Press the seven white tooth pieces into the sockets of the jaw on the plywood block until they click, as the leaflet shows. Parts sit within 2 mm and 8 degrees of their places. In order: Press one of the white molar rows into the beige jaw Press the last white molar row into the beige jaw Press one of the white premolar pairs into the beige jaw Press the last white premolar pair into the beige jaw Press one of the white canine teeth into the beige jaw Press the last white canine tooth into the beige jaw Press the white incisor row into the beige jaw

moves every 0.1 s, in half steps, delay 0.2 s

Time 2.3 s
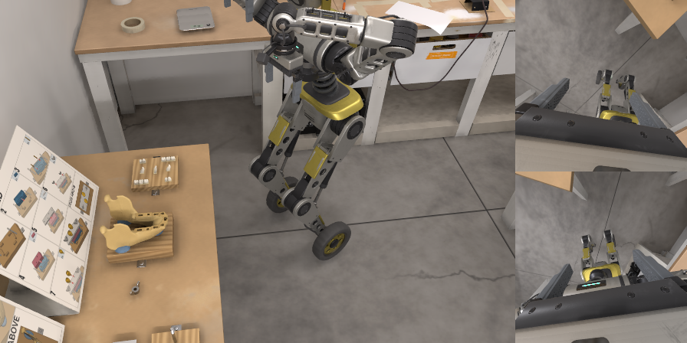C545 R485679601500600500441500581110e453658657 L517701530500600500441500581110e588656523

hold
B500500502
B501500509
B503500518
B505500527
B506500535
L501500498 B507500542
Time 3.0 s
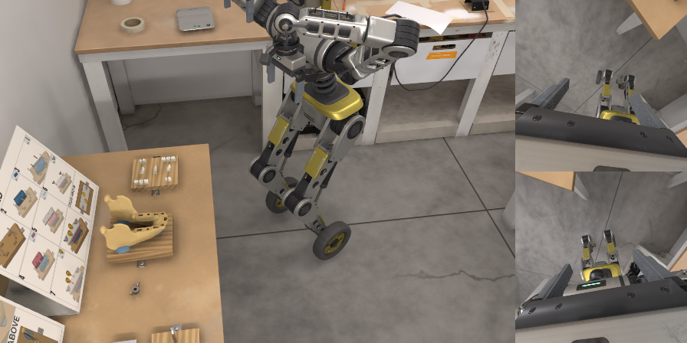C545 R485679600500600499439500579110e452658654 L519701529500600499439500579110e591656523

R501500498 L503500499 B508501549
R501500498 B509501557
B510501563
B511500568
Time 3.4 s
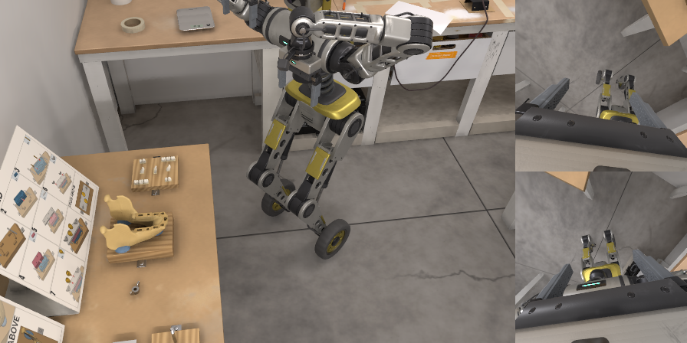C545 R487679588500600499428500569110e446658634 L531701523500600499428500569110e605656529

B512500572
B513501576
B513501578
B513501580
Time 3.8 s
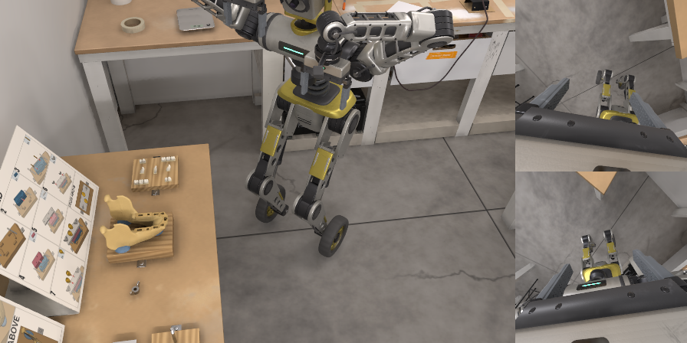C545 R492679572500600500415500552110e442658607 L550701518500600499415500552110e620656540

B513501581
B513501581
B513501579
B513501577
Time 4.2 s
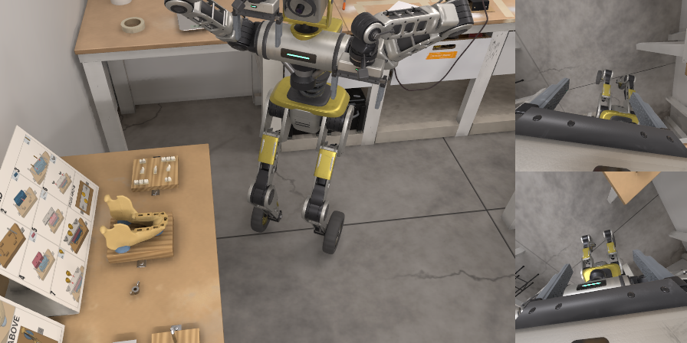C545 R502679557500600500406500533110e444658585 L569701517500600499406500533110e632657551

B512501573
B511501569
B511501565
B510500559
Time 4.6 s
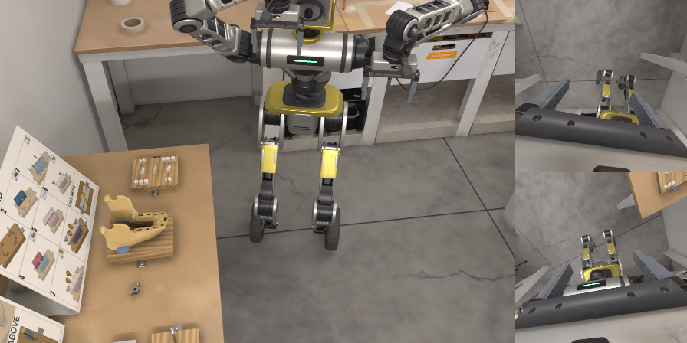C545 R517679542500600500400500507110e455658551 L592701521500600500400500507110e645657573

B508500552
B507500545
B506500538
B505500530
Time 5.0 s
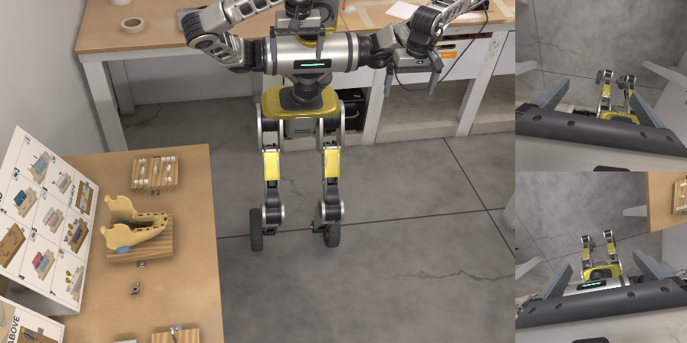C545 R528679535500600500401500490110e466658534 L607701527500600500401500490110e649656587

L498500499 B504500521
B502500512
R497500501 L498500499 B502500504
B509500500
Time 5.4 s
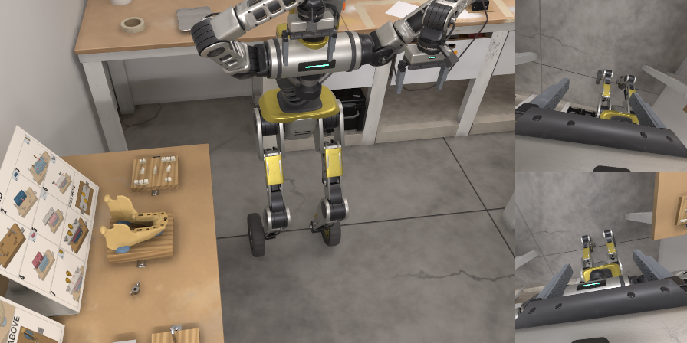C545 R534679532500600500402500481110e471658528 L613701531500600500402500481110e650656592

B522500500
B535500500
B546500500
B554500500
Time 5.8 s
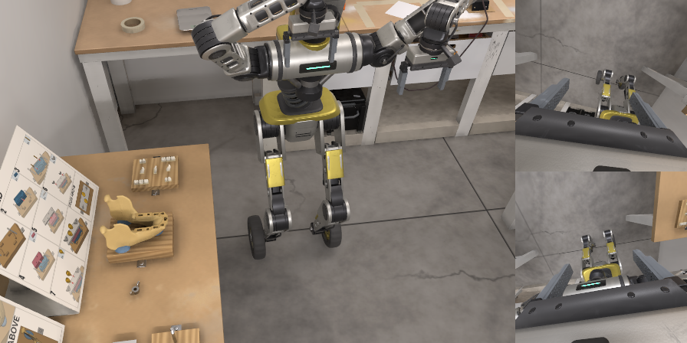C545 R535679529500600499402500481110e472658523 L614700528500600499402500481110e651656588

B560500501
B562500500
B560500500
B556500500
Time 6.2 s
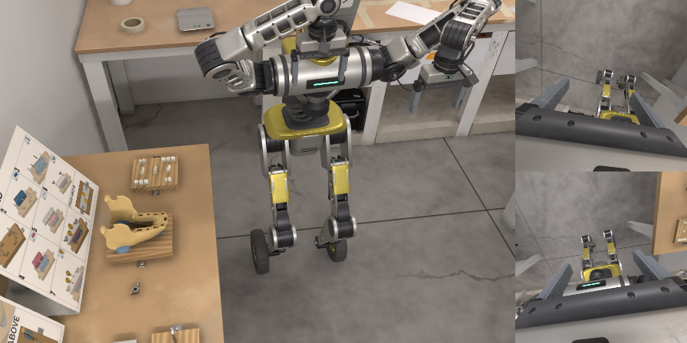C545 R539679506500600499402500481110e476658501 L618701505500600499402500481110e655656566

B549500500
B538500500
B526500500
B513500500
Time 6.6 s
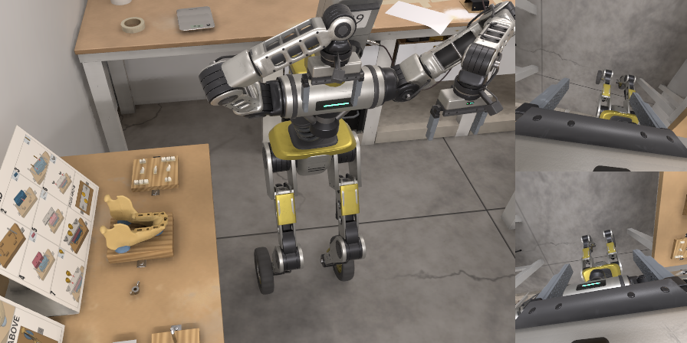C545 R544679481500600500402500481110e481658476 L623701480500600500402500481110e660656541

B504500497
B501500490
B503500480
L499500497 B506500470
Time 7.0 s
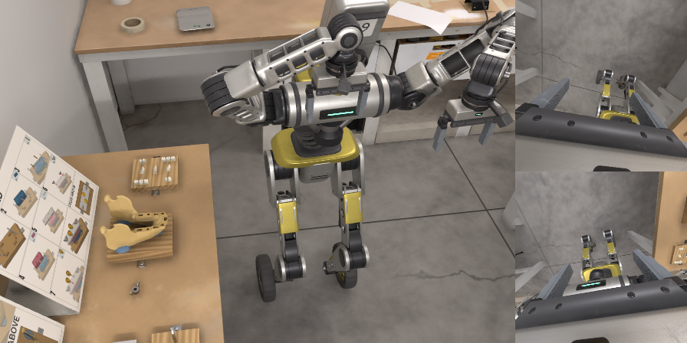C545 R545679474500600500402500482110e481658470 L624701472500600500402500482110e661656532

B509500460
L498500499 B510500452
B512500444
L498500499 B513499437
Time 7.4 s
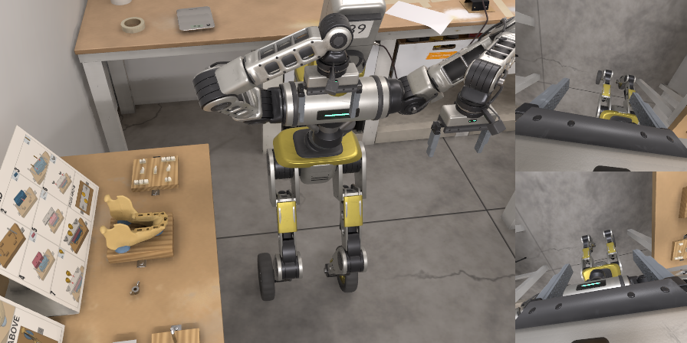C545 R540679473500600500400500490110e476658473 L618701464500600500401500490110e660656522

R498500499 B514499431
B515499427
B515499424
B515499422
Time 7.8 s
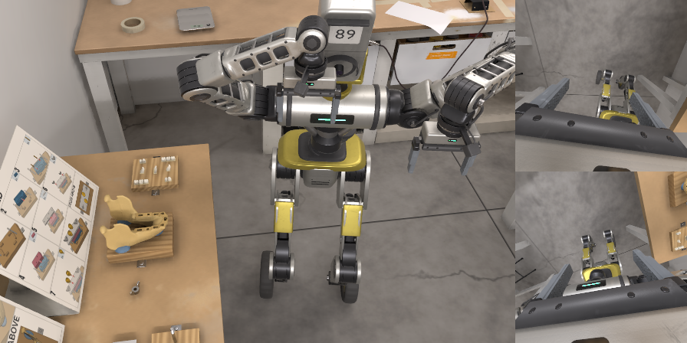C545 R527679471500600500400500509110e464658484 L602701447500600500400500509110e654656496

B516499421
B516499422
B515499424
B514499427
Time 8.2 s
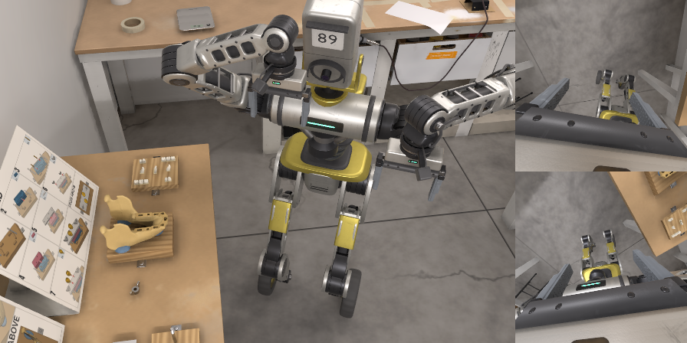C545 R511679472500600499405500532110e453658499 L578701432500600500405500532110e641656466

B514499431
B513499437
B511499445
B509499452
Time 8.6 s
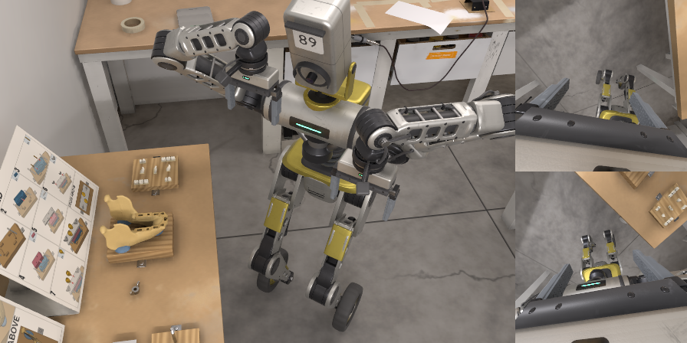C545 R496679477500600499415500553110e446658516 L553701422500600500415500553110e622656442

B508500461
B506500470
R501500498 B504500480
L502500501 B502500490
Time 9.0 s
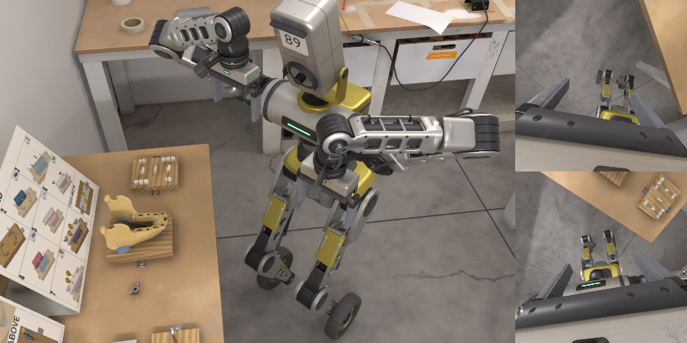C545 R486679482500600499425500566110e443658530 L534701419500600500425500566110e604656427

L504500500
R501500498 L503500499
hold
R500500500
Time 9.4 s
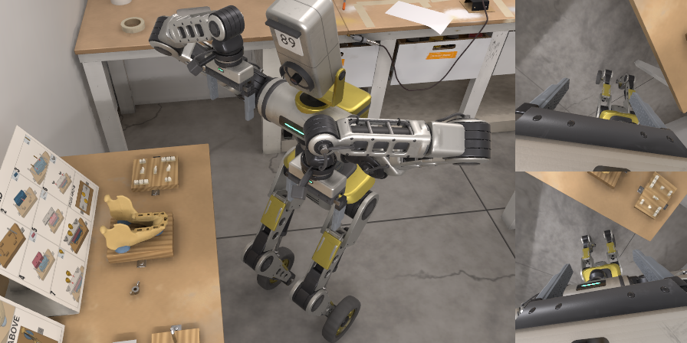C545 R485679483500600499427500568110e443658531 L531701419500600499426500568110e602656425

hold
hold
R492508502500506500460
R481516504500512500460e492500524
R466530509500516500460e488500545
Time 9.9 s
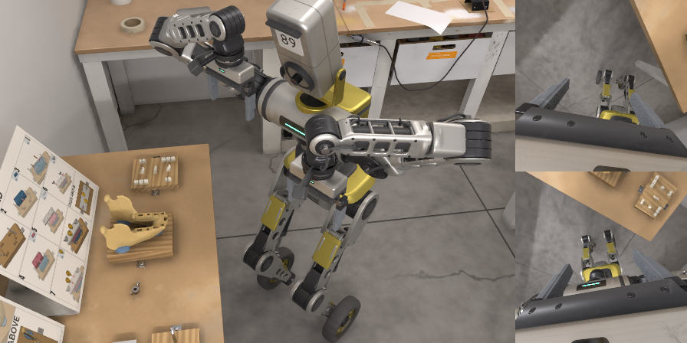C545 R485679483500600500426500568110e443658531 L531701419500600500426500568110e602656425

R454540513500516500460e484506556
R438554515500516500460e471524553
R428562516500514500489e462540549
R424566519500514500500e461548546
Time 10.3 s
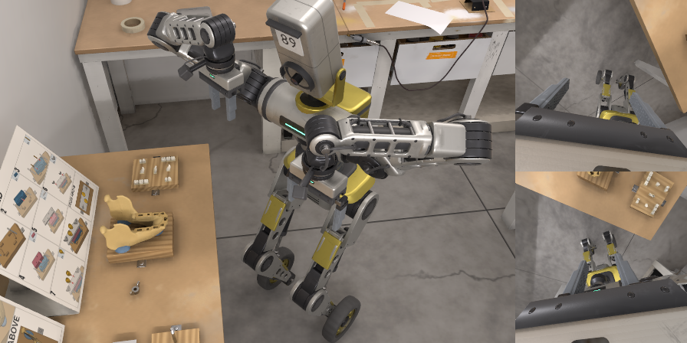C545 R477687485500600500435500576024e439661542 L531701419500600500426500568110e602656425

R424566519500516500500e466550547
R424566519500516500500
R424568519500514500500
R423568520500514500500
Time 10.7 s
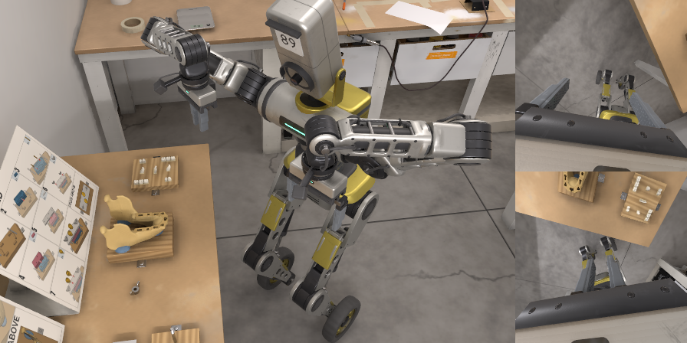C545 R460701489500600500445500583022e431672552 L531701419500600500426500568110e602656425

R423566520502516501500
R424566519501516503500
R424566519499516502500e493540541
R424566519500514500500
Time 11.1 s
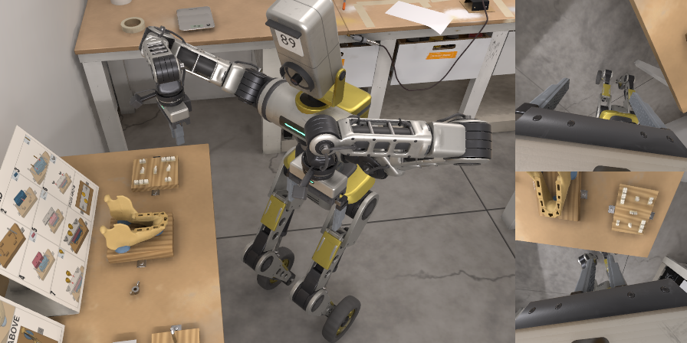C545 R445714493501600500453500588022e427681559 L531701419500600500426500568110e602656425

R424568519500514500500
R426570520500516500500
R432572518499516502500
R441574515501514503500
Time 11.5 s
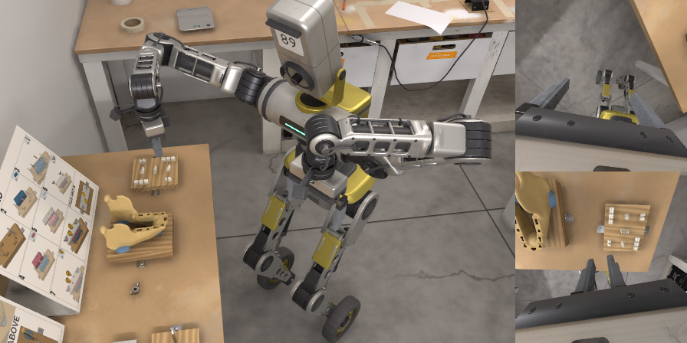C545 R427731497501600500465500594022e426692569 L531701419500600500426500568110e602656425

R452574512502514501500
R469568509500516500500
R482556505499516502500
R492540502499514502500
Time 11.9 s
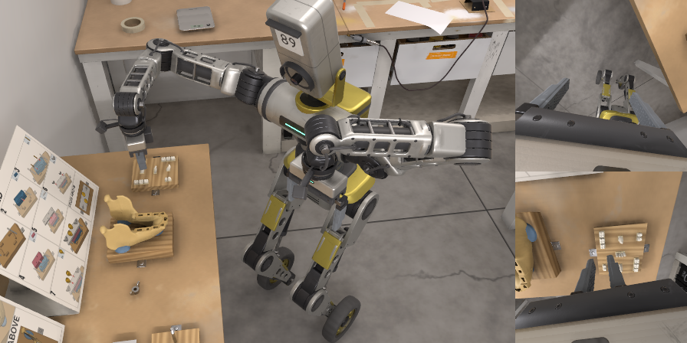C545 R415748501501600500476500597022e426699572 L531701419500600500426500568110e602656425

R497526501500514500500
R500512500
hold
hold
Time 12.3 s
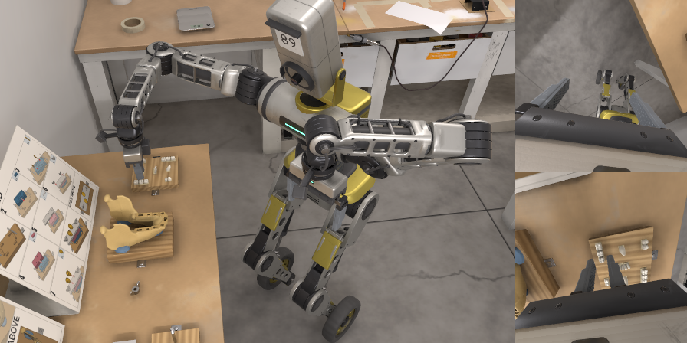C545 R413755501500600500486500599022e426701572 L531701419500600500426500568110e602656425

hold
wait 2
R501510498
R501522498
R501526498
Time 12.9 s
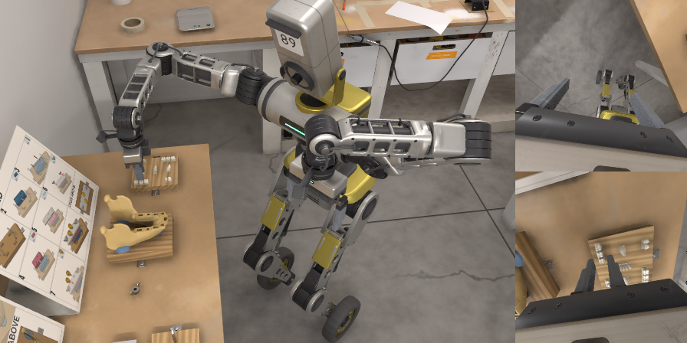C545 R413756501500600500487500599022e426701572 L531701419500600500426500568110e602656425

R500524500
R500518500
R500512500
hold
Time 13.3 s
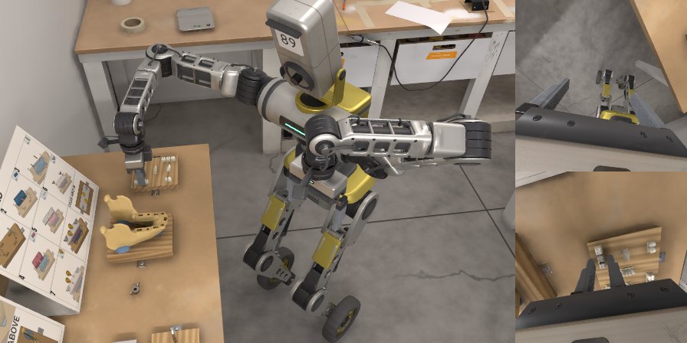C545 R413761501500600500487500599022e425702572 L531701419500600500426500568110e602656425

hold
R500498500500500500478
hold
R498500499
hold
R500500500
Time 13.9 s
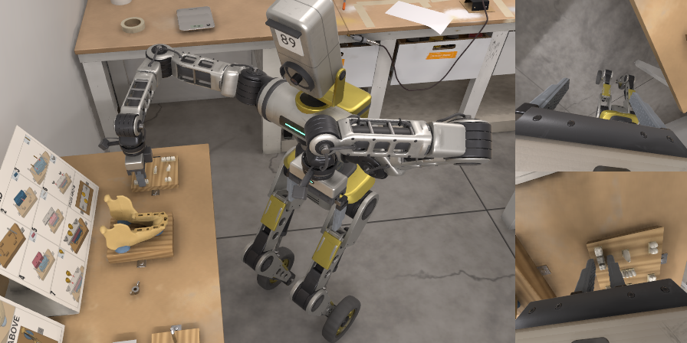C545 R413762501500600500487500599022e425702572 L531701419500600500426500568110e602656425

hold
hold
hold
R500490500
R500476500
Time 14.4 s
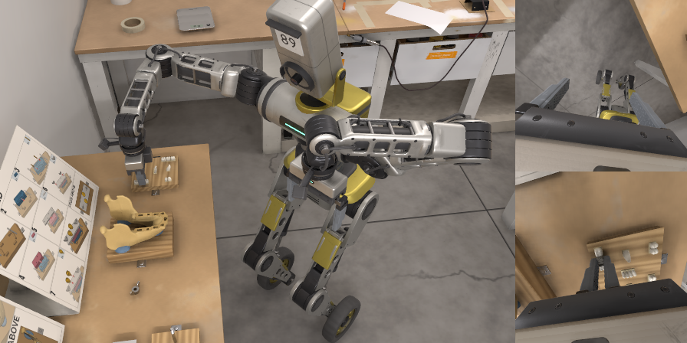C545 R413762501500600500487500599011e425702572 L531701419500600500426500568110e602656425

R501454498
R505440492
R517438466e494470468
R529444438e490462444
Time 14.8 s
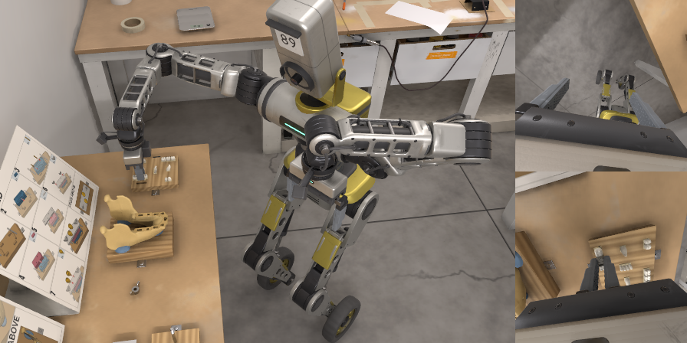C545 R413753500500600500487500599011e425700571 L531701419500600500426500568110e602656425

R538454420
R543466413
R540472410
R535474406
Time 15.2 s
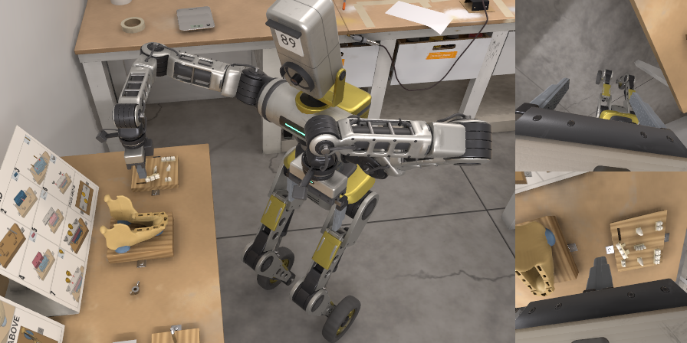C545 R420743486500600500487500599000e424694561 L531701419500600500426500568110e602656425

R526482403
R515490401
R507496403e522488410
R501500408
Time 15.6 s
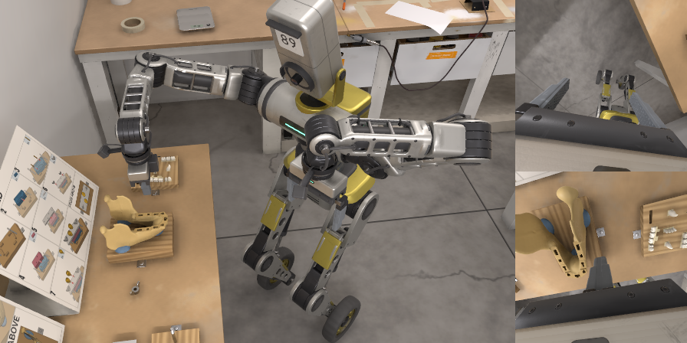C545 R427738466500600501487499599000e424689540 L531701419500600499426500568110e602656425

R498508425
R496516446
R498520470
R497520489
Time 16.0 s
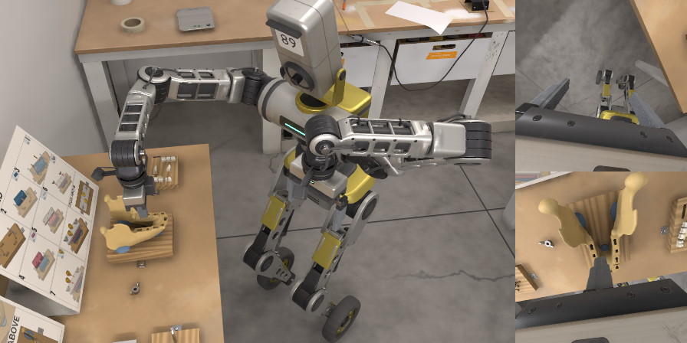C545 R427739447501600501487499599000e429688520 L531701419500600499426500568110e602656425

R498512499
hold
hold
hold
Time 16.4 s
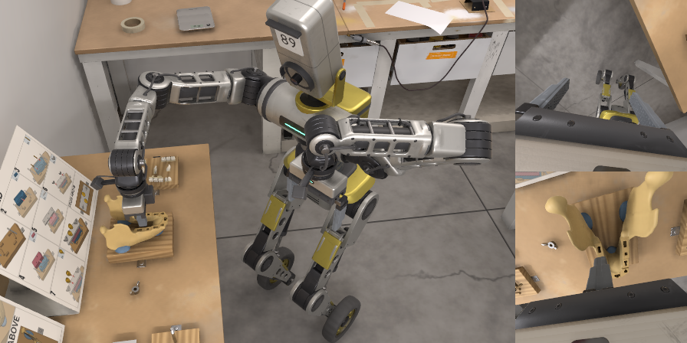C545 R427742445500600500487500599000e430690517 L531701419500600500426500568110e602656425

R500492504502504501500
R499484513502506501530
R498484537502508501500
R498490560502508501500
R495496582503506499500
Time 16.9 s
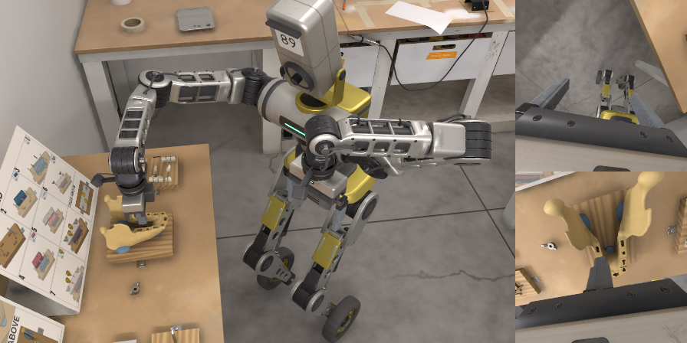C545 R427740447500600501490499599013e429689520 L531701419500600500426500568110e602656425

R494498596503506499500
R495498601504508500500
R496500604504508500500
R496500604503506499500e496502597
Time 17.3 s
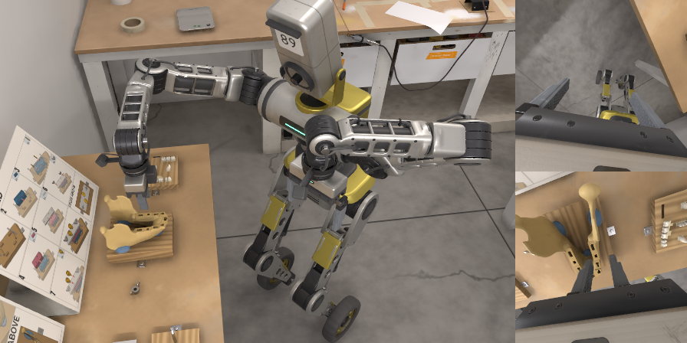C545 R426739463499600502494498600030e425689534 L531701419500600500426500568110e602656425

R495500606503506499500e501508595
R496500604504508500500
R495506598504506500500
R495532575504504498500
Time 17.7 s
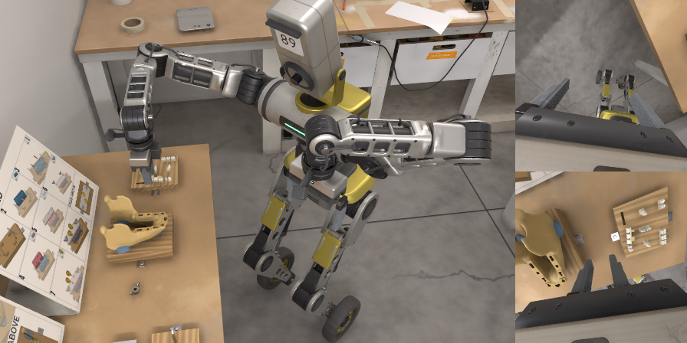C545 R425739489499600504500496600030e424691560 L531701419500600500426500568110e602656425

R497558546503504499500
R499564521
R500556507
R500542500
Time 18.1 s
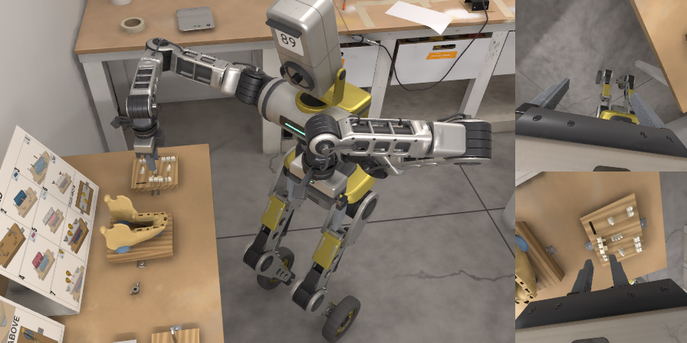C545 R424746502499600506504494600030e426697570 L531701419500600500426500568110e602656425

R500526500
R500512500
hold
hold
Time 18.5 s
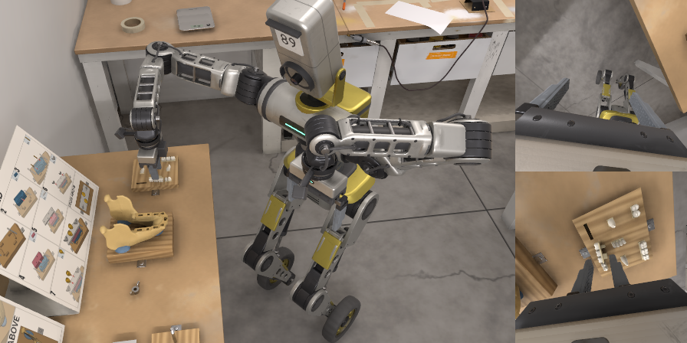C545 R424756503499600507504493600030e425700571 L531701419500600500426500568110e602656425

hold
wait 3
R499510502503500499500
R498522503506500499500
R500528504
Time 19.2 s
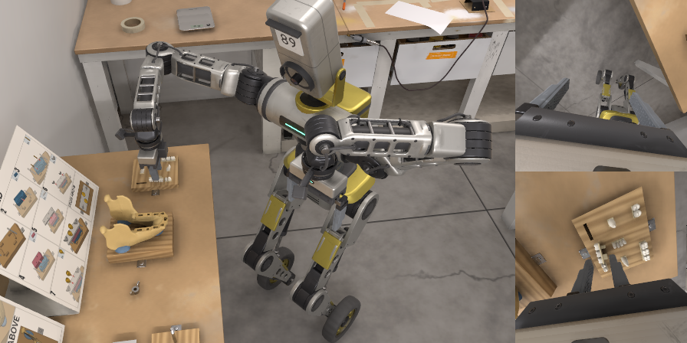C545 R424756503499600507504493600030e426700571 L531701419500600500426500568110e602656425

R501526503
R501520503
R499512502
Re501492498
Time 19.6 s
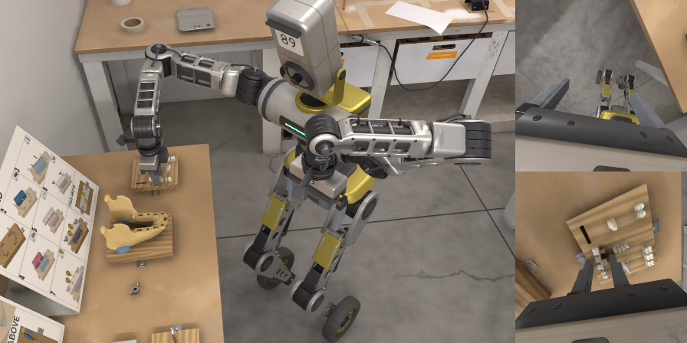C545 R424762504500600509504491600030e425701570 L531701419500600500426500568110e602656425

hold
hold
R500500500500500500497
R500500500500500500496
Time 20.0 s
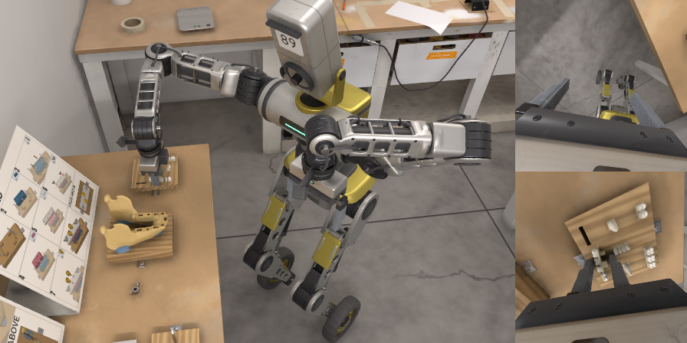C545 R424763504500600509504491600030e425700570 L531701419500600500426500568110e602656425

R500500500500500500509
R500500500500500500497
R500500500500500500497
R500500500500500500497
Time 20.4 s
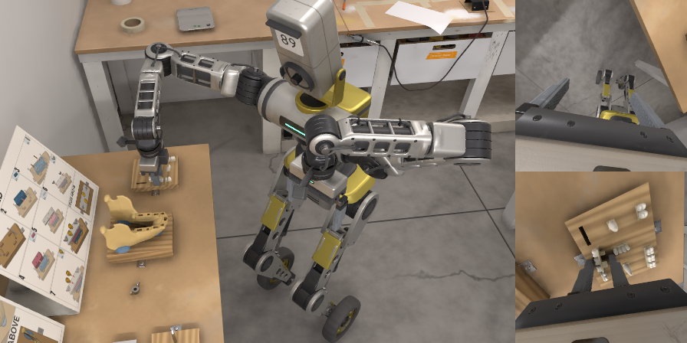C545 R424763504500600509504491600029e425700570 L531701419500600500426500568110e602656425

hold
R500500500500500500497
hold
R500500500500500500497
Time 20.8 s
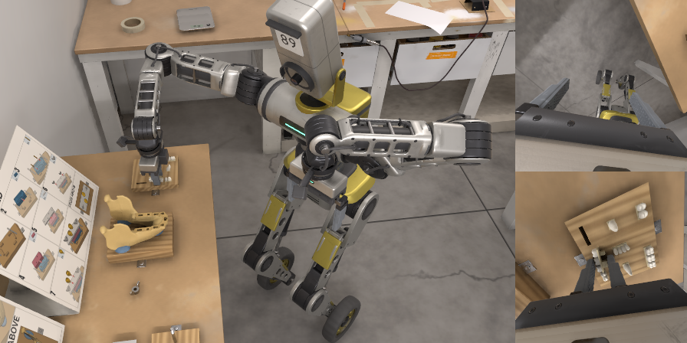C545 R424763504500600509504491600021e425700570 L531701419500600500426500568110e602656425

hold
hold
R500500500500500500496
R500500500500500500509
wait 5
R500492500
R500482500
R500476500
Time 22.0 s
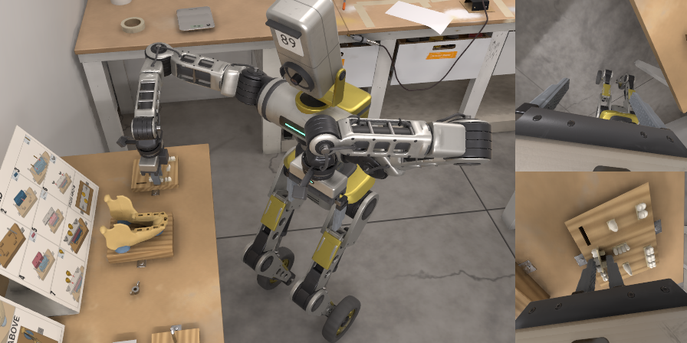C545 R424763504500600509504491600020e425700570 L531701419500600500426500568110e602656425

R501474498
R502474497500506500500
R504476498500512500500
R509480494500522500500
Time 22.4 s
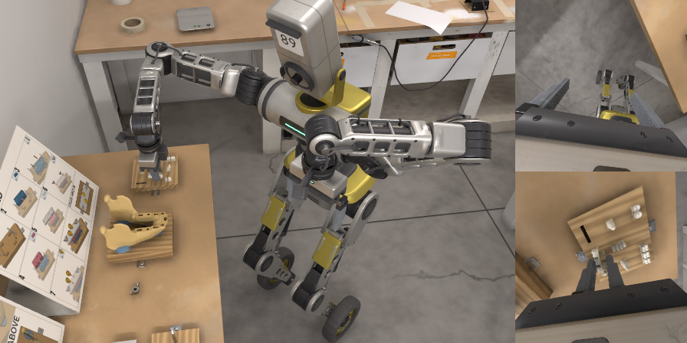C545 R424758504500600509504491600020e425699571 L531701419500600500426500568110e602656425

R514484490500532500500
R518490486500536500500
R521494485500538500500
R521498485500538500500
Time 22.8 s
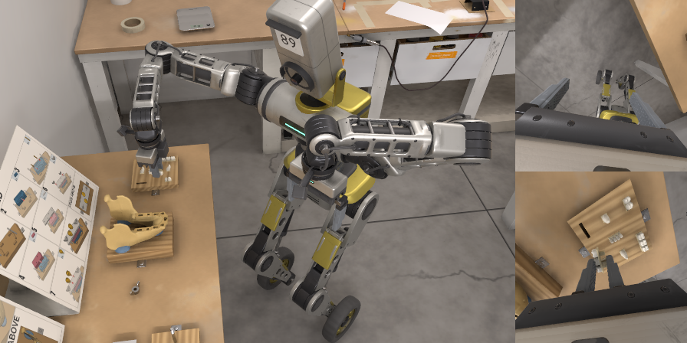C545 R426754502501600509520491598020e425698569 L531701419500600500426500568110e602656425

R521500485500536500500
R521500482499536502500
R521500482499538502500
R521500485500538500500
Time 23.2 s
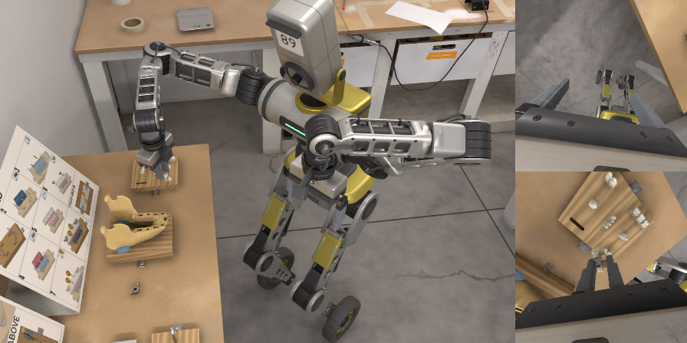C545 R431753499503600508547491588020e424697566 L531701419500600500426500568110e602656425

R521500485500536500500e499488483
R521500482500536500500
R521500482497536501500
R521500485497538501500
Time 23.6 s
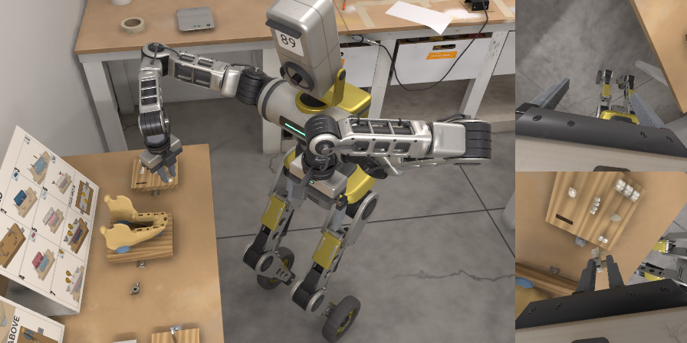C545 R435753495505600507570492571020e424695563 L531701419500600499426500568110e602656425

R521500485500538500500
R520500484500536500500
R520500484500536500500
R520500484500538500500
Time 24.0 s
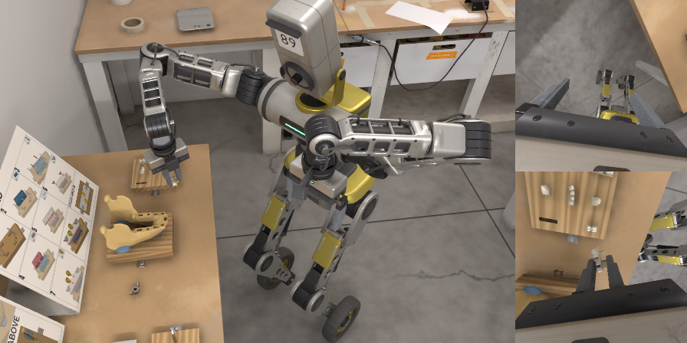C545 R440753492506600505587492549020e424694560 L531701419500600499426500568110e602656425

R521502482499538502500
R520506484499536502500e501488484
R518510486500536500500
R514514490500532500500
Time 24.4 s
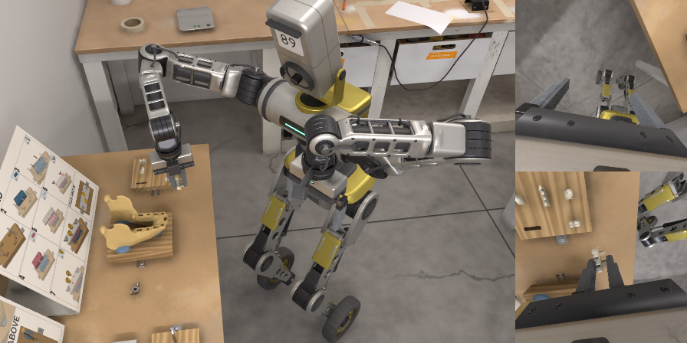C545 R444753488507600503597493522020e423693556 L531701419500600500426500568110e602656425

R510522492498526499500
R505524496498514499500
R501524498500504500500
R500526500
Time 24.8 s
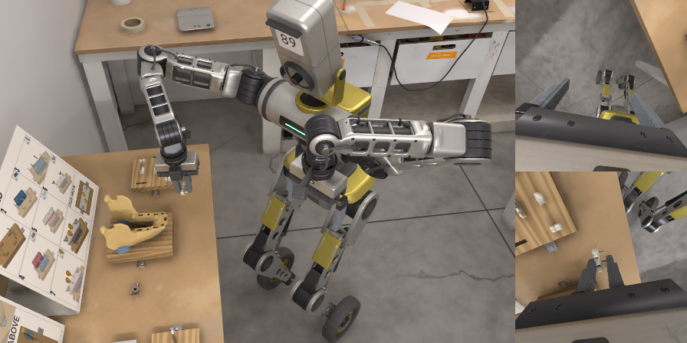C545 R448757485507600500600493497020e423693553 L531701419500600500426500568110e602656425

R500526500
R500522500
R500518500
R500510500
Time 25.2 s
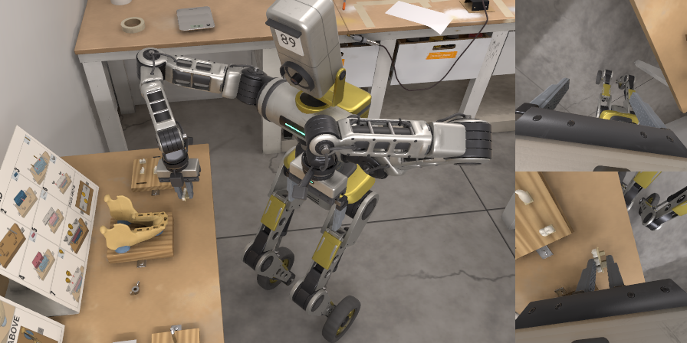C545 R448763485507600501600493496020e422695552 L531701419500600500426500568110e602656425

hold
hold
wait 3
R499508502
R499514502
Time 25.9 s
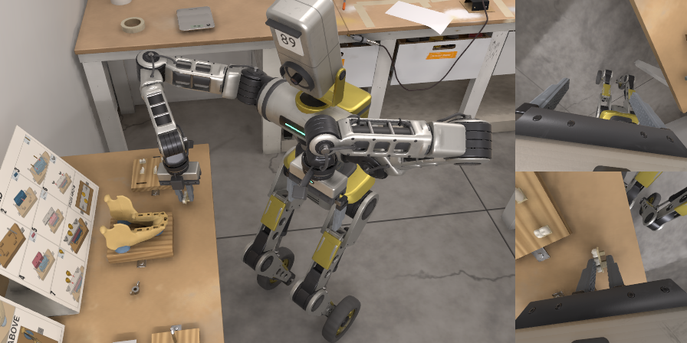C545 R448764485507600500600493496020e422696552 L531701419500600500426500568110e602656425

R502516501
R500512500
R500506500
R500502500500500500514
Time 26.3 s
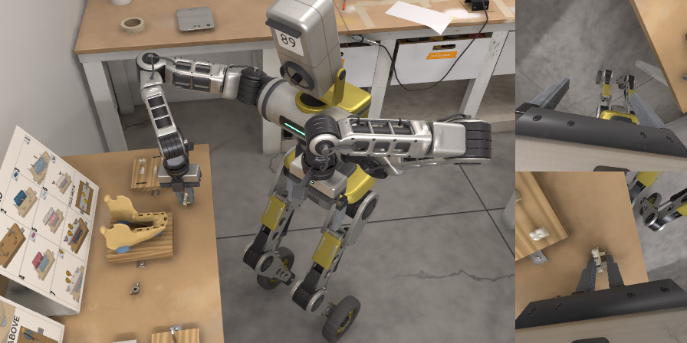C545 R448767485507600501600493496020e422697552 L531701419500600500426500568110e602656425

R500502500500500500509
hold
hold
hold
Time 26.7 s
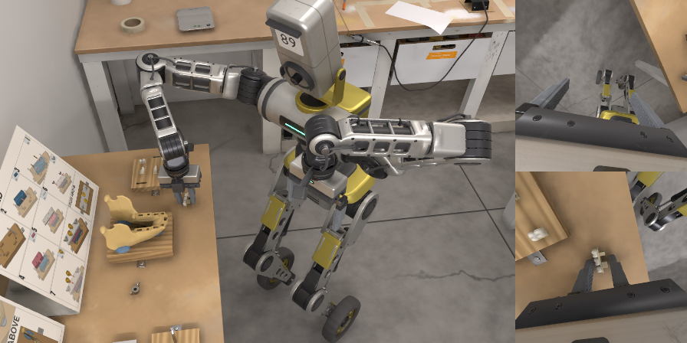C545 R448768485507600501600493496029e422697552 L531701419500600500426500568110e602656425

R500492500
R500482500
R498468499
R496460500
R497472501
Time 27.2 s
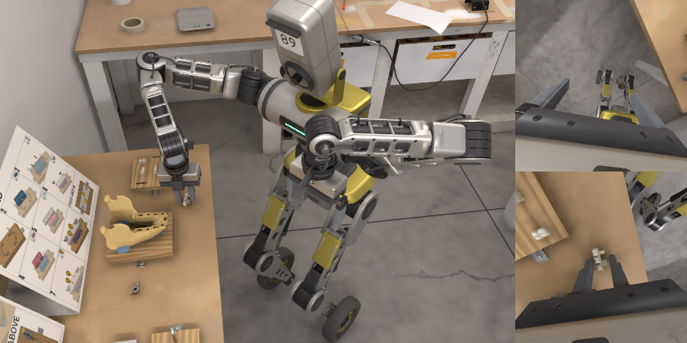C545 R448764485507600500600493497029e422696553 L531701419500600500426500568110e602656425

R500490500
hold
hold
hold
hold
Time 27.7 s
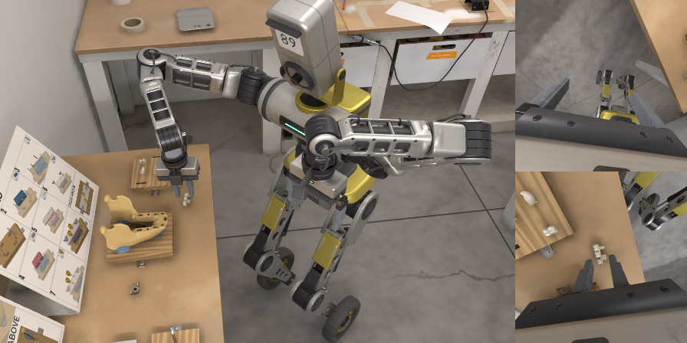C545 R447760485507600501600493496029e423695553 L531701419500600500426500568110e602656425

hold
R501498498493488496500
R502494497488474490527e501504524
R501490498484470488500
R498490499482470487500
R498492499484468488500
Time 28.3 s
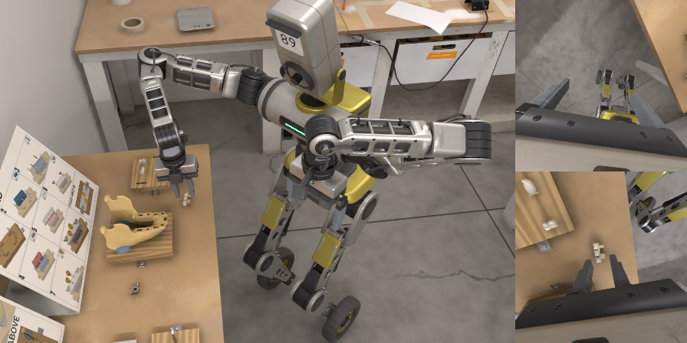C545 R447759485513599494598487512056e423696558 L531701419500600500426500568110e602656425

R497494498484468488500
R496496500485470486500
R496496500485470486500
R496496500484470488500
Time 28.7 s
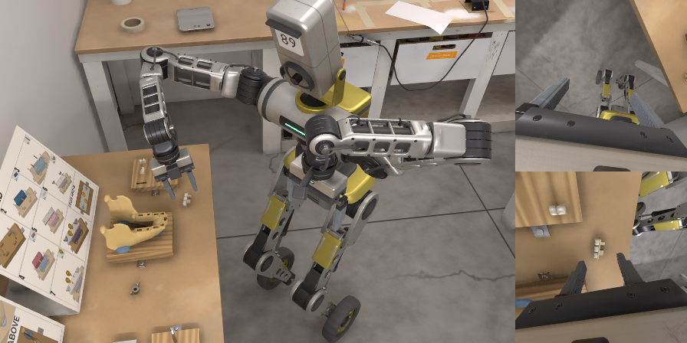C545 R447758485524596488592482534056e423698562 L531701419500600500426500568110e602656425

R494496501484468488500
R494496501484468488500
R494498501484470488500
R496498502484470488500
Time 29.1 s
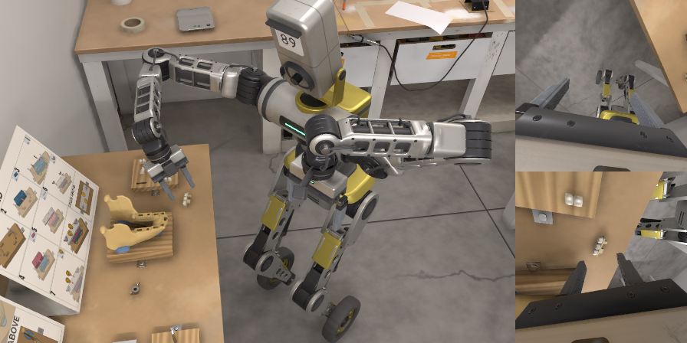C545 R446757485537592484579479557056e424702566 L531701419500600500426500568110e602656425

R496498502484468488500
R494500501484468488500
R494500501485470486500
R495500504485470486500e497504489
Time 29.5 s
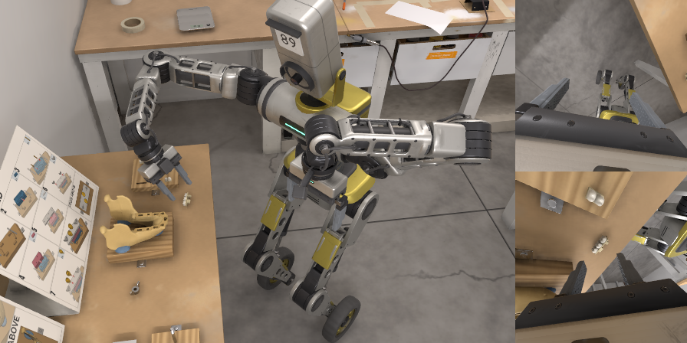C545 R445756485549585483561480577056e424704567 L531701419500600500426500568110e602656425

R495500504484468488500
R496502502484468488500
R498504503484470488500
R498504503484470488500
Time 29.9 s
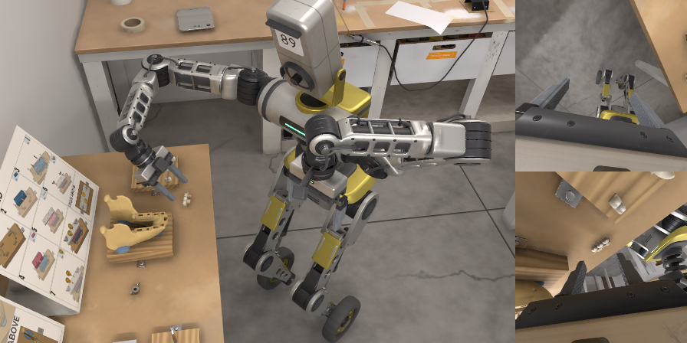C545 R444756486562577487536486592056e423707563 L531701419500600500426500568110e602656425

R498504503484468488500
R498506503484468488500
R498506503486472489500
R499508502491482492500
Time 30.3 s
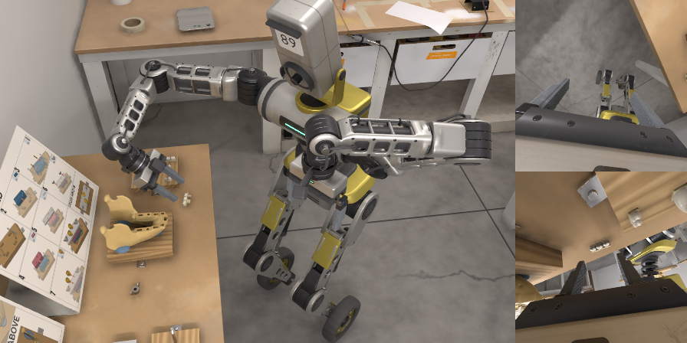C545 R443757487571570493516494599056e422709560 L531701419500600500426500568110e602656425

R499510502
R499510502
R499510502
R500510500
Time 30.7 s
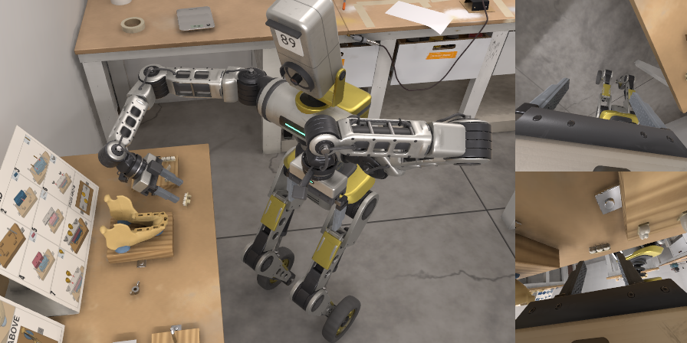C545 R443759487575567497504499600056e422711557 L531701419500600500426500568110e602656425

R500508500
R500508500
R498508499
hold
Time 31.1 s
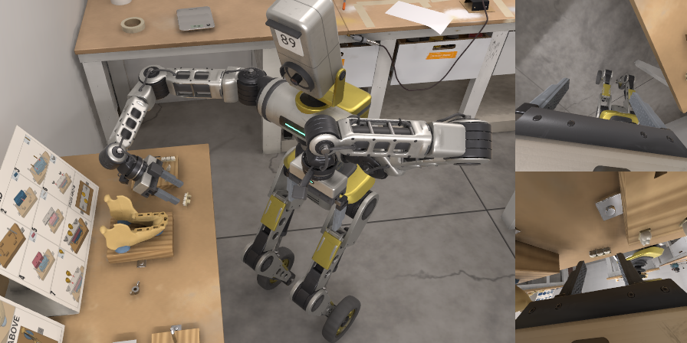C545 R443761487575567497504499600056e422712557 L531701419500600500426500568110e602656425

R500502500
hold
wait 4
R510508499499498497500
R518514497
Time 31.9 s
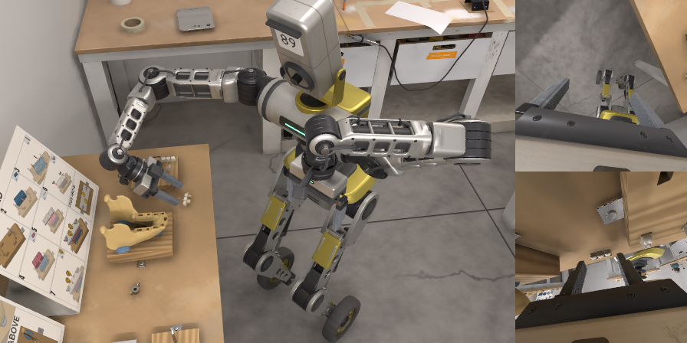C545 R443762487575567497505499600056e422712557 L531701419500600500426500568110e602656425

R521518497501498498500
R520516498
R514512500
R509508501
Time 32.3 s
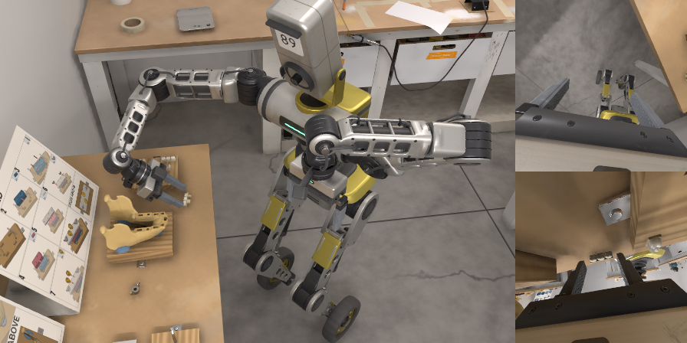C545 R446764487575566498503499600056e422713556 L531701419500600500426500568110e602656425

hold
hold
R500502500500500500497
hold
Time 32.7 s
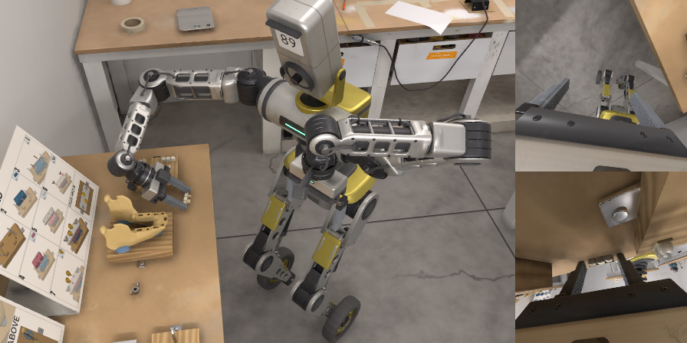C545 R448766487575566498503499600056e422714556 L531701419500600500426500568110e602656425

R502502501500500500497
hold
R502502501500500500497
hold
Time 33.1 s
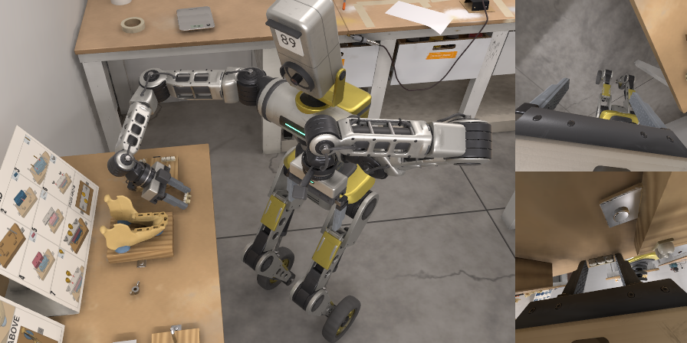C545 R448766487575566498503499600050e422714556 L531701419500600500426500568110e602656425

R502502501501498498497
Re499490494
R500502500502500501497
hold
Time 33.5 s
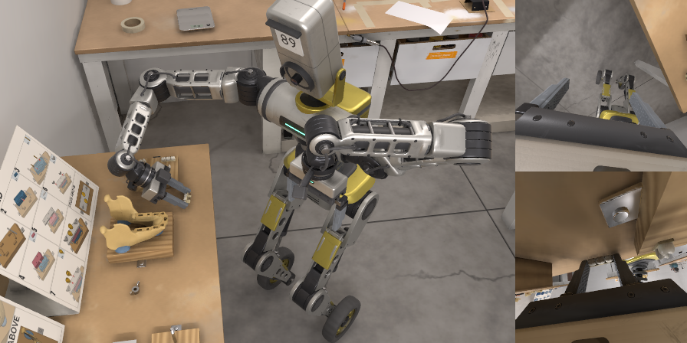C545 R448766487576565498503500600044e422713556 L531701419500600500426500568110e602656425

hold
R499502502500500500496
R499502502500500500509
hold
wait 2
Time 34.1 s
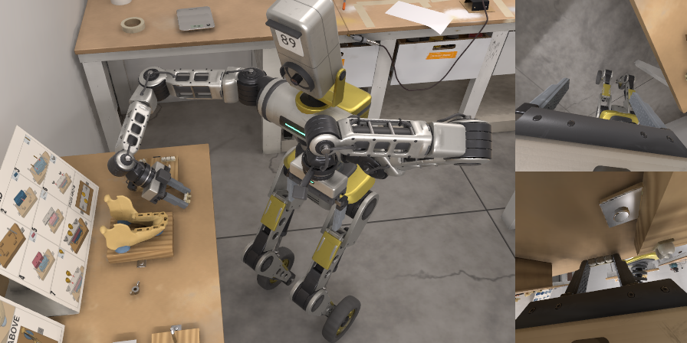C545 R448766487576565498503500600044e422713556 L531701419500600500426500568110e602656425

hold
R500498500
R500494500
R500492500
R500490500
R500490500
R501492498502500501500
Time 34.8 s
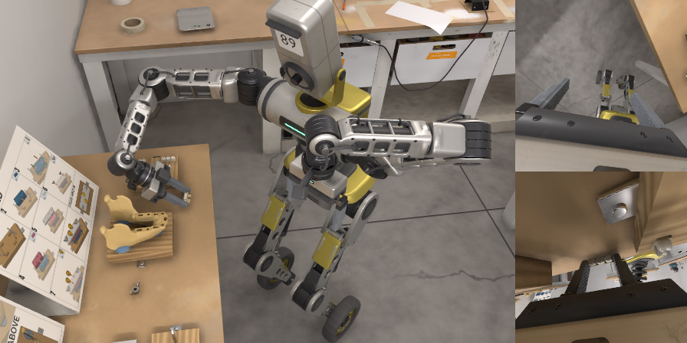C545 R448765487576566498503499600044e422712556 L531701419500600500426500568110e602656425

R501494498505504508500
R498494499509508515500
R498496499514512523500
R498498499516514527500
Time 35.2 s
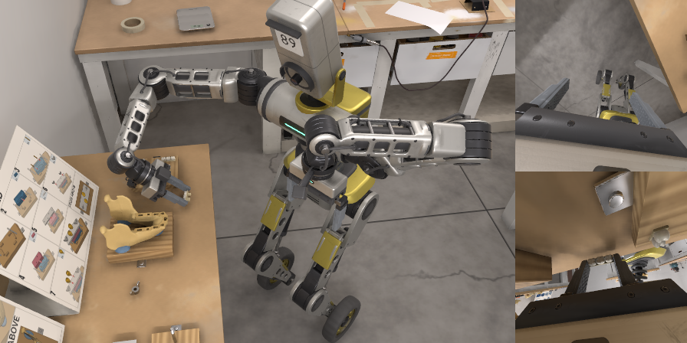C545 R448763486573569498505497600044e422711557 L531701419500600500426500568110e602656425

R498498499516514527500
R498498499518516528500
R499498497517516530500
R499498497517514530500
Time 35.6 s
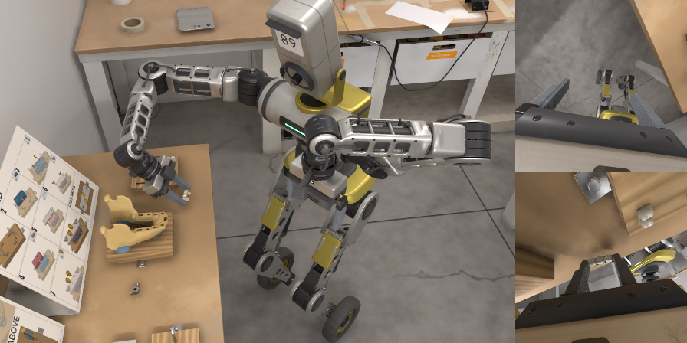C545 R448763486558581501517487598044e422706557 L531701419500600500426500568110e602656425

R499498497518514528500
R498500499518514528500
R500500500518514528500
R501500498518514528500
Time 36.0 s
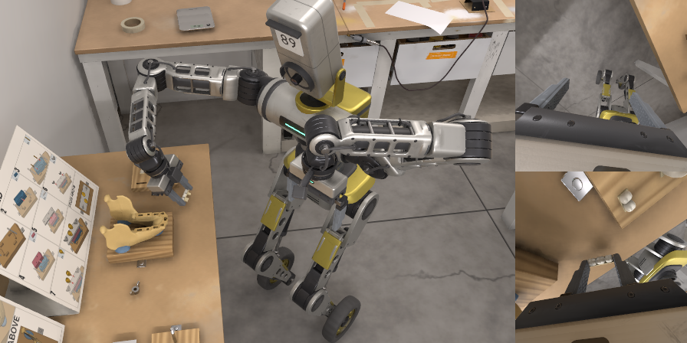C545 R448762486541591506530480593044e421703554 L531701419500600500426500568110e602656425

R501500498517516530500
R501500498517516530500
R500500500518514528500e506474457
R500500500516514527500
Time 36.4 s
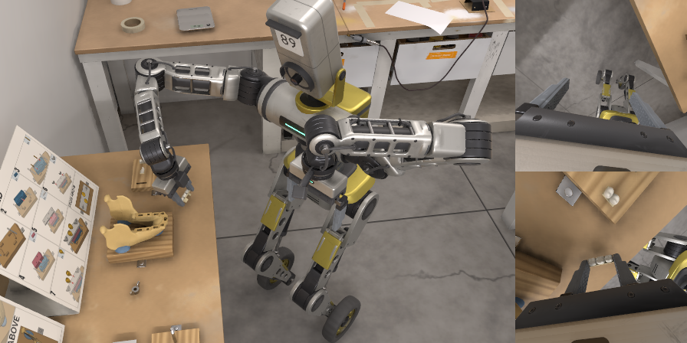C545 R448763486520597516548476585044e422698545 L531701419500600500426500568110e602656425

R500500500516514527500
R501500498518514528500
R501500498518516528500
R502500501517516530500
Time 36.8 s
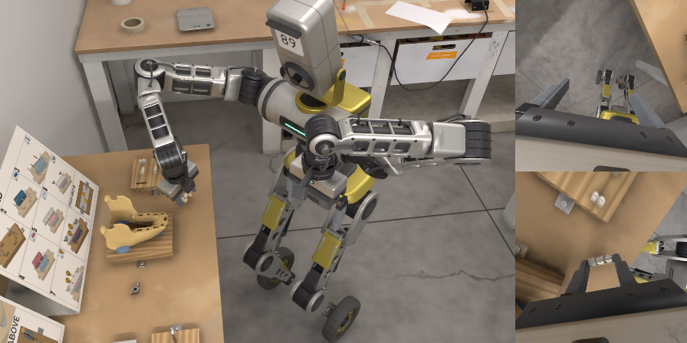C545 R448763486504596526560477577044e423694538 L531701419500600499426500568110e602656425

R502500501517514530500
R502500501518514528500
R502502501518514528500
R502502501518514528500e525492445
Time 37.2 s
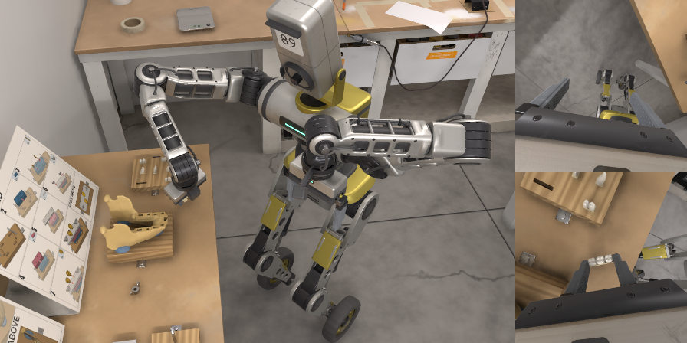C545 R448763486485590541574483565044e427691523 L531701419500600499426500568110e602656425

R500502500518514528500
R499502502518516528500
R500504504516516527500
R500502504515512526500
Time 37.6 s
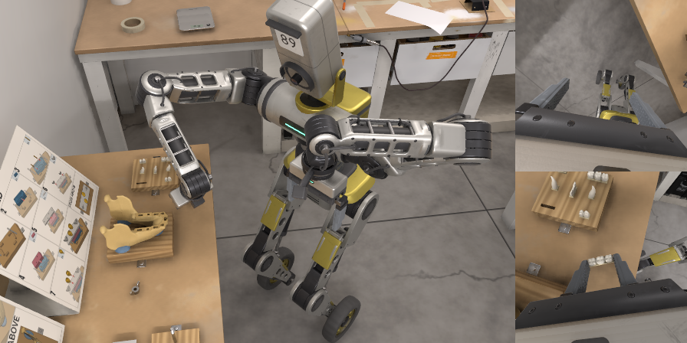C545 R448763486473579555584491554044e433690512 L531701419500600499426500568110e602656425

R499500502510508518500
hold
hold
hold
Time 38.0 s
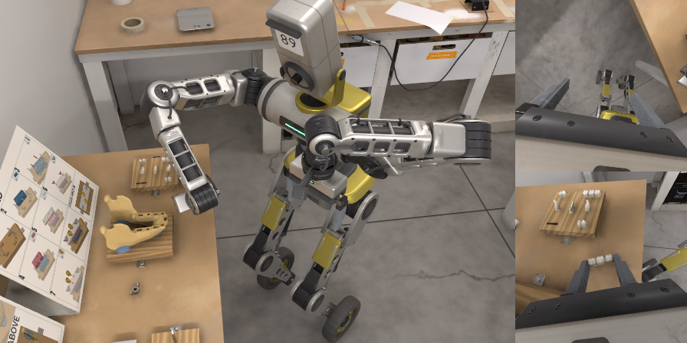C545 R448763486466568565589500546044e436691506 L531701419500600500426500568110e602656425

hold
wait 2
R499508502
R499514502
R500514500
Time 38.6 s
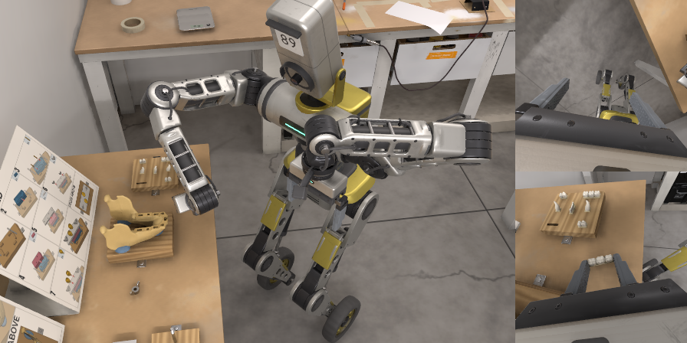C545 R448763486466568565589500546044e436691506 L531701419500600500426500568110e602656425

R500510500
R500506500
R500504500501500498515
R500502500501500498509
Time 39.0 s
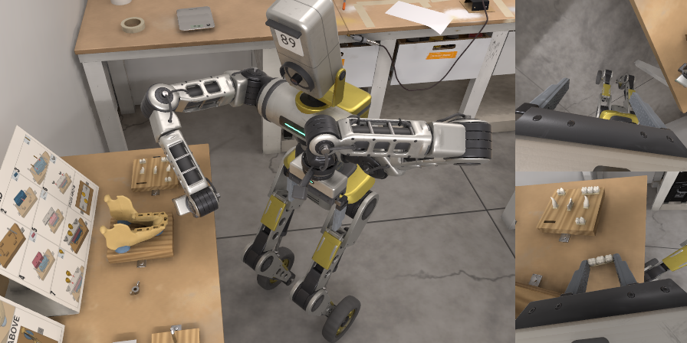C545 R448766487466568565589500546044e436693505 L531701419500600500426500568110e602656425

R500502500
hold
R500500500
R502496497
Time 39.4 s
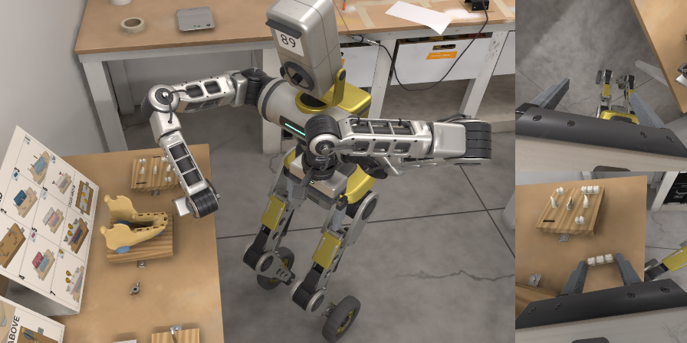C545 R448766486466568565589500546053e436693505 L531701419500600500426500568110e602656425

R505490489
R511478479
R514472474e521476482
R509480482e518476486
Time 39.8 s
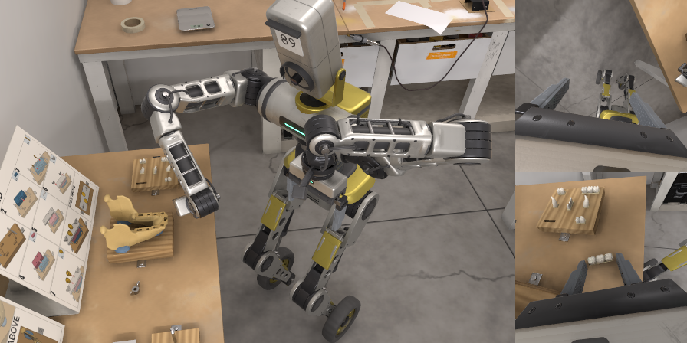C545 R449765485467568565589499546053e437692504 L531701419500600500426500568110e602656425

hold
R500500500
hold
hold
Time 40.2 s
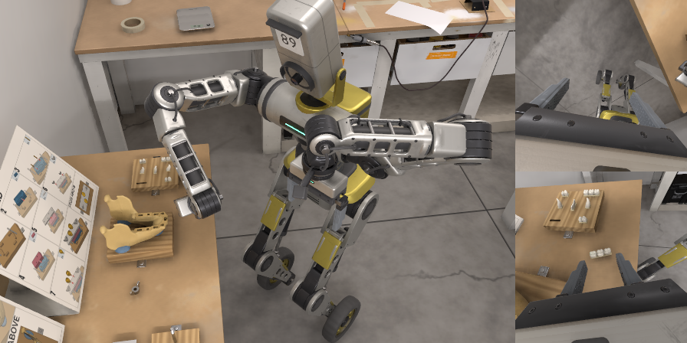C545 R450761482467568565589500546053e440689502 L531701419500600499426500568110e602656425

R500496500
R500492500
R500490500
R500490500
R500488500
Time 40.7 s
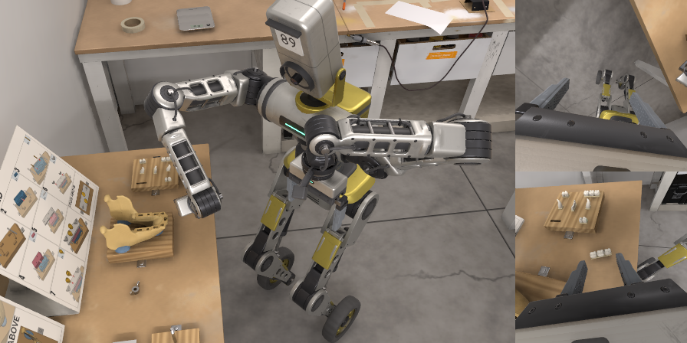C545 R450760482467568565589500546053e440689502 L531701419500600500426500568110e602656425

R500488500e507482500
R500490500e510478499
R500490500e510478499
R500490500
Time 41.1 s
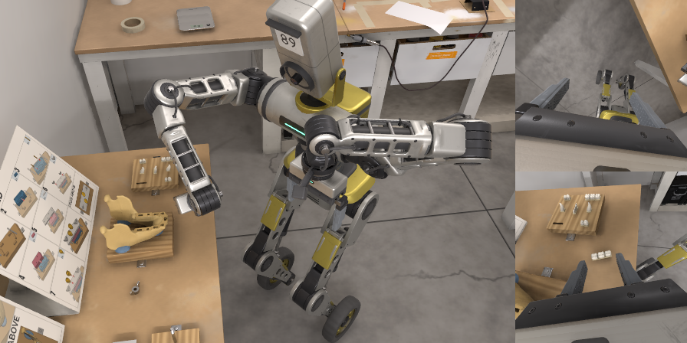C545 R450758482467568565589500546053e441685502 L531701419500600500426500568110e602656425

R499488502498498499500
R499490502497490493500
R497492501497480489497
R497492501495474485509
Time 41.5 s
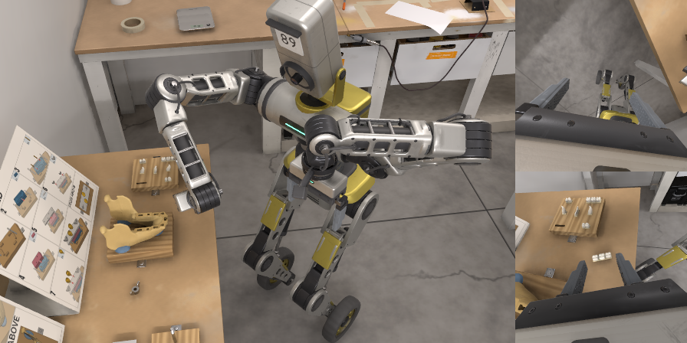C545 R450756482466568565588499547053e441683503 L531701419500600500426500568110e602656425

R497494501495470482497
R496496502494468480500
R495496504493468481500
R495496504493468481497
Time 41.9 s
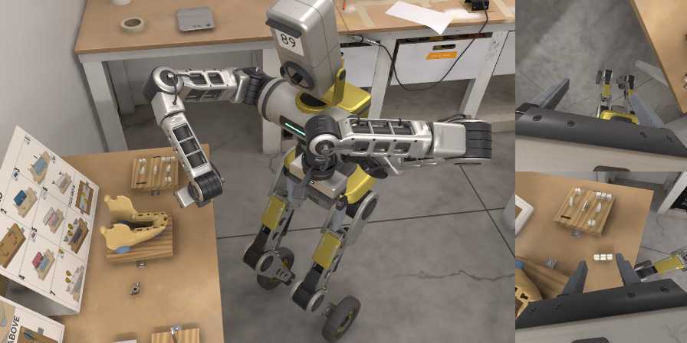C545 R450754482463574556578492562050e439681508 L531701419500600500426500568110e602656425

R497498505496466481500
R497500505496468481497
R497502505493468481500
R497502505493468481497
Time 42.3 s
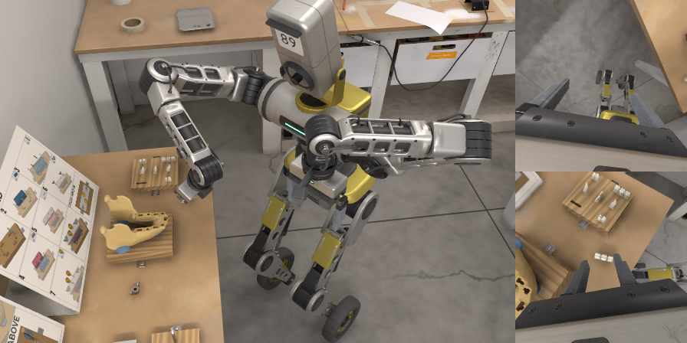C545 R449753483462582542558486580044e434680516 L531701419500600500426500568110e602656425

R497502505494468480500
R498502506496468481497
R498502506496468481500e487504544
R498502506494468480497
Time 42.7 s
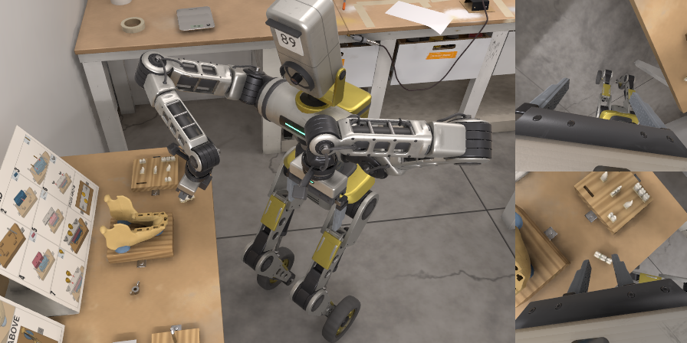C545 R448754484467590527530483594035e429681528 L531701419500600500426500568110e602656425

R498504506493468481500
R498504506495468482497
R501504506496466481500
R501504506494468480497
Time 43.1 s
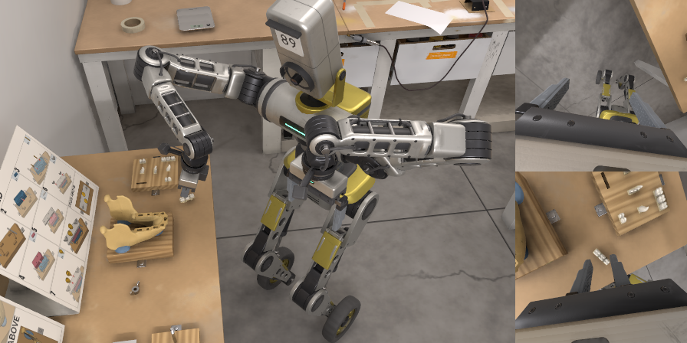C545 R448754485474595517507485599032e427683536 L531701419500600500426500568110e602656425

R500506507494468480500
R501508506493468481500
R502510504495468482500
R502510501496468481500
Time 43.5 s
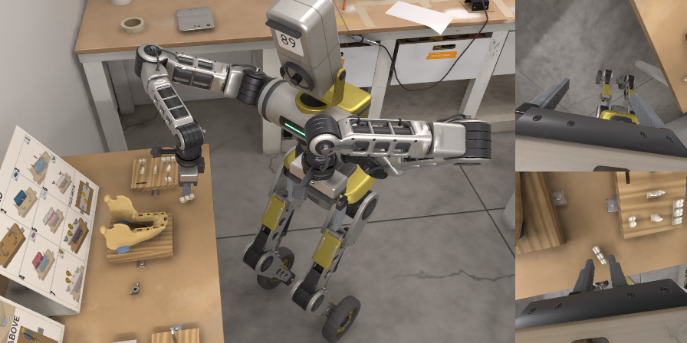C545 R448755487487599506477491597026e424688548 L531701419500600500426500568110e602656425

R503508499495470482500e497514527
R503506499496480488500e499506516
hold
hold
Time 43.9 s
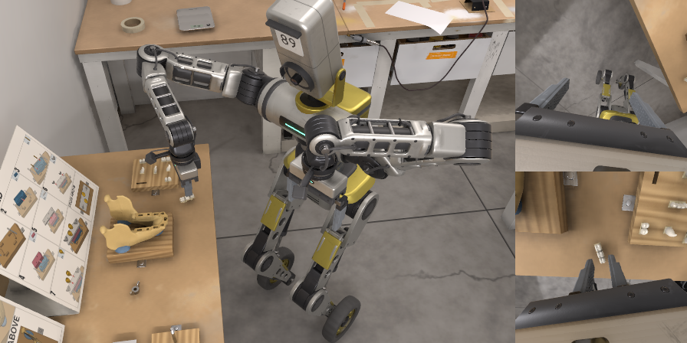C545 R449757487498600501457499590026e423691553 L531701419500600500426500568110e602656425

hold
hold
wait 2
R499510502
R497522501
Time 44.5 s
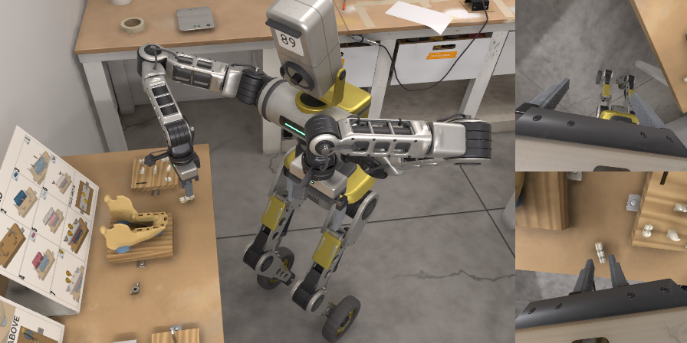C545 R449758487500600500454500589026e423692554 L531701419500600500426500568110e602656425

R497528501
R500526500
R500518500
R501512498
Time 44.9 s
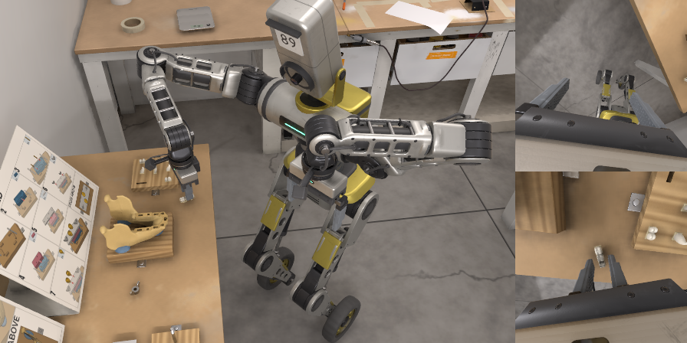C545 R448762487500600500454500589026e423693553 L531701419500600500426500568110e602656425

hold
R500502500
hold
R499500502500500500474
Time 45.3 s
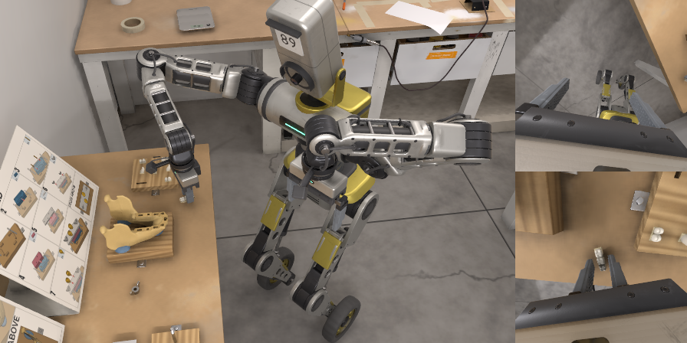C545 R448765487500600500454500589026e423695553 L531701419500600500426500568110e602656425

hold
R500500500
hold
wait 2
R500488500
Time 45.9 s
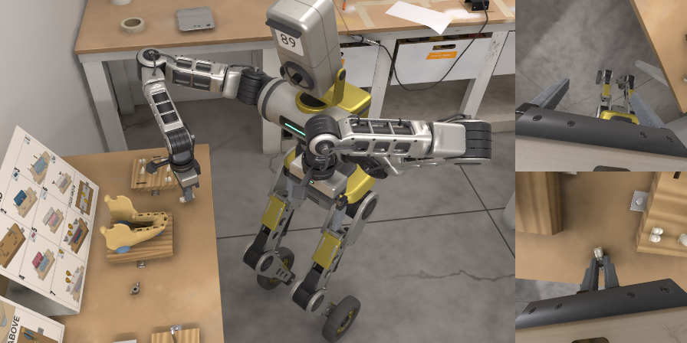C545 R448765487500600500454500589011e423695553 L531701419500600500426500568110e602656425

R500476500
R500458500
R500440500
R500420500e510466506
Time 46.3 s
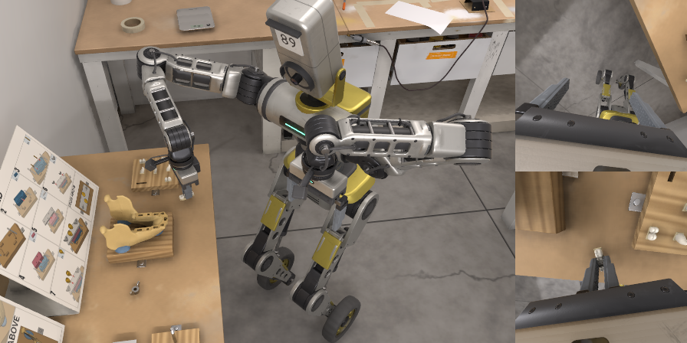C545 R448759487500600500454500589011e423693554 L531701419500600500426500568110e602656425

R497412493e512460500
R485428467500506500500
R469454440500512500500
R459480419500514500500
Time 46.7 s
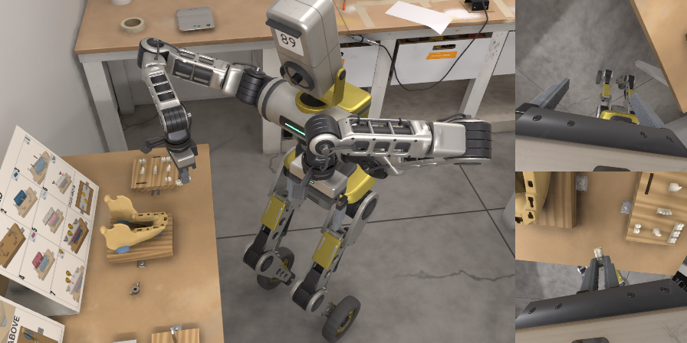C545 R447742484500600500456500590011e425686553 L531701419500600499426500568110e602656425

R456496413500516500500
R455502410499516502500e510494421
R453502409499516502500e514496421
R455502415499514502500e517502424
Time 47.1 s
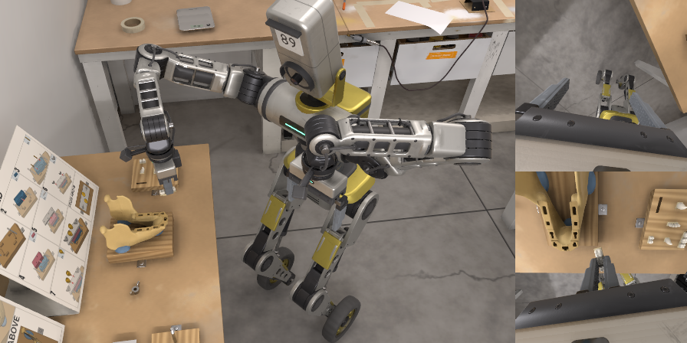C545 R439739469501600501465500594011e425684541 L531701419500600499426500568110e602656425

R459504422499514502500
R465506435499516502500
R473510450499516502500
R483514470499516502500
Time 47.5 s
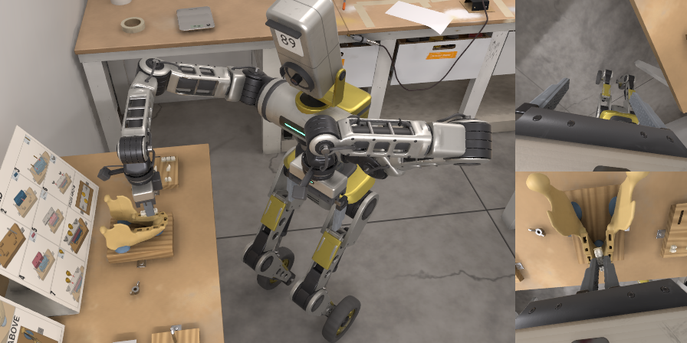C545 R429740449501600501477499597011e430685521 L531701419500600499426500568110e602656425

R492516486499514502500
R496510495499508502500
R498504499
R500502500500502500500
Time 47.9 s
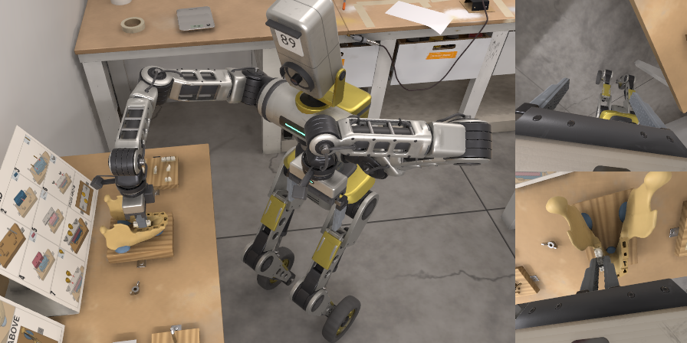C545 R426742445500600500486500599011e431687517 L531701419500600499426500568110e602656425

hold
hold
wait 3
R500504500
R500510500
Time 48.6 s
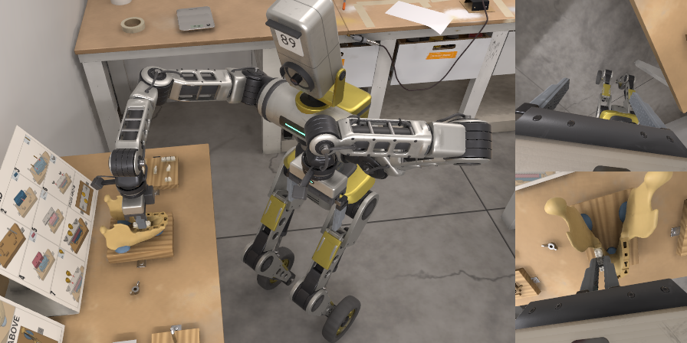C545 R426743445500600500487500599011e431687517 L531701419500600500426500568110e602656425

R499516502
R499516502
R500518500
R500522500
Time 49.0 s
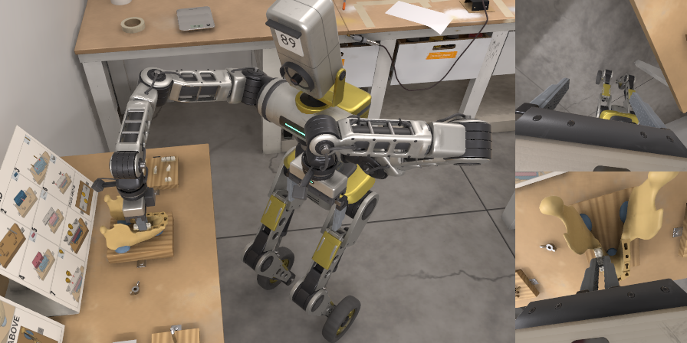C545 R426745445500600500487500599011e431688517 L531701419500600500426500568110e602656425

R500512500
R501510503
hold
hold
R500504500
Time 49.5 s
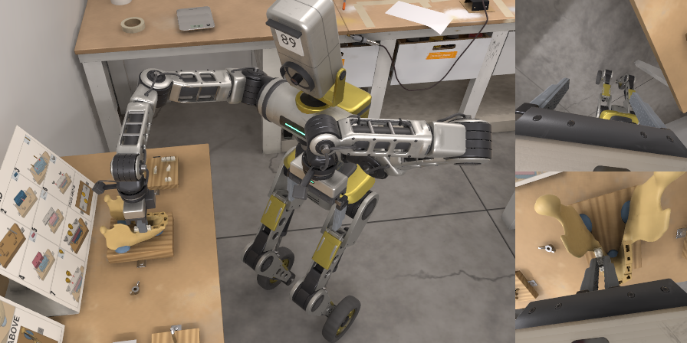C545 R426747445499600500487500599011e431689517 L531701419500600500426500568110e602656425

R500498500
R500496500
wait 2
R500496500500500500514
R500496500500500500511
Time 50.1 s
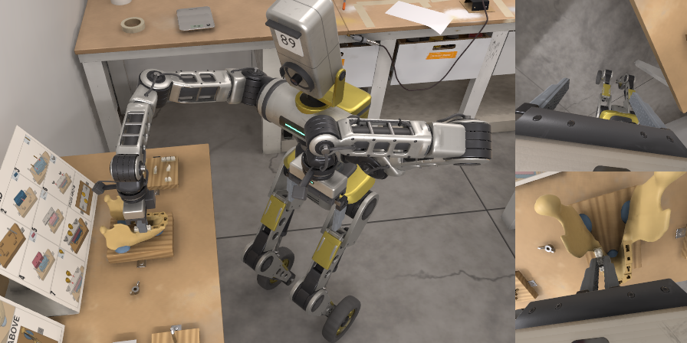C545 R426747445500600500487500599011e431689517 L531701419500600500426500568110e602656425

hold
hold
hold
hold
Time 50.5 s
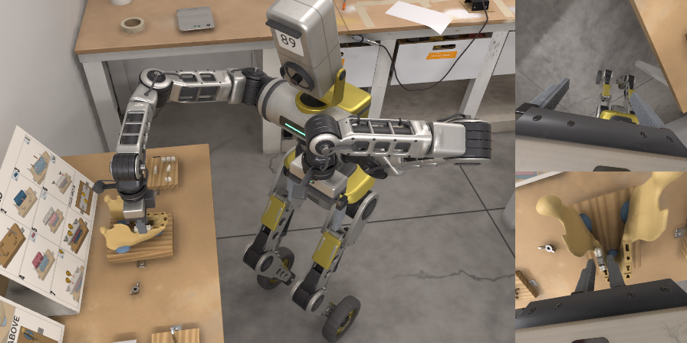C545 R426746445500600500487500599022e431689517 L531701419500600500426500568110e602656425

R500488500
R500474504
R501464522
R502462546
R501476577e480478577
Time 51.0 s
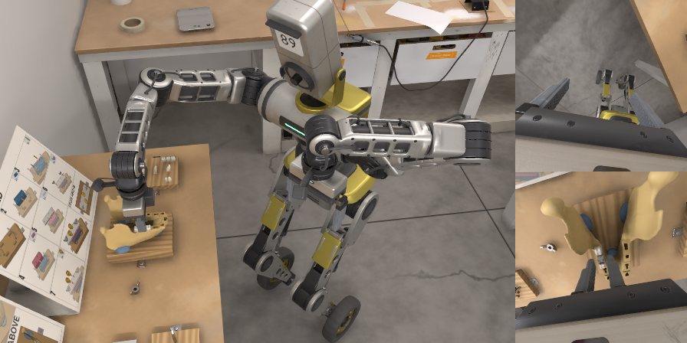C545 R426743445500600500487500599022e431687517 L531701419500600500426500568110e602656425

R503492601
R504502609
R503508611
R504512609
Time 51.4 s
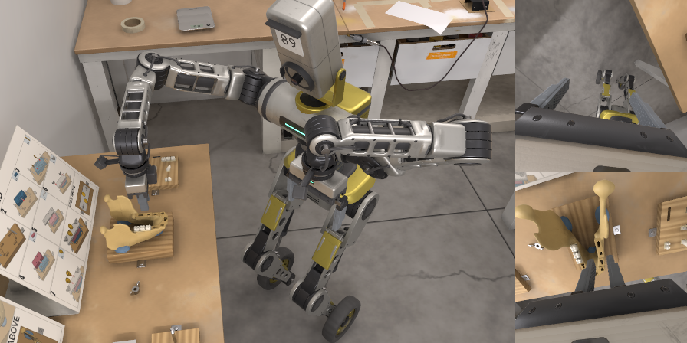C545 R427738464499600500487500599022e426684539 L531701419500600500426500568110e602656425

R504518609
R504520609
R503520608
R504520609
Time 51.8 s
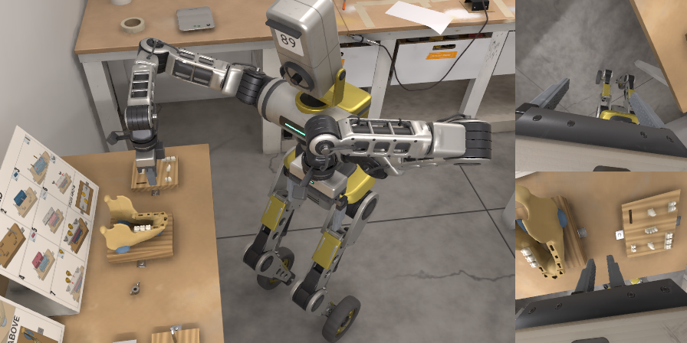C545 R428741484499600499487500599022e425688557 L531701419500600500426500568110e602656425

R504522609
R504522606
R503524596
R502534575
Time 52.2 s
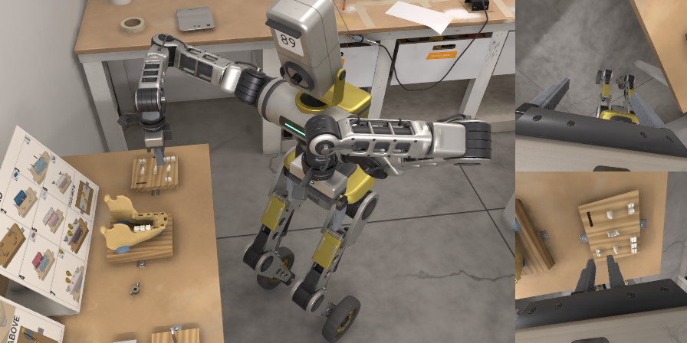C545 R429746511500600499487501599022e432701586 L531701419500600500426500568110e602656425

R501542550
R500538526
R501526510
R501514503
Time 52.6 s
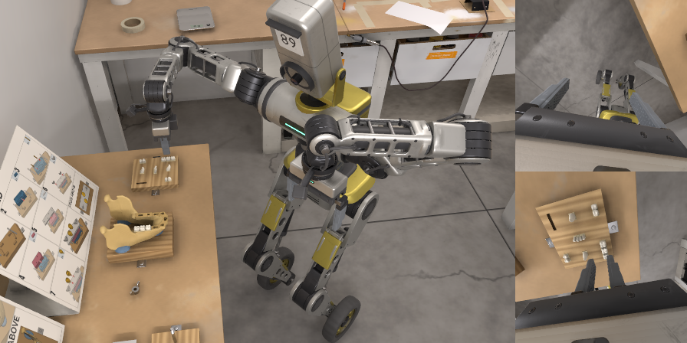C545 R430753525500600500487500599022e439710596 L531701419500600500426500568110e602656425

hold
hold
hold
R498510499
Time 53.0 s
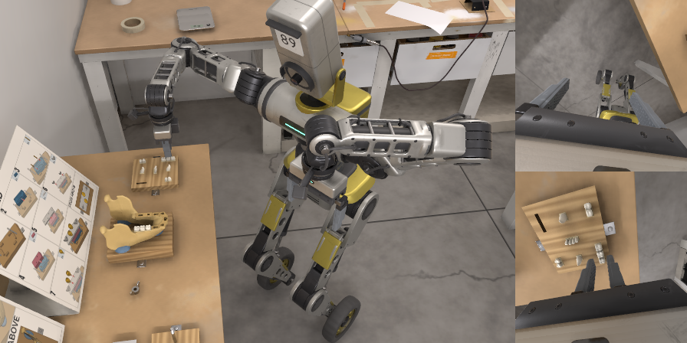C545 R430756526500600500487500599022e440710597 L531701419500600500426500568110e602656425

R499520497
R500524500
R500524500
R500518500
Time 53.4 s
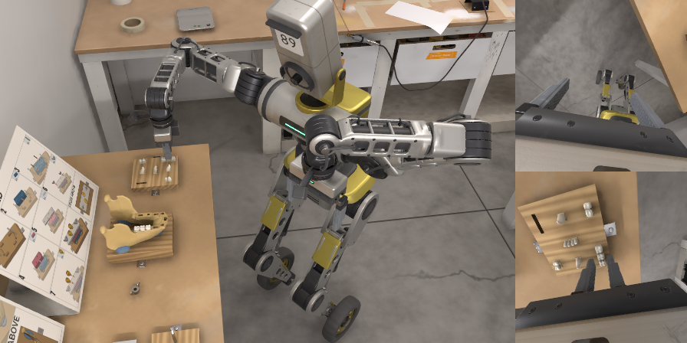C545 R430759526500600500487500599022e440710597 L531701419500600500426500568110e602656425

R500510500
R500504500
hold
hold
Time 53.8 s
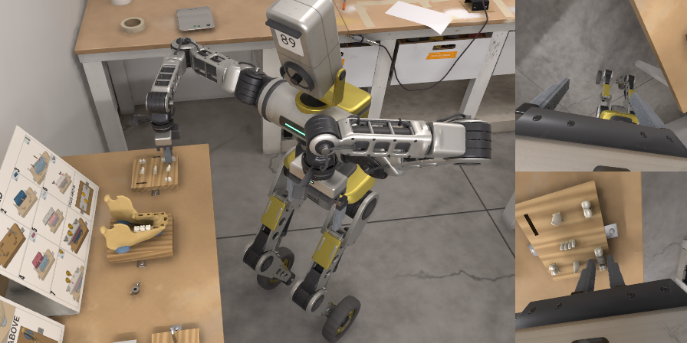C545 R430762526500600500487500599022e440711597 L531701419500600500426500568110e602656425

R500500500500500500478
hold
hold
hold
hold
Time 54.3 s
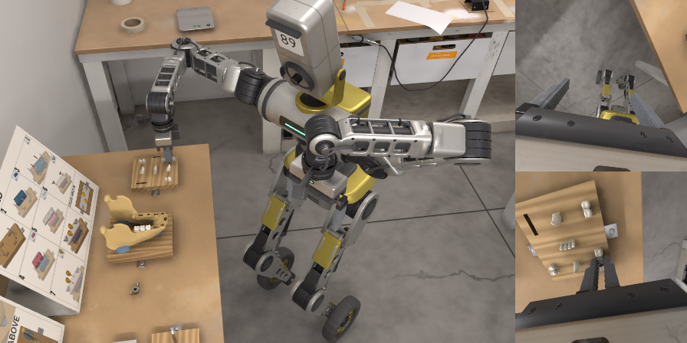C545 R430762526500600500487500599011e440711597 L531701419500600500426500568110e602656425

hold
R500490500
R500476500
R499456497
R500442488
R498442461
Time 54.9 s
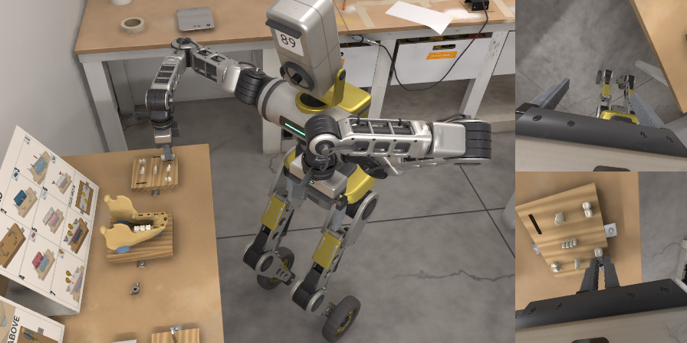C545 R430758526500600500487500599011e440710597 L531701419500600500426500568110e602656425

R495450433e458444436
R495464414
R496476405
R496484401
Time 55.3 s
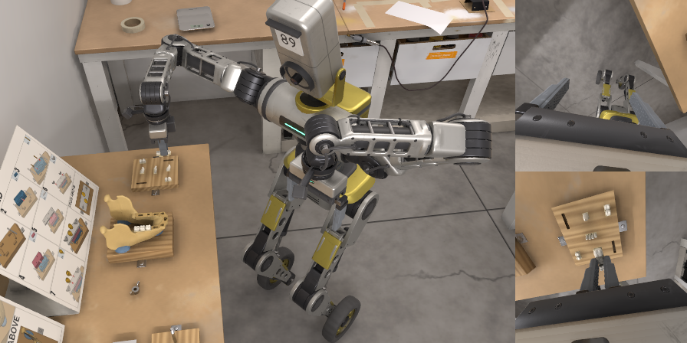C545 R429747515500600501487499599011e434703589 L531701419500600499426500568110e602656425

R496482398
R496482398
R495482400e491464405
R496484401e499468405
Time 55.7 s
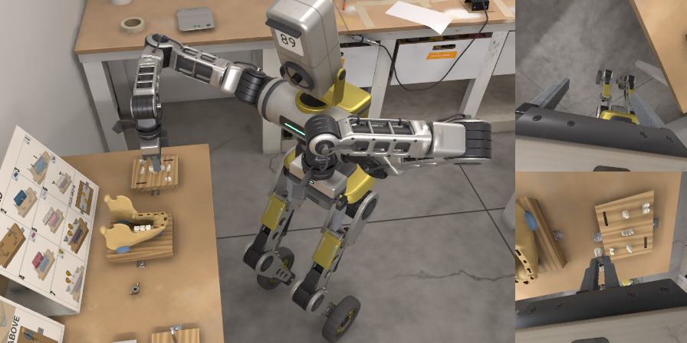C545 R428742491500600501487499599011e425689562 L531701419500600499426500568110e602656425

R494486401e503478405
R491490405e507486410
R489496413
R490506430
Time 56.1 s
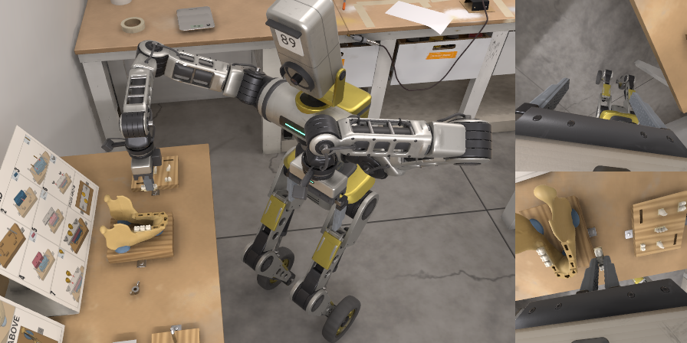C545 R426739469500600501487499599011e426684541 L531701419500600499426500568110e602656425

R491516450
R494520472
R497518489
R498512499
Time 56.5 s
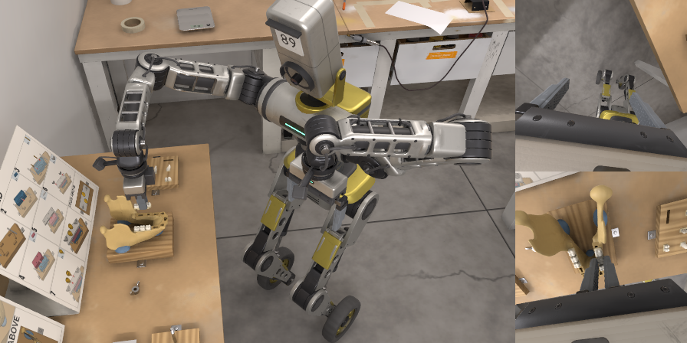C545 R425740458500600501487499599011e427684530 L531701419500600499426500568110e602656425

hold
hold
hold
R502504501
R502510501
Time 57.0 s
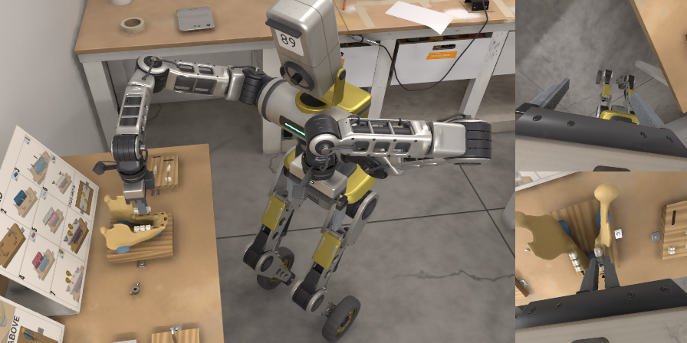C545 R425743457500600500487500599011e427686529 L531701419500600500426500568110e602656425

R500516500
R500516500
R500518500
R500520500
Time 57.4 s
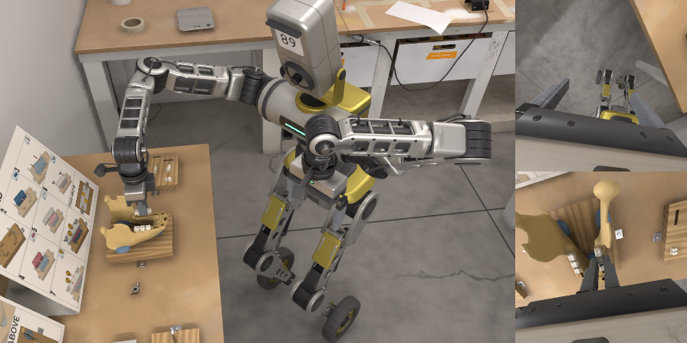C545 R425745457500600500487500599011e427687529 L531701419500600500426500568110e602656425

hold
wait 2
R500504500
R500498500
R500496500
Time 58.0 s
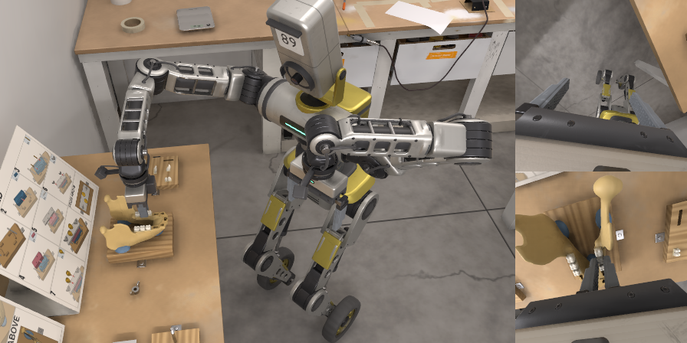C545 R425746457499600500487500599011e427687529 L531701419500600499426500568110e602656425

hold
hold
R500496500500500500515
R500496500500500500511
hold
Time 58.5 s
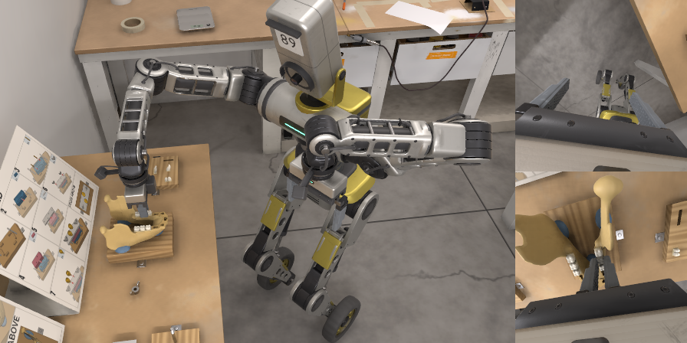C545 R425746457500600500487500599011e427687529 L531701419500600500426500568110e602656425

hold
hold
hold
R502490501
R501478503
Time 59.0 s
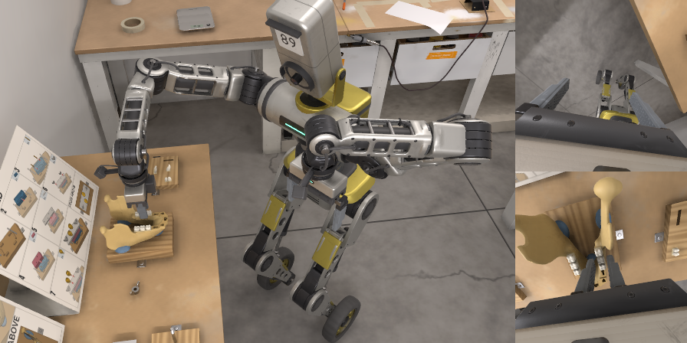C545 R425746457500600500487500599022e427687529 L531701419500600500426500568110e602656425

R502466515
R506464532
R509478560e493486560
R513498584e490496583
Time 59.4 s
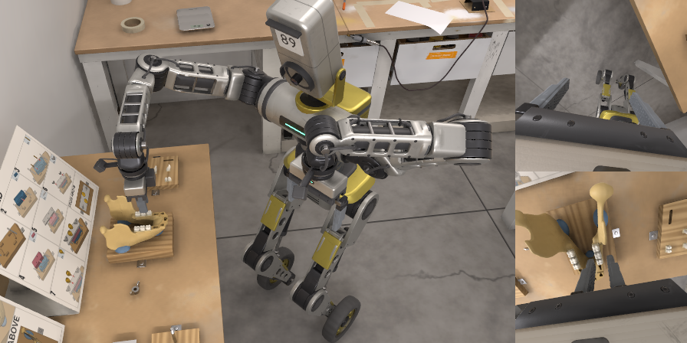C545 R425739461500600500487500599022e427685533 L531701419500600500426500568110e602656425

R513514596e491508593
R515522597
R516528595
R514530594
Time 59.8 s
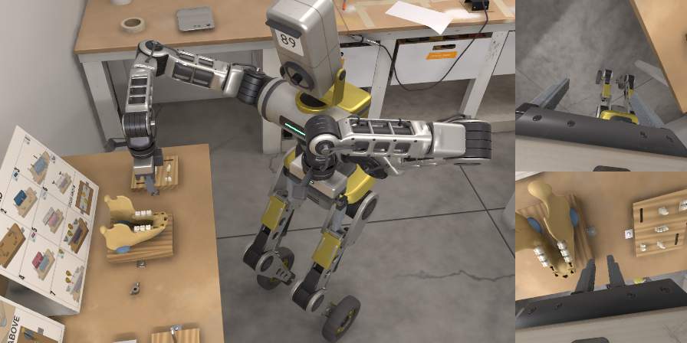C545 R429741480499600500487500599022e425686552 L531701419500600500426500568110e602656425

R512534586
R511536576
R509540553
R506542532
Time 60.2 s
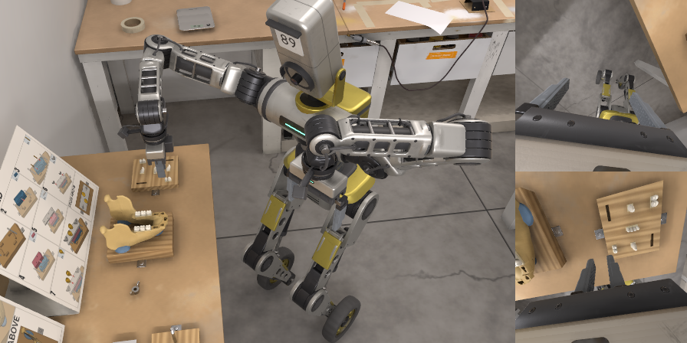C545 R431748497500600500487500599022e426692567 L531701419500600500426500568110e602656425

R502534515
R501524506
hold
hold
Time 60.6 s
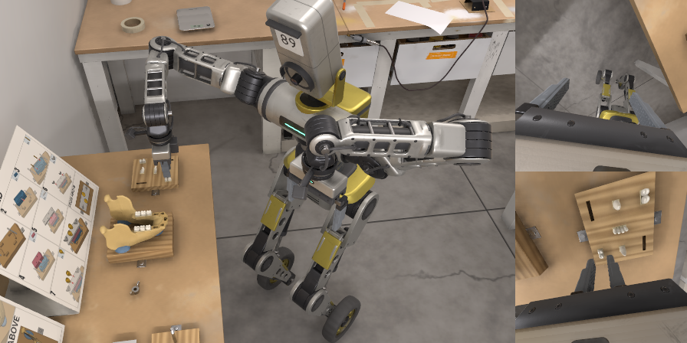C545 R432755503500600500487500599022e427697575 L531701419500600500426500568110e602656425

R498500499
hold
R500500500
hold
R500506500
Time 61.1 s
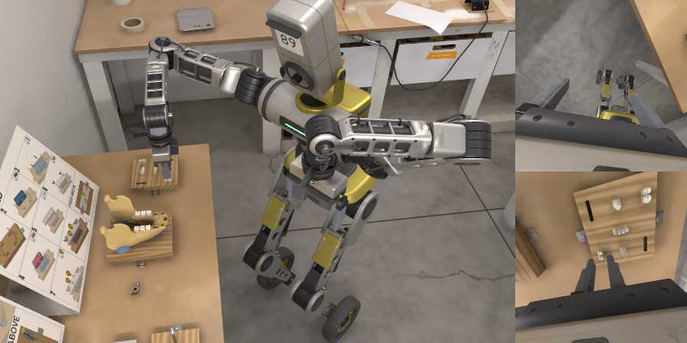C545 R432756503500600500487500599022e427698575 L531701419500600500426500568110e602656425

R500514500
R500522500
R500526500
R500522500e499498497
R500514500
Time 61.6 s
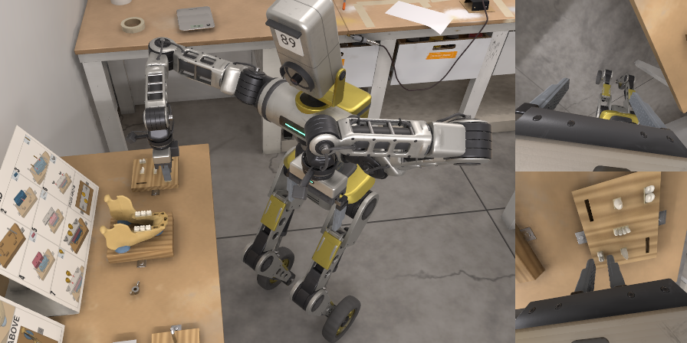C545 R432760503500600500487500599022e427699575 L531701419500600500426500568110e602656425

hold
R500502500
R499500502500500500478
hold
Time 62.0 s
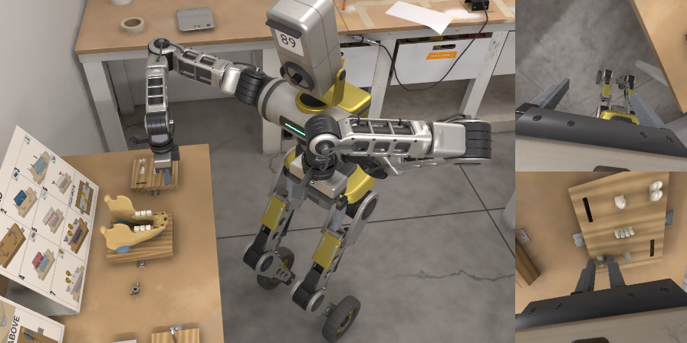C545 R432762503500600500487500599022e427699574 L531701419500600500426500568110e602656425

R500500500
hold
hold
hold
R500490500
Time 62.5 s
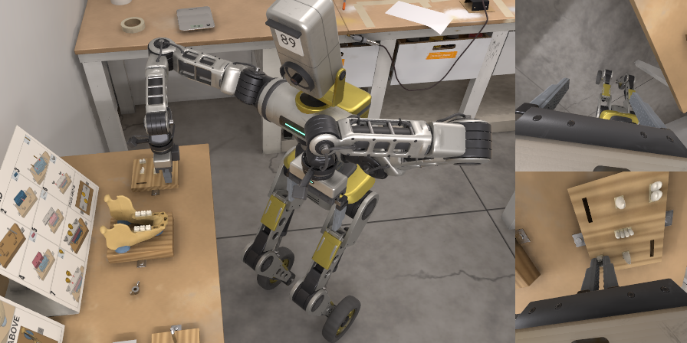C545 R432763503500600500487500599009e427699575 L531701419500600500426500568110e602656425

R500476500
R499456497
R499442490
R499436464
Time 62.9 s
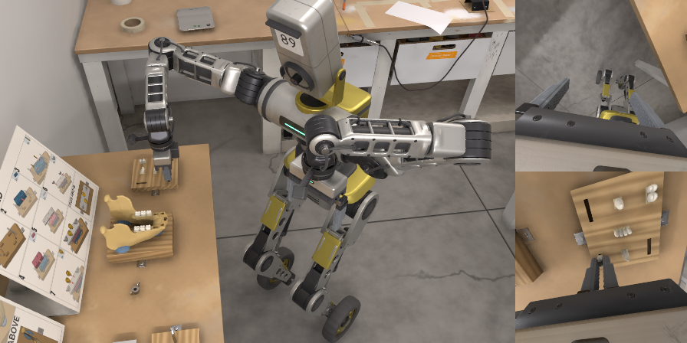C545 R432757503500600500487500599009e427698575 L531701419500600500426500568110e602656425

R497440437
R497452415e488452417
R498464406e494456409
R498472402e499466405
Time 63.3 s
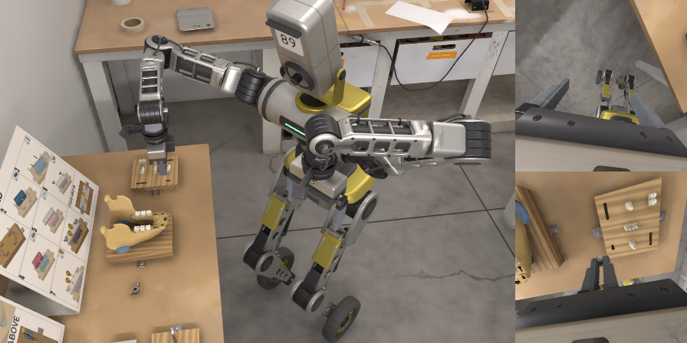C545 R432744491500600501487499599009e425689562 L531701419500600499426500568110e602656425

R501476401e504474403
R504482401e510480405
R506488400e515488405
R509494404e520494408
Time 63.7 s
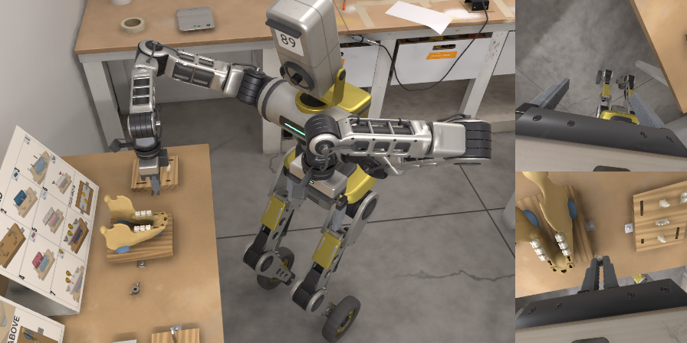C545 R431739472500600501487499599009e425684546 L531701419500600499426500568110e602656425

R511500412
R510510431
R506518449
R501522472
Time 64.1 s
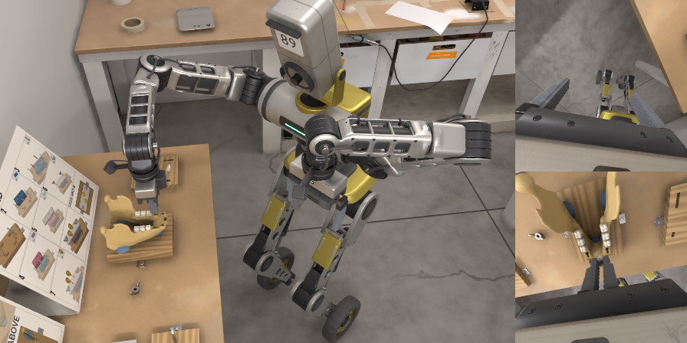C545 R434738452500600501487499599009e430682525 L531701419500600499426500568110e602656425

R501520491
R501512498
hold
hold
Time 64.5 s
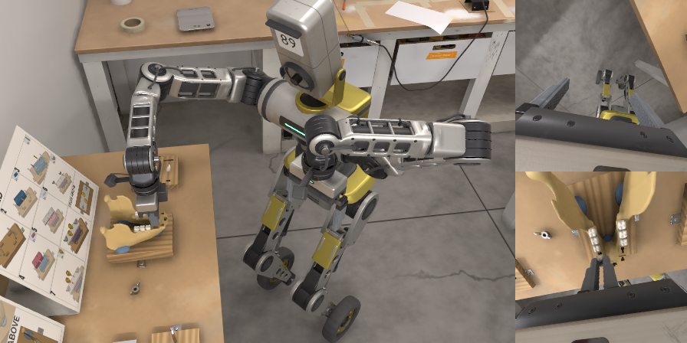C545 R434743446500600500487500599009e431685518 L531701419500600499426500568110e602656425

hold
R499502502
R497506501
R497508501
R499508502
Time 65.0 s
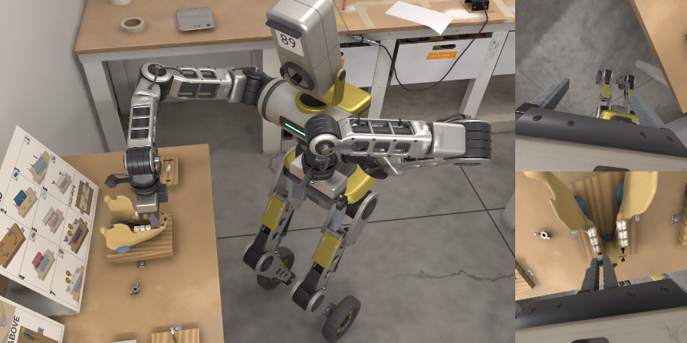C545 R434743447500600500487500599009e431685518 L531701419500600500426500568110e602656425

R500510500
R500514500
R500520500
R499524502
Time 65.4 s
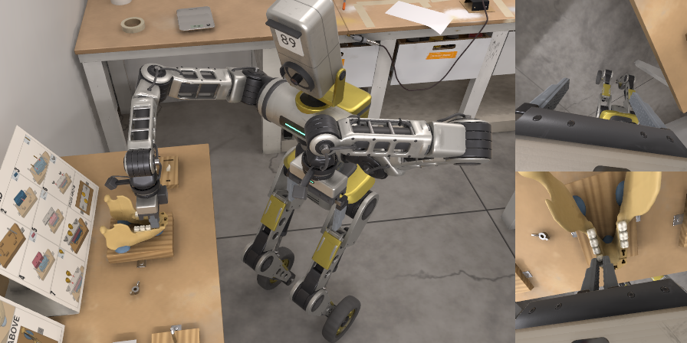C545 R434745446500600500487500599009e431686518 L531701419500600499426500568110e602656425

R499512502
R499512502
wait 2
R499504502
R499498502
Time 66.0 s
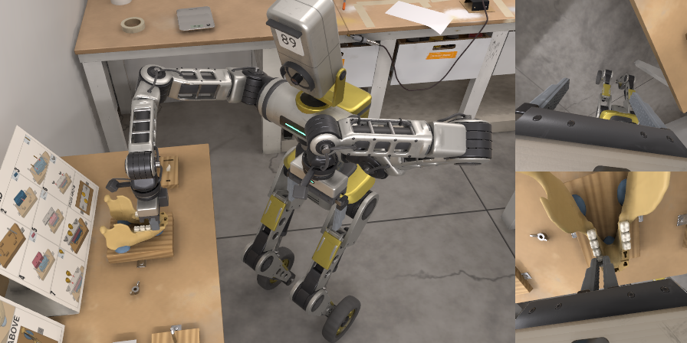C545 R434747446500600500487500599009e431687518 L531701419500600499426500568110e602656425

R499496502
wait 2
R499496502500500500515
R499496502500500500513
hold
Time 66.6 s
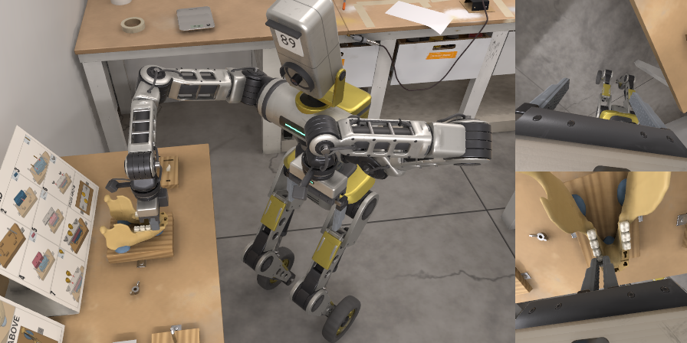C545 R434747446500600500487500599009e430687518 L531701419500600500426500568110e602656425

hold
hold
hold
R500488500
R501474503
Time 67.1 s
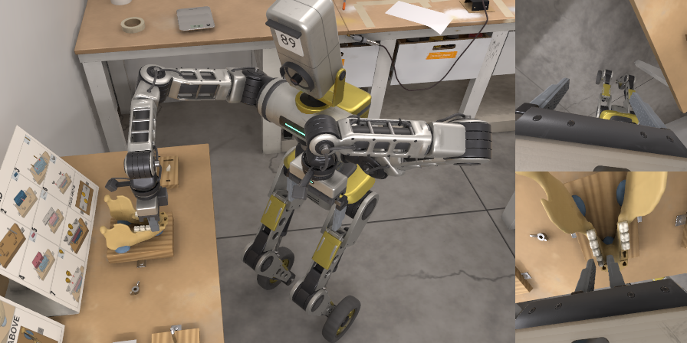C545 R434746447500600500487500599022e430687519 L531701419500600500426500568110e602656425

R499464521
R493462545
R488476575e482482574
R486492597
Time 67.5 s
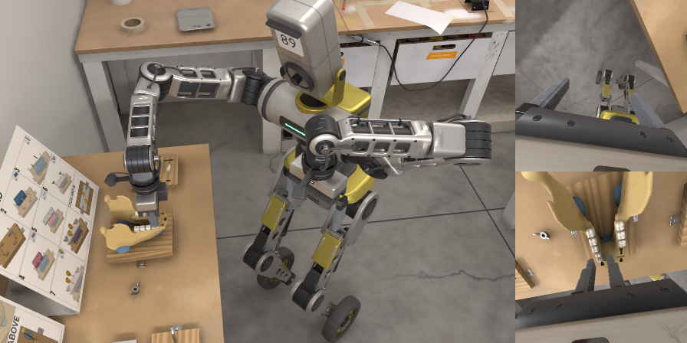C545 R434741448500600500487500599022e430685521 L531701419500600500426500568110e602656425

R481504606
R475508607
R467514605
R462518601
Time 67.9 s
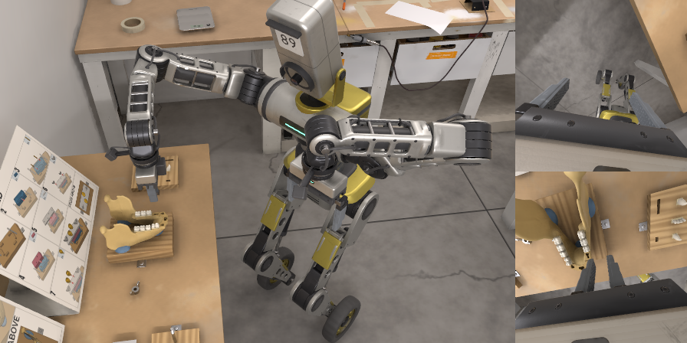C545 R431739468500600499487501599022e426683540 L531701419500600500426500568110e602656425

R460522600e505530598
R458520601e512534597
R459520599e518538592
R459522599
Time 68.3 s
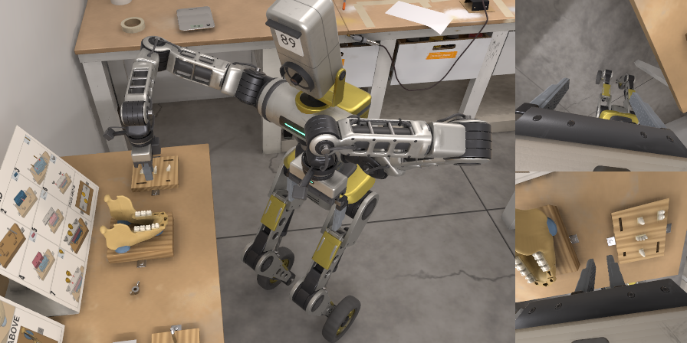C545 R423742490500600499487501599022e425690563 L531701419500600500426500568110e602656425

R461522596
R463524588
R472532567
R481540545
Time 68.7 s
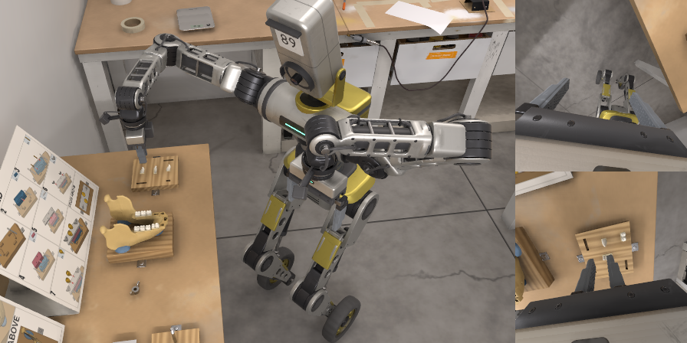C545 R413748515500600499487501599022e432702586 L531701419500600500426500568110e602656425

R492536521
R497526505
R499514502
R500506500
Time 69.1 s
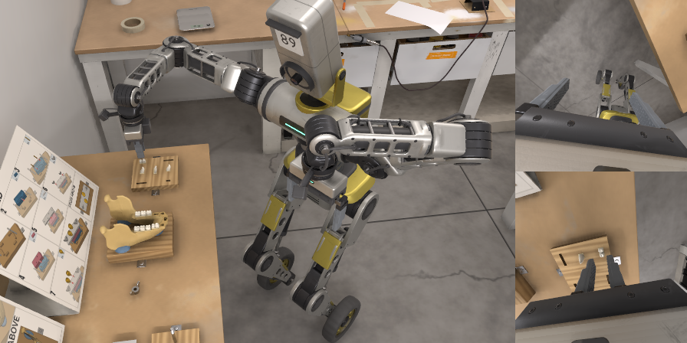C545 R410755523500600500487500599022e435706590 L531701419500600500426500568110e602656425

hold
hold
R500508500
R499518502
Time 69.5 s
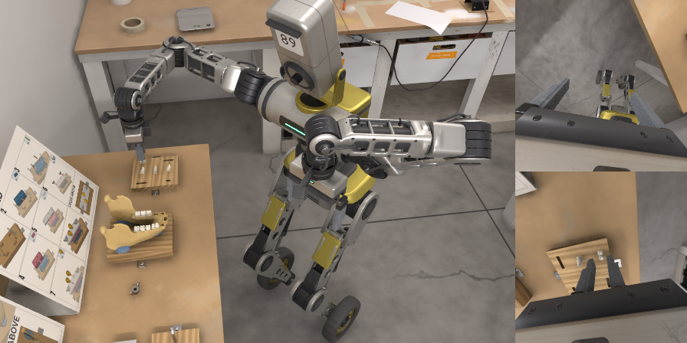C545 R410756523500600500487500599022e435706590 L531701419500600500426500568110e602656425

R499524502
R498524499
R500518500
R500510500
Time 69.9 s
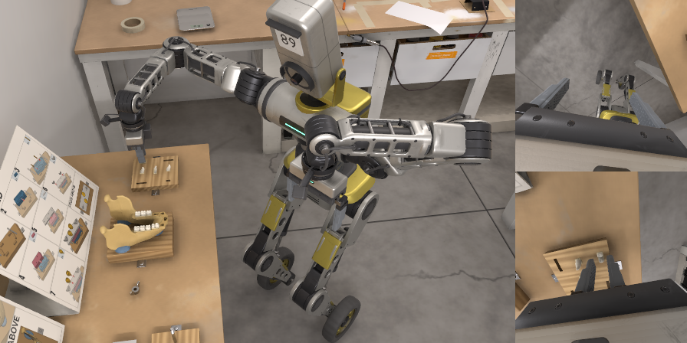C545 R409760523500600500487500599022e435707591 L531701419500600500426500568110e602656425

hold
hold
R500500500500500500478
hold
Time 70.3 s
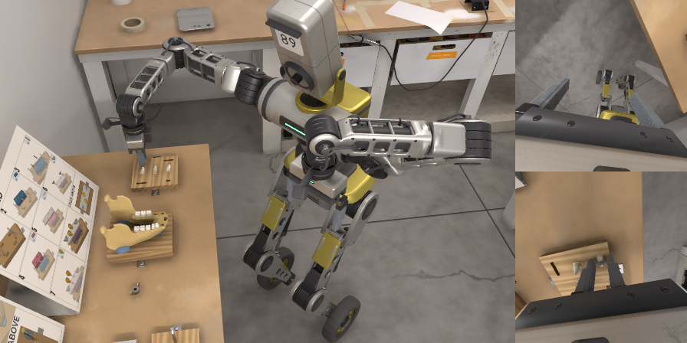C545 R409762523500600500487500599022e435707591 L531701419500600500426500568110e602656425

hold
hold
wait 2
R500490500
R501476498
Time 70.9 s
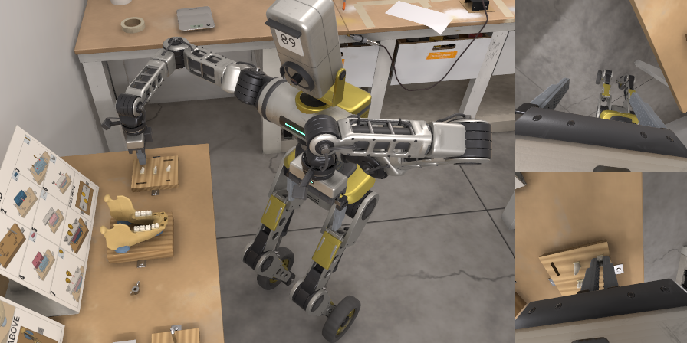C545 R409762523500600500487500599009e435707591 L531701419500600500426500568110e602656425

R502456497
R504442490
R513440464
R526450436e474454451
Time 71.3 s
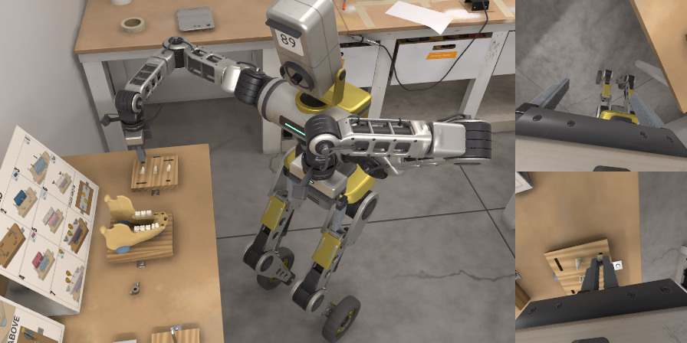C545 R410757523500600500487500599009e435706590 L531701419500600500426500568110e602656425

R533464417e471448434
R538474410
R540482407
R540482407
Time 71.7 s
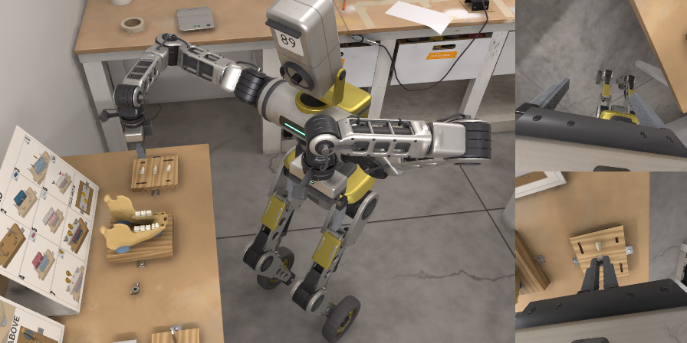C545 R416745508500600500487499599009e428695576 L531701419500600500426500568110e602656425

R540482407
R539482409
R537482407e500464410
R535484406
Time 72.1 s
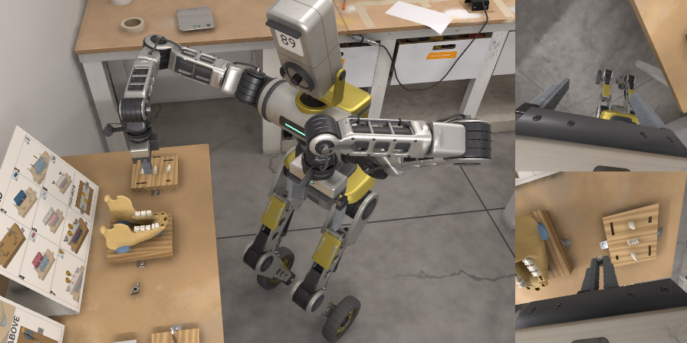C545 R423742490500600500487499599009e425689562 L531701419500600499426500568110e602656426

R529488409
R521496414
R513506428
R508514446
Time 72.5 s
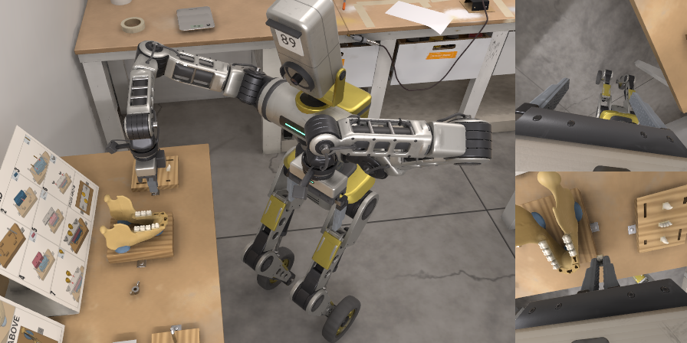C545 R431738470500600501487499599009e426683541 L531701419500600499426500568110e602656425

R504518472
R501518491
R498512499
hold
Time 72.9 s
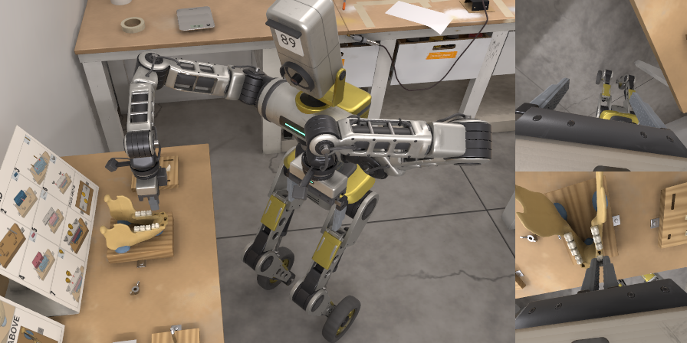C545 R433741457500600500487500599009e428684529 L531701419500600499426500568110e602656425

hold
hold
R502506501
R502514501
R500516500
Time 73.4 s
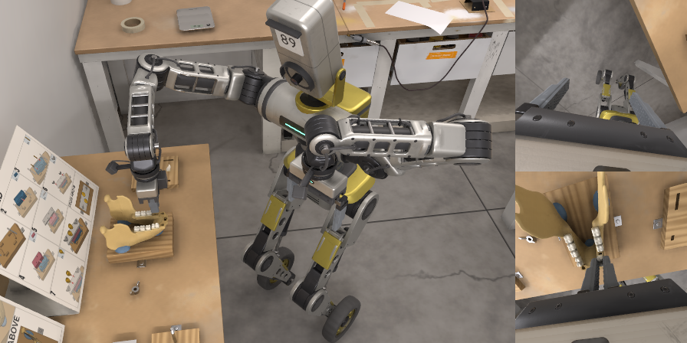C545 R433742457500600500487500599009e427684529 L531701419500600500426500568110e602656425

R500516500
R500518500
R500520500e499504497
Re501498498
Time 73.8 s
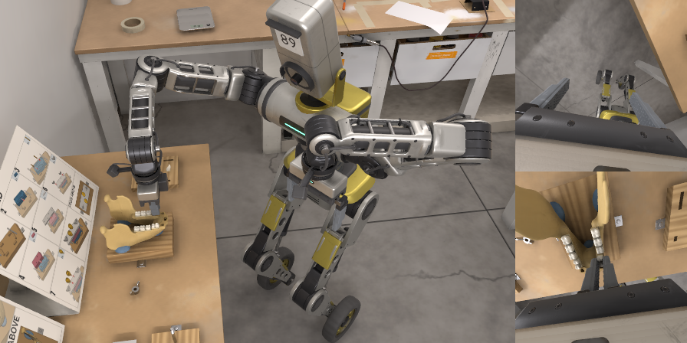C545 R433746457500600500487500599009e427686529 L531701419500600500426500568110e602656425

R502512501
hold
hold
R502504501
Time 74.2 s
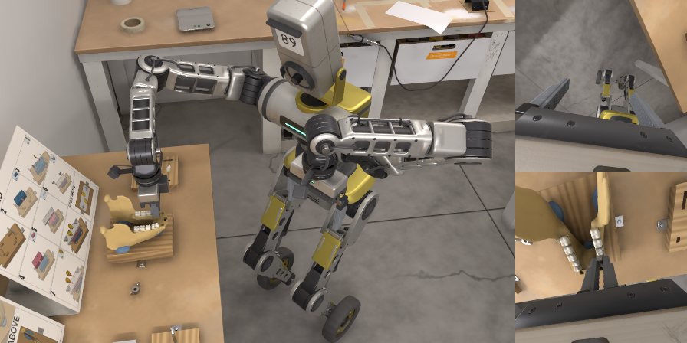C545 R433747457499600499487501599009e427685529 L531701419500600499426500568110e602656425

R502498501
R502496501
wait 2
R502496501500500500515
R502496501500500500513
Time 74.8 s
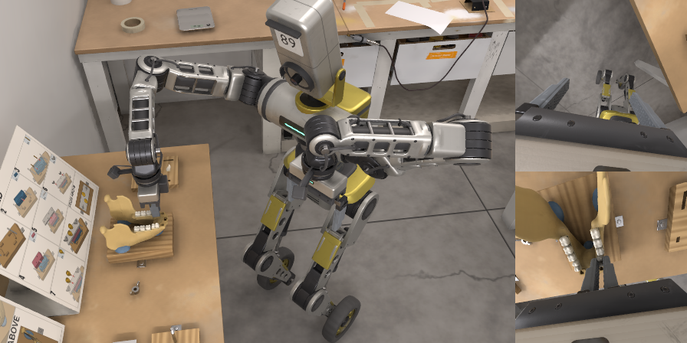C545 R433747457500600500487500599009e427685529 L531701419500600500426500568110e602656425

hold
hold
hold
hold
R500488500
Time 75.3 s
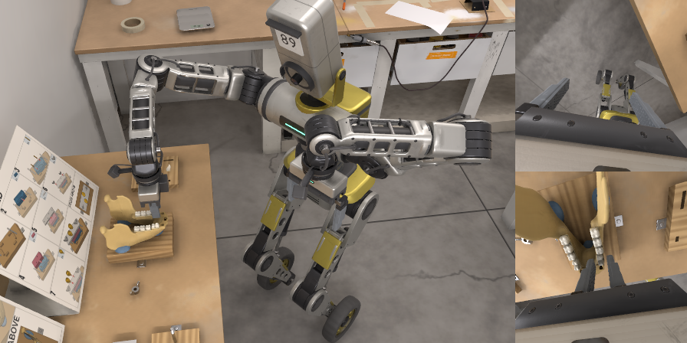C545 R433746458500600500487500599022e427685529 L531701419500600500426500568110e602656425

R498476503
R498466522
R495464546
R491480577
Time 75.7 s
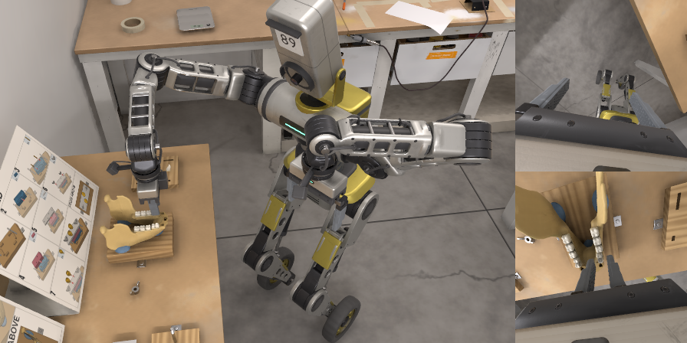C545 R433742460500600500487500599022e427684532 L531701419500600500426500568110e602656425

R491500601
R493516609
R498522608e499526603
R501526607e508528604
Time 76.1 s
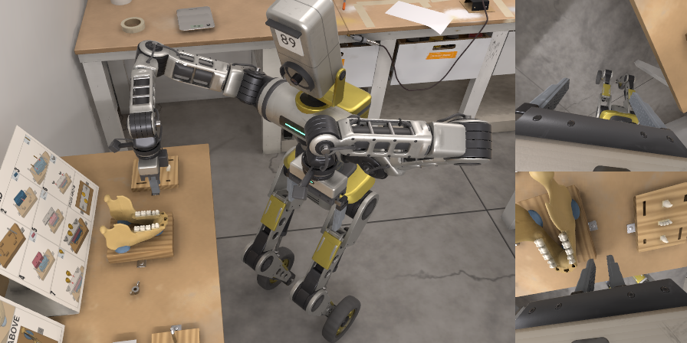C545 R431740480500600499487501599022e425686552 L531701419500600500426500568110e602656425

R501528607
R500530604
R499532596503500499500
R499538573
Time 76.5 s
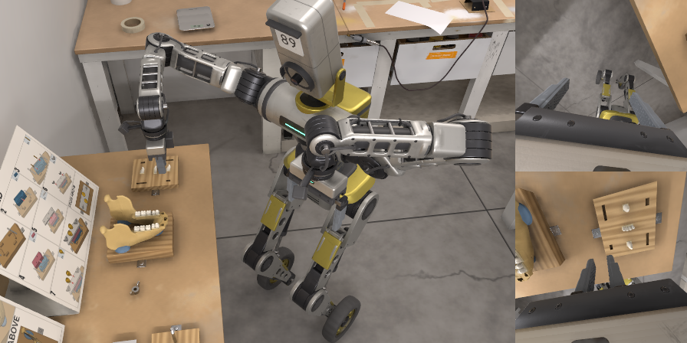C545 R431746500500600499487501599022e427691570 L531701419500600500426500568110e602656425

R500544549
R501538524
R500528507
R499514502
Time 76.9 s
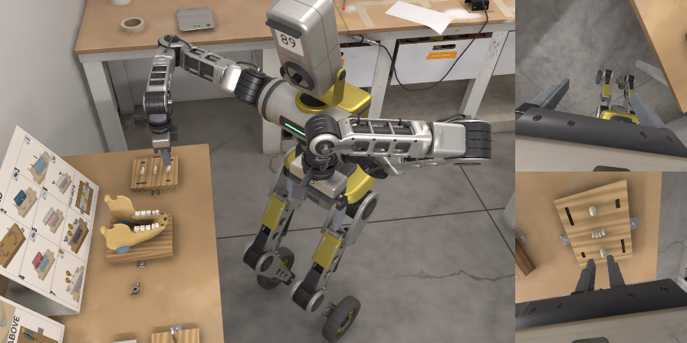C545 R431754514500600500487500599022e432702586 L531701419500600500426500568110e602656425

hold
R500500500
hold
R500502500
R500510500
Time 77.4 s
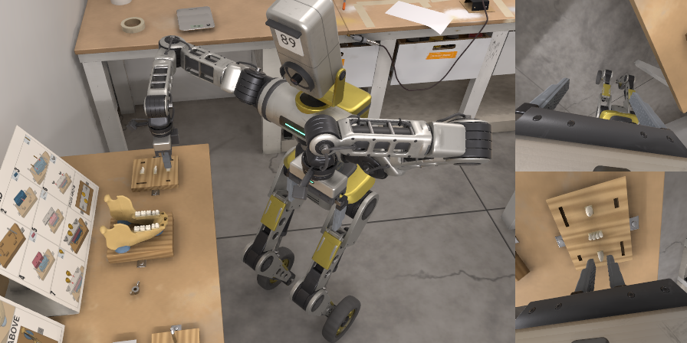C545 R431757515500600500487500599022e432703587 L531701419500600500426500568110e602656425

R500520500
R502524501
R502522501
R500518500
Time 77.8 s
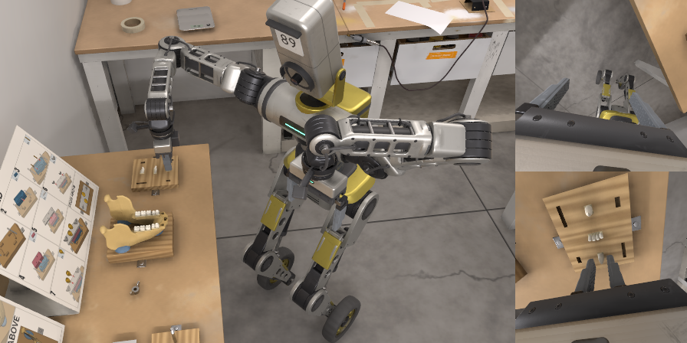C545 R431760514500600500487500599022e432704586 L531701419500600500426500568110e602656425

R498510499
R498504499
hold
hold
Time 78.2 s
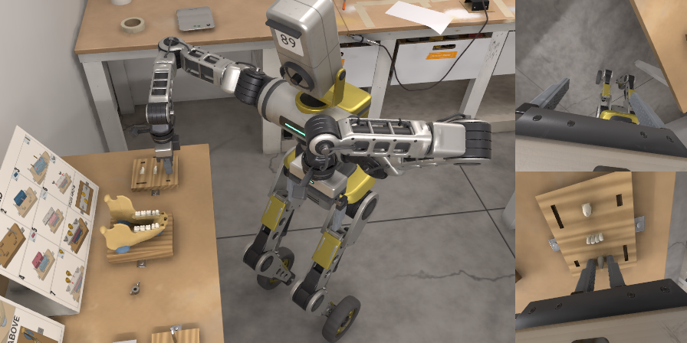C545 R431763514500600500487500599022e432704586 L531701419500600500426500568110e602656425

R500500500500500500478
hold
hold
hold
hold
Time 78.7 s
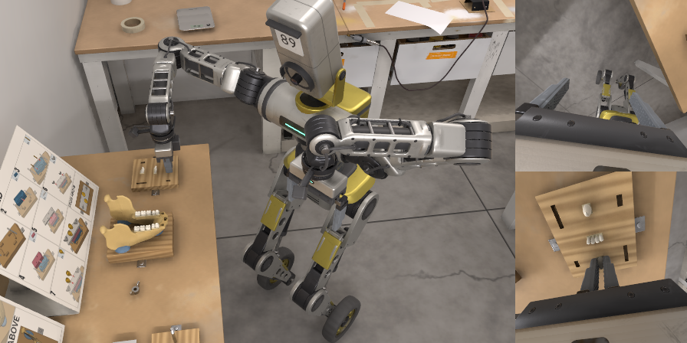C545 R431763514500600500487500599010e432704586 L531701419500600500426500568110e602656425

hold
R500490500
R500476500
R501458498
R501444491
R502440466e485462464
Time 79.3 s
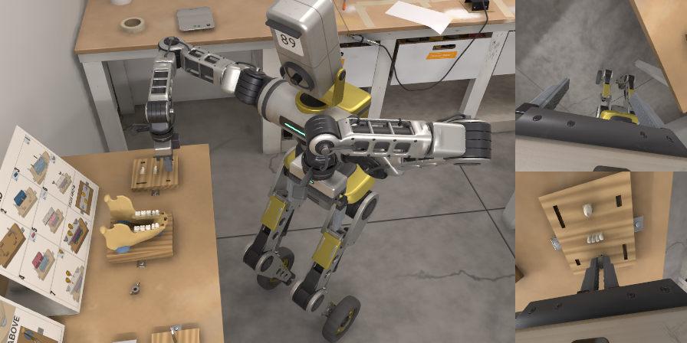C545 R431760514500600500487500599010e432704586 L531701419500600500426500568110e602656425

R506444438
R510458417
R512470406
R511476403
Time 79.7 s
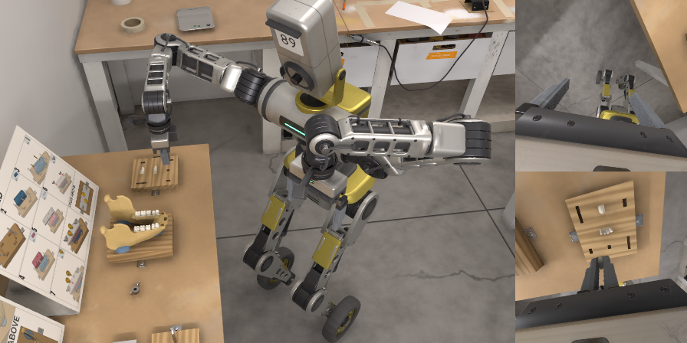C545 R432748507500600500487500599010e429697579 L531701419500600499426500568110e602656425

R510476402
R509478404e500460406
R511480403
R512486401
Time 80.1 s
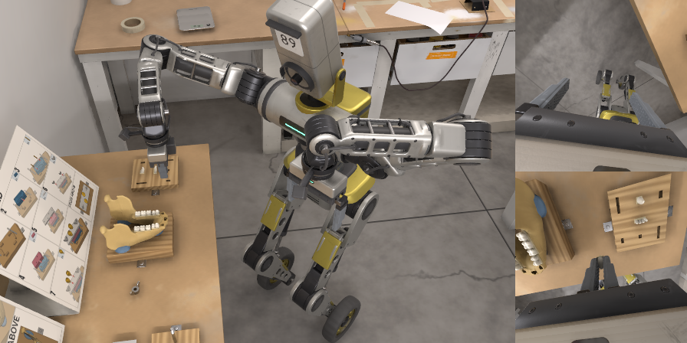C545 R434741484500600501487499599010e425684552 L531701419500600499426500568110e602656426

R512492401
R511496408
R511500415
R508508432
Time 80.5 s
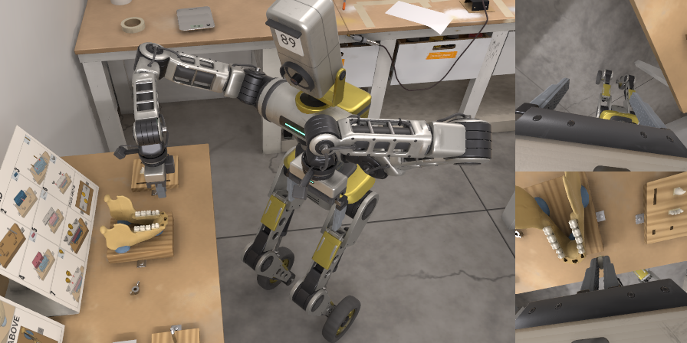C545 R437738465500600501487499599010e427681535 L531701419500600499426500568110e602656425

R506514449
R504518472
R500518488
hold
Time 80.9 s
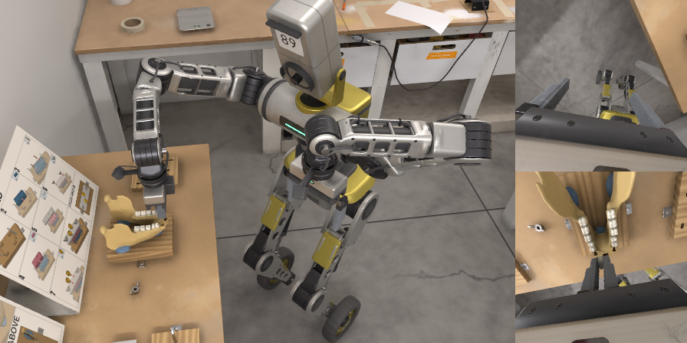C545 R439740449500600501487499599010e431683520 L531701419500600499426500568110e602656425

hold
hold
R499506502
R499512502
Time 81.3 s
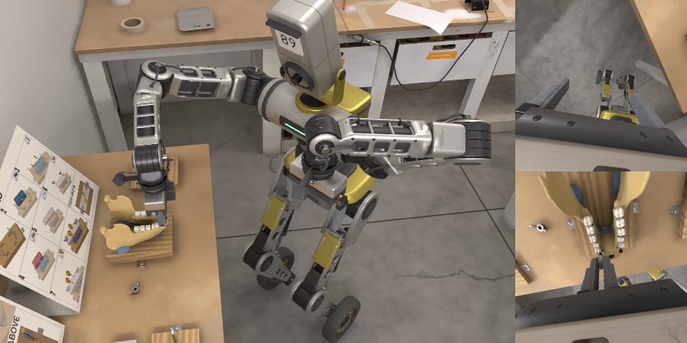C545 R439742448500600500487500599010e431684519 L531701419500600500426500568110e602656425

R499516502
R500516500
R500520500
R500520500
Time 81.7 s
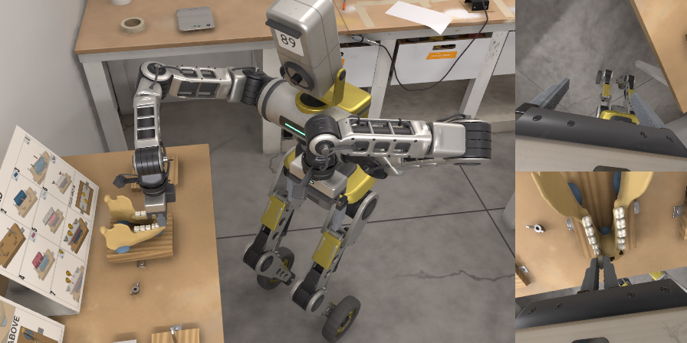C545 R439745448500600500487500599010e431685519 L531701419500600500426500568110e602656425

hold
R499512502
hold
hold
R500504500
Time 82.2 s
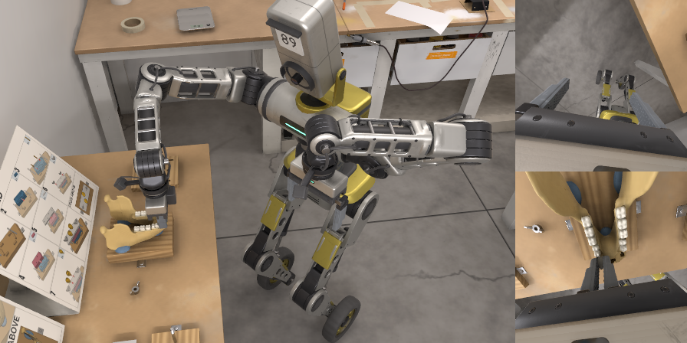C545 R439746448500600500487500599010e431686519 L531701419500600499426500568110e602656425

R500498500
Re503490502
R500496500
hold
hold
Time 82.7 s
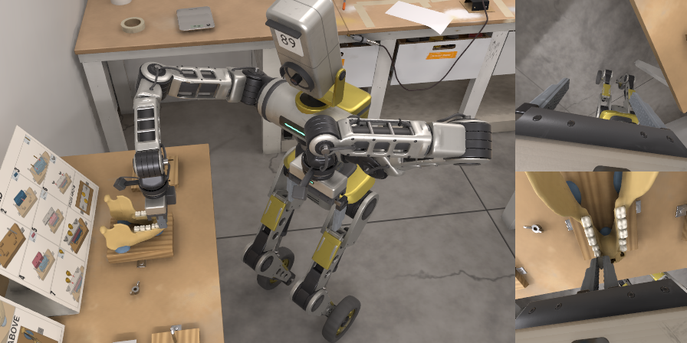C545 R439746448500600500487500599010e431685519 L531701419500600500426500568110e602656425

R500496500500500500515
R500496500500500500512
hold
hold
hold
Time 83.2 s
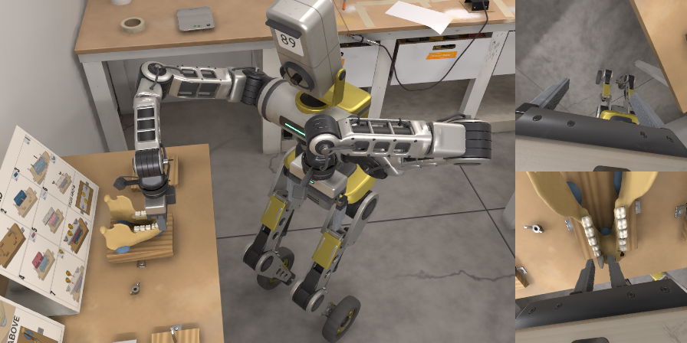C545 R439746448500600500487500599022e431684519 L531701419500600499426500568110e602656425

hold
R502490501
R501476503
R499458509
R496448521
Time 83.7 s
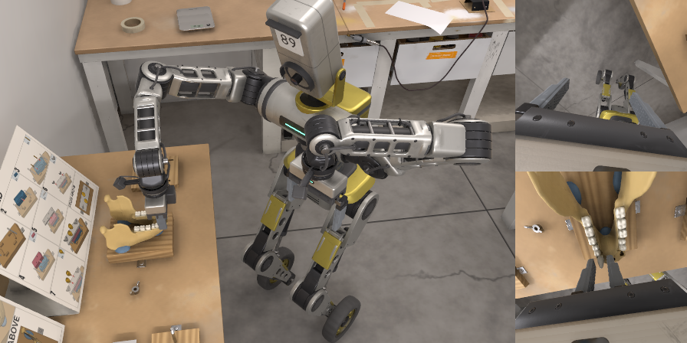C545 R439745448500600500487500599022e431684519 L531701419500600500426500568110e602656425

R492462554
R486484586
R481500601
R477508601
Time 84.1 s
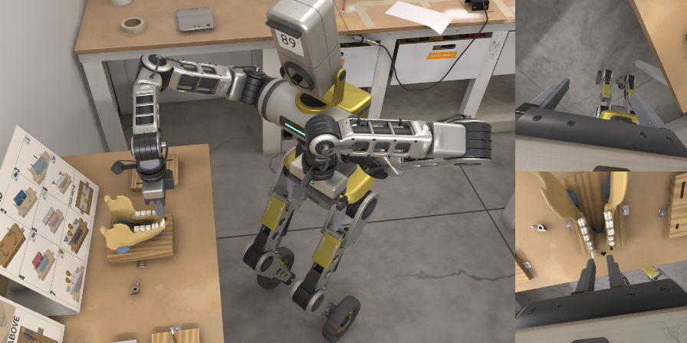C545 R438736456500600500487500599022e429680531 L531701419500600500426500568110e602656425

R468514596e486516597
R460522593e491522596
R452526591e496532592
R447530587e501538588
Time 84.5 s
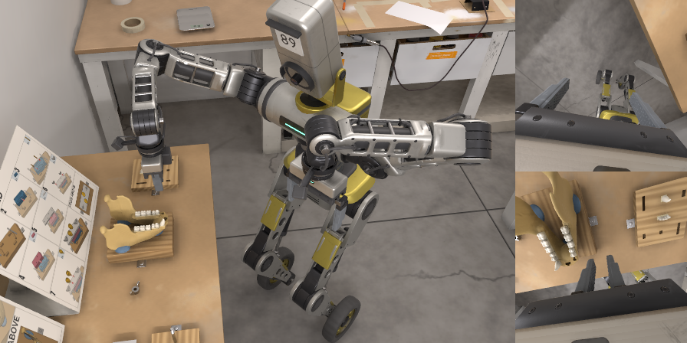C545 R432738478500600500487500599022e425684553 L531701419500600500426500568110e602656425

R447530585e507536582
R449530584
R452530581
R457534572
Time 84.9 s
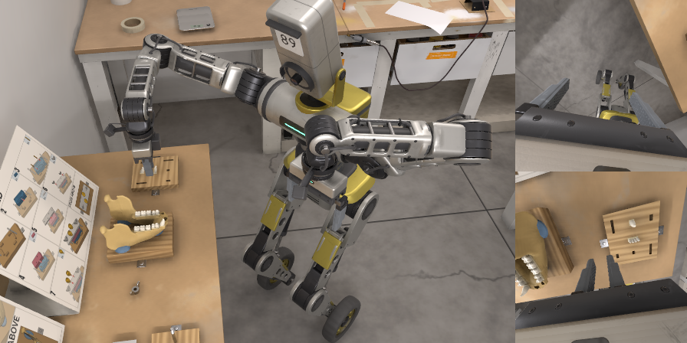C545 R422743495500600500487500599022e426690567 L531701419500600500426500568110e602656425

R467540552
R480544532
R490536515
R497524505
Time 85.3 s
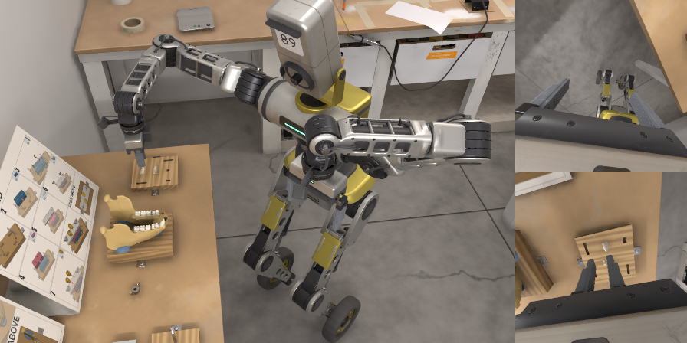C545 R413751510500600500487500599022e429699580 L531701419500600500426500568110e602656425

R500512500
hold
R500500500
hold
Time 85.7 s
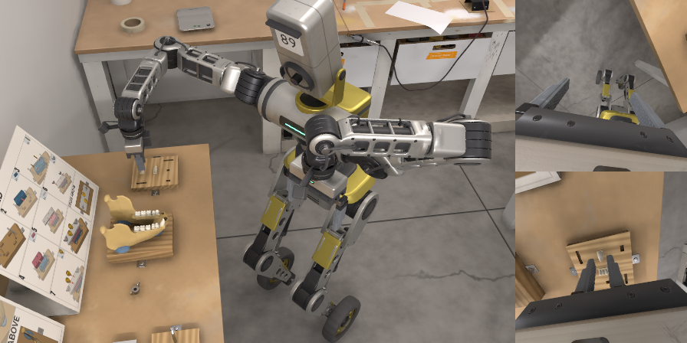C545 R412757512500600500487500599022e430701582 L531701419500600500426500568110e602656425

R500500500
R500508500
R498518499
R498524499
R500524500
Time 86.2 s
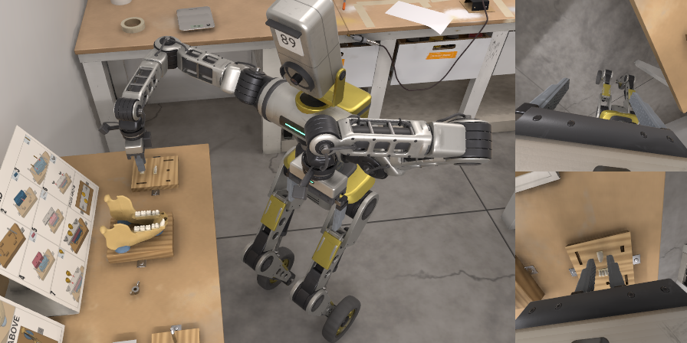C545 R412758512500600500487500599022e430701582 L531701419500600500426500568110e602656425

R500518500
R500510500
hold
hold
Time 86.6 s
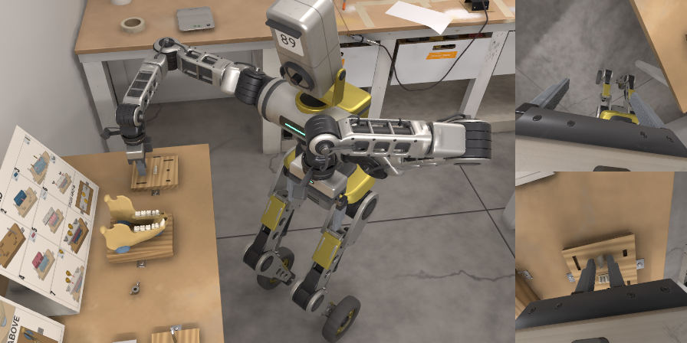C545 R411762512500600500487500599022e430702581 L531701419500600500426500568110e602656425

R500500500500500500478
hold
hold
hold
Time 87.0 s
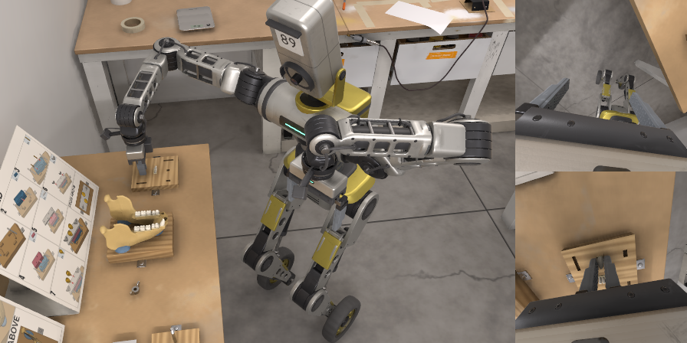C545 R411763512500600500487500599010e430702581 L531701419500600500426500568110e602656425

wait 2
R500488500
R500474500
R502454497
R506440490
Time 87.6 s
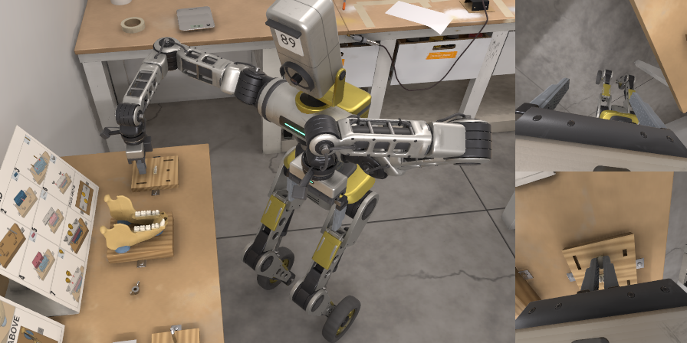C545 R411761512500600500487500599010e430702581 L531701419500600500426500568110e602656425

R522440464e491468473
R537448438e484456450
R547460421500500500500e483452430
R552472414
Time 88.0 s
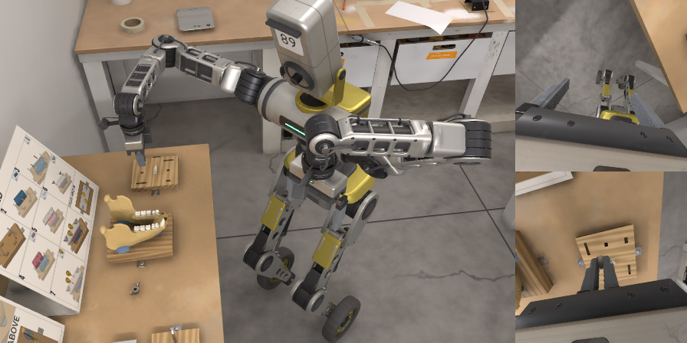C545 R416748505500600500487499599010e428696575 L531701419500600499426500568110e602656425

R554476414
R555476412
R554478411
R548480409
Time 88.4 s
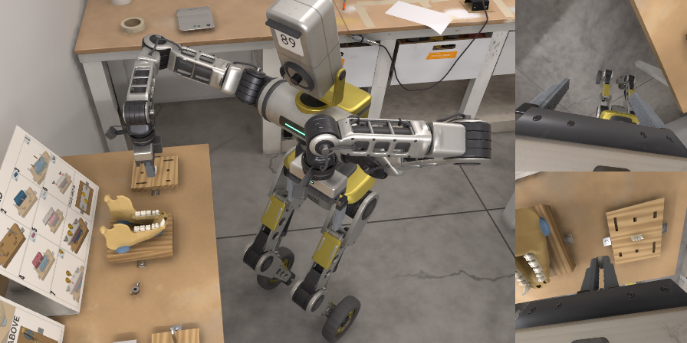C545 R428742486500600501487499599010e425687557 L531701419500600499426500568110e602656425

R539486409e511474412
R528492411e515480412
R518502426e514492429
R509512444
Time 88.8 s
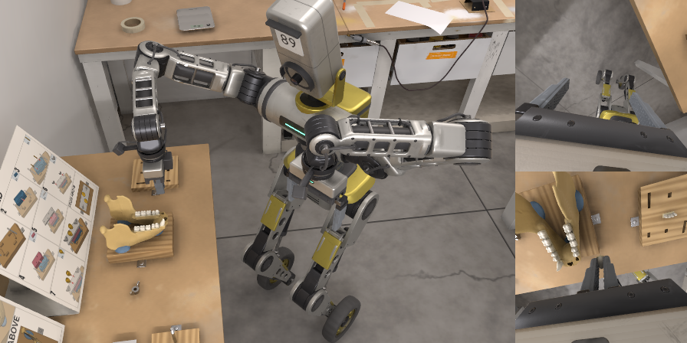C545 R436738468500600501487499599010e426682542 L531701419500600499426500568110e602656425

R503518469
R501518487
R499512497
hold
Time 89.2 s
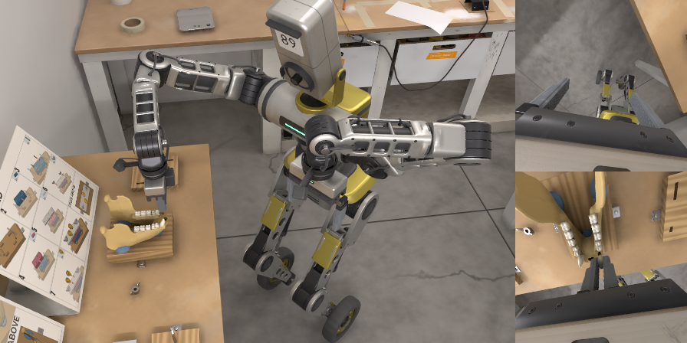C545 R438741458500600500487500599010e428682529 L531701419500600500426500568110e602656425

hold
hold
R500506500
R500512500
R500516500
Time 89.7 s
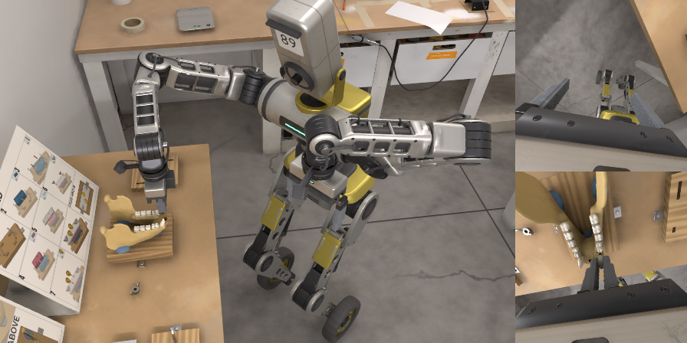C545 R438743457500600500487500599010e428683529 L531701419500600500426500568110e602656425

R500516500
R500518500
R500518500
R500512500
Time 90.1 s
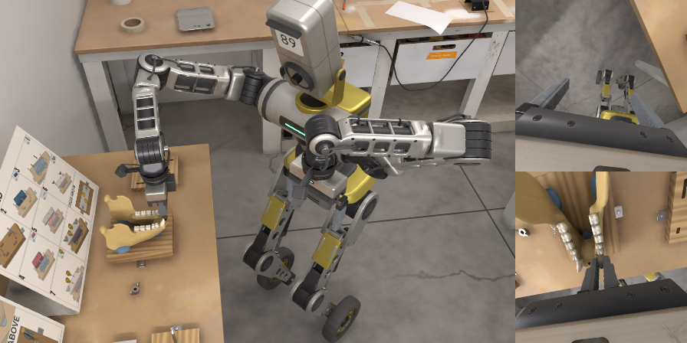C545 R438746457500600500487500599010e428684528 L531701419500600500426500568110e602656425

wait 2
R500504500
R500498500
R500496500
hold
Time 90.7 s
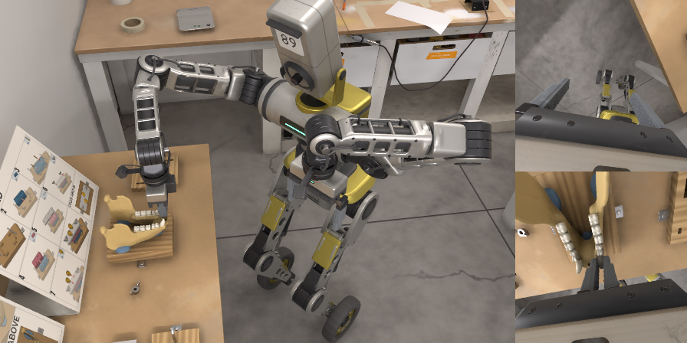C545 R438746457500600500487500599010e428685528 L531701419500600499426500568110e602656425

hold
R500496500500500500515
R500496500500500500512
hold
hold
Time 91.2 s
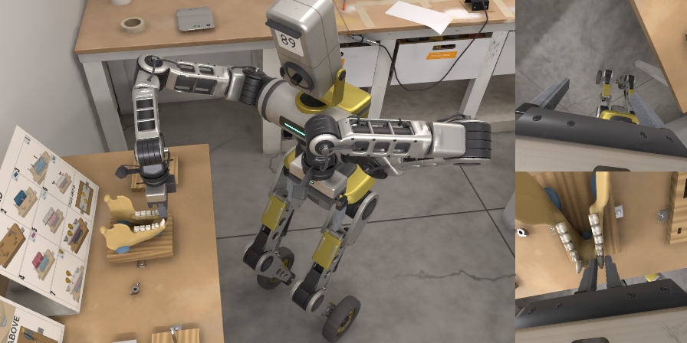C545 R437746457500600500487500599023e428684528 L531701419500600500426500568110e602656425

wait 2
R500490500
R500476500
R500460504499506502500
R498454511496514502495
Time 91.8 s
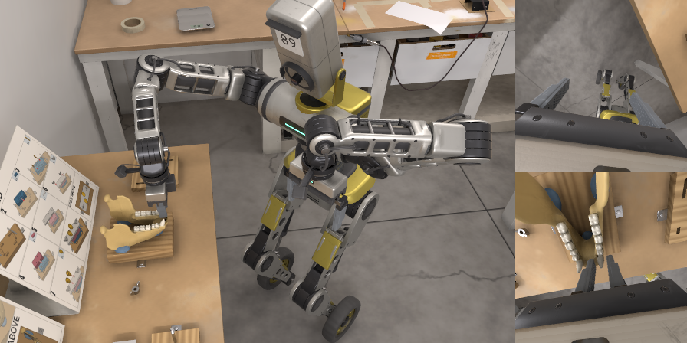C545 R437745457500600500487500599022e428684528 L531701419500600500426500568110e602656425

R495464527495524504500e501476536
R491480544495532504500
R490494553495536504500
R489502555494536506500
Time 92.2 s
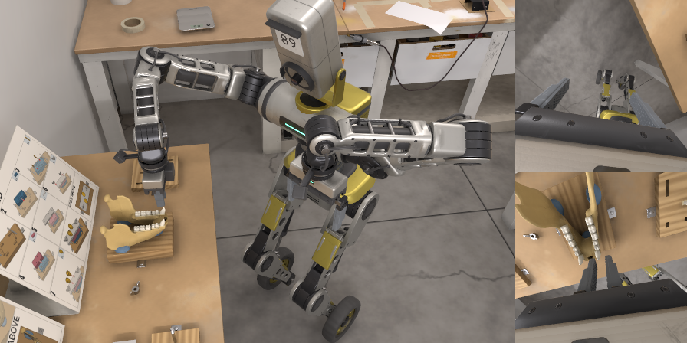C545 R437736460498600498497502600017e428680533 L531701419500600500426500568110e602656425

R488506554494536506500
R486508553493536503500
R484512551493536503500
R483514553494534506500
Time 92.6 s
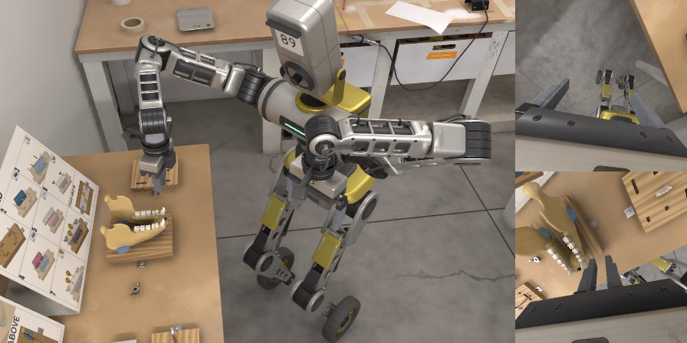C545 R435736472493600494525507597017e427680546 L531701419500600500426500568110e602656425

R483516553494534506500
R481516552495536504500e505514553
R482516550495536504500
R482516550494534506500
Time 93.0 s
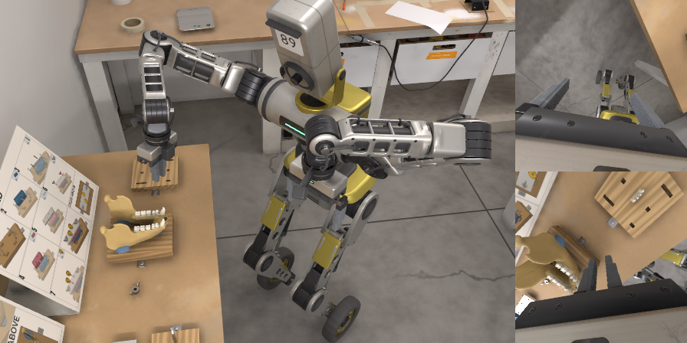C545 R431740485487599491552514584017e427684563 L531701419500600500426500568110e602656425

R481516552494534506500
R481516552495536504500
R481516552495536504500
R481518552495534504500
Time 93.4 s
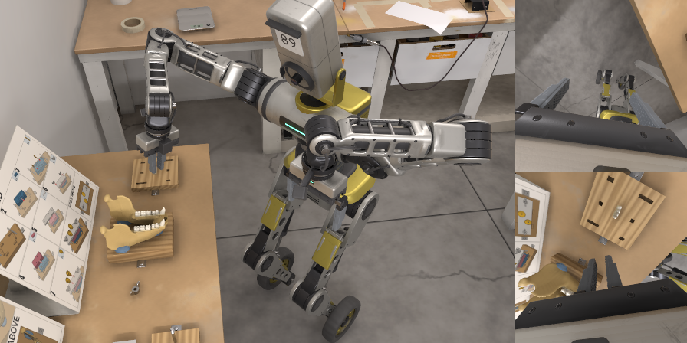C545 R427743495482598491570519569017e428689572 L531701419500600500426500568110e602656425

R482520550494534506500
R485526547494536506500
R487534539495536504500
R491538530495536504500
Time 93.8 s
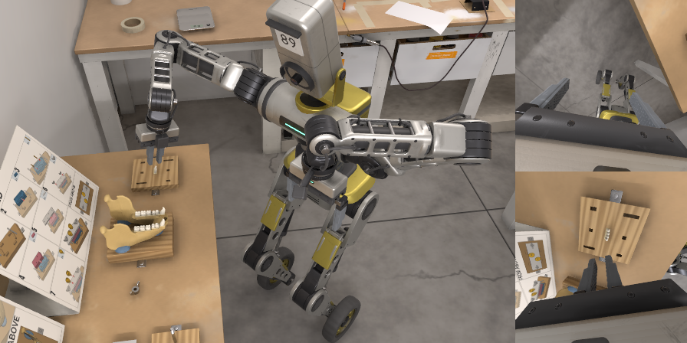C545 R423747508475597492586526544017e432699585 L531701419500600500426500568110e602656425

R494532517494534506500
R496524507494532506500
R499514502498520503500
hold
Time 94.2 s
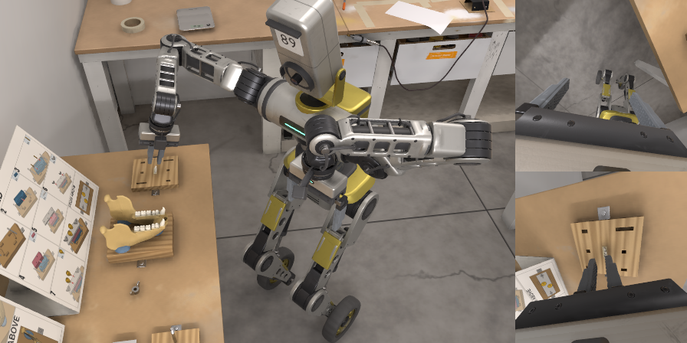C545 R421754513471596494593529521017e433703588 L531701419500600500426500568110e602656425

hold
hold
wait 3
R498510499
R498520499
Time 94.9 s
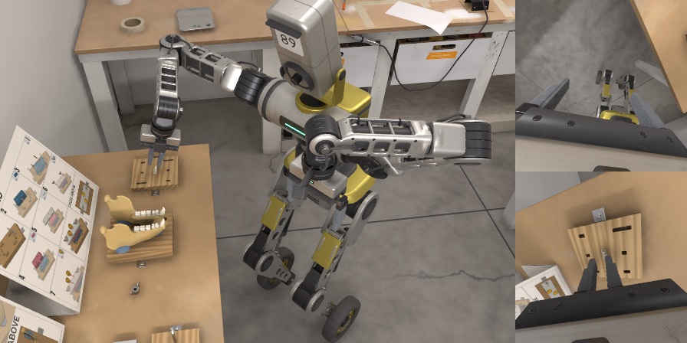C545 R421756513469595496594531513017e433703587 L531701419500600500426500568110e602656425

R500524500
R500522500
R500518500
R500510500
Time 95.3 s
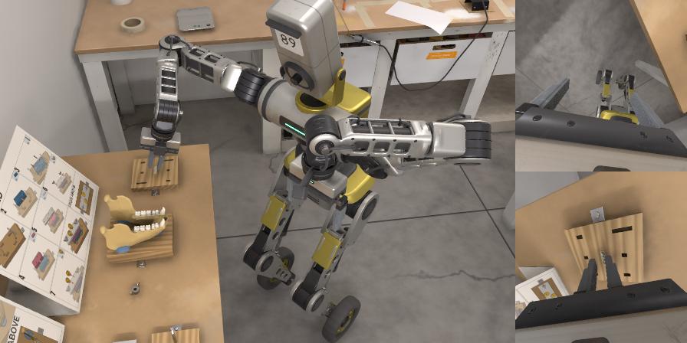C545 R421759513469595496594531513017e433703587 L531701419500600500426500568110e602656425

R500504500
hold
hold
R500500500500500500483
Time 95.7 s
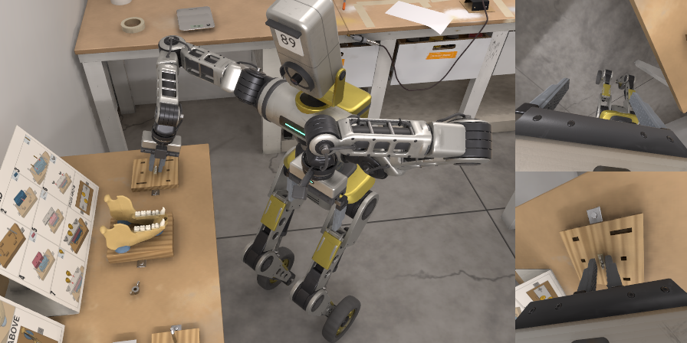C545 R421762513469595496594531513017e433704587 L531701419500600500426500568110e602656425

hold
hold
hold
hold
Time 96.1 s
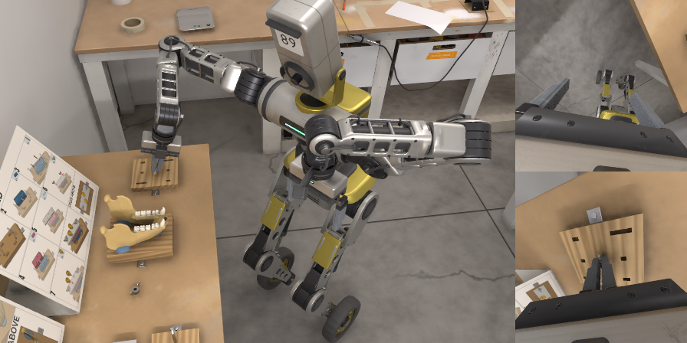C545 R421762513469595496594531513005e433704587 L531701419500600500426500568110e602656425

hold
R500488500
R501472498
R502450497
R506436487
R517436459
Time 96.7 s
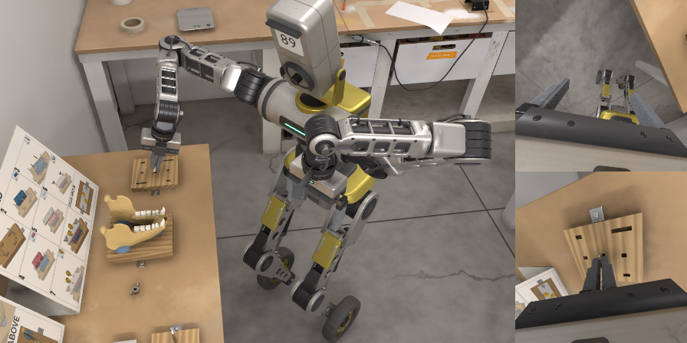C545 R421756513469595496594531513005e433703587 L531701419500600500426500568110e602656425

R529444428
R535456411
R538464406
R539468404
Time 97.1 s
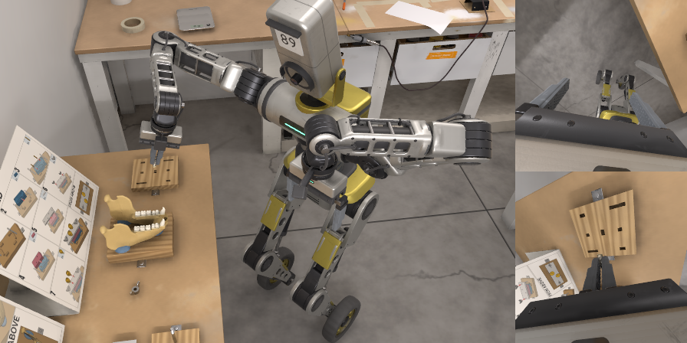C545 R425744502469595497594531513005e429694577 L531701419500600499426500568110e602656425

R540468402
R539472401
R532476400
R525484400
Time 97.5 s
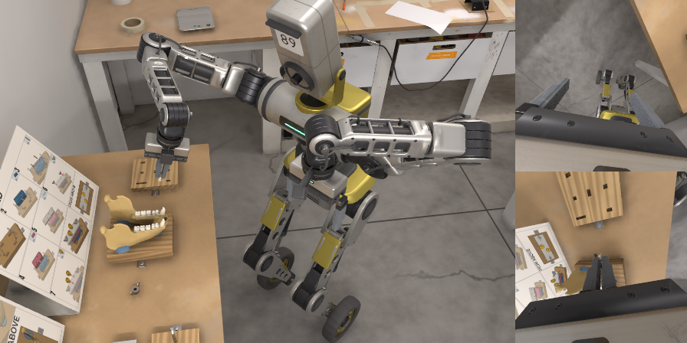C545 R434737481469595497594531513005e426682553 L531701419500600499426500568110e602656425

R519494406
R512504420
R508512439497500501500
R502518463
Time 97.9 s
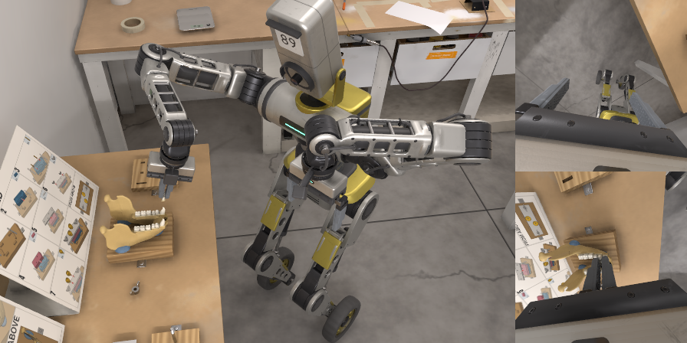C545 R439735458470595497594531513005e431678527 L531701419500600499426500568110e602656425

R500520486
R499512497
R500504500
hold
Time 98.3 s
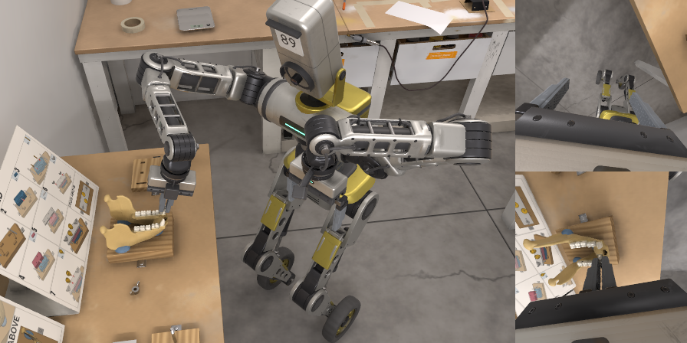C545 R440738453469595496594531512005e432679522 L531701419500600499426500568110e602656425

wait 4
R499510502
R499518502
R499520502
R500518500
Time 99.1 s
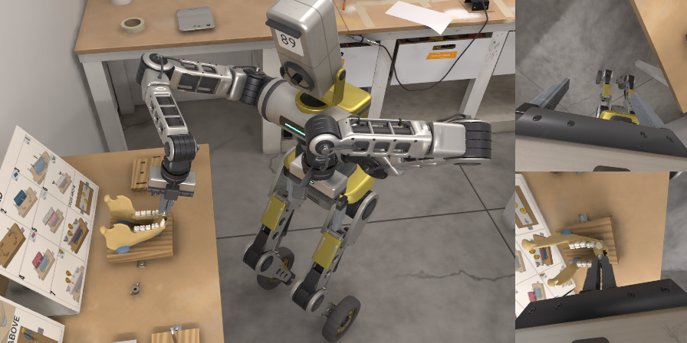C545 R440739453469595496594531512005e432680522 L531701419500600500426500568110e602656425

R500518500
R500518500
R500518500e502500497
R500518500
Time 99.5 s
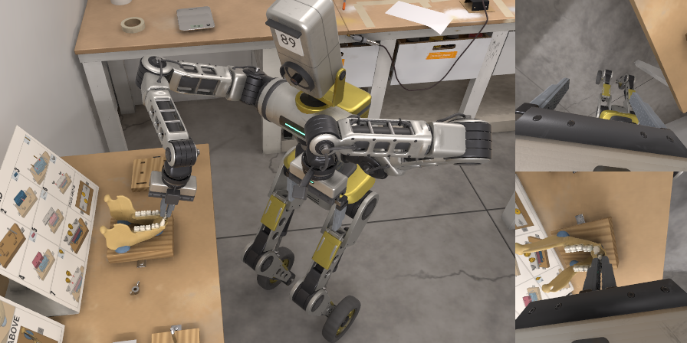C545 R440744453469595496594531512005e431682522 L531701419500600500426500568110e602656425

R500512500
R500512500
hold
hold
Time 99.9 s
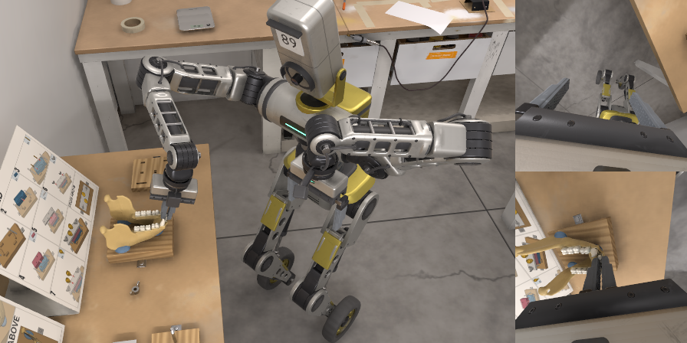C545 R440745453468595495594532512005e431682521 L531701419500600499426500568110e602656425

R500504500
R500498500
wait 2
R500496500500500500514
R500496500500500500510
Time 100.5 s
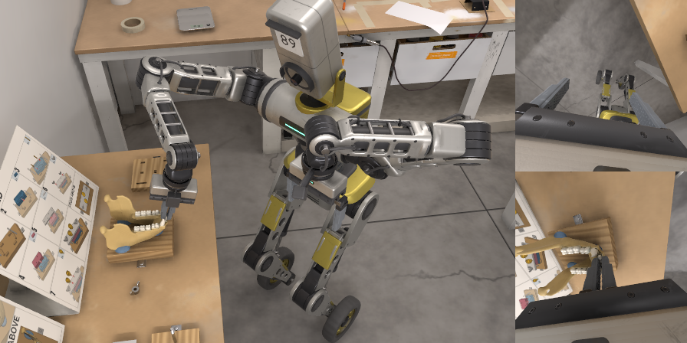C545 R440745453469595496594531512005e431682522 L531701419500600500426500568110e602656425

hold
hold
hold
hold
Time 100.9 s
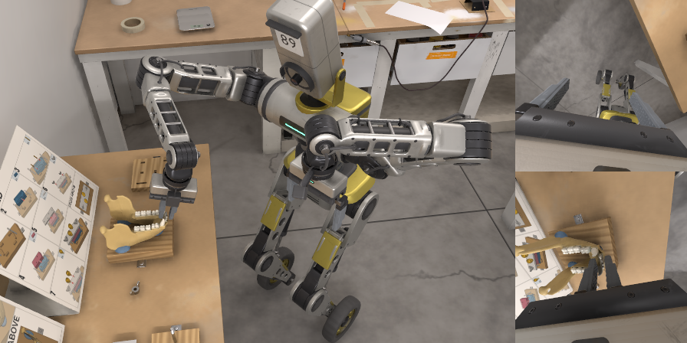C545 R440745453469595496594531512015e431681522 L531701419500600500426500568110e602656426

R503492502
R506482502
R512464500
R516448501500500500540
R519436503500500500540
R521430504500500500540
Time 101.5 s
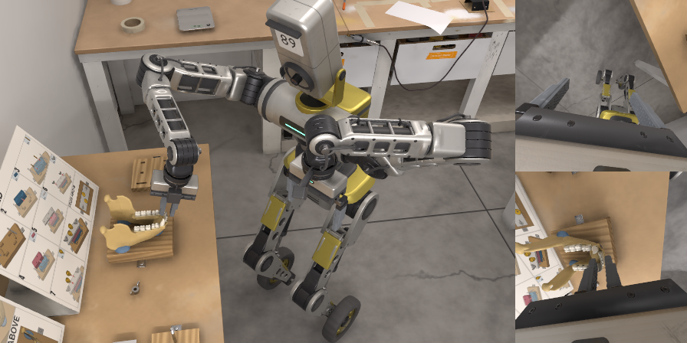C545 R441740453469595496594531512015e432679522 L531701419500600500426500568110e602656426

R519438503500500500534
R515450502
R509466501
R504480500
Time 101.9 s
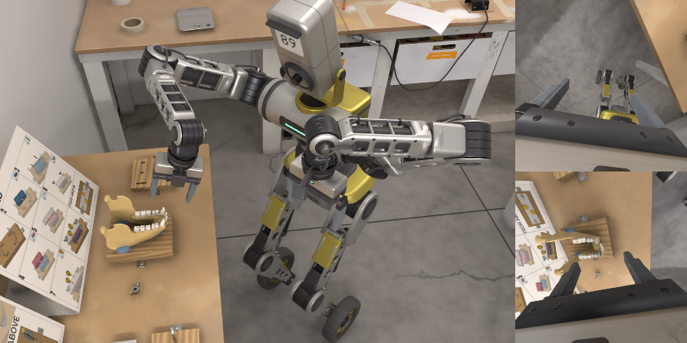C545 R445726454469595495594531512088e435674523 L531701419500600500426500568110e602656425

R503490499
hold
hold
hold
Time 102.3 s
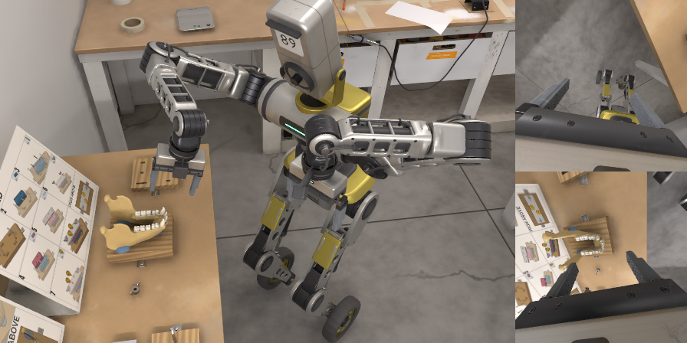C545 R447721454469595496594531512088e436671523 L531701419500600500426500568110e602656425

hold
hold
hold
hold
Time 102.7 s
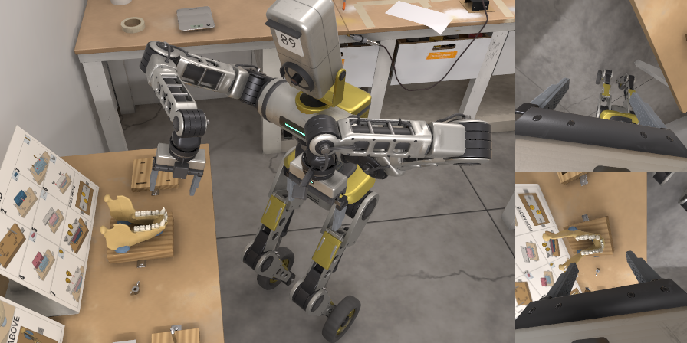C545 R447721454469595496594531512088e436671523 L531701419500600500426500568110e602656425

hold
hold
hold
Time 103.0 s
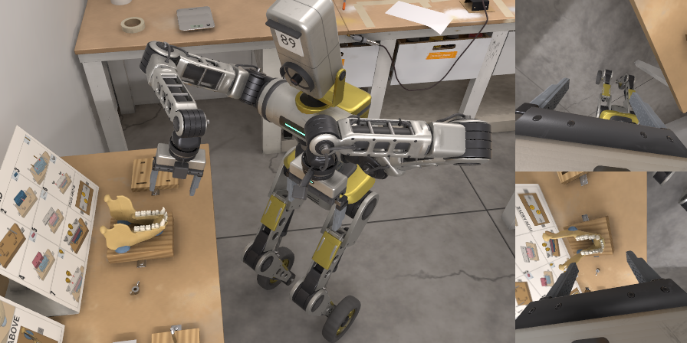C545 R447721454469595496594531512088e436671523 L531701419500600500426500568110e602656425

hold
hold
hold
hold
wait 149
done
